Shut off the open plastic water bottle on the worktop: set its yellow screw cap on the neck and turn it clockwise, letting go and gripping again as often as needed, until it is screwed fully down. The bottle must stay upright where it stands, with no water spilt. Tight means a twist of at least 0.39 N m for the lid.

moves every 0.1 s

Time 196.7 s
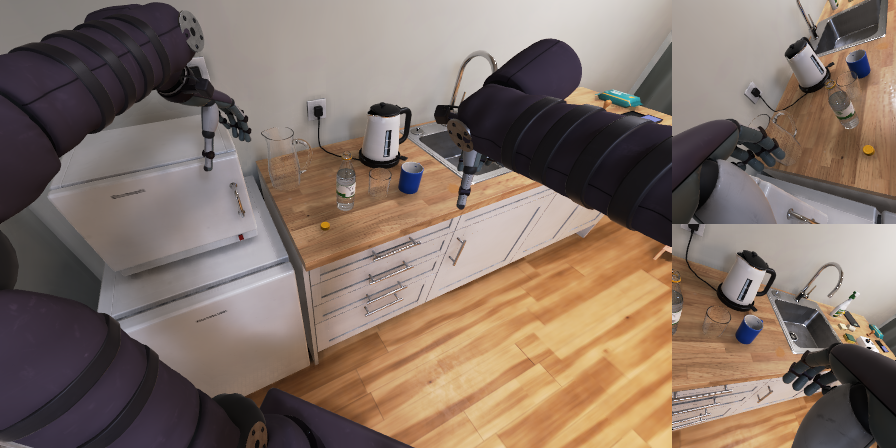C544 R561585365500600500534500594114t515476637i521609641m504609641r487610636l472611618e571534248 L438579387500600500466500406114t515524637i521391641m504391641r487390636l472389618e432535272

R500499498 L500499498
hold
Li501500500r500512501l500503502
R501499499 L501499499i502500500m501500500r501549491l498528508
Li502500500m502500500r502571464l501567494
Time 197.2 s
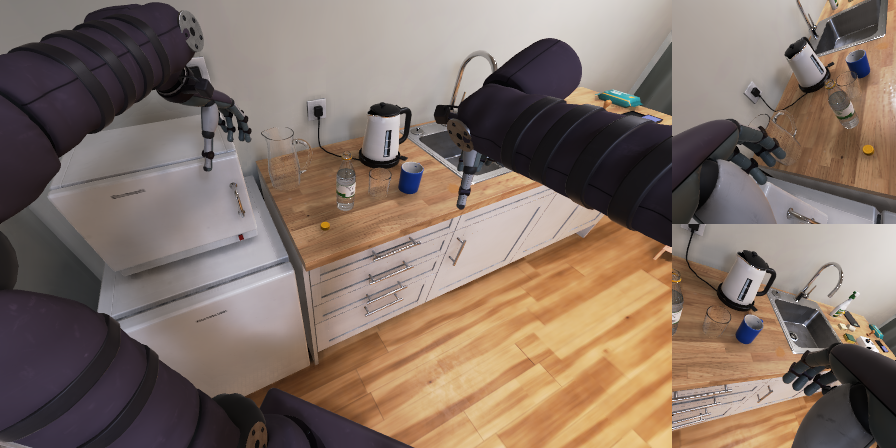C544 R561585365500600500534500594114t515476637i521609641m504609641r487610636l472611618e571534248 L438579387500600500466500406114t515524637i522391641m504391641r488410636l471398622e432535272

Lr504559438l505575459
Li501500500r502527452l506545439
Ll504511455
Lr501501492l502499484
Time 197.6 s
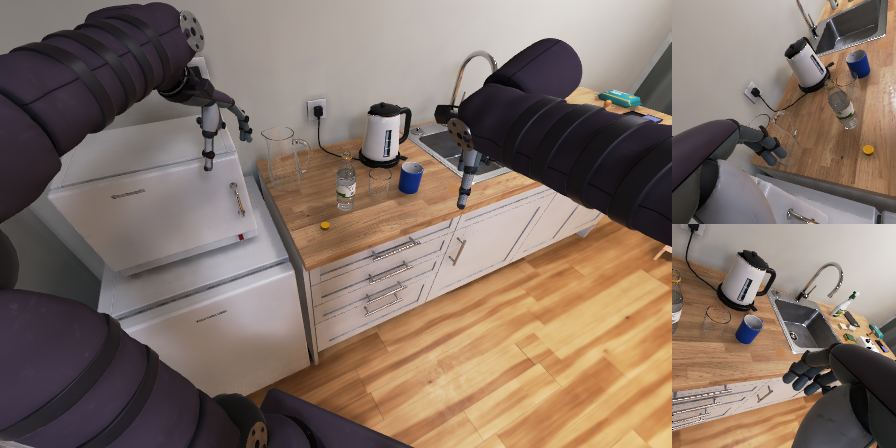C544 R561585365500600500534500594114t515476637i521609641m504609641r487610636l472611618e571534248 L438579387500600500466500406114t515525637i524391641m506391641r491468576l477470566e432535272

Lt500499500i500501500m500501500r500500493l501498495
R497502506502500502500 L506506501500499501500t500489502i500512500m500512500r500499495
R492507517505500506500 L514517505501496502500t500486502r500499498
R485514532508500511500 L525532510501493503500t500485502i500511500m500512500
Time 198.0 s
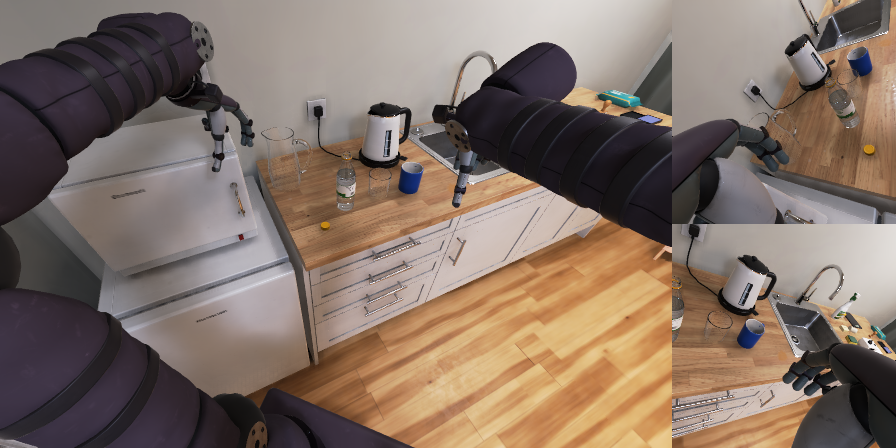C544 R560584373498600502534499594114t515476637i521609641m504609641r487610636l472611618e570532254 L440579393499600500467500406101t515517639i524401641m506401641r491468570l478468563e431533278

R480519544511501516500 L534543514501491504500i500511500m500512500
R475523553513501519500 L541552517502489505500i500512500m500512500
R472525559515501523500 L545557519502488506500i500511500m500511500
R471528562517501526500 L548561520502487506500t500496498i500505500m500505500
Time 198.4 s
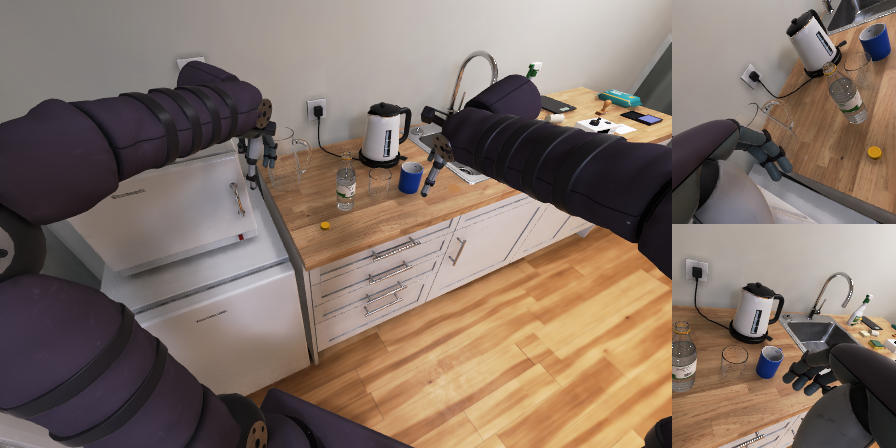C544 R549594388474595517536493593114t515476637i521609641m504609641r487610636l472611618e569537260 L454600395493600500482499402076t515507640i524416641m506416641r491468570l478468563e433535277

R471529563517501530500 L549562520502487506500t500500499i500501500m500501500
R473529561518502533500 L549562521503487506500t500492500i500504499m500504499r500500498l500500498
R475529558517502536500 L549561521503487506500t500496500i500501500m500501500r499500500l500500499
R481527552517502538500 L549562521503487506500t500496500r500500501l500501500
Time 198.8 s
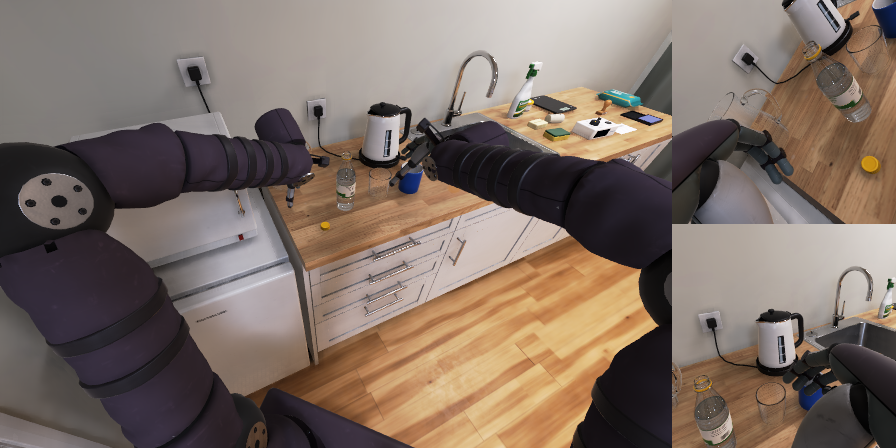C544 R539603408446578532539490591114t515476637i521609641m504609641r487610636l472611618e569544275 L468619401486599500495499400067t515501640i524419640m506419640r491468569l478468562e436538292

R487525546516502539500 L549562521503487506500t500496500i500502500m500502500r500500501l500500501
R495523539516503539500 L546559520503488506500t500488500i499507499m500507499r500499497l500499498
R501521531515503540500e545554537 L542553518503489505500t500499500i500499500m500499500r501500500l500500501
R507518524514503540500e547560532 L535544515502490505500r500500501l500500501
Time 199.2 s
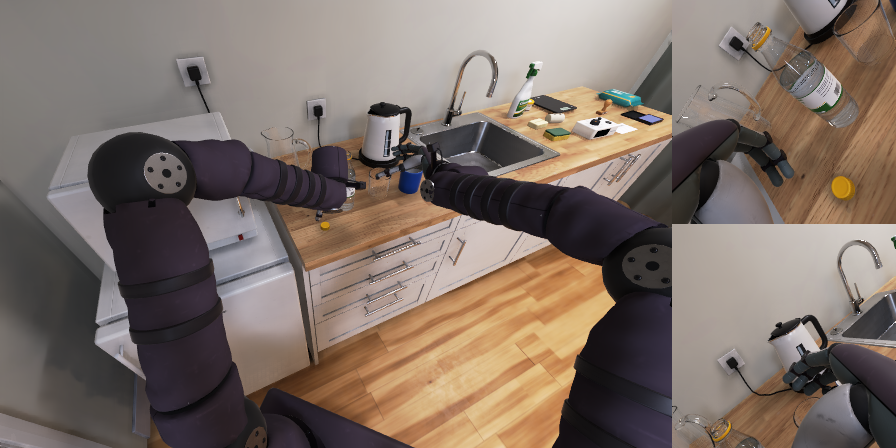C545 R536612426417535545545494589114t515476637i521609641m504609641r487610636l472611618e584561291 L487644411478598500512502401059t515494640i523420640m506420640r492468569l478468562e448548314

R512516518514502539500e546565528 L528535512502492504500
R512512512511502531500 L519523507501495502500i500499500
R508506505507501519500 L510512503501497501500
hold
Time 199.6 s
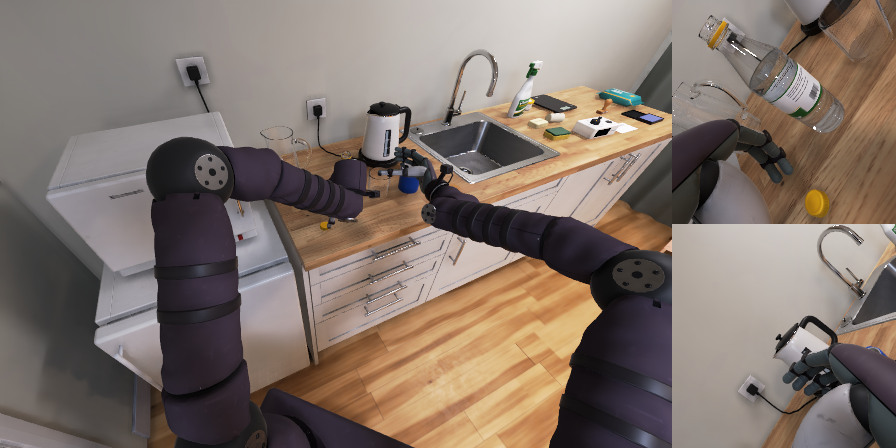C545 R539614430412502548548500588114t515476637i521609641m504609641r487610636l472611618e596578299 L493652413476597499518504402065t515498640i524417641m506417640r491467570l478468563e454555323

hold
R500499499
hold
hold
hold
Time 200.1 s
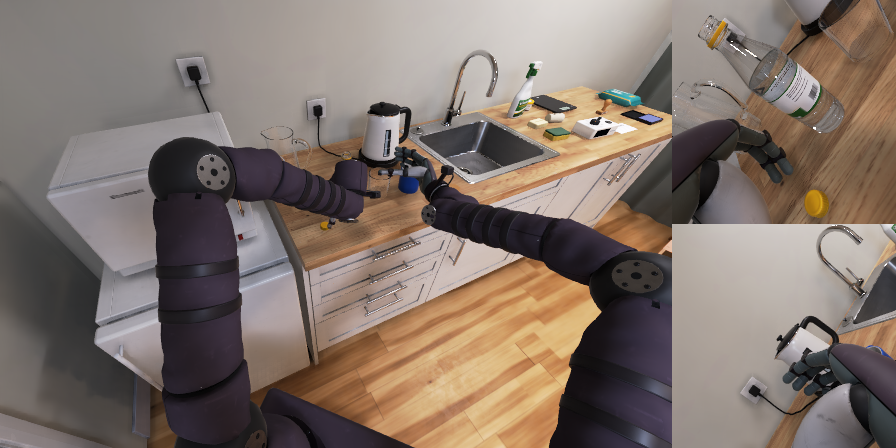C545 R539614431412500548548500588114t515476637i521609641m504609641r487610636l472611618e596579299 L493652414475597499518504402065t515498640i524417641m506417640r491467570l478468563e455555324

R500498498 L499498498
hold
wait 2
L500500500
L498506503
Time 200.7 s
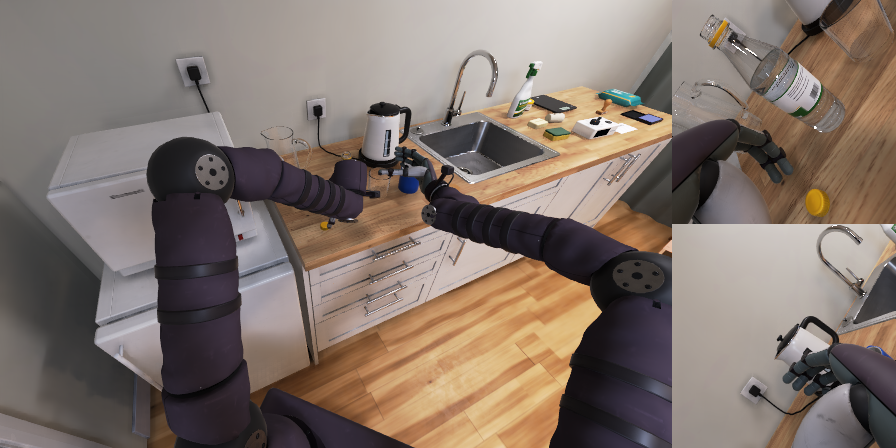C545 R539614431412500548548500588114t515476637i521609641m504609641r487610636l472611618e597579299 L493652413476597499518504402065t515498640i524417641m506417640r491467570l478468563e455555324

L496514508
L495520510
L495523510
L497523506
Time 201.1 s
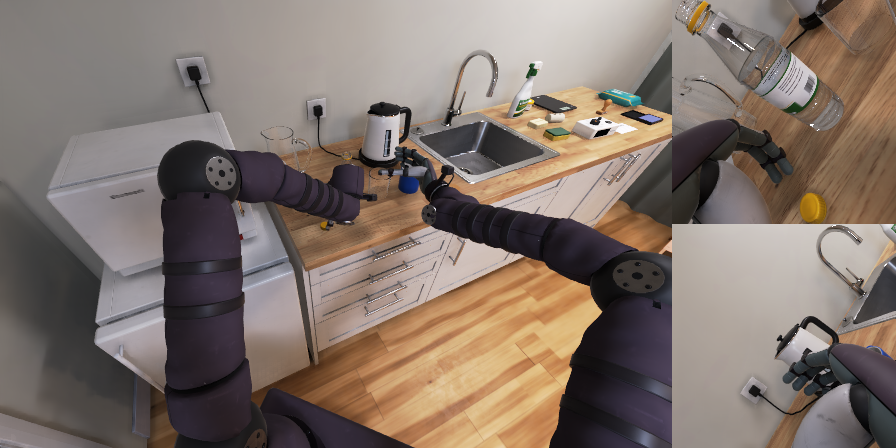C545 R539614431412500548548500588114t515476637i521609641m504609641r487610636l472611618e597579299 L492658417475597499518504402065t515498640i524417641m506417640r491467570l478468563e455558327

L498522503
L499518500
L500513499
L500508499
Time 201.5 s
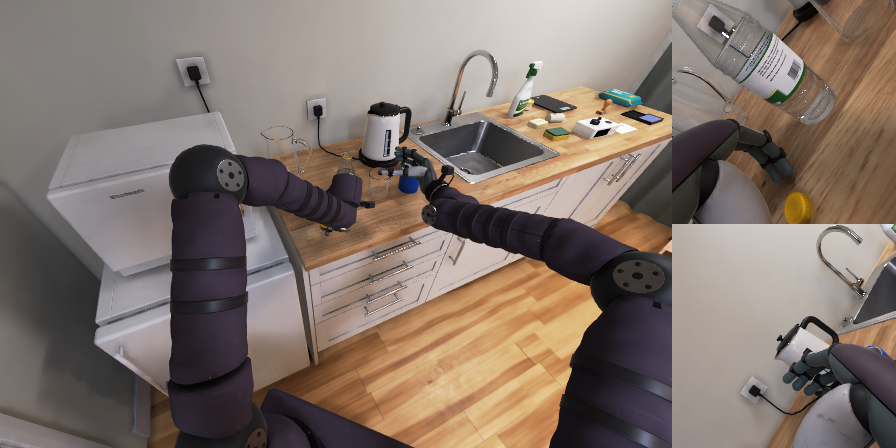C545 R539614431412500548548500588114t515476637i521609641m504609641r487610636l472611618e597579299 L491665418475597499518504402065t515498640i524417641m506417640r491467570l478468563e456561330

L500503499
hold
Lt501501500
L499502499500500500500
hold
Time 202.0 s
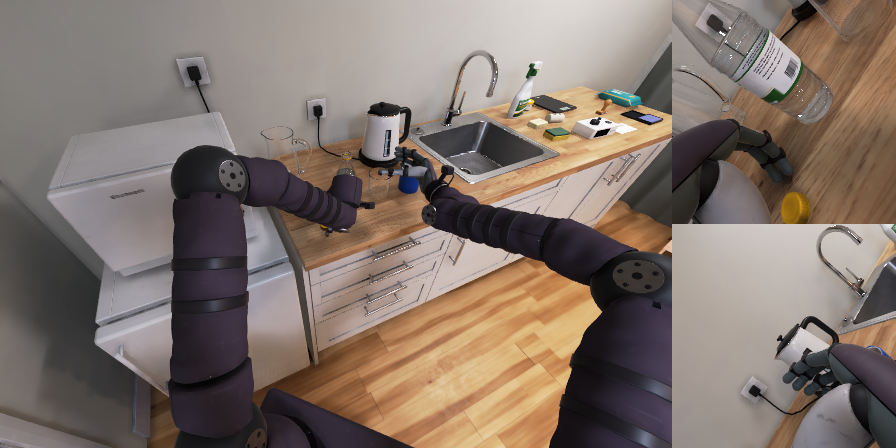C545 R539614431412500548548500588114t515476637i521609641m504609641r487610636l472611618e597579299 L491665418476597499518503402066t514498640i524417641m506417640r491467570l478468563e456561331

hold
L499500499
L498498499
hold
hold
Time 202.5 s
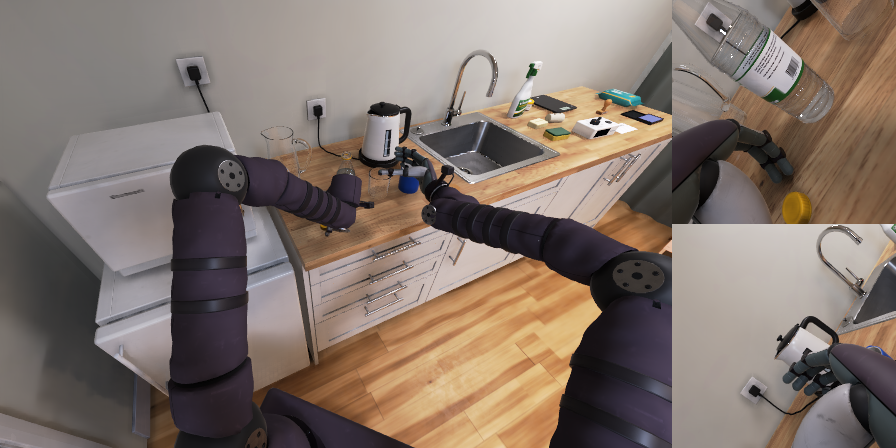C545 R539614431412500548548500588114t515476637i521609641m504609641r487610636l472611618e597579299 L491665418476597498518503402066t515499640i523418641m506417640r491467570l478468563e456561331

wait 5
L501498499
hold
hold
Lt500495500i500505500m500505500
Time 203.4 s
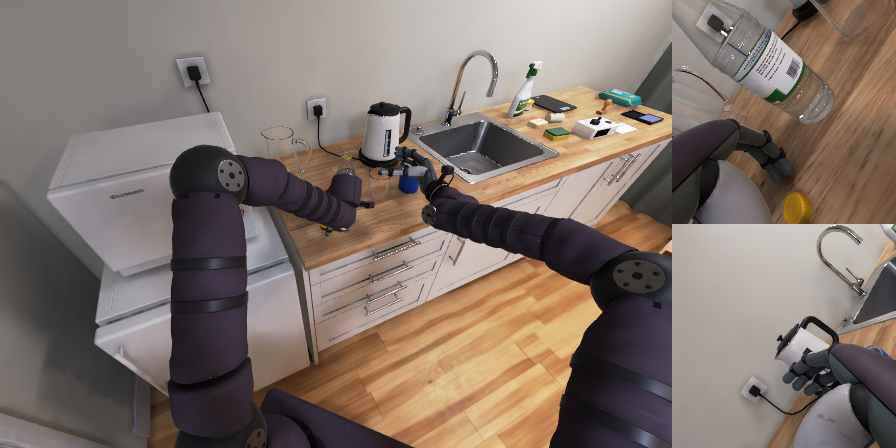C545 R539614431412500548548500588114t515476637i521609641m504609641r487610636l472611618e597579299 L491665418476597499518503402066t515499640i523418641m506418640r491467570l478468563e456561330

hold
Li500505500m500505500
Lt499497500i500505500m500505500
Li500505500m500505500
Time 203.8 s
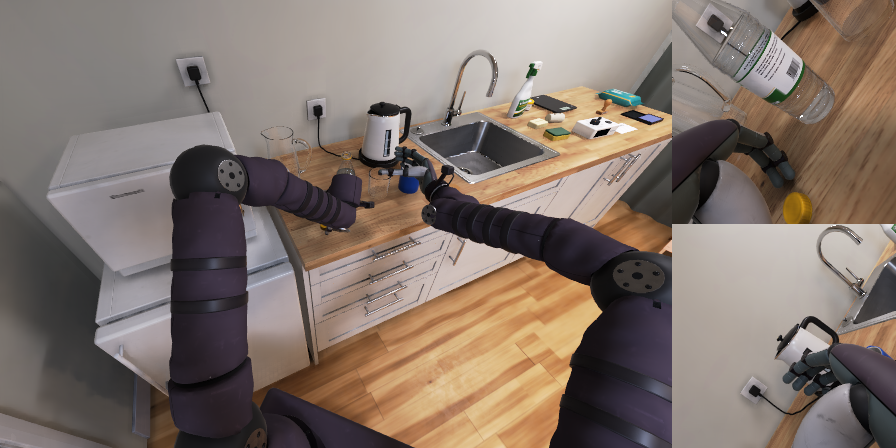C545 R539614431412500548548500588114t515476637i521609641m504609641r487610636l472611618e597579299 L491665418476597499518503402053t515493640i523425641m506425640r491467570l478468563e456561330

Lt500498500i500505500m500505500
Lt500497500i500505500m500505500
Lt500497500i500505500m500505500
Lt500496500i500505500m500505500
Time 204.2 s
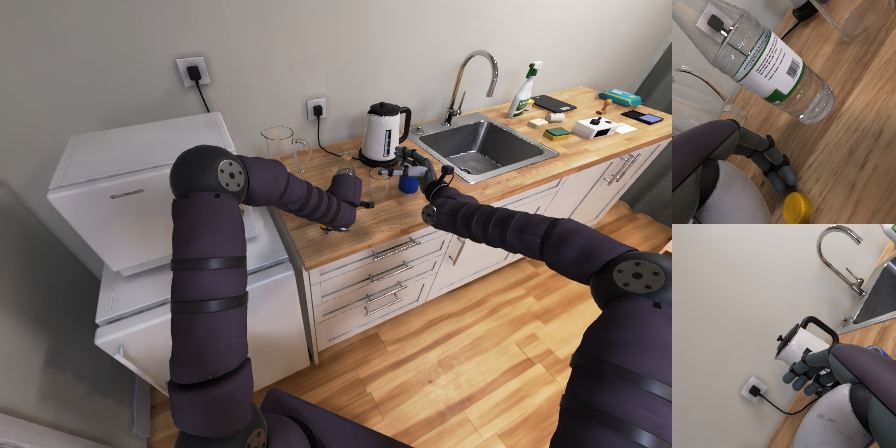C545 R539614431412500548548500588114t515476637i521609641m504609641r487610636l472611618e597579299 L491665418476597499518503402045t515490640i523431641m506431640r491467570l478468563e456561330

Li500505500m500505500
Lt500496500i500505500m501505500
Lt500496500i500505500m501505500
Lt500495500i500505500m500505500
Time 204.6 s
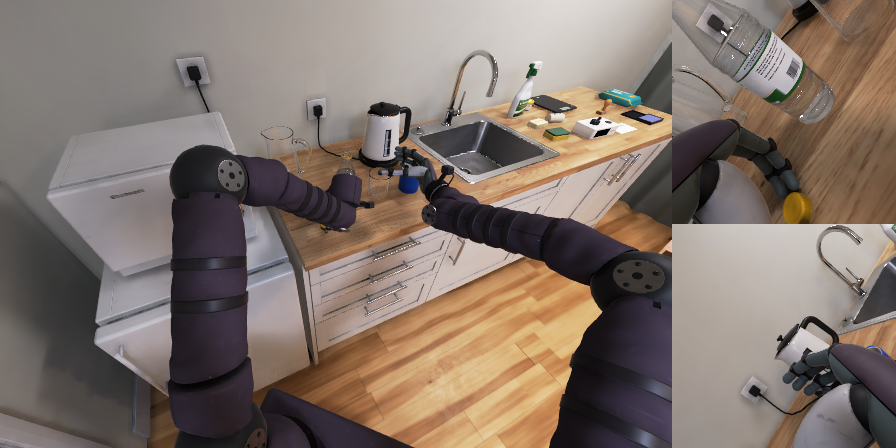C545 R539614431412500548548500588114t515476637i521609641m504609641r487610636l472611618e597579299 L491665418476597499518503402032t515485640i523438641m507438640r491467570l478468563e456561330

Lt500495500i500505500m500505500
Lt500495500i500505500m500505500
Lt500499500i500505500m500500499
R494502501 L500492499t500498500i500501500m500501500
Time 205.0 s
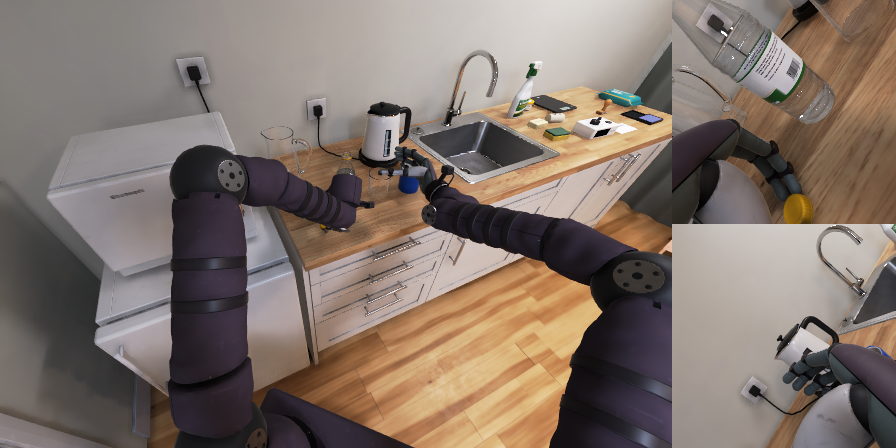C545 R539614431412500548548500588114t515476637i521609641m504609641r487610636l472611618e597579299 L491665418476597499518503402027t515483640i524442641m507441641r491467570l478468563e456561330

R482507507 L500480499t501487498i499504498m499506498r500500498l500500498
R469512513 L501464499t502477495i498508496m499510496r500500496l500500497
R460516517 L502450500t501479495
R458517517 L503439501t501479495i498511496m500511495r500500496l500499497
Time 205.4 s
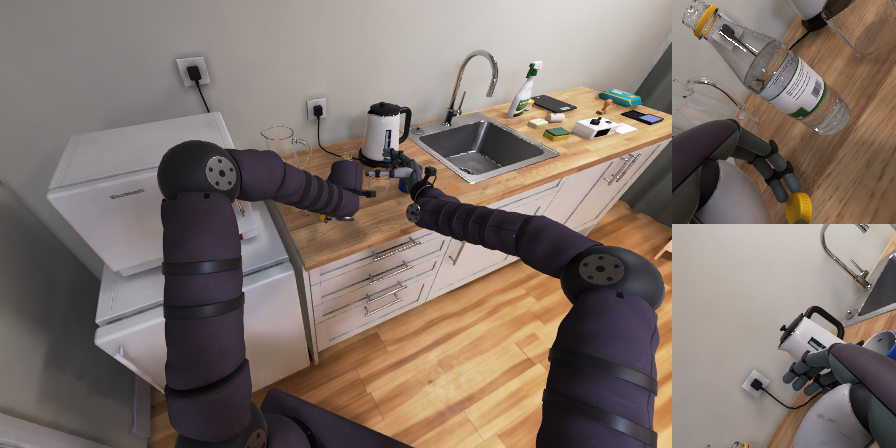C545 R531618434412500548548500588114t515476637i521609641m504609641r487610636l472611618e591582304 L491655418476597499518504402023t515480639i523442641m506442640r491467567l478468560e455557327

R463516515 L505431501i498512496r500499496l500499497e496485483
R474511510 L508428502m500512495l500499497
L508426503t502480495i498513495r500499497l500499497
L511427508t502479495r500499497l500499497
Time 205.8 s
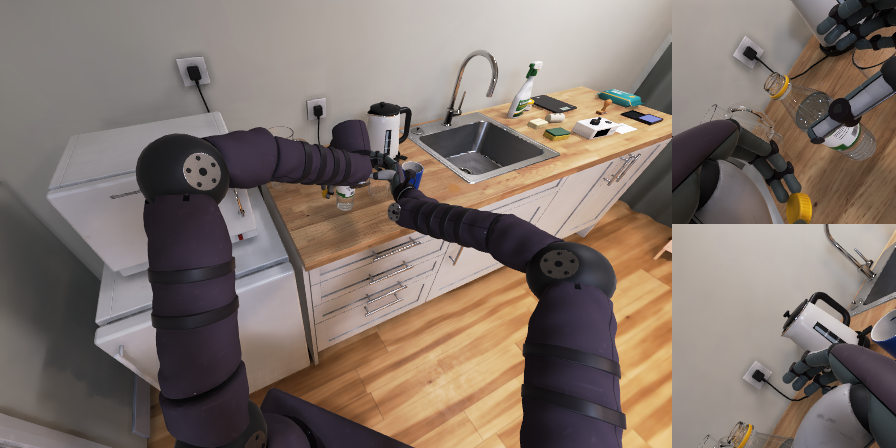C545 R520622439412500548548500588114t515476637i521609641m504609641r487610636l472611618e583586310 L494628419476597499518504402022t515480639i524442641m506442641r491466562l478466556e455552321

R500499499 L515429514r500499497l500499497
L520437526t502478494m500512494r500499497l500499497
L525450539t502477494i497513495m500513494r500499497
L527465546t502476494i497514495r500498498l499499498
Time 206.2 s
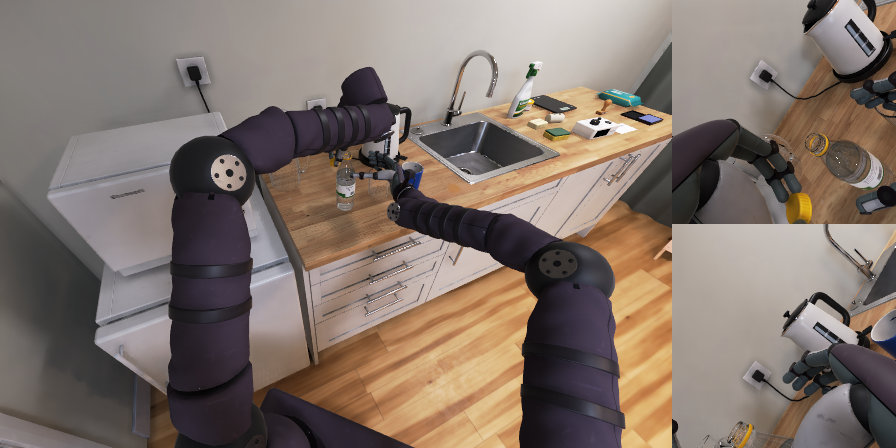C545 R520622439412500548548500588114t515476637i521609641m504609641r487610636l472611618e583586310 L499609428476597499518503402022t515479639i524442641m506442641r491465558l478465553e462554324

L527479547t503473493i497515494m499515493
L523488541
R500498498501500501500 L518492533
L512495523e546549522
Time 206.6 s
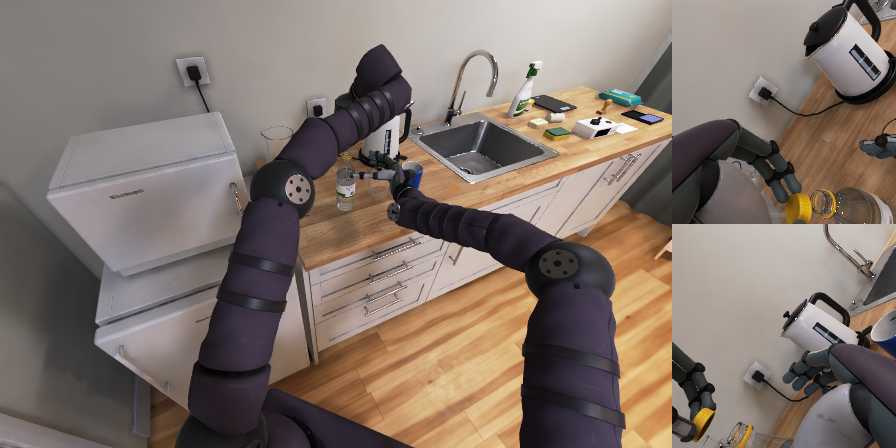C545 R520622439412500548548500588114t515476637i521609641m504609641r487610636l472611618e583586310 L507604442476597498518502402022t514479639i524443641m505442641r491463557l477465551e480570336

L506497512
R500499499500500500500
hold
hold
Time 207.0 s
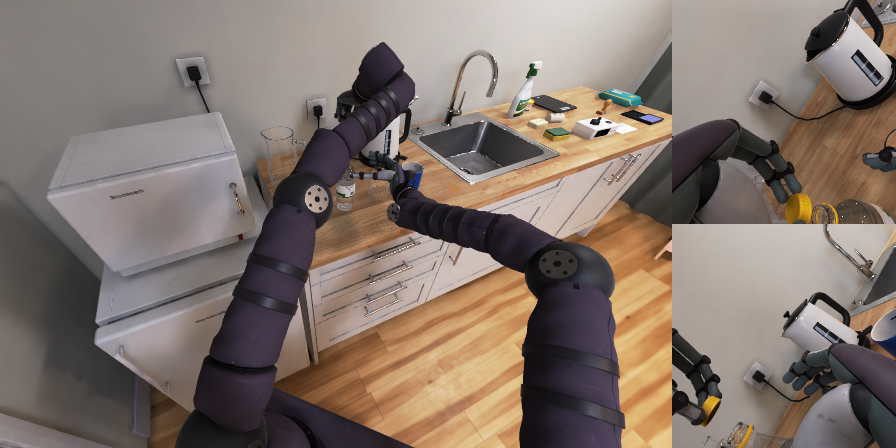C545 R520622439412500548548500588114t515476637i521609641m504609641r487610636l472611618e583587310 L508603446476597498518503402022t514479639i524443641m505442641r491463557l477465551e486578339

hold
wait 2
L500500497
hold
hold
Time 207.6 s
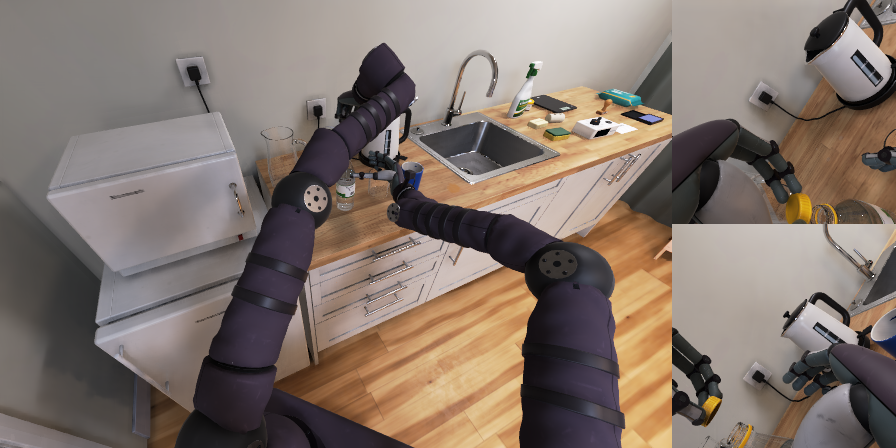C545 R520623439412500548548500588114t515476637i521609641m504609641r487610636l472611618e583587310 L509603446476597499518503402022t514479639i524443641m505442641r491463557l477465551e486578339

hold
R488499505t500503501i500497500m500496500r500496500l500497501 L500499497501500502500
R476501511t500511502i500488500m500488500r500488500l501490503 L500499496502501505500
R463502517i500488500m500488500r500488500 L500499496503501507500
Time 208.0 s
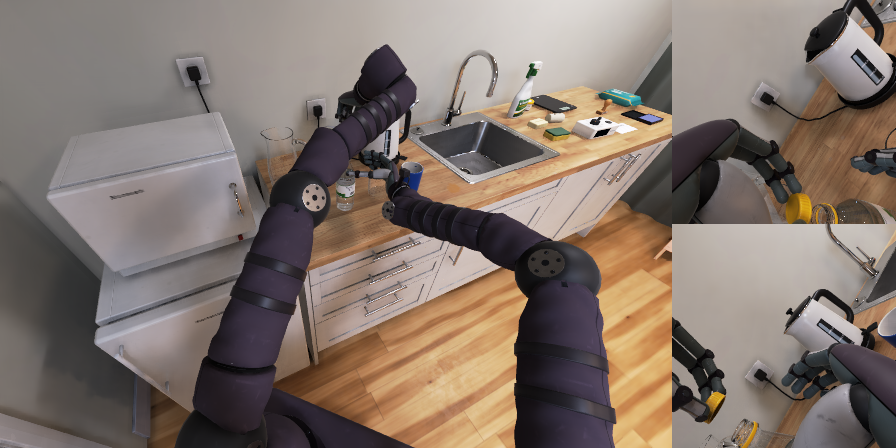C545 R515623441412500548548500588103t515483639i521601641m504601641r488602636l473604621e580588311 L509603446472596500518505402022t514479639i524443641m505442641r491463557l477465551e485577339

R459505519t500508501i500495500m500495500r500495500l500493501 L500499496503501507500
R460511519t500504501i500499500m500499500r500498500 L501500496503500507500t505473493i497516494m500515492
R464520517t500510501i500496500m500498500 L501499496503500507500
R473531512t500503500i500498500m500499500r500498500 L501499496503501507500
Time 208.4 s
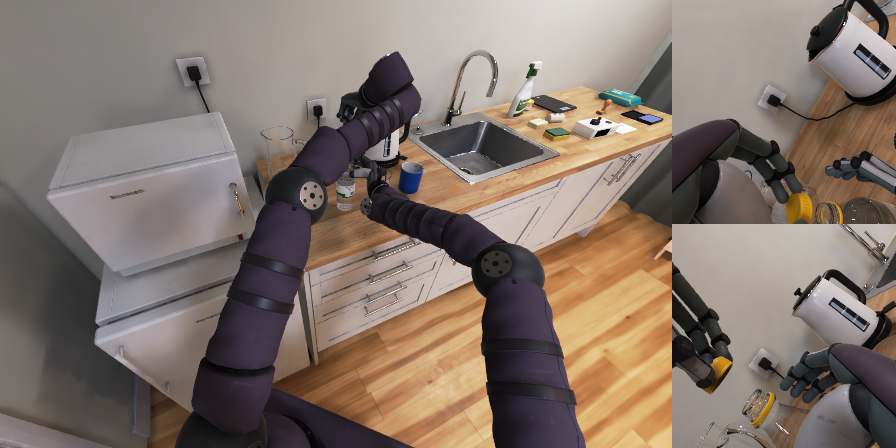C545 R504626447412500548548500588092t515490640i521597641m504598641r488598636l472599621e568595317 L508603445465594503517509402022t515479640i525443641m506442641r491463557l477465551e484574338

R481537508t500506501i500496500m500498500 L502499497503501507500
R490536504t500494499i500501500 L501499497503501507500
R493530502 L502500497502501506500
R497518500 L501499497502500504500
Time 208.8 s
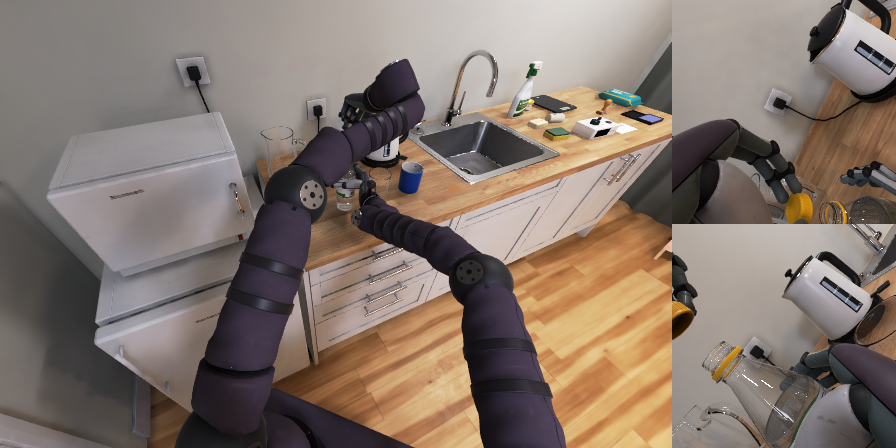C545 R498640450412500548548500588092t515489640i521596641m504596641r488597636l472599621e562606320 L509603445457590507515514402022t516480640i525443641m506442641r491463557l477465551e484573337

R498508499 L500499497501500502500
R500501499
hold
hold
Rt500506500i500495500m500495500r500495500l500496500
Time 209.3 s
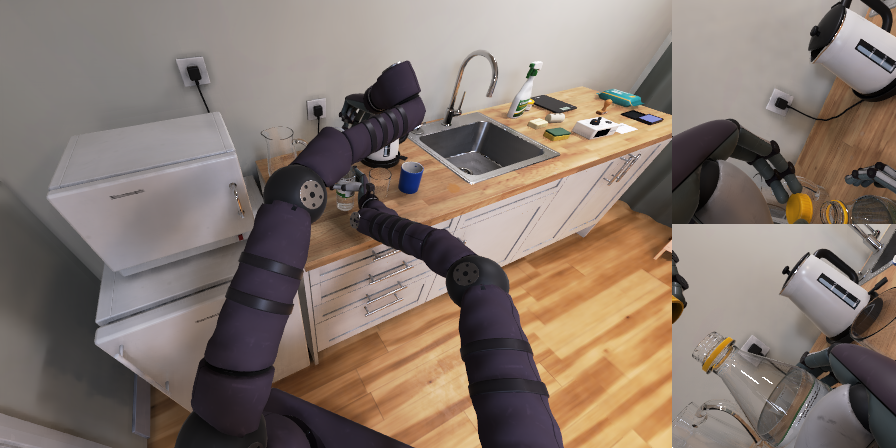C545 R498641450412500548548500588093t515488640i521596641m504596641r488597636l472599621e562607320 L508603445456590507515515402022t516480640i525443641m506442641r491463557l477465551e484573337

hold
Rt500505500i500495500m500495500r500495500l500496500 Li496516493
Rt500505500i500495500m500495500r500495500l500496500
Rt500505500i500495500m500495500r500495500l500496500
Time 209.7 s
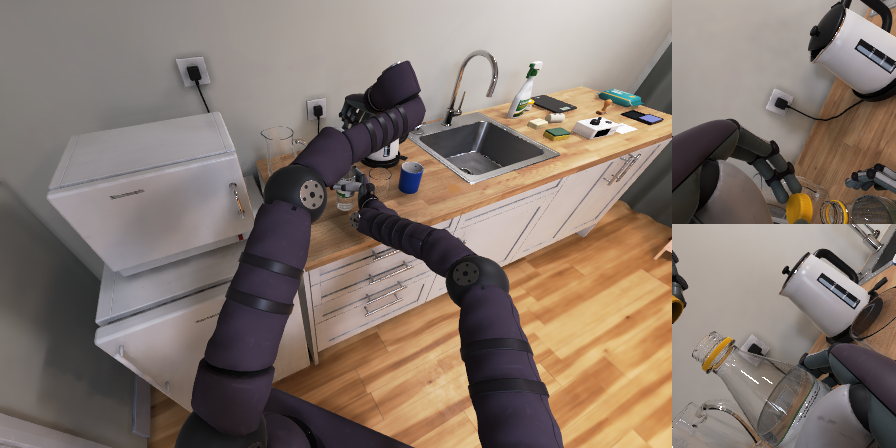C545 R498641450412500548548500588081t515494640i521591641m504591641r488591636l472594621e561607320 L508603445456590507515515402022t516480640i524443641m506442641r491463557l477465551e484573337

Rt500505500i500495500m500495500r500495500l500496500
Rt500505500i500495500m500495500r500495500l500496500
Rt500504500i500495500m500495500r500495500l500496500
Rt500504500i500495500m500495500r500495500l500496500
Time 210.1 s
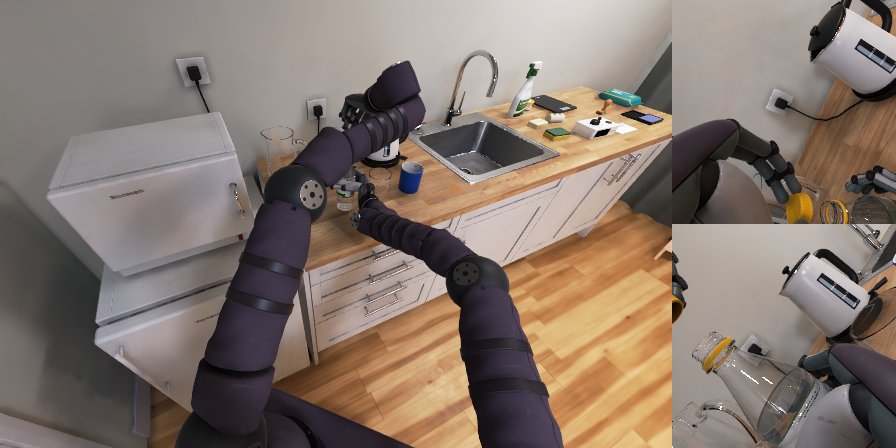C545 R498641450412500548548500588067t515501640i521583641m504583641r488584636l473588621e561607320 L508603445456590507515515402022t516480640i524443641m506443641r491463557l477465551e484573337

Ri500495500m500495500r500495500l500496500
Rt500503500i500495500m500495500r500495500l500496500 Lt502473493
Ri500495500m500495500r500495500l500496500
Rt500498500i500495500m500495500r500495500l500496500
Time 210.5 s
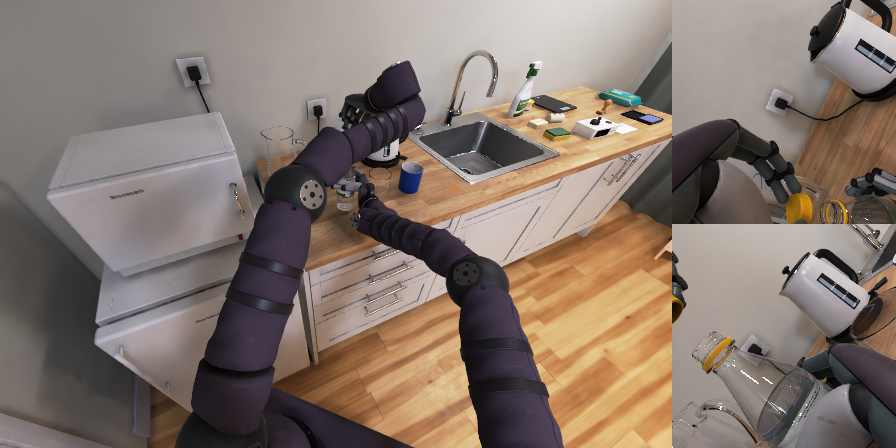C545 R498641450412500548548500588057t515505640i521577641m504577641r488578636l473583621e561607320 L508603445456590507515515402022t515480640i524443641m506442641r491463557l477465551e484573337

Ri500495500m500495500r500495500l500496500
Ri500495500m500495500r500495500l500496500
Ri500495500m500495500r500495500l500496500
Ri500495500m500495500r500495500l500495500
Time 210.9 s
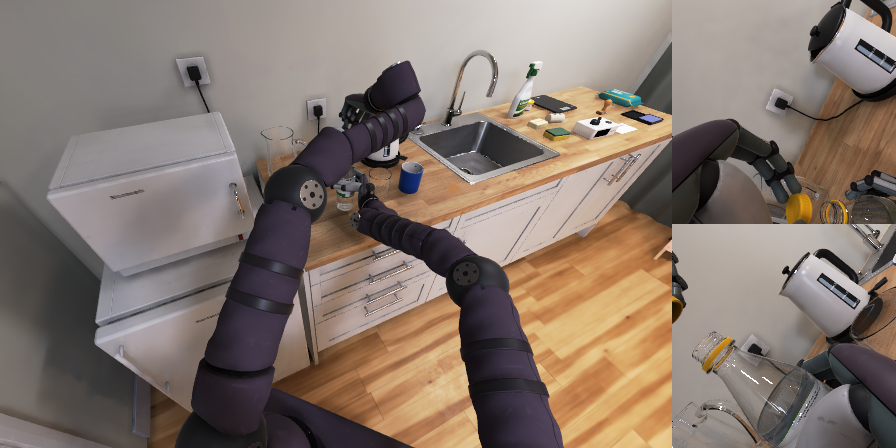C545 R498641450412500548548500588053t515502640i521570641m504570641r488571636l473578621e561607320 L508603445456590507515515402022t515480640i524443641m506442641r491463557l477465551e484573337

Ri500495500m500495500r500495500l500495500
Ri500495500m500495500r500495500l500495500
Ri500495500m500495500r500495500l500495500
Ri500495500m500495500r500495500l500495500
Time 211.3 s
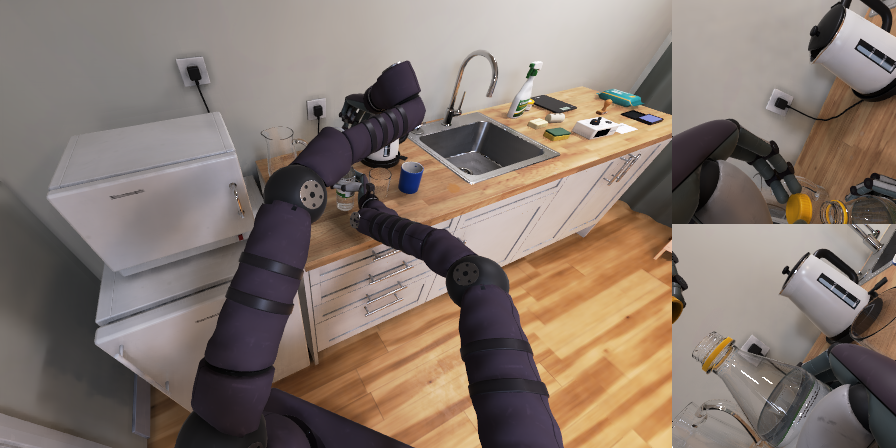C545 R498641450412500548548500588047t515502640i521564641m504564641r488565636l473571621e561607320 L508603445456590507515515402022t515480640i524443641m506442641r491463557l477465551e484573337

Ri500495500m500495500r500495500l500495500
Ri500495500m500495500r500495500l500495500
Ri500495500m500495500r500495500l500494500
Ri500495500m500495500r500495500l500494500
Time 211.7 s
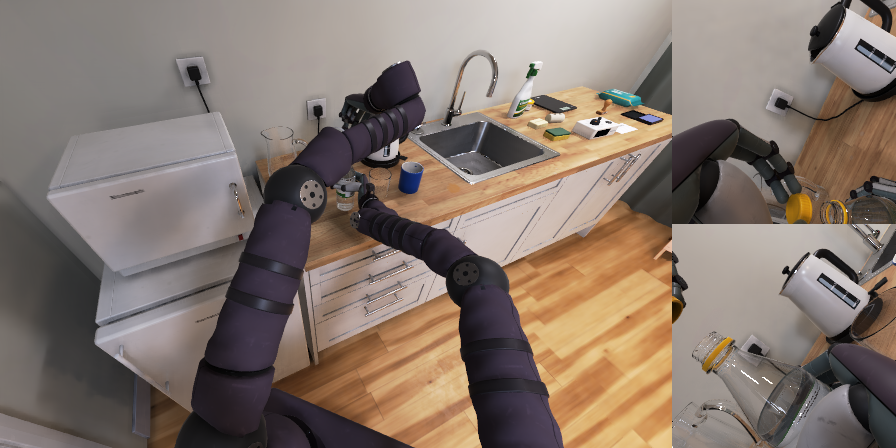C545 R498641450412500548548500588040t515502640i521557641m504557641r488558636l473565621e561607320 L508603445456590507515515402022t515480640i524443641m506442641r491463557l477465551e484573337

Ri500495500m500495500r500495500l500499500
Ri500495500m500495500r500495500
Ri500495500m500495500r500495500
Ri500499500m500495500r500495500
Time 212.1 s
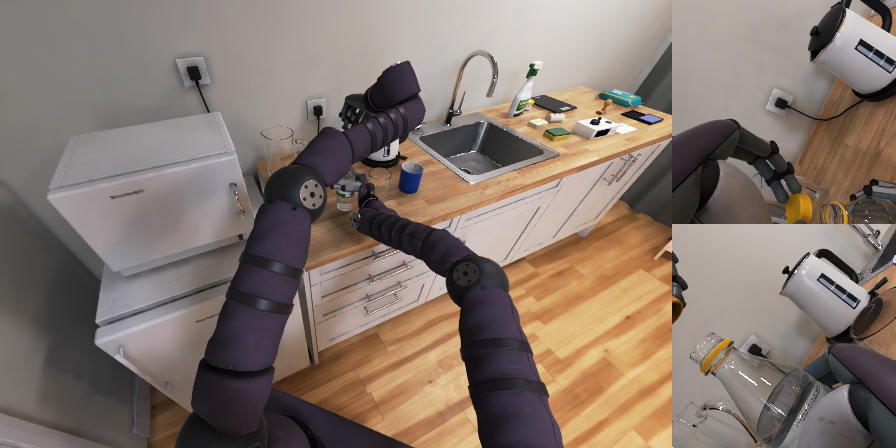C545 R498641450412500548548500588035t515502640i521552641m504552641r488553636l473564621e562607320 L508603445456590507515515402022t515480640i524443641m506442641r491463557l477465551e484573337

Rm500495500r500495500
Rt500508500i500496498m500499499r500495500l500499500
Rt501519499i499490495m500498497l500498499
Rt501527497i499486493m500496496l500498499
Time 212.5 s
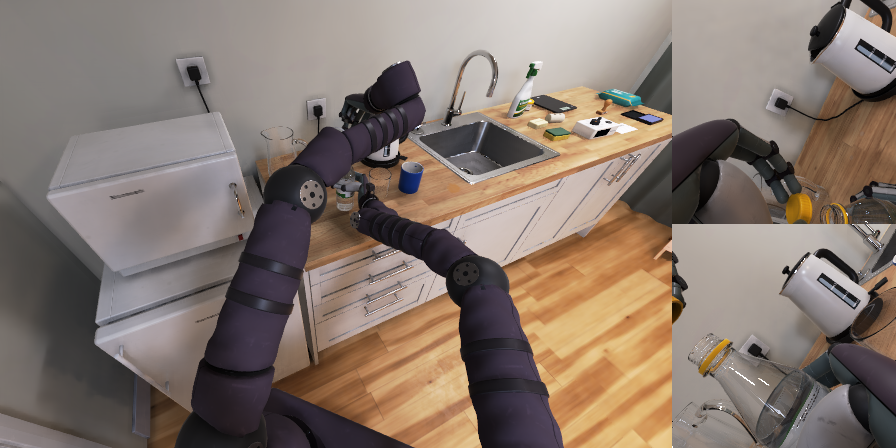C545 R498641450412500548548500588022t515510640i521548639m504547639r488546636l472562621e562607320 L508603445456590507515515402022t515480640i524443641m506442641r491463557l477465551e484573337

Rt501521497i499489495l500498500
Rt501521496i498484496m500491499r500496500
R501500499i497484496m500492500l500498500
R501501499i497483494
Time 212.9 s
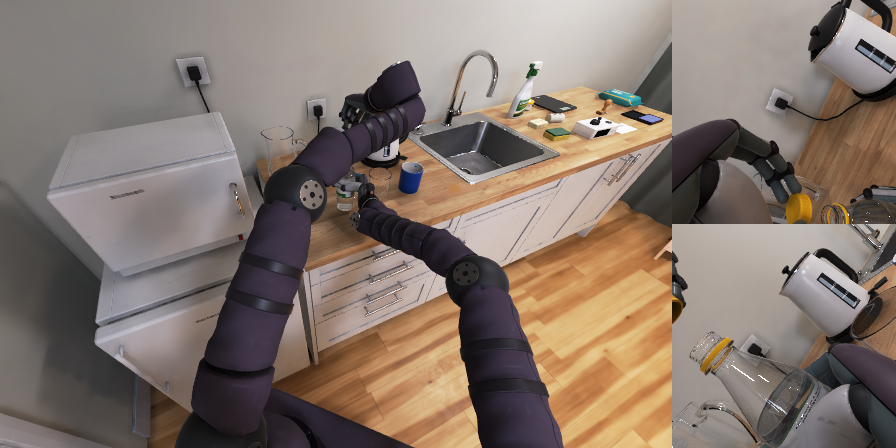C545 R498641450412500548548500588008t516519638i521545639m504540637r488544637l472561621e561607320 L508603445456590507515515402022t515480640i524443641m506442641r491463557l477465551e484573337

Ri500484493l500498500 Li496517492m500515491
hold
R501500498
Rt499518498i496487495r501496498l501498499
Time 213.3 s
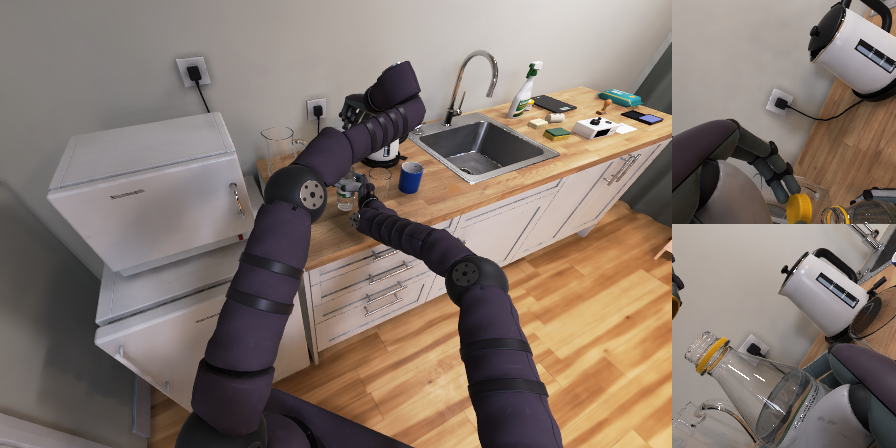C545 R498641450412500548548500588005t517519638i522543639m504536637r488542637l472560621e561608320 L508603445456590507514515402022t515480640i523443640m506443641r491463557l477465551e484573337

hold
L500501498500500501500t504472492i498516493m500514492
Ri498485493 L502510496499499503500
L503519493497499506500
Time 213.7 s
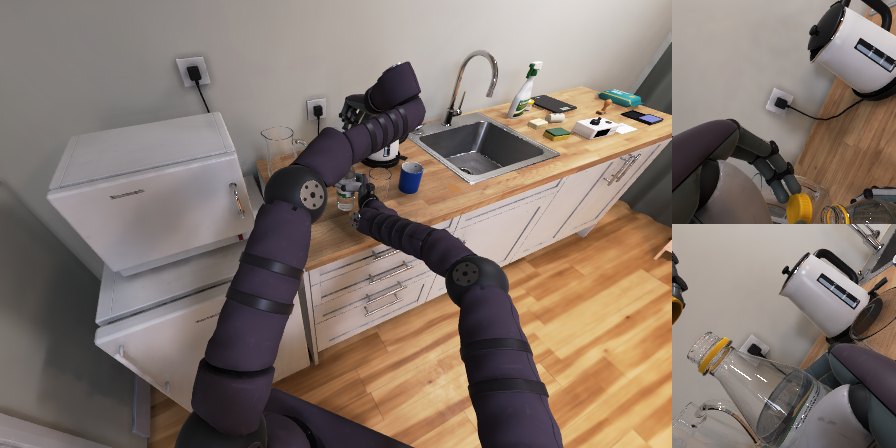C545 R498641450412500548548500588007t516518638i522544640m504536637r488541636l472559620e561608320 L508604445456589507515515402022t515480640i524444640m506443641r491463557l477465551e485573337

L503521494
Rt499521496l500499500 L502517496
L500511498
L500508498
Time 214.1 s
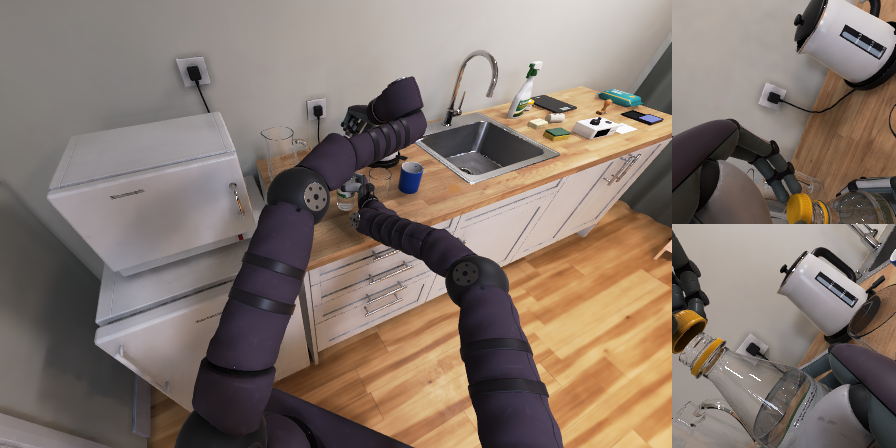C545 R498642450412500548548501588006t517518638i525542639m504536637r488541636l472559621e561607320 L509610444452587504515513402022t515480640i524444640m506443641r491463557l477465551e485574337

L500506498
L500505498
Ri493486494r500498498l501498499 L500506498
Rt498519497l502498499 L500506498
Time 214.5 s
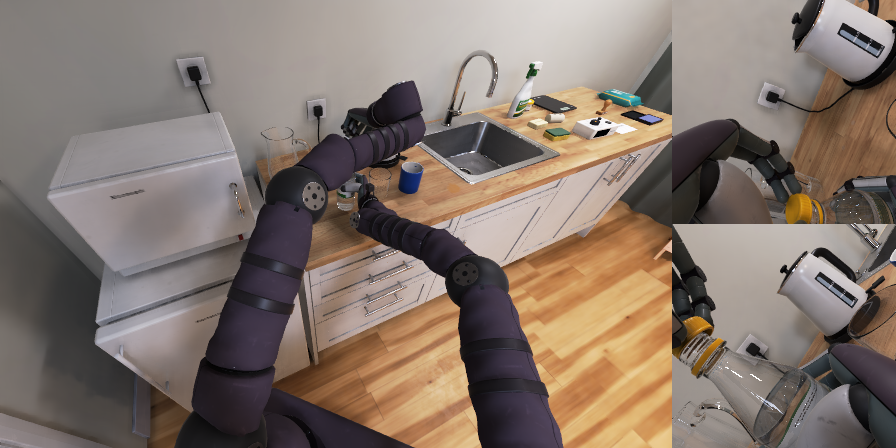C545 R498642450413500548548501587005t516519638i524542639m504536637r488541635l472560621e561607321 L509612444451587505514513402022t515480640i524443640m506442640r491463557l477465551e485574338

L500506498
Rt501516498r500499500l499500500
Rt502519497i501486493l499500500 L500501498
hold
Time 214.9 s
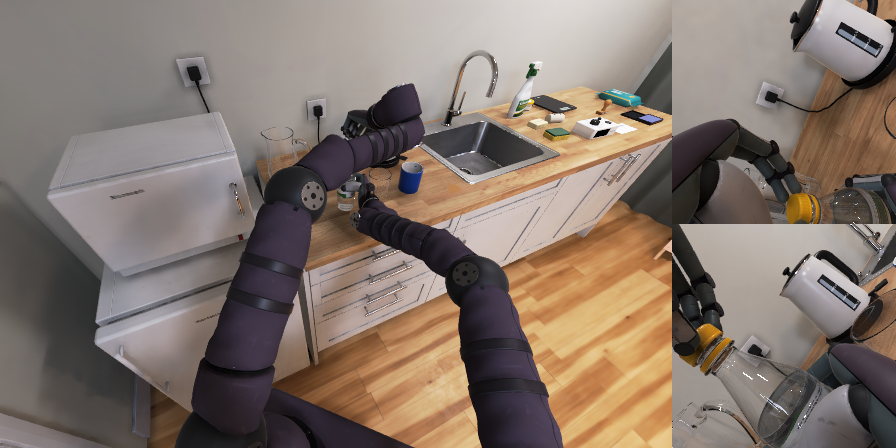C545 R498641450412500548548500588005t515519637i520543639m504536637r488540635l472559620e561608321 L509613444451587505515513402022t515480640i524444640m506442640r491463557l477465551e484574338

hold
L501501498500507500500
L501501497500514500500
L500501495500525500500
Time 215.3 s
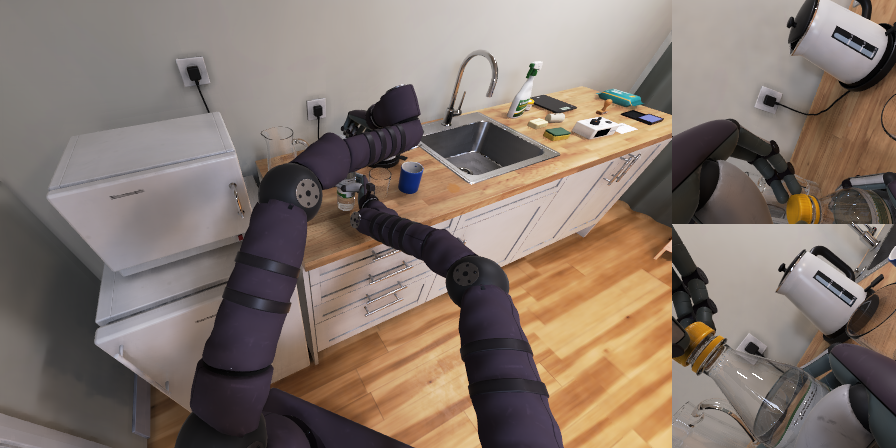C545 R498642450412500548548502588005t519519638i525541638m504536637r488540635l472559620e561608320 L509613444451587508508513401022t515481640i524444640m506443640r491463557l477465551e481571336

L499501494499532500500e451471486
L499501493499538500500
L499501493499540499500
L499501493500541499500
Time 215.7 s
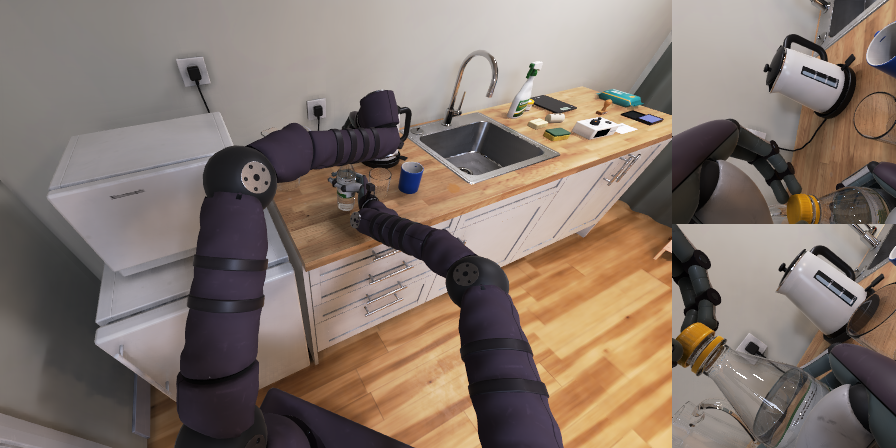C545 R498642450412500548548502588005t518519638i525541638m504536637r488540635l472559620e562608321 L509613443458587526469513406022t516481640i524444640m506443640r491463557l477465551e464561330

L498501493500540499500
L497501494499540499500
L497502495499540499500
L496502496499539499500
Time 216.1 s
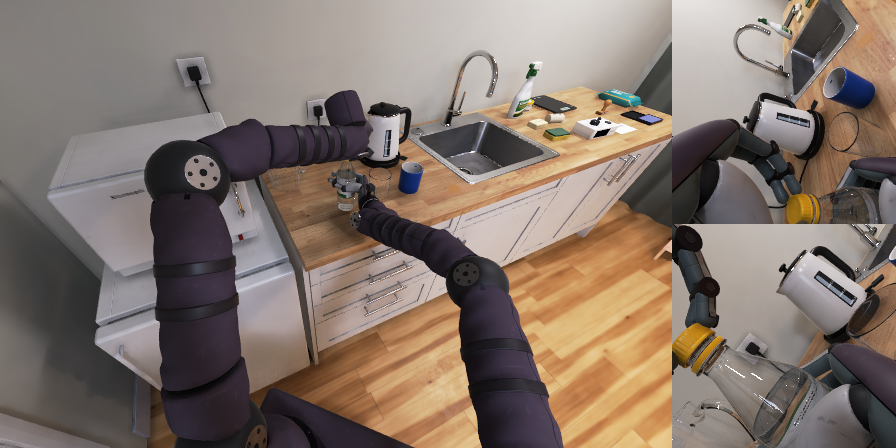C544 R496640449413500549549502587005t518519638i525541638m504536637r488540635l472559620e558606319 L507611440474587542429512431022t516481640i524444640m506443640r491463557l477465551e448554324

L496502496500538499500e461521511
L496502497500538499500e459535520
Rt500520497 L496502498500539500500e460547528
L495501498499540499500
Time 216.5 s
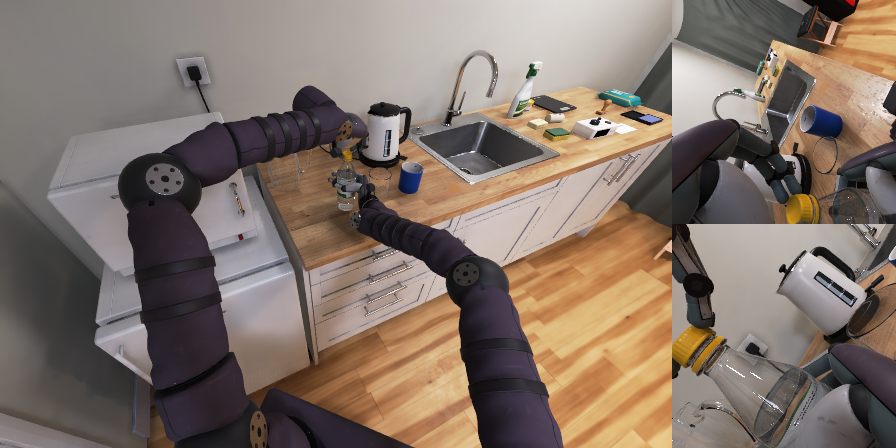C544 R496640449413500549549502587005t518519638i525541638m504536637r488540635l472559620e559606319 L506611440494587549406512468022t516481640i524444640m506443640r491463557l477465551e435563328

L494501499499540499500t501471492m500513494
L494501499499536499500
L496501499499529499500
L498501499499519499500
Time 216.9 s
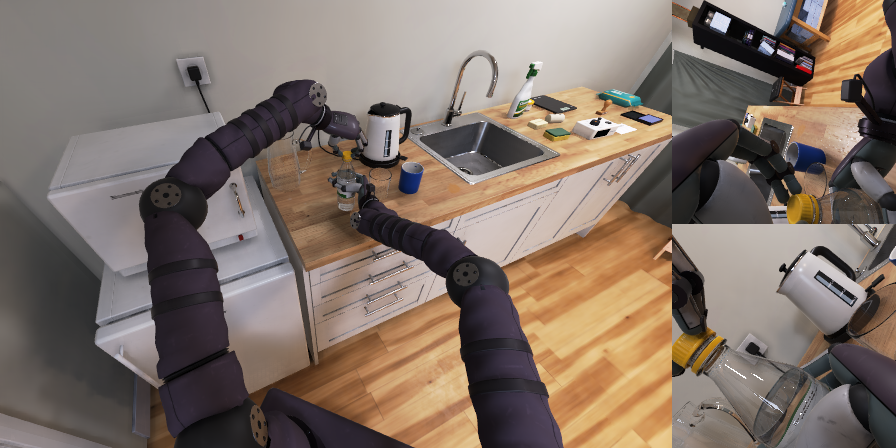C544 R496640449413500549549502587005t518519638i525541638m504536637r488540635l472559620e559606318 L506611440515587547401512509022t516481640i524444640m507443640r491463557l477465551e431579338

hold
hold
hold
Rt501520497i493487495 L501501499
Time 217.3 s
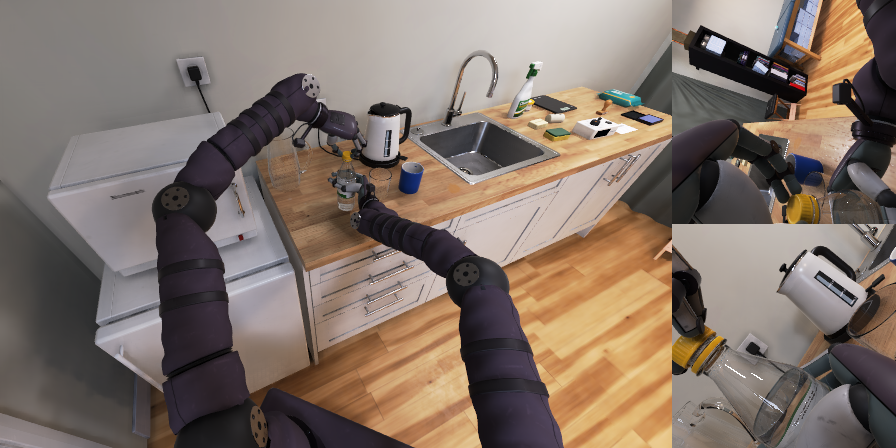C544 R496640449413500549549502587005t518519638i525541638m504536637r488540635l472559620e559606318 L506611439520587544402513517022t515481640i524444640m507443640r491463557l477465551e432582340

Lt501475494i497513495m499511495
L501501499500499500500t500490498i499505498m500505498
Ri491484492 Lt500501500i500499500m500499500
L501501500499497501500t500503500i500497500m500497500
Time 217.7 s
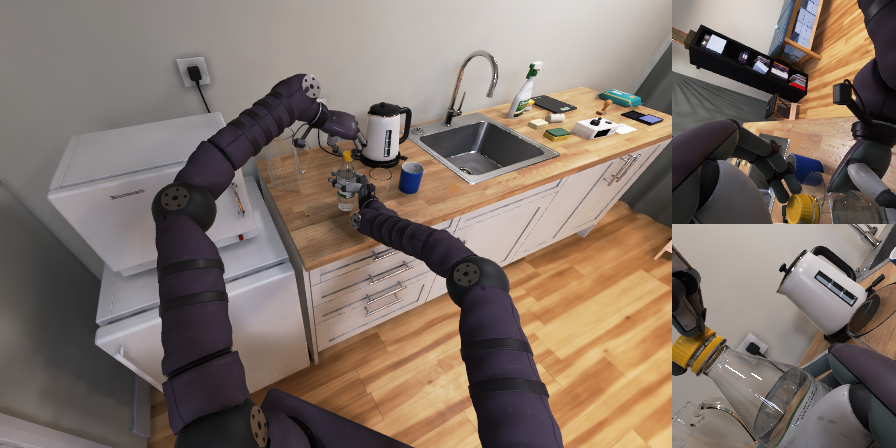C544 R496640448413500549548501587005t519519638i525542640m504536637r488540635l472559620e559606318 L506611439520587545402513517024t515482640i524443640m507443640r491463557l477465551e432582340

L501501500497496502500t500504500i500496500m500495500
Rt503520496i495486493 L502501500495490503500t500512500i501483500m500482501r500502504l501502504
L503500500493483503500t500514499i500482500m500480500r500504508l501502505
L505499500493471503500t500506500i499487500m500488500r500504508l501502505
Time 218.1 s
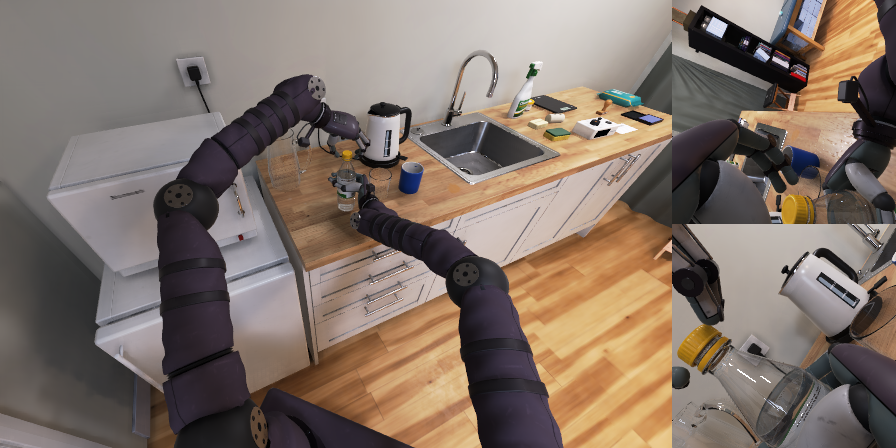C545 R498642450412500548548500588004t518520637i520542639m504536637r488540635l472559620e562608320 L508615441512590541401511505051t515493640i525428640m507427640r491466562l477467555e437581340

Rt503518497i499487495 L506498501493459502500t500499500i499496500r500501507l500501506
L506499502494452501500m500501500r500500505l500501506e520459478
L505498502494449500500t500498500r500500503e530462480
Rt500518497i494484492 L504499503494448498500e536470485
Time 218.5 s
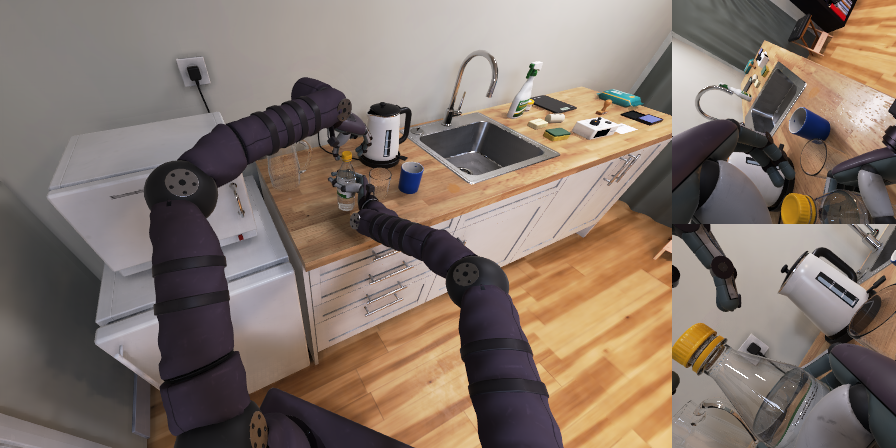C544 R496640448413500549549500587004t520520637i525543640m504536637r488540635l472559620e559606318 L506613441491594533411507455054t515493640i524424640m507423640r491467569l478468562e440566333

L503498504495447497500e541479491
L502498504496447497500r500500501e543489498
Rt503518497i500488495 L501498504496447496500
L500498504497447495500
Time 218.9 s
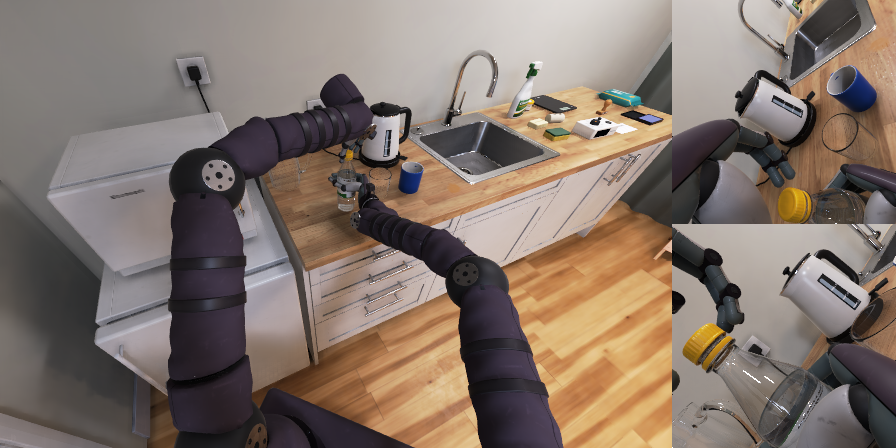C545 R498641450412500548548499588004t517521637i518543639m504536637r488540635l472558620e562608321 L508615443479596516454505411053t515492640i524424640m507424640r491468570l478468562e457563332

L499499503497448495500
L499498502499454497500
L500499500499463499500
L500499499500476500500
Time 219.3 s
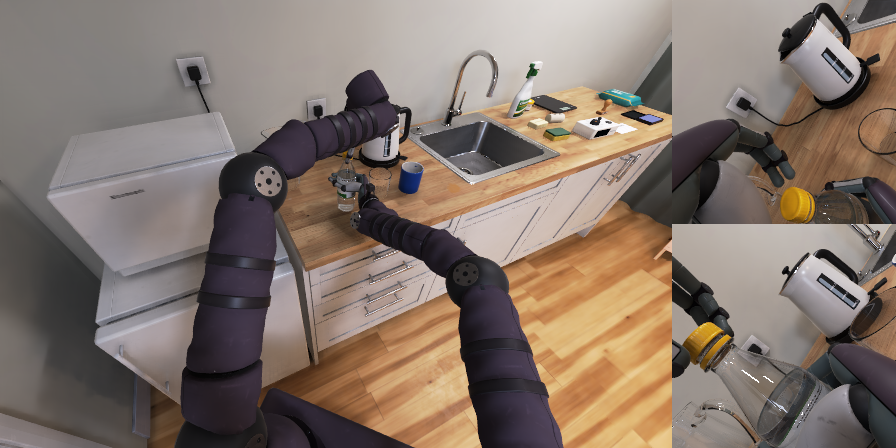C545 R498641450412500548548500588004t518521637i519543639m504536637r488540635l472558620e562608321 L508615444480598503504503400053t515492640i524424640m507424640r491468570l478468562e471567336

Rt501518498i500487495
L500499498
hold
Rt500519497i496486494
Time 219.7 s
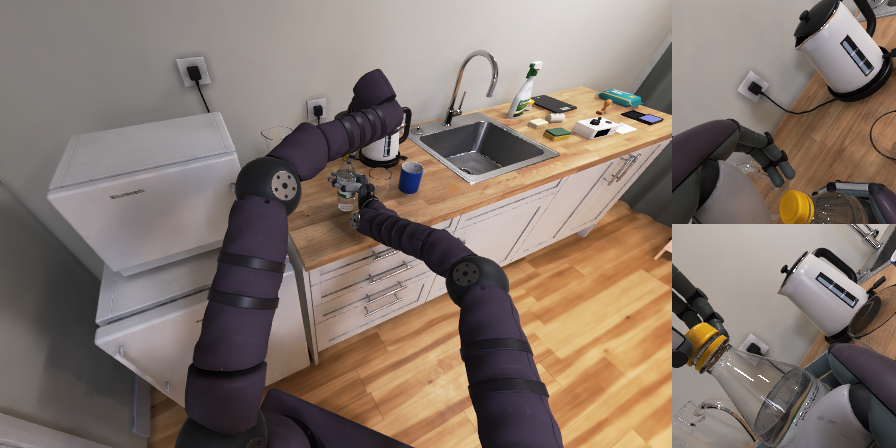C545 R498642450412500548548500588005t519519638i523543640m504536637r488540635l472558620e562608320 L508615444479598499519503402053t515492640i524424640m507424640r491468570l478468562e474569336

Lt500497500i500503500m500503500
Lt500496500i500504500m500505500
Lt500496500i500504500
Li500504500m500505500
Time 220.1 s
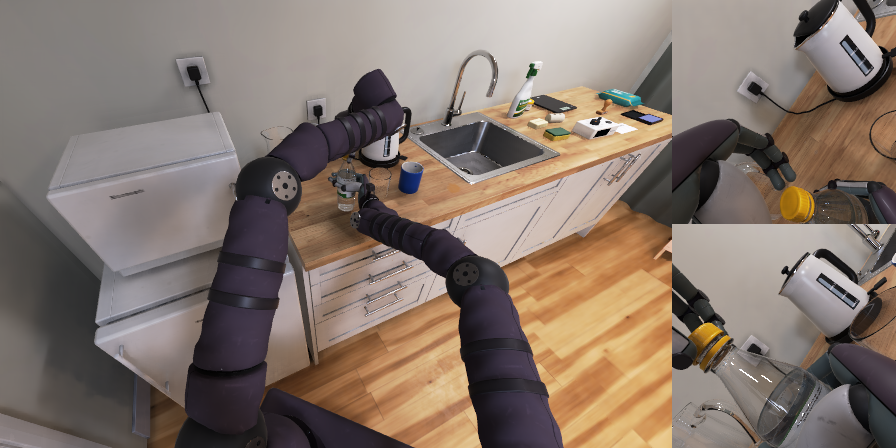C545 R498641450412500548548500588005t517520637i519544640m504536637r488540635l472558620e562608320 L508615443479598499519503402046t515489640i524428640m507428640r491468570l478468562e475569336

Li500504500m500504500
Lt500499500i500504500m500504500
Lt500498500i500504501m500504501
Lt500496500i500504501m500504501
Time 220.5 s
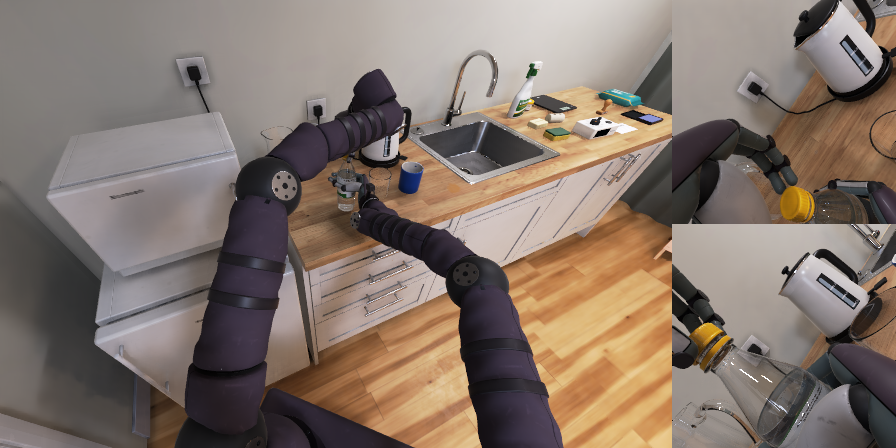C545 R498641450412500548548500588005t517520637i519544640m504536637r488540635l472558620e562608320 L508615443479598499519503402039t515487640i524433640m507433640r491468570l478468562e474569336

Lt500495500i500505500m500505500
Rt500518497 Lt500495500i500506500m500506500
Lt500495500i500506500m500506500
Lt500495500i500500499m500506500
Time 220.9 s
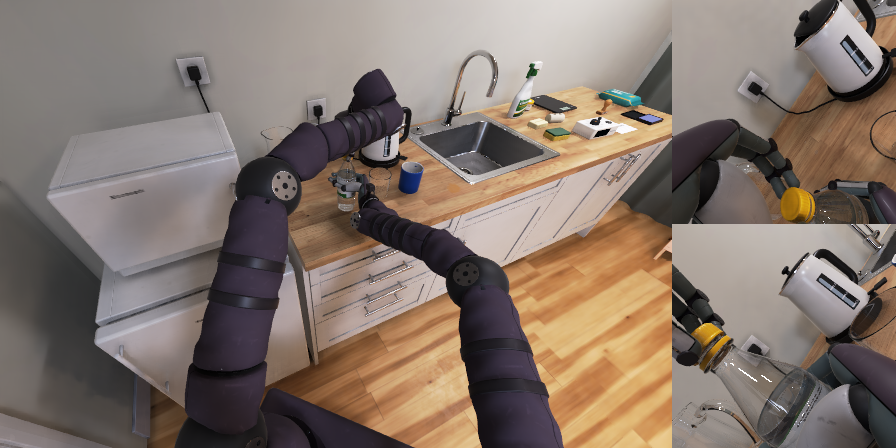C545 R498641450412500548548500588005t517520637i519544640m504536637r488540635l472558620e562608320 L508615444479598499519503402028t515481640i524438641m507439641r491468570l478468562e474569336

Lt500495500i500499499m500500499
Lt500492498i499506498m499505497r500500499
Lt501484496i498512497m499510495r500500496l500500497
hold
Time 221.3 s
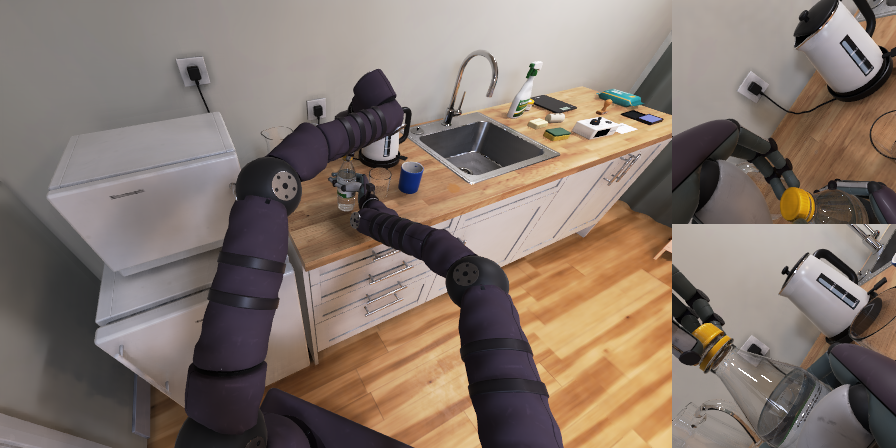C545 R498641450412500548548500588005t517520637i519544640m504536637r488540635l472558620e562608320 L508615444479598499519503402025t515479640i524438641m506439641r491468570l478468562e475569336

Lt502482496i498512497m500511496r500500496l500499497
L501499498500505500500m500510496r500499496l500499497
L501499498500511500500m500509496l500499497
L501499497500520500500t501481495i498512496m500510496r500499497l500499497
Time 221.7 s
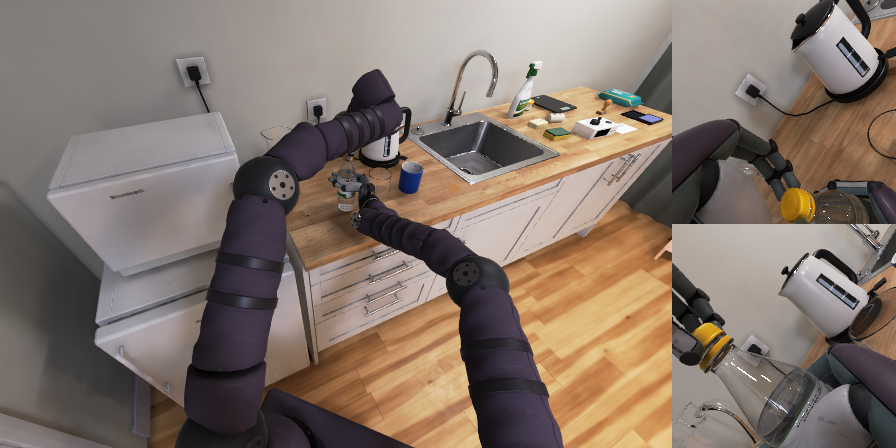C545 R498641450412500548548500588005t517520637i519544640m504536637r488540635l472558620e562608320 L508615444479598500514503401024t516479640i524439641m506441641r491467563l478467557e473568336

L501499497500528500500t501479494i498512495m500510495r500499497l500499497e470490495
L501499496500533500500t501478494i498513495m500511495r500499497l500499497
L501499496500535500500t501475493i498514494m499512494r500499497
Rt499518497 L501499496500536500500i498515494m499513494r500499497l500499498
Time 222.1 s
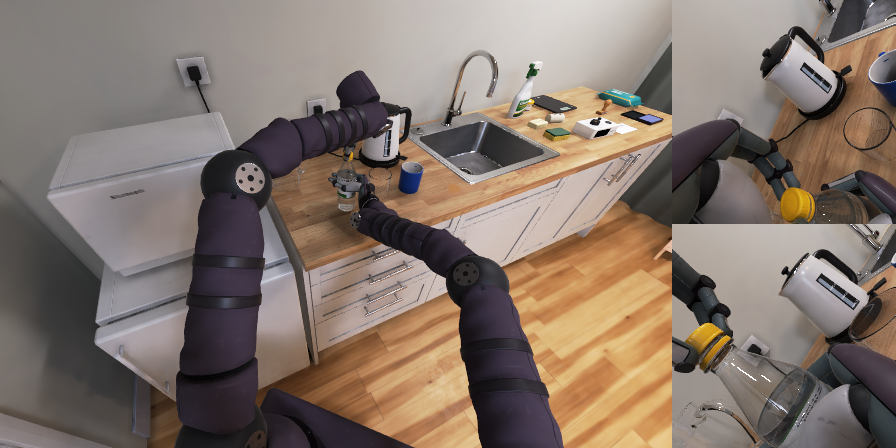C545 R498641450412500548548500588005t517520637i519544640m504536637r488540635l472558620e562608320 L508615444480598506484503401023t516478639i524439641m506441641r491466560l478466554e463564334

L501499496500536499500t501474493r500499498
L500499496500536499500r500498499
L500499497500536499500
L500499497500536499500
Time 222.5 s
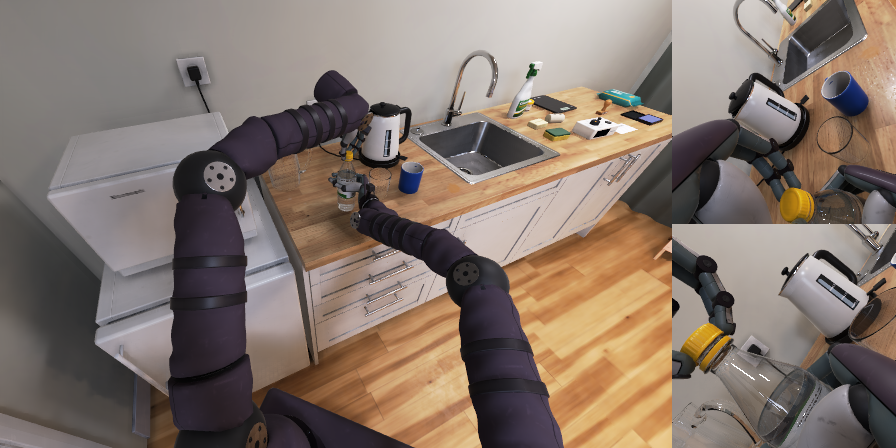C544 R496639449413500549549500587005t516520637i519544640m504536637r488540635l472558620e558605319 L506613442485598515439503420023t514478639i525440640m506441640r491463558l477465552e450563333

L500499497500536499500e483525516
L500499496500536500500
L500499496500535500500
L500499497500531500500
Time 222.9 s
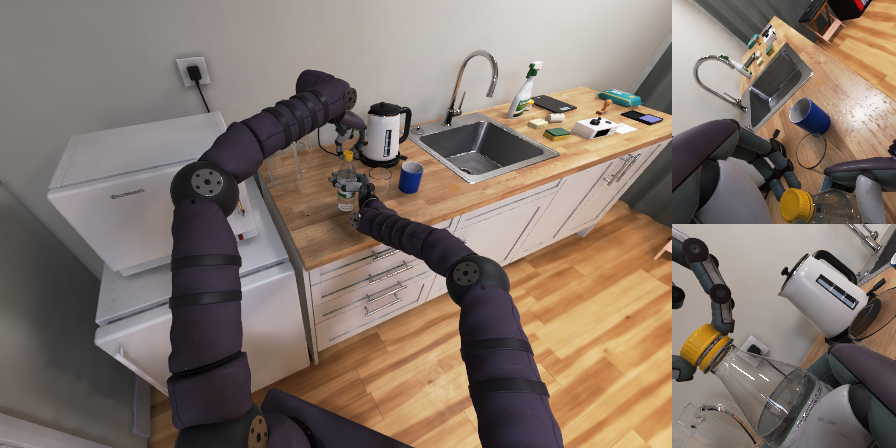C544 R496639449413500549549500587005t516520637i519543640m504536637r488540635l472558620e559605318 L506613442493598520412503452023t514478639i525440640m506441640r491463558l477465552e446571338

L500499497499525500500
L500499497499516500500
hold
L501499497500503500500t504474492
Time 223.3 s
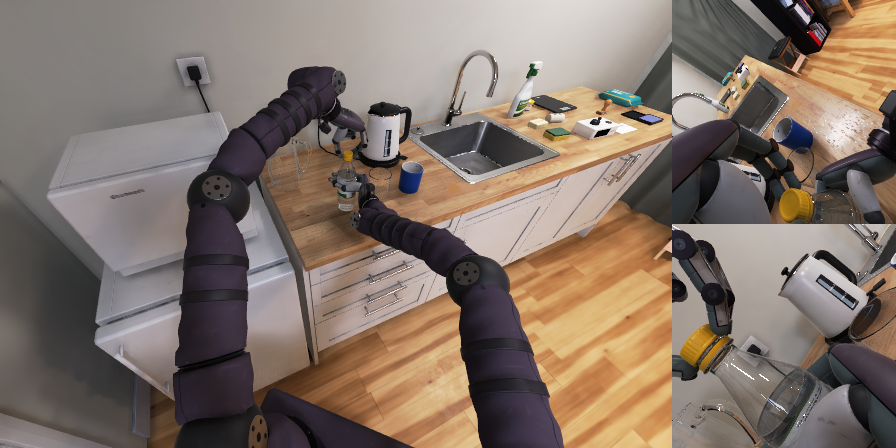C545 R498641450413500549549500587005t516520637i519543640m504536637r488540635l472558620e562607320 L508615443498598521404504473023t514478639i525440640m506441640r491463558l477465552e451579343

hold
hold
L501499497500499500500t504478494i497512495m500511495
L501499497500497500500t501491498i499505498m500505498
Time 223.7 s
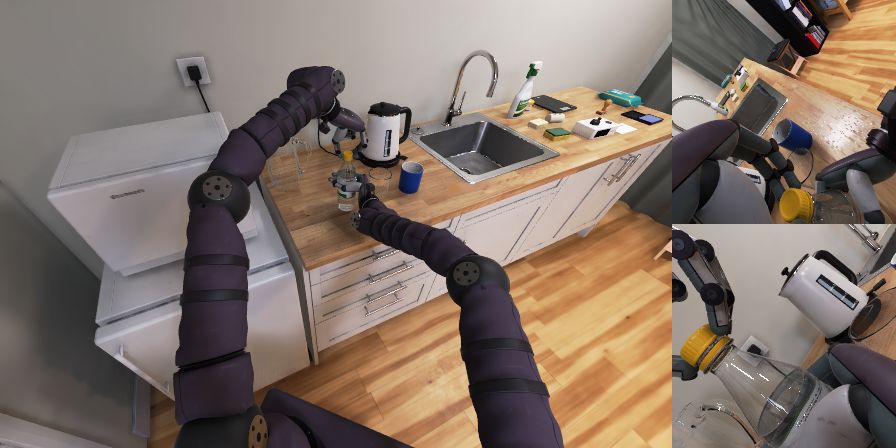C544 R496639449413500549549500587005t516520637i519543640m504536637r488540635l472558620e558605318 L506613441499598521403504475023t514478639i525440640m506441640r491463558l477465552e448577341

L501499498500496501500t500501500i500499500m500499500
L501499498500494501500t500502500i501497500m500497500
L502499498500489501500t501504500i500495500m500495500
L502499498500481500500t501513500i500486500m500486500r500502504l500502504
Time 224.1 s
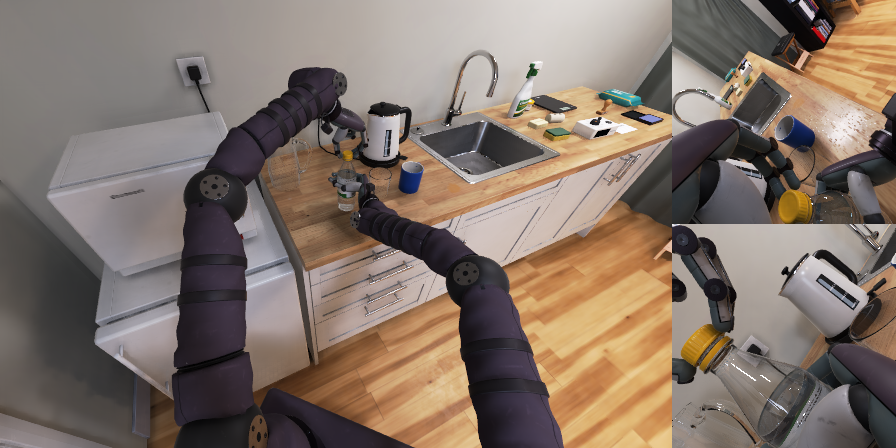C545 R498641450413500549549500587005t516520637i519544640m504536637r488540635l472558620e562607320 L508615443497598521405504468029t513482639i525437640m505438641r491463558l477465552e450577341

L502498499500470500500t502515500m500485500r500504508l500502505
L502498500500460500500t501508500i499491500m501490500r500504508l500502506e505472483
L502499500500454500500t501501500r500501506l500501506
L502499501501452500500t500497500r500501504l500501505
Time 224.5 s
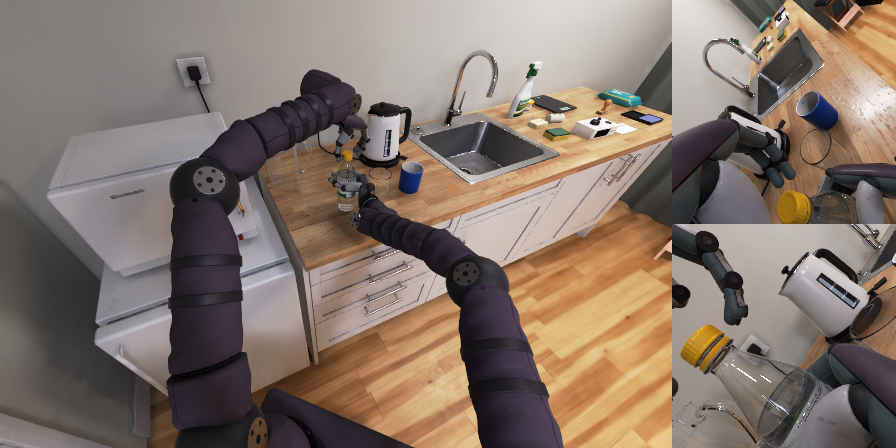C544 R496639449413500549549500587005t515520637i519544640m504536637r488540635l472558620e558605318 L506613441489598517426503433055t515494640i524424640m506424641r491467567l478467559e448566335

L501499501501451501500r500500503
L501498502501451501500r500501502
L501498502501451501500e541503504
L501498502502453501500
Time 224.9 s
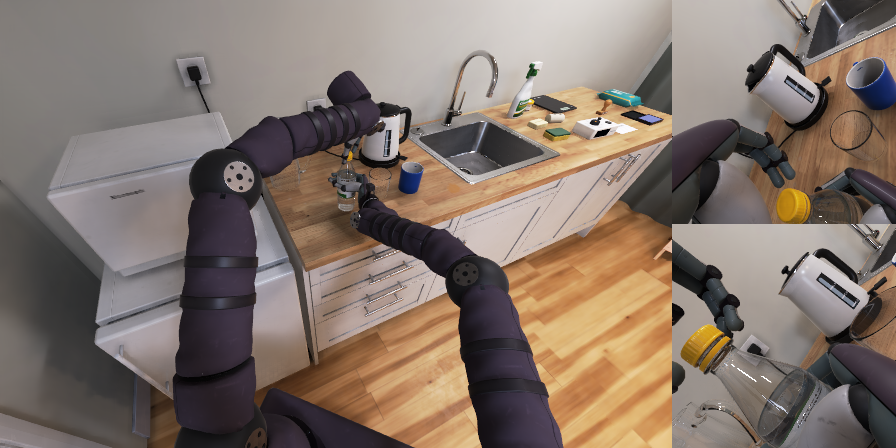C545 R498641450412500548548500588005t515520637i519544640m504536637r488540635l472558620e562608321 L508616443482598507475502403053t515492639i524424640m506424641r491468570l478468562e462564334

L500498501502459501500
L500498500501468501500
L500498499501480501500
hold
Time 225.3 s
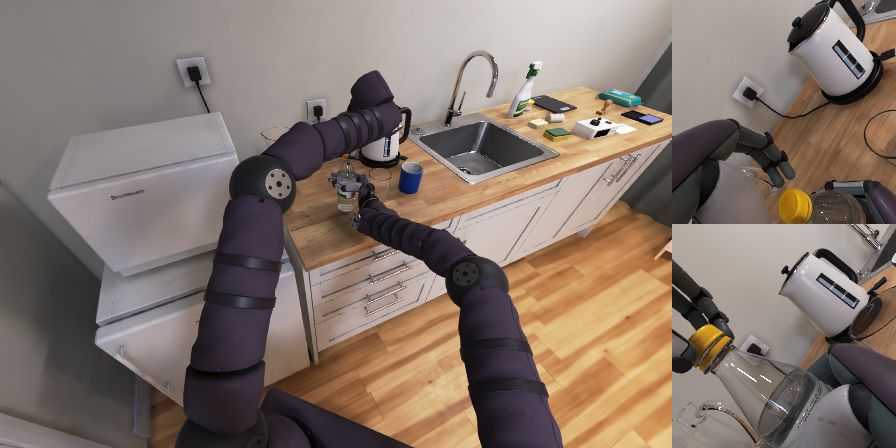C545 R498642450412500548548500588005t515520637i519544640m504536637r488540635l472558620e561608320 L508616444480598500516503401053t515492639i524424640m506424641r491468570l478468562e473568336

hold
L500498499
hold
hold
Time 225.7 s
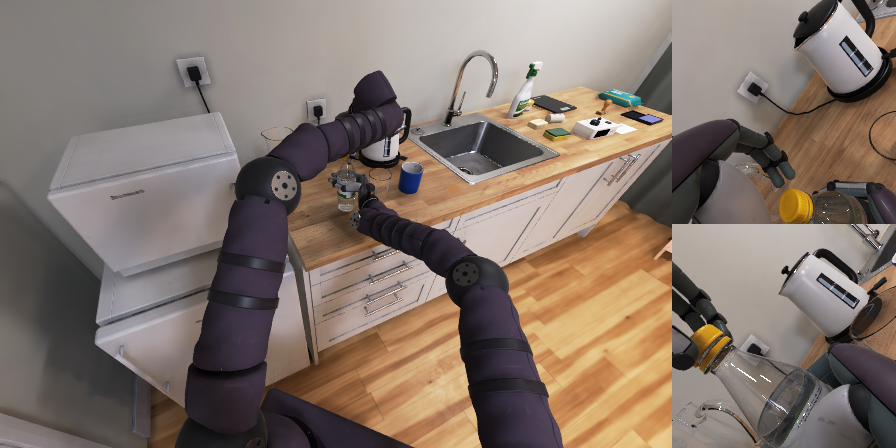C545 R498642450412500548548500588005t515520637i519544640m504536637r488540635l472558620e562608321 L508616444479598500518504402053t515492639i524424640m506424641r491468570l478468562e474569336

Lt500496500i500505500m500505500
hold
Lm500505500
Li500504500m500505500
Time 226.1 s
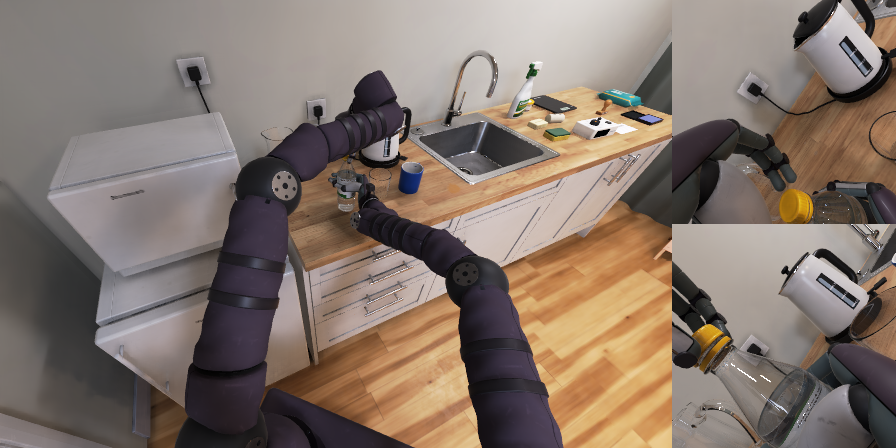C545 R498642450412500548548500588005t515520637i519544640m504536637r488540635l472558620e562608321 L508616444479598500518504402044t515488639i524429640m506429641r491468570l478468562e474569336

Lt500499500i500504500m500505500
Lt500498500i500504500m500505500
Lt500496500i500504500m500505500
Lt500496500i500504500m500505500
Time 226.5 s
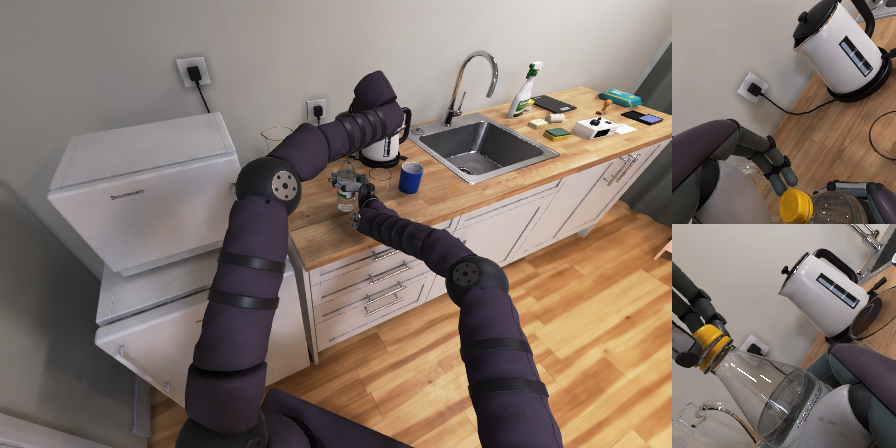C545 R498642450412500548548500588005t515520637i519544640m504536637r488540635l472558620e562608320 L508616444479598500518504402036t515486640i524434640m506435641r491468570l478468562e474569336

Lt500495500i500504500m500505500
Lt500496500i500504500m500506500
Lt500496500i500504500m500501499
Lt500501500i500504500m500500499
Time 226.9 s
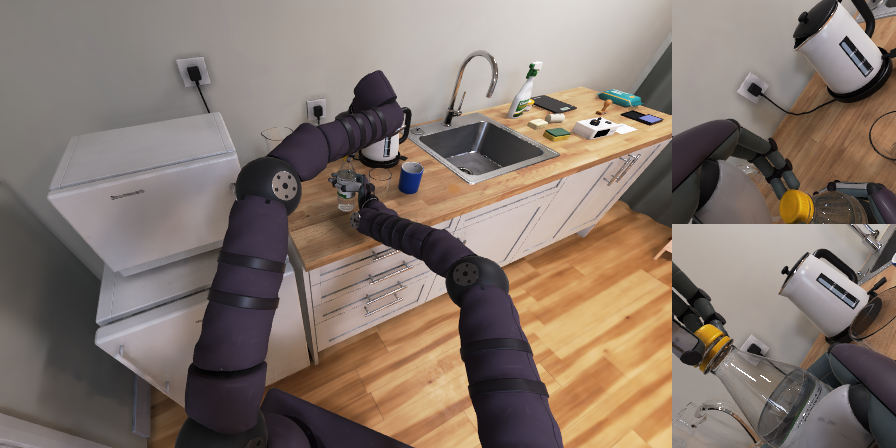C545 R498642450412500548548500588005t515520637i519544640m504536637r488540635l472558620e562608321 L508616444479598500518504402028t515482640i524439640m506439641r491468570l478468562e474569336

L501499498500501500500i500501500
Rt499517497i499485493 L501499498500506500500t501490498i499504499m500507498r500500499l500500499
L501499497500512500500t501481496i498508497m499511496r500500496l500500497
L500499497500522500500t501487498i499506498m499508498
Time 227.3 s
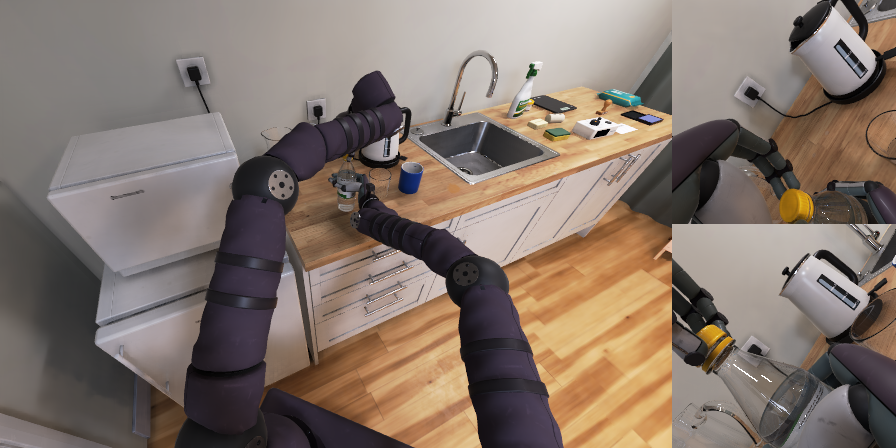C545 R498641450412500548548500588004t514520637i516543639m504536637r488540635l472558620e561608320 L508616444479598501512504401025t516480639i524439641m506440641r491468568l478468561e473568336

L501499496500529500500t500486497i499508497m500509496r500500496l500499497
L501499496500534500500t500484497i499510497m500510496r500499496l500499497
L501499496500535500500t500481496i498511496m500511495l500499497e468496497
L501499496500536500500t500479495i498512496m499512495r500499497l500499497
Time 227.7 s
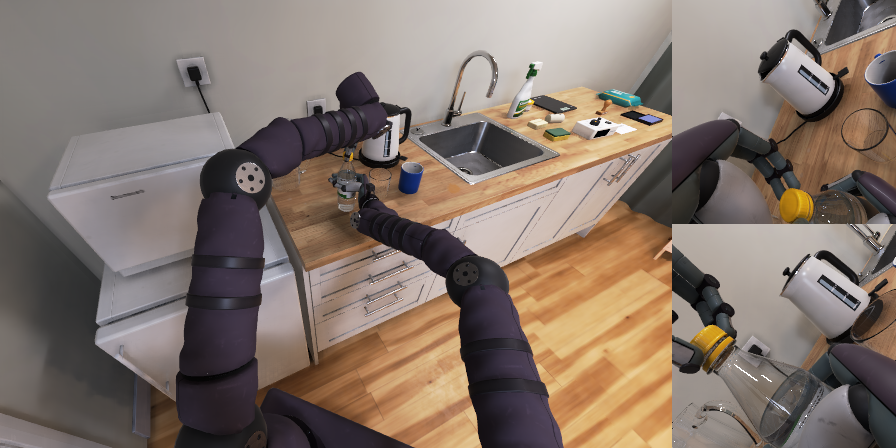C545 R498641450412500548548499588004t514520637i516543639m504536637r488540635l472558620e562608321 L508616444480598508476503403024t516479639i524439641m506440641r491467563l478467557e463564333

L500499496500536499500t500476494i498513495m500514494r500499497l500499497
L500499496500536499500t500475493i498514495r500499497l500499497
L500499496500536499500m500514493r500499497l500499497
L501499496500536500500r500499498
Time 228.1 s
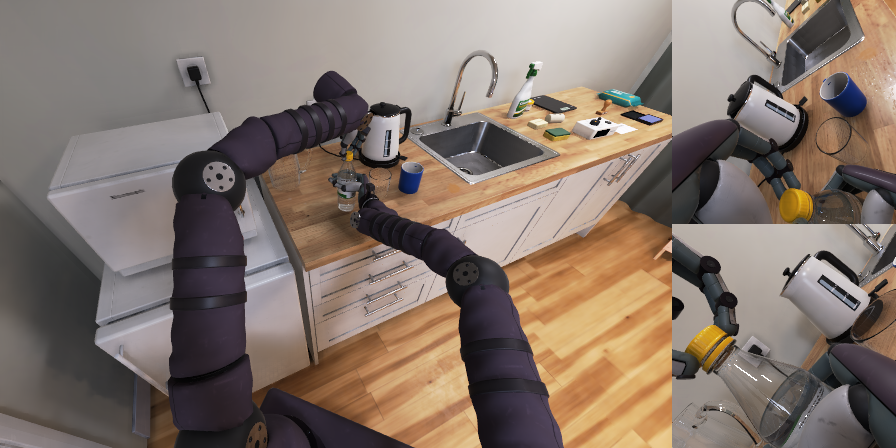C544 R496639449413500549549499587004t514520637i516543639m504535637r488540635l472558620e558605319 L506613442484598515442503418023t516478639i524440640m507440641r491466560l478466553e450563333

L500499496500536500500
L500499496499536499500r500498499l499499500
L499499496499535499500
L500500496499531499500
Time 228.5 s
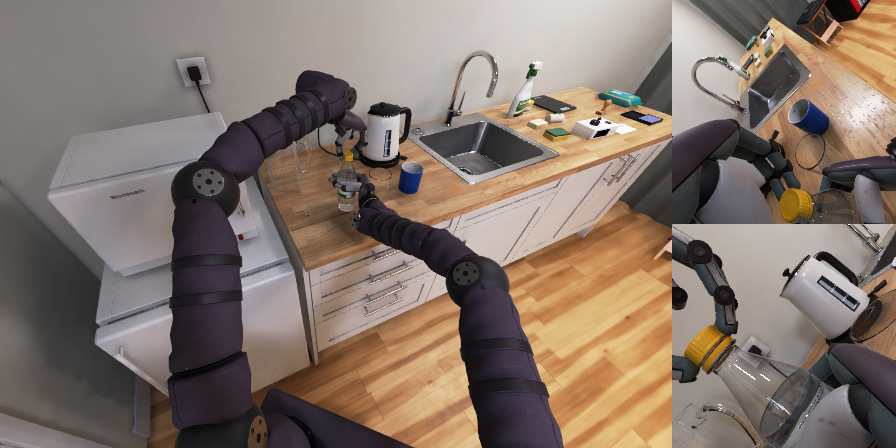C544 R496639449413500549549499587004t514520637i516543639m504535637r488540635l472558620e558605319 L506613442492598520414503449023t517478639i524440641m506441640r491464558l477465552e446571338

L500500496500524500500
L501500496499515500500t496476493m500513494
hold
Lt493476493i498514494
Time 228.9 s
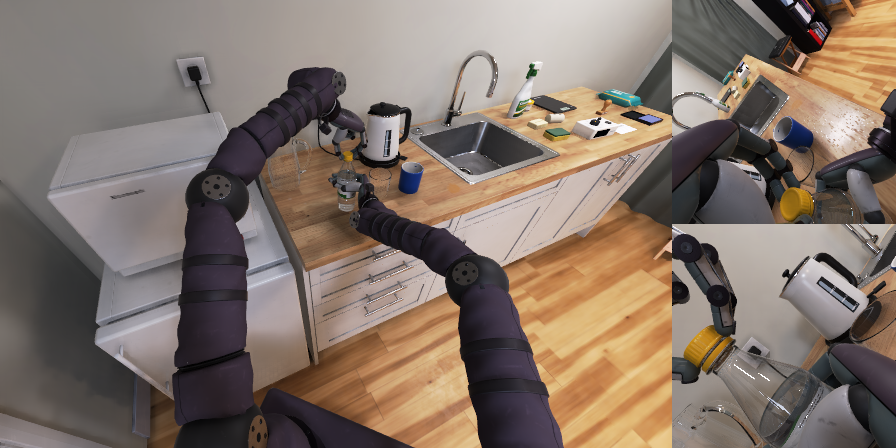C544 R496639449413500550550499587004t514520637i516543639m504535637r488540635l472558620e558605318 L506613442497598521404504473022t520478639i524439641m506442640r491464558l477464552e448576341

Rt500518498
L502500496500501500500
hold
Lt492476493
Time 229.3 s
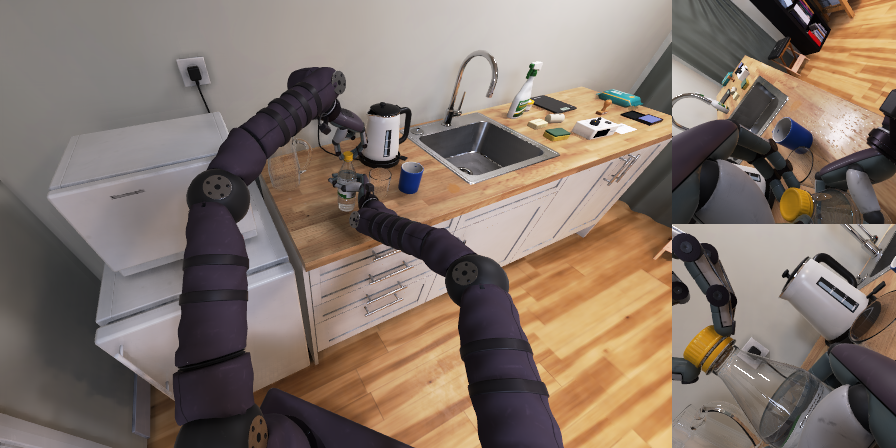C544 R496639449414500550550499586005t513519638i516542639m504535637r488540635l472558620e558605318 L506613441498598521404504474022t520478639i524439640m506442640r491464558l477464552e448576341

hold
Lt495482496i499510497m500509496
L502500497500500500500t498494499i500504499m500503499
L502500497500499500500t500501500i500499500m500499500
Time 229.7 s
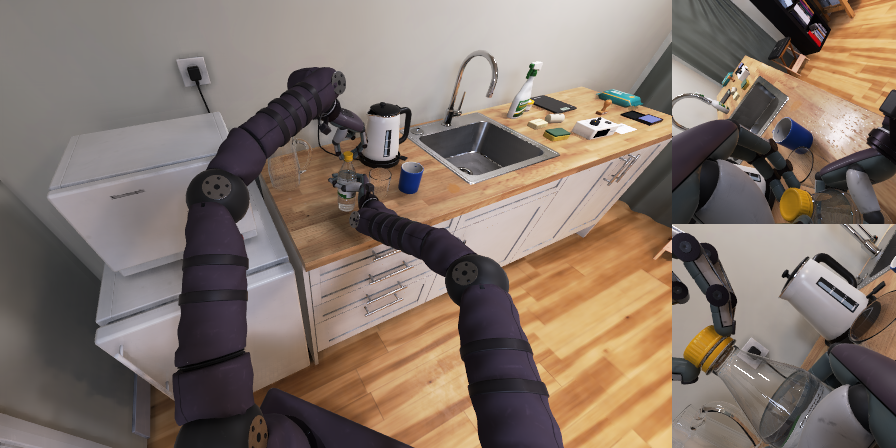C544 R496639449414500550550499586005t513518638i516542639m504535637r488540635l472558620e558605319 L506613441498598521404504473023t520478639i524439641m505441641r491464558l477464552e448576341

L502500497499498500500t500503500i500497500m500497500
L502500497499497500500t500505500i500495500m500495500
L501499497500496500500t498515500i500486500m501486499r500502505l501502504e497500500
L500499498500495501500t497513500m501483499r500502506l501503507
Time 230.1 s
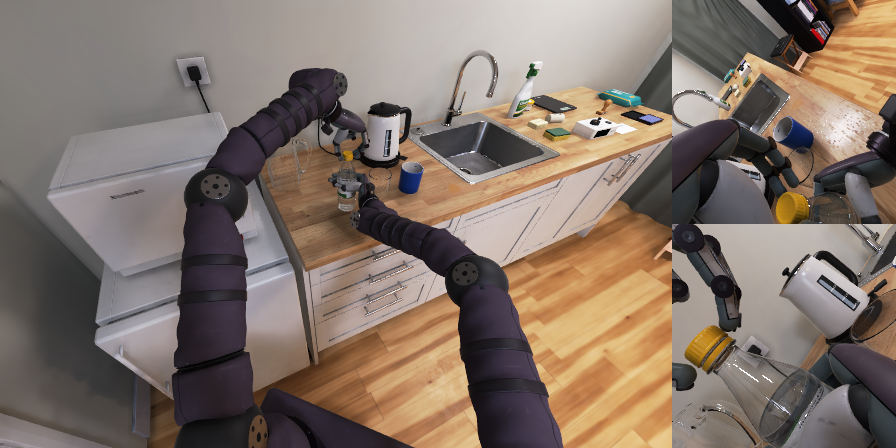C545 R498641451413500549549500587005t513519638i516543639m504535637r488540635l472558620e561607320 L509616442497598521405504470037t520485639i524432641m506434641r491464559l477465553e450577342

L500499499500490500500t496507500m501489500r500502506l501503507
L502499499500484500500i500498500m500497500r500501507l500501505
Rt499519497 L502498500500473500500r500502506l500501503
L503498500500462500500t499499500m500501500l500501502
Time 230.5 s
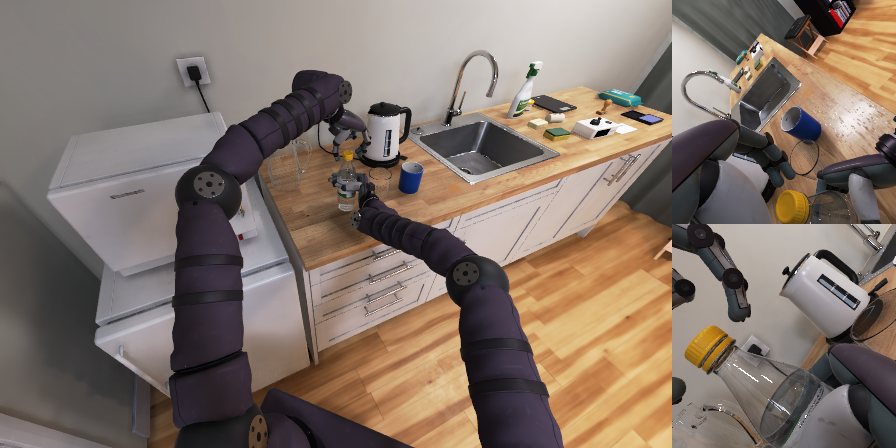C545 R498641450412500548548500588005t513519638i516543639m504535637r488540635l472558620e562607320 L509616443493598519411503454054t516492639i524424641m506423640r491467568l478468561e449574339

L503498500501455500500r500501502
L502499501501454500500l500500501e523476485
L501499501501460500500
L501499501501469501500
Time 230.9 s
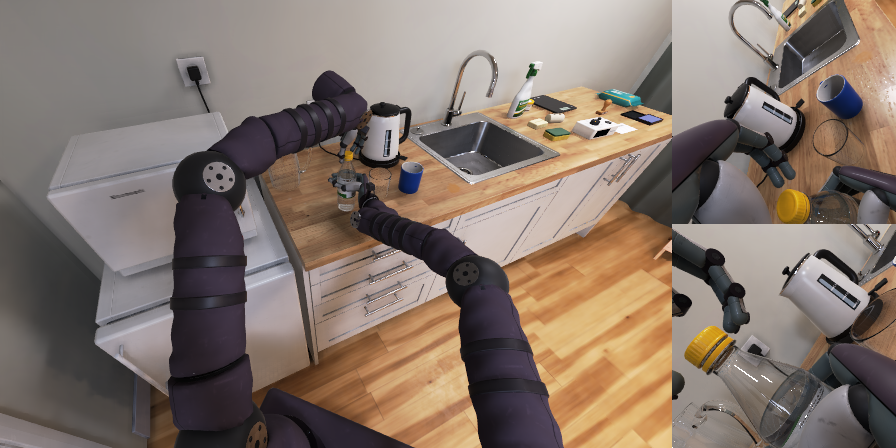C545 R498641450412500548548500588005t513519638i516543639m504535637r488540635l472558620e562608321 L509616443486598514441503419053t515492639i524424641m506424641r491468570l478468562e455565334

L501498500501481501500
L501499499501491501500
L500499499
hold
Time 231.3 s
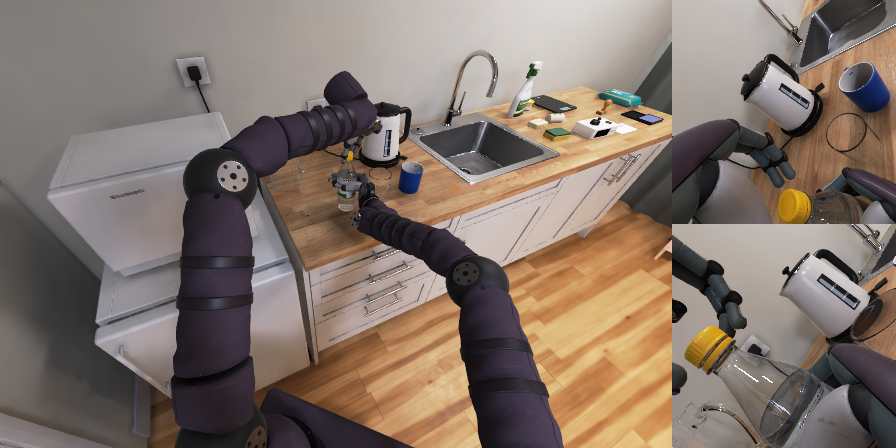C545 R498641450412500548548500588005t513519638i516543639m504535637r488540635l472558620e562607321 L509616443482598511461503408053t515492639i524424641m506424641r491468570l478468562e459564333

hold
hold
hold
Lt500496500i500505500m500505500
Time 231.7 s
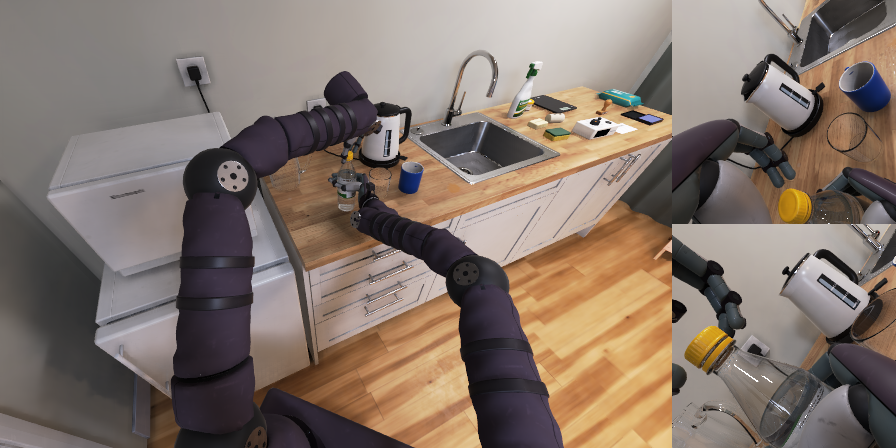C545 R498641450412500548548500588005t513519638i516543639m504535637r488540635l472558620e562607321 L509615443482598511461503408053t515492639i524424641m506424641r491468570l478468562e459563333

hold
Li500505500m500505500
Lt500498500i500505500m500505500
Li500505500m500505500
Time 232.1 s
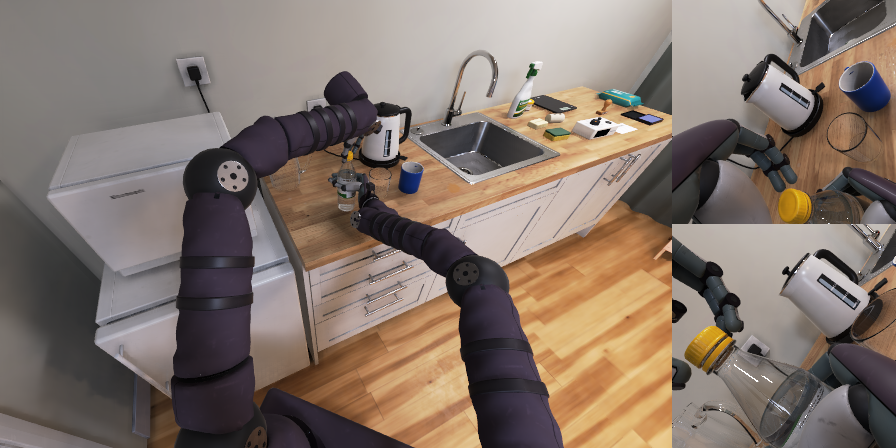C545 R498641450412500548548500588005t513519638i516543639m504535637r488540635l472558620e562607321 L509616443482598511461503408042t515488640i524430641m506430641r491468570l478468562e459563333

Lt500498500i500505500m500505500
Lt500496500i500505500m500505500
Lt500496500i500505500m500505500
Lt500495500i500505500m500505500
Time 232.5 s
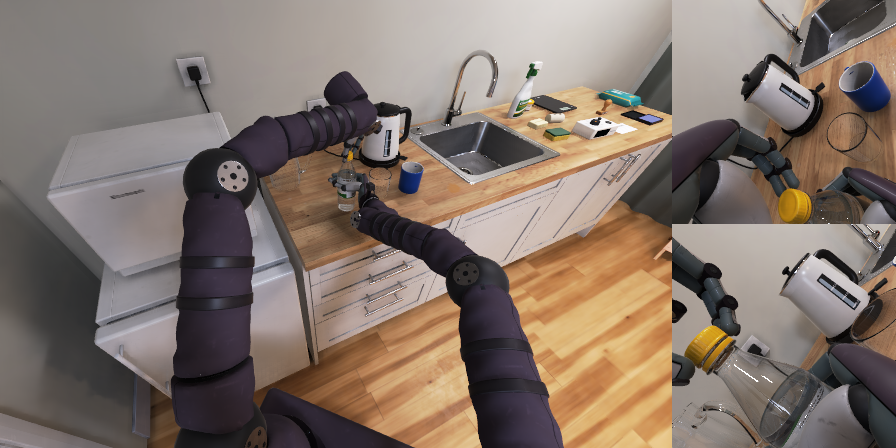C545 R498641450412500548548500588005t513519638i516543639m504535637r488540635l472558620e562607321 L509616443482598511461503408032t515484640i524437641m506437641r491468570l478468562e459563333

Lt500496500i500505500m500501500
Lt500495500i500501500m500499500
Lt500495500
L500499498500502500500i499504499m500504499
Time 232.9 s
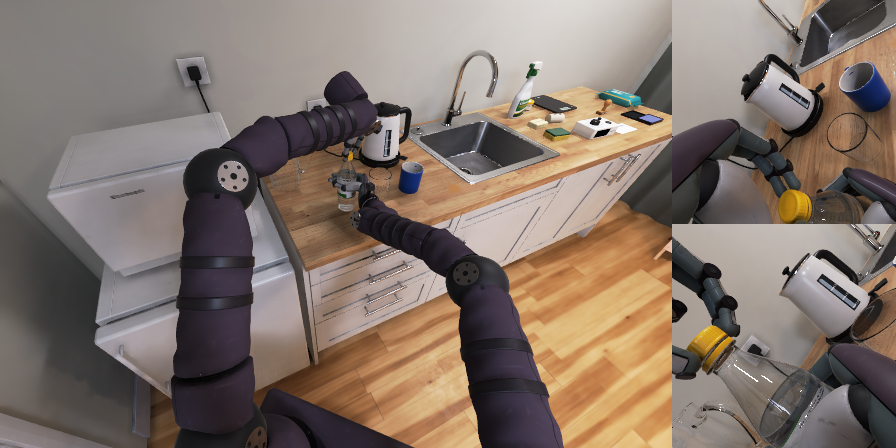C545 R498641450412500548548500588005t513519638i516543639m504535637r488540635l472558620e562607321 L509615443482598511461503408027t515480640i524438641m506437641r491468570l478468562e459564333

L500499498500506500500t501487497i498511497m500509497r500499497l500499498
L500499498500512500500t502477493i497516494m499514494r500500496l500500497
L500499497500518500500t502474492i497516494m499513494r500500496l500500497
L500499497500523500500t501473492i497516494m499514494r500499496l500499497
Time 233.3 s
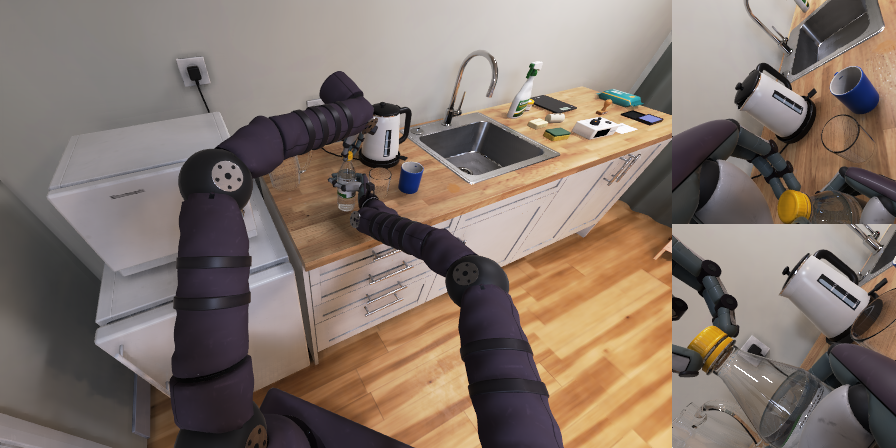C545 R498641450412500548548500588005t512519638i516543639m504535637r488540635l472558620e561607321 L509616443483598513450503413023t517478639i523441641m506439640r491468566l478468560e456564333

L500499497500525500500r500499496l500499497
Ri502487495 L500499497500526500500t498475493i498517494l500499497
L500499497500526499500t496475493r500499497l500499497
L500499497500526499500
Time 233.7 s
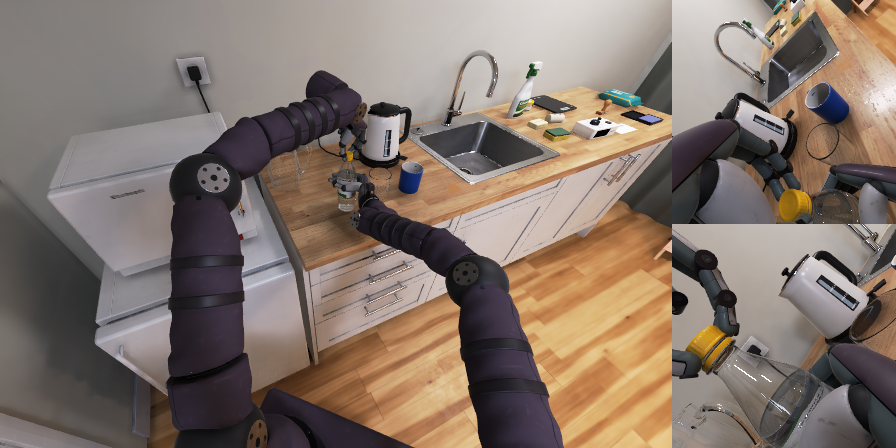C544 R496639449413500550550500587005t512519638i516543639m504536637r488540635l472558620e558605319 L506613442487598517429503429022t521477639i524440641m505441640r491467562l478467556e448565334

L500499497500526499500t492475493i497518493r500499497l500499497e490522514
L500499497500524500500
L500500497500520500500t490475493m501511495r500499498l500499498
L501500496500515500500
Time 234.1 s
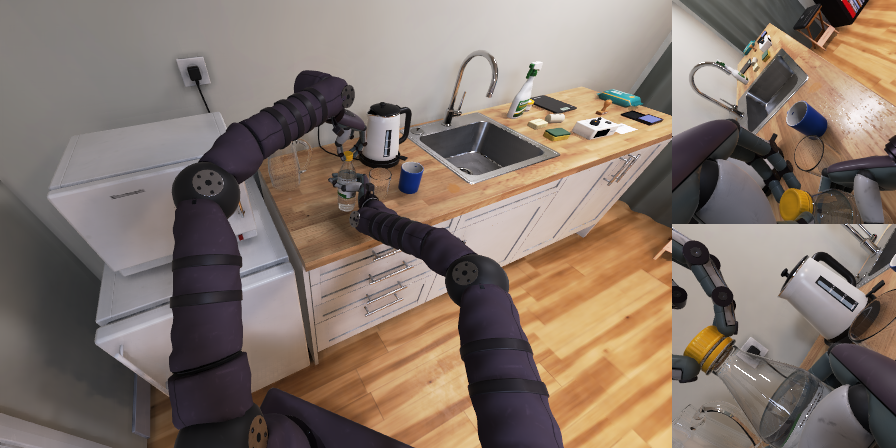C544 R496639449414500550550500586005t512519638i516543639m504536637r488540635l472558620e558605318 L506613442494598520411504454021t523477639i524440642m504442640r491465559l478465553e446571338

Lt488476493r500498499l499499499
L501500497
Lt488476493i498515494m501513494
hold
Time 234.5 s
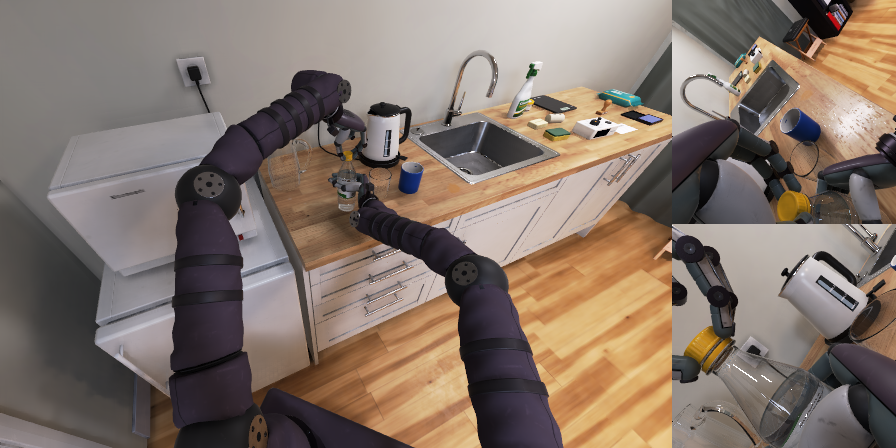C544 R496639449413500550550500587005t512519638i516543639m504536637r488540635l472558620e558605319 L506613441495598521408504460020t521476639i524442641m505440641r491463558l477464552e445573339

Lt487476493
L501499498500503500500
L500500498500507500500t486476492i497514494m501513493
L500500498500511500500
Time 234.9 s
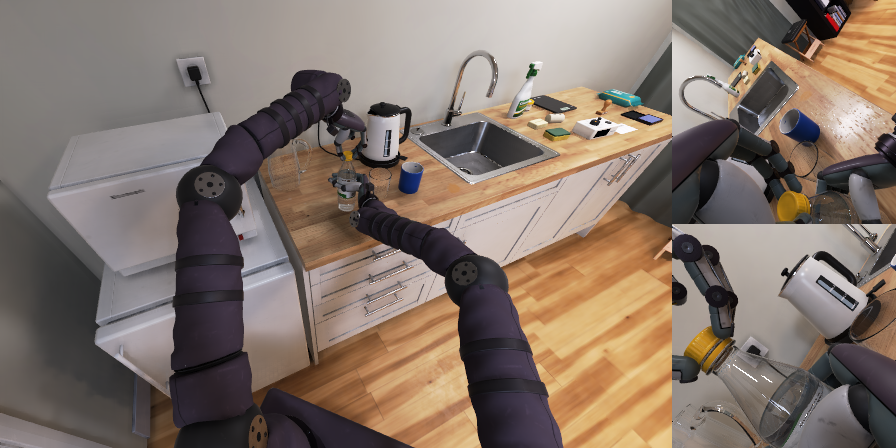C544 R496639449413500550550500587005t512519638i516543639m504536637r488540635l472558620e558605319 L506613441496598520407504462020t520477639i524443641m505440641r491463558l477464552e446573339

L500499498500512500500
L500499498500511500500
Lt487476492i498510496m500515493
Li499505498
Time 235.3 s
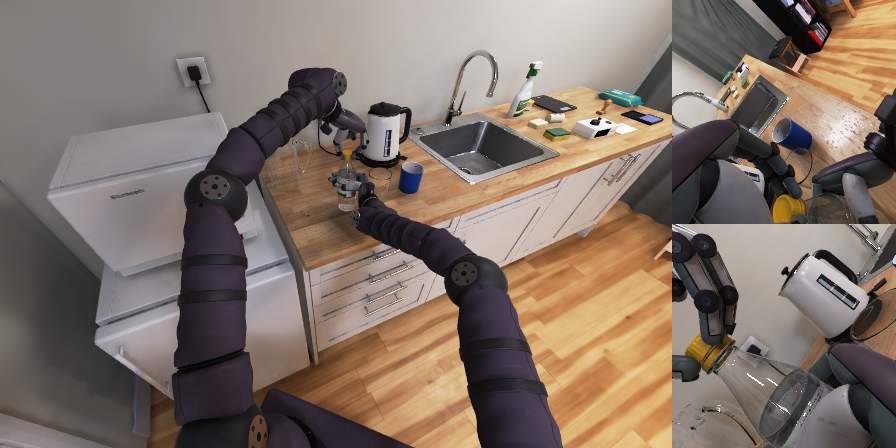C545 R498641451413500549549500587005t513520638i516544640m504536637r488540635l472558620e561607320 L509616442498598520404504472017t516475639i523448639m506439641r491463558l477464552e450578342

hold
hold
L500499500501500501500t494489497i499502499m500508496
L500499500501499501500t500501500i500501500m500501500
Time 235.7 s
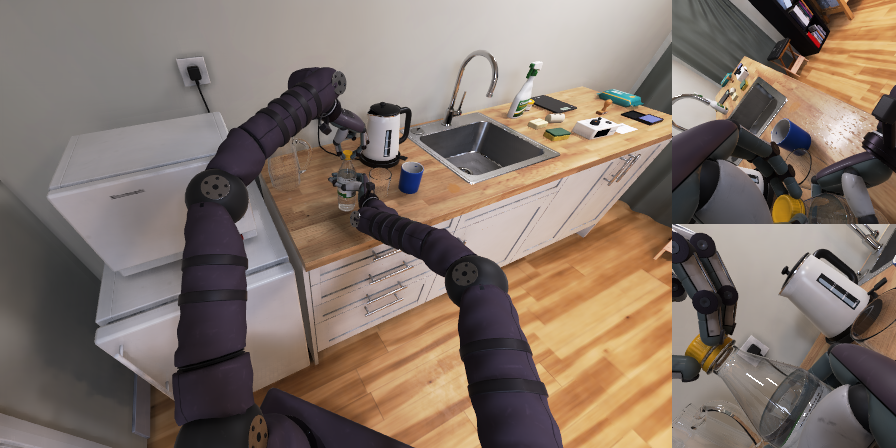C545 R498641451413500548548500587005t513520638i516544640m504536637r488540635l472558620e561608320 L509616442498598520404504473017t517475639i523448639m506439641r491463558l477464552e450578342

L500499500501497500500t500502500i500498500m500498500
L500499500500496500500t499504500i500496500m500496500
L499499501500496500500t497510500i501485500m500490499r500502503l500501502
Rt498518497 L499498501500495500500t497518500i500481501m500486499r500502506l501503506
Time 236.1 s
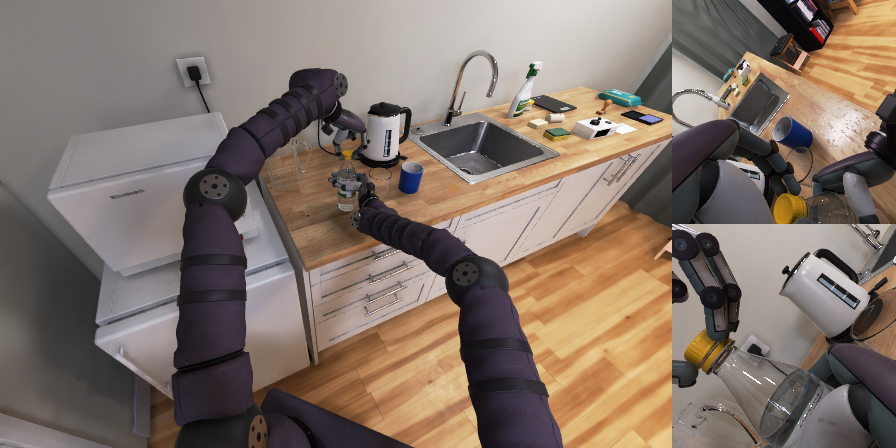C544 R496639449413500549549500587005t513520638i516544640m504536637r488540635l472558620e558605318 L506614441497598520405503470028t517481639i524442639m506434641r491464558l477465552e447575340

L500498500501491500500t498515500i500479501m500490499r500502506l501503507
L501498499501486500500t499505500i500490501r500501507l501502507
L501498499500475500500r500502506
L502499500500466500500i500501500r500502505l500500503
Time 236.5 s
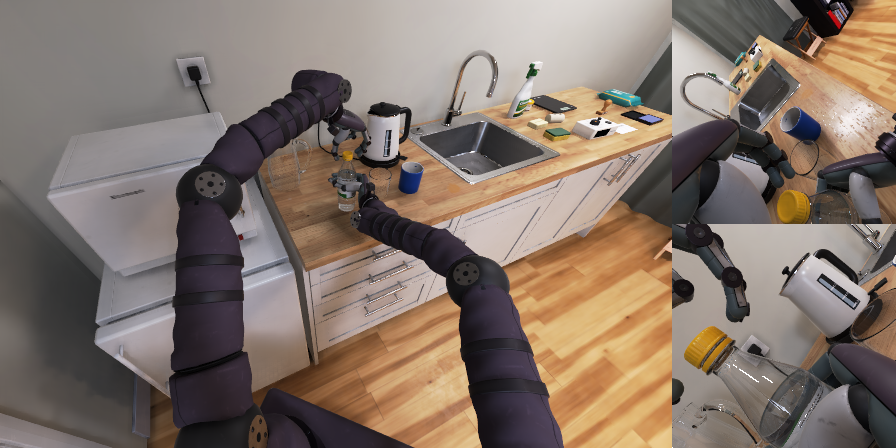C544 R496639449413500549549500587005t512520638i516544640m504536637r488540635l472558620e558605318 L506613441494598520410503456054t515493639i524423640m506424640r491467567l478468561e446572338

L502499501500459500500i500501500e511474483
L502499501501459500500
L501498500501464500500
L501498500501472500500
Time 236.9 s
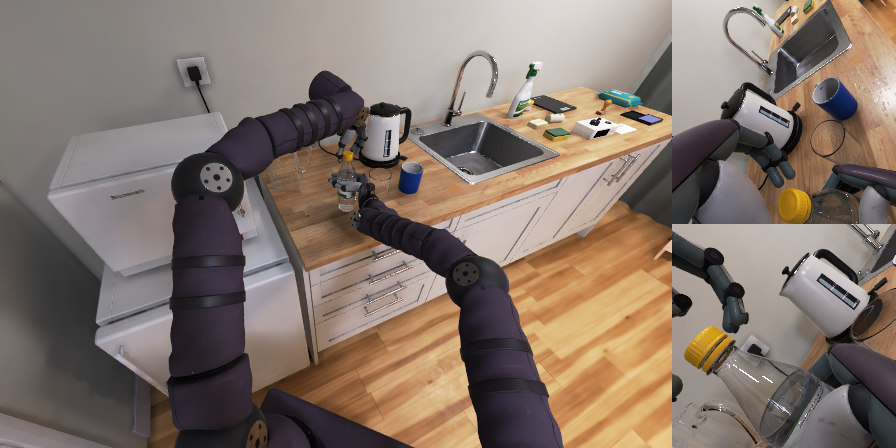C545 R498641450412500548548500588005t512520638i516544640m504536637r488540635l472558620e562608321 L508616443486598514441503420053t515492639i524424640m506424640r491468570l478468562e454565334

L501498499501483500500
L501499499501492501500
L500499499501497501500
hold
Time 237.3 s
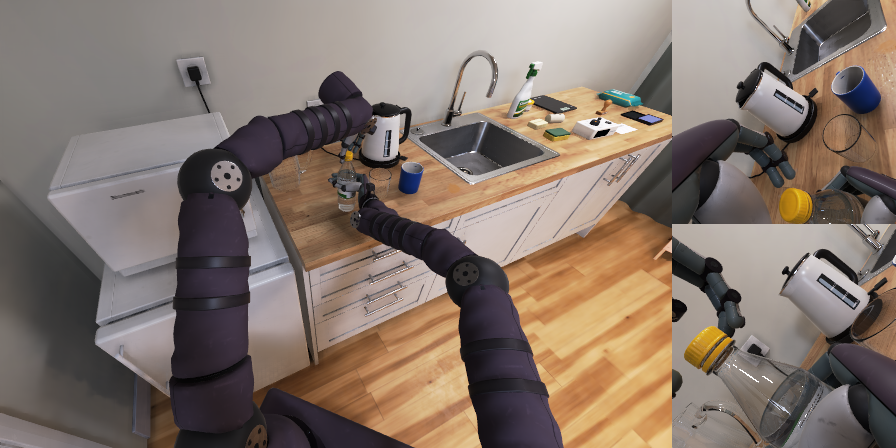C545 R498641450412500548548500588005t512520638i516544640m504536637r488540635l472558620e562608321 L508616444483598513454504411053t515492639i524424640m506424640r491468570l478468562e457564333

hold
hold
Lt500497500i500504500m500504500
hold
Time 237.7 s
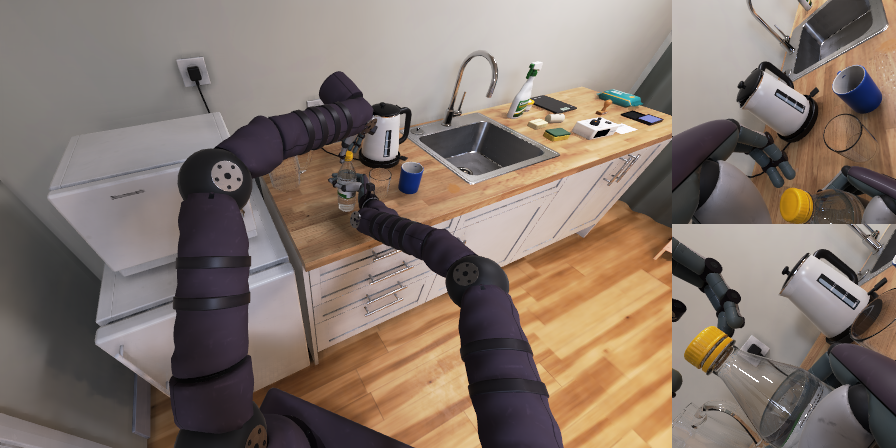C545 R498641450412500548548500588005t512520638i516544640m504536637r488540635l472558620e562608321 L508616444483598513454504411052t515492639i524425640m506425640r491468570l478468562e457564333

Li500504500m500504500
Lt500498500i500504500m500504500
Lt500498500i500504500m500504500
Lt500497500i500504500m500504500
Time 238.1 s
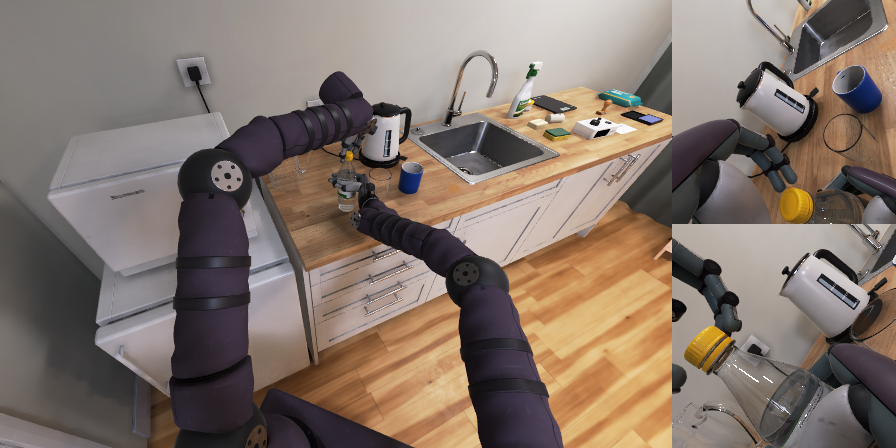C545 R498641450412500548548500588005t512520638i516544640m504536637r488540635l472558620e562608321 L508616444483598513454504411043t515489639i524431640m506430640r491468570l478468562e457564333

Lt500497500i500504500m500504500
Lt500496500i500504500m500504500
Lt500496500i500504500m500504500
Lt500496500i500504500m500504500
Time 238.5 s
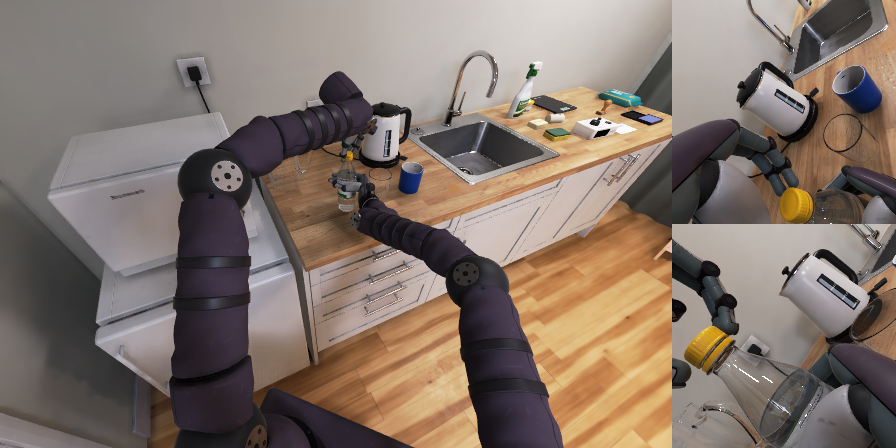C545 R498641450412500548548500588005t512520638i516544640m504536637r488540635l472558620e562608321 L508616444483598513454504411033t515484639i524436640m506435640r491468570l478468562e457564333

Lt500496500i500504500m500504500
Lt500496500i500504500m500504500
Lt500496500i500499500m500499500
Lt500500501i499500500m500501500
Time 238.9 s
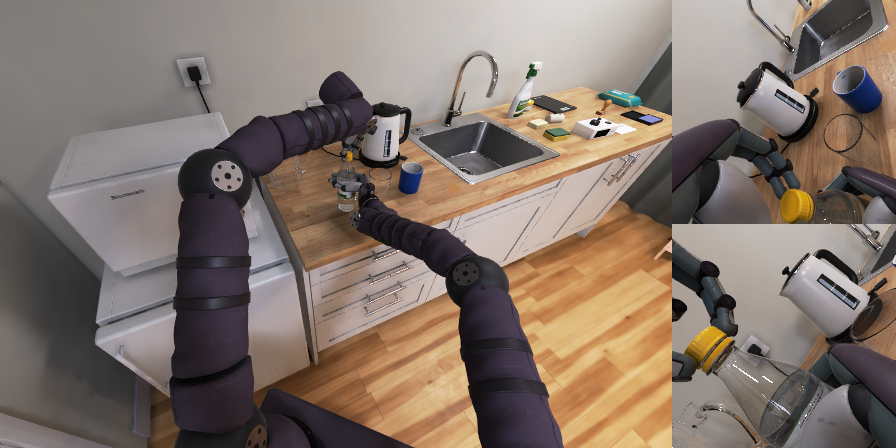C545 R498641450412500548548500588005t512520638i516544640m504536637r488540635l472558620e562607321 L508616444483598513454504411027t515481639i524438641m506438641r491468570l478468562e457564333

Lt500491498i499505498m500505498r500500499l500500499
Lt501481496i498512497m500511496r500500496l500500497
L501499498500501500500t502474492i498514495m499514494
L500499498500505500500t502475493r500500496l500500497
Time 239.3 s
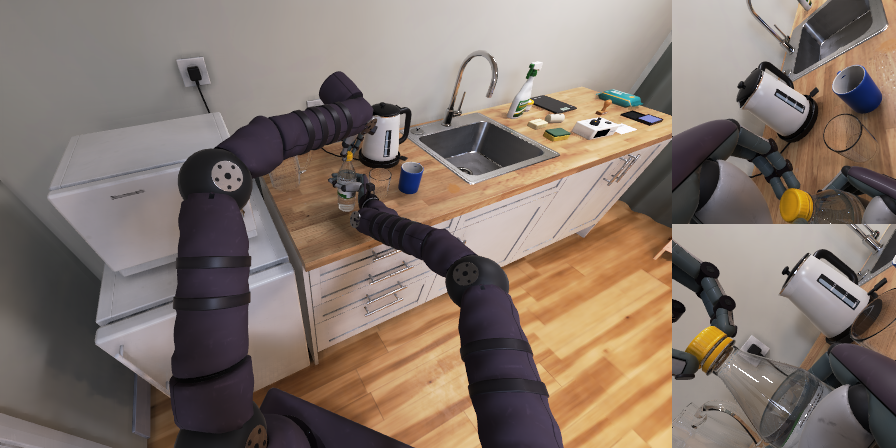C545 R498641450412500548548500588005t512520638i516544640m504536637r488540635l472558620e562607321 L508616444483598513454504411024t516478639i524439640m506439640r491468566l478468560e457564333

L500499498500510500500t502474493i498515495m499514494r500499496l500499497
L500499498500517500500t501475493l500499497
L500499498500523500500r500499497l500499497
L499499498500527500500r500499497l500499497
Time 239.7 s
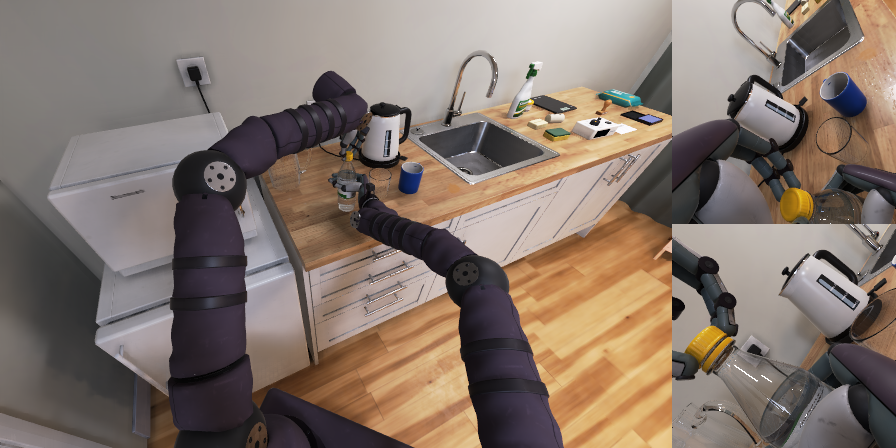C545 R498641450413500549549500587005t512520638i516544640m504536637r488540635l472558620e562607321 L508616444485598515440503420023t517478639i524439641m505441640r491467562l478467556e454565334

L499499498500528500500
L499499497500528500500t497475493m501512495r500499497l500499497
L499499497500527500500
L499499498500524499500
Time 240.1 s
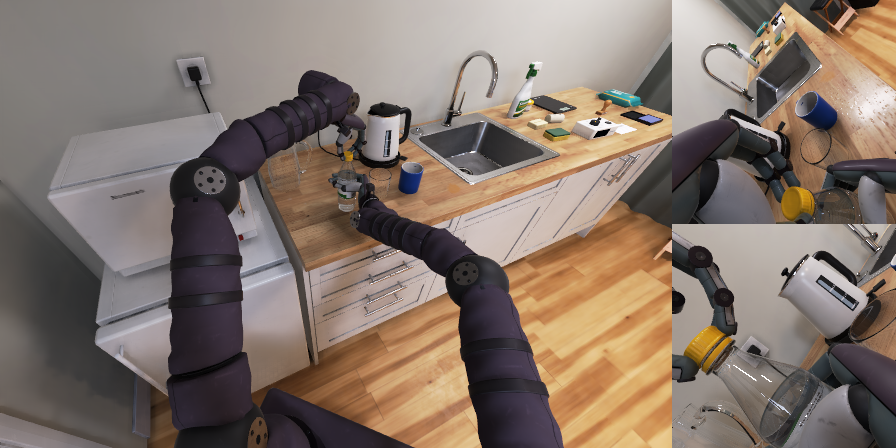C544 R496639449413500550550500587005t512520638i516544640m504536637r488540635l472558620e558605319 L505613442490598519419503441022t521477639i524438641m505442640r491466559l478466553e447568336

L500500498500519499500t491476493i497517494r500498499l499499499
L501500498500512500500
Lt487476493i498518493m500509495
hold
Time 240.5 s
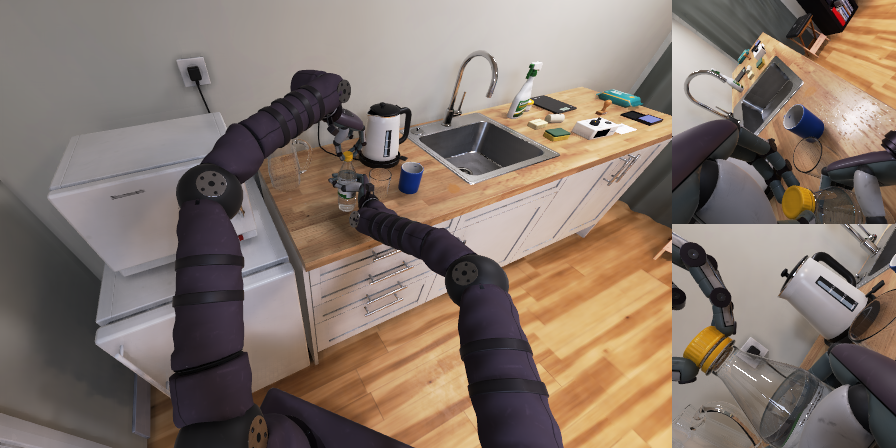C544 R496639449414500550550500586005t512520638i516543640m504536637r488540635l472558620e558605319 L505613442494598521409504458021t524476639i523438641m505443640r491464558l477465552e446572339

Lt485477493
hold
L501500497500502500500t484477493m501510495
L501499497500506500500
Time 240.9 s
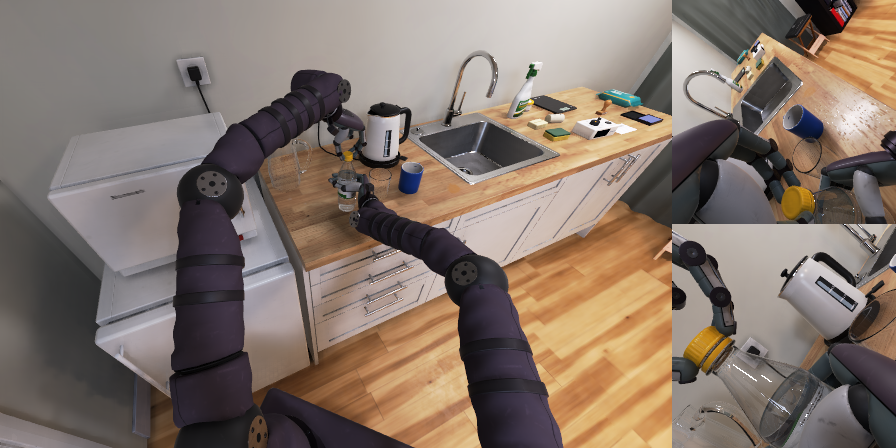C544 R496639449414500551551500586005t512520638i516543640m504536637r488540635l472558620e558605319 L505613442494598521409504458021t523476639i524438641m505443640r491464558l477465552e446572339

Rt500519497 L501499497500509500500t483477492i497517493
L500499498500512500500
L500499498500512500500
L500499497500510501500
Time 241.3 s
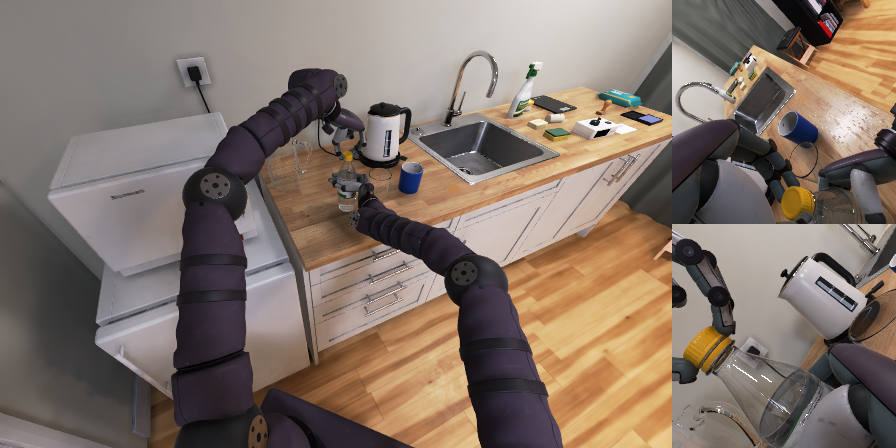C544 R496639449414500551551500586005t512520638i516544640m504536637r488540635l472558620e558605318 L505613442497598521406504466021t522477639i523438641m505442641r491464558l477465552e447575340

L501499497
hold
hold
L501499497500502500500
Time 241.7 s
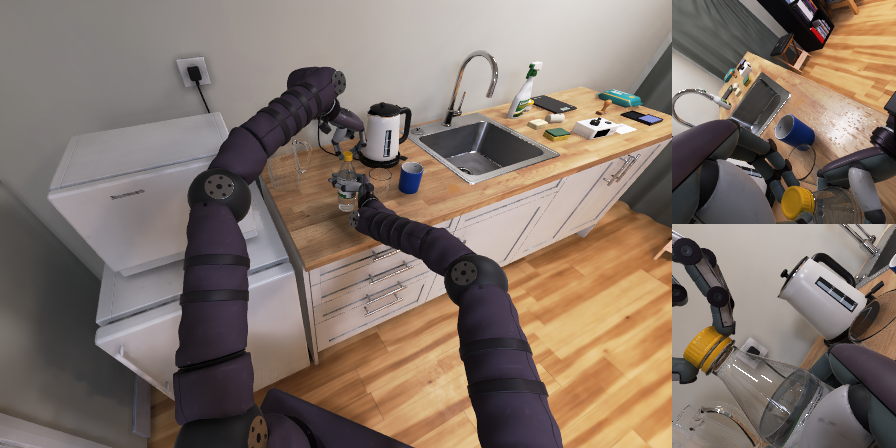C544 R496639449414500551551500586005t512520638i516544640m504536637r488540635l472558620e557604318 L505613442497598521404503471021t523477639i523438641m505442641r491464558l477465552e448576341

L501499497500501500500t495483496i499513495m500508496
L501499497500496500500t495494499i500505499m500503499e497500499
L502500497500491500500t499501500i500499500m500499500e494496496
L502500497500488500500t498503500i500497500m500496500
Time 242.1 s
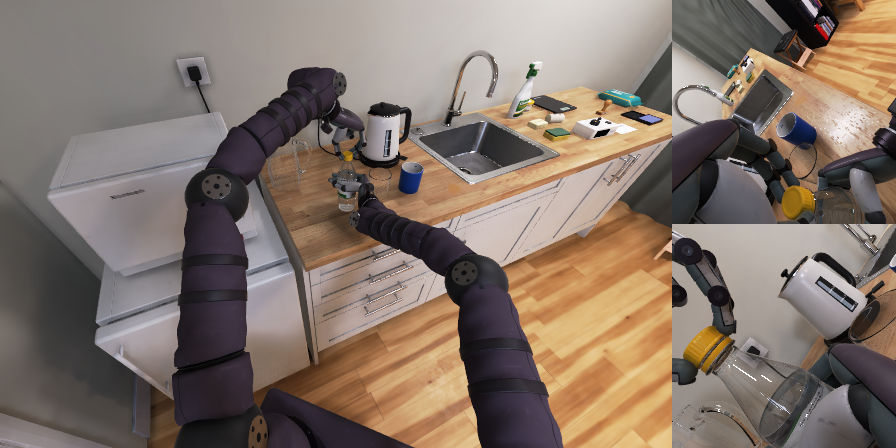C544 R496639449414500551551500586005t512520638i516543640m504536637r488540635l472558620e558604318 L505613442497598521405504468022t524477639i523437642m505442641r491464558l477465552e447575340

L502500497500488500500t498505500i500495500m500494500
Lt495518501i500486499m501486499r500502505l501502505
Lt494520500i500482499m501476498r500502506l501504507
Lt494514500i500487499m501480499r500502506l501503508
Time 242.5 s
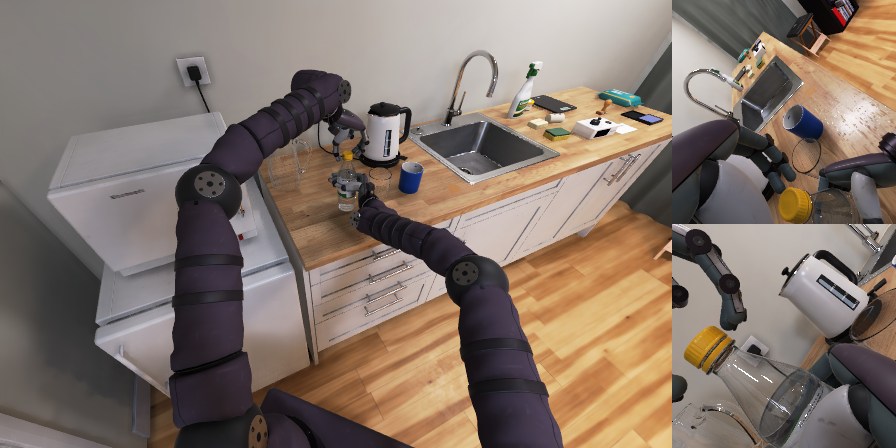C545 R498641451413500549549500587005t512520638i516544640m504536637r488540635l472558620e561607321 L508615443494598520410504456046t520489640i523426641m505431640r491465560l477466554e449574340

Li500495500m501491500r500501506l500501506
Lr500502506
Ll500500502
hold
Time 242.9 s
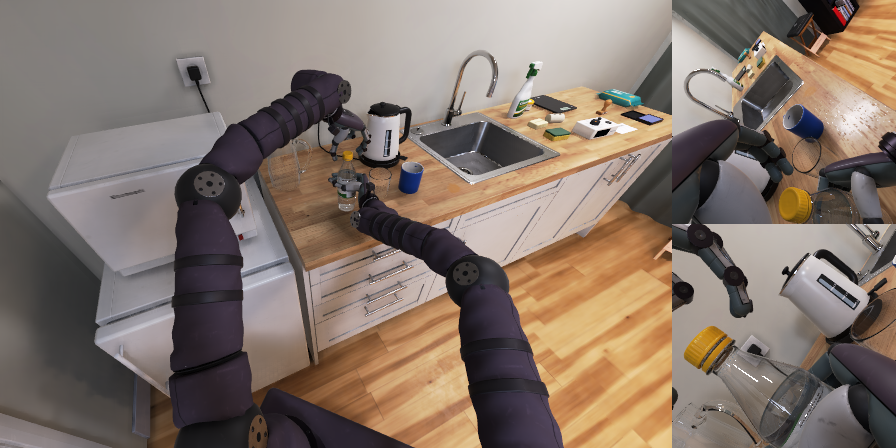C545 R498641450412500548548500588005t512520638i516544640m504536637r488540635l472558620e562607320 L508615443494598520410504456066t516498639i523417641m507417640r491468569l478468562e449574340

Lr500500501
Lt499500501
L501498499
hold
hold
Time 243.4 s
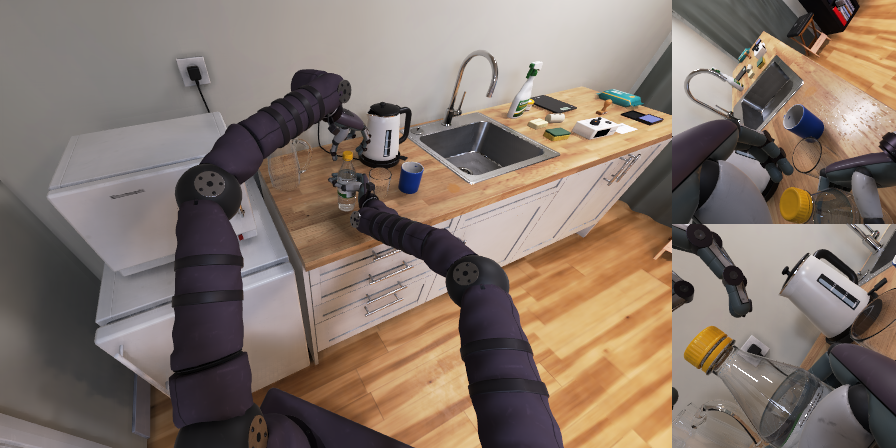C544 R496639449413500549549500587005t512520638i516544640m504536637r488540635l472558620e558605318 L505613442494598520410504457066t515499640i523417641m507417640r491468570l478468562e446572338

hold
R500501498t500514498i503489496 L501487497
R500500498t500505500i501496499 L500474495500499501500
R500499498t500499500i499501500m500501500r500501500l500501500 L499460490500497500500
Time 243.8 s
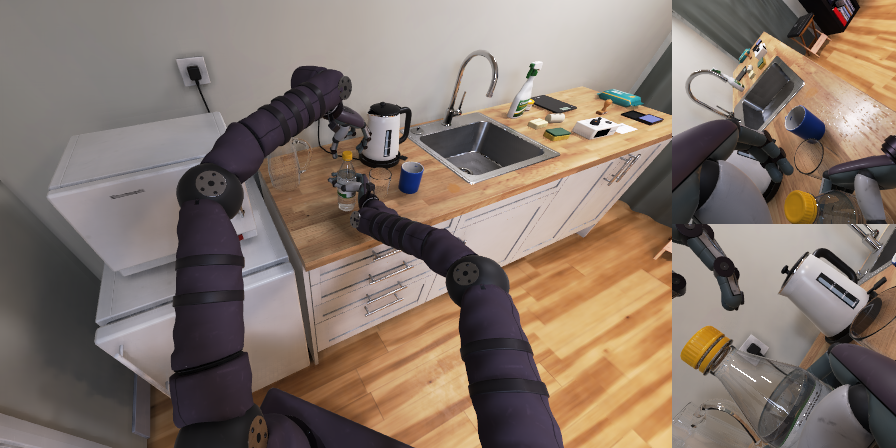C544 R496639449413500549549501587006t514518638i519544640m504536637r488540635l472558620e558605318 L505610441494598520410504457066t515498640i523417641m507417640r491468570l478468562e447571338

Rt499498500i498503500m500504500r500503500l500503500 L497454483500495500500
Rt499497499i498503499m500506500r500504500l500503500 L493455469500491500500
Rt500484501i498520500m498530504r499528502l499516501 L490461458500488501500
Rt501470500i500538498m499542503r497540503l499526501 L488470452500486501500
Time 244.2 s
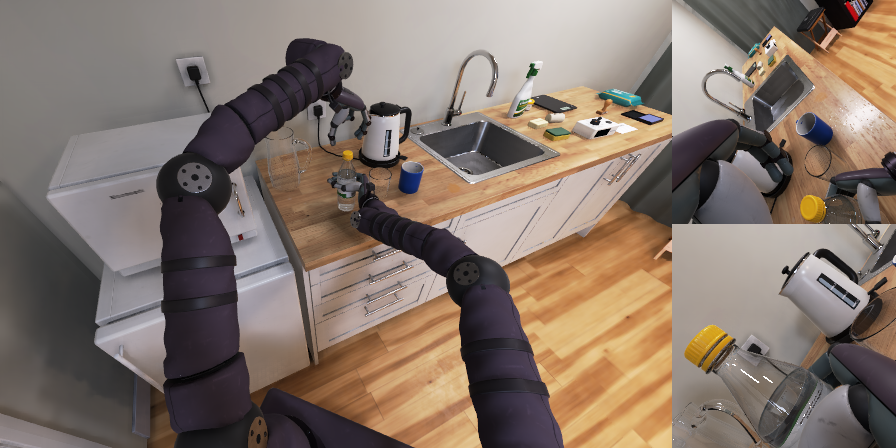C545 R498641450412500548548500588024t513511638i516553640m504546638r488549636l472565621e562607320 L506597435492598519415503448066t515498640i523417641m507417640r491468570l478468562e447563331

Rt501459497i501540499m499543503r500541501l501534501 L490477454500486500500
Rt502472497i504530500m500534500r501533499 L491484462500488500500e484472463
Rt503484496i504515501m501519500 L494488470500490500500
Rt502497499l500505499 L496493481
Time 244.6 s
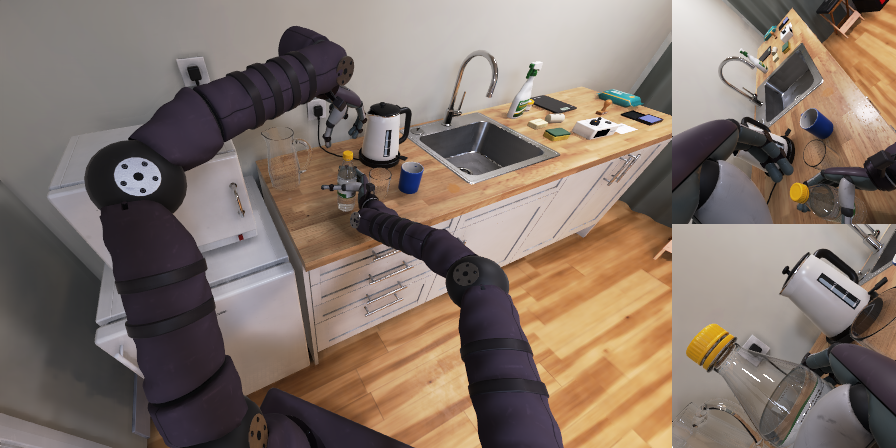C544 R496639449413500549549500587110t515472636i519597641m503596641r488597637l473598622e558606319 L500589420489598519423504436066t515498640i523417641m507417640r491468570l478468562e438550316

R501497498t500503501i502502500
R503489497t500505502 L500498496
R505479496t499504502m500501500
R508466495t499505502e505474494
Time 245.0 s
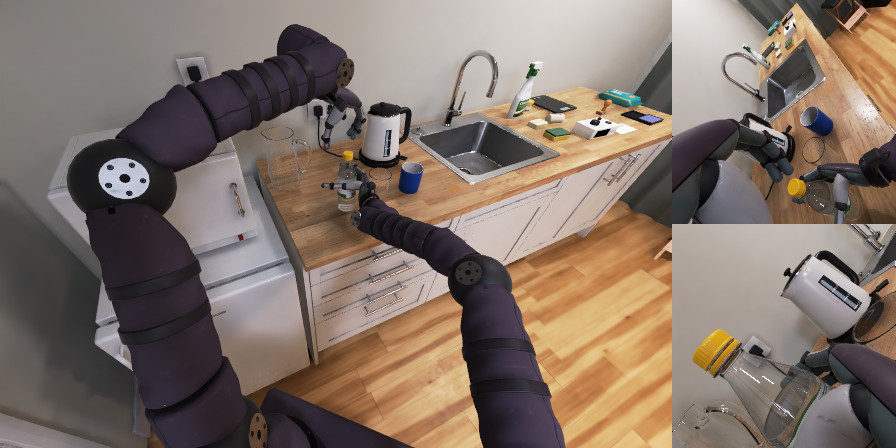C545 R499639450412500548548500588108t516475637i521599641m504598641r488599636l472601621e563605320 L502590419489598518425503434066t515498640i523417641m507417640r491468570l478468562e441551314

R512458492t499506502
R522459486t500508502
R534466479t500507501
R545478474
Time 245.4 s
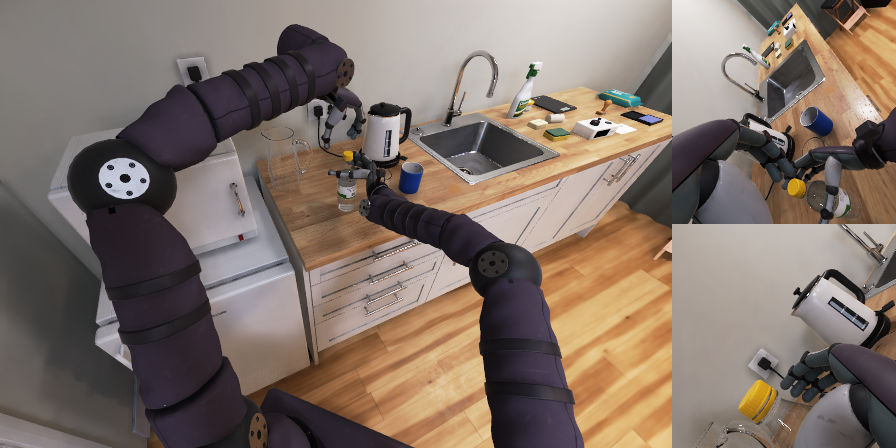C544 R503624445413500549549500587100t515484640i521599641m504599641r488599636l472601621e566591314 L499588418489598518424503435066t515498640i523417641m507417640r491468570l478468562e438548313

R549484472
R548487472
R544486474
R536485477
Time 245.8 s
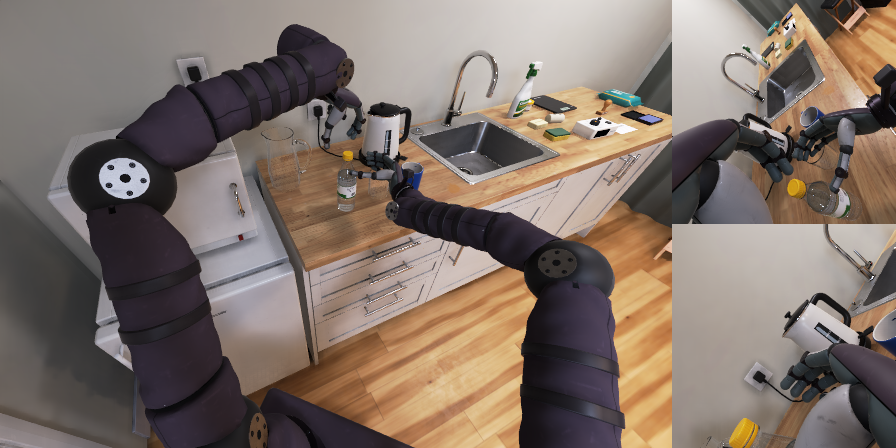C545 R520622439413500549549500587098t515486639i521599641m504599641r488599636l472601621e584585309 L502590419489598518425503434066t515498640i523417641m507417640r491468570l478468562e441551315

R528486482
R517490489
hold
hold
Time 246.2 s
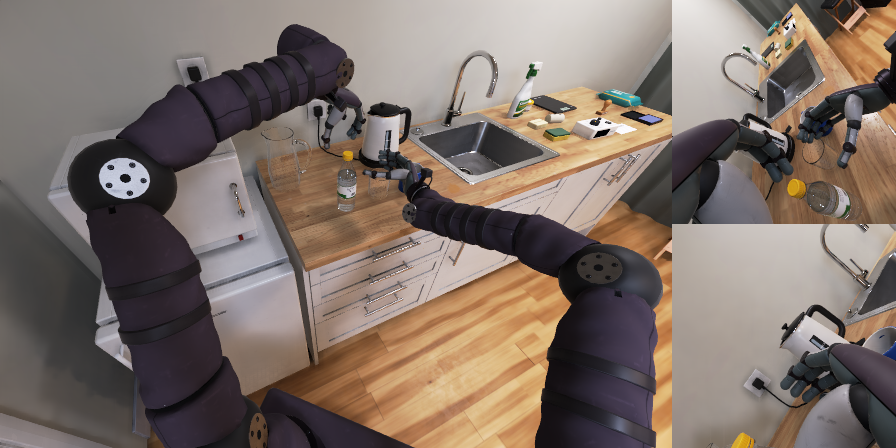C545 R529618434412500548548500588098t515486639i521599641m504599641r488599636l472601621e590581304 L502590419489598518425503434066t515498640i523417641m507417640r491468570l478468562e441551315

hold
hold
hold
hold
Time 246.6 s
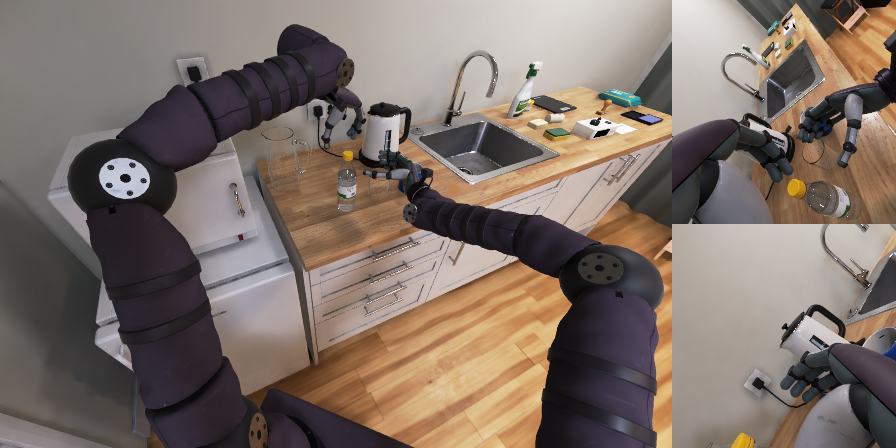C545 R529618434412500548548500588098t515486639i521599641m504599641r488599636l472601621e590582304 L502591419489598518425503434066t515498640i523417641m507417640r491468570l478468562e441551315

hold
hold
hold
hold
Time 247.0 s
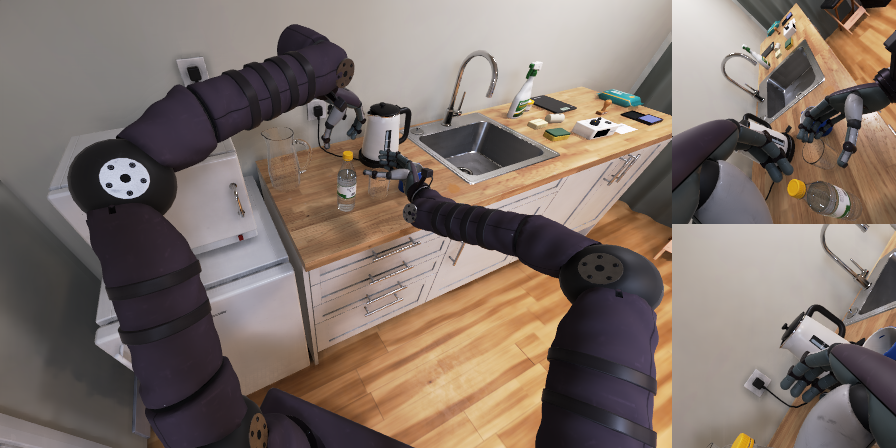C545 R529618434412500548548500588098t515486639i521599641m504599641r488599636l472601621e590582304 L502590419489598518425503434066t515498640i523417641m507417640r491468570l478468562e441551315

done
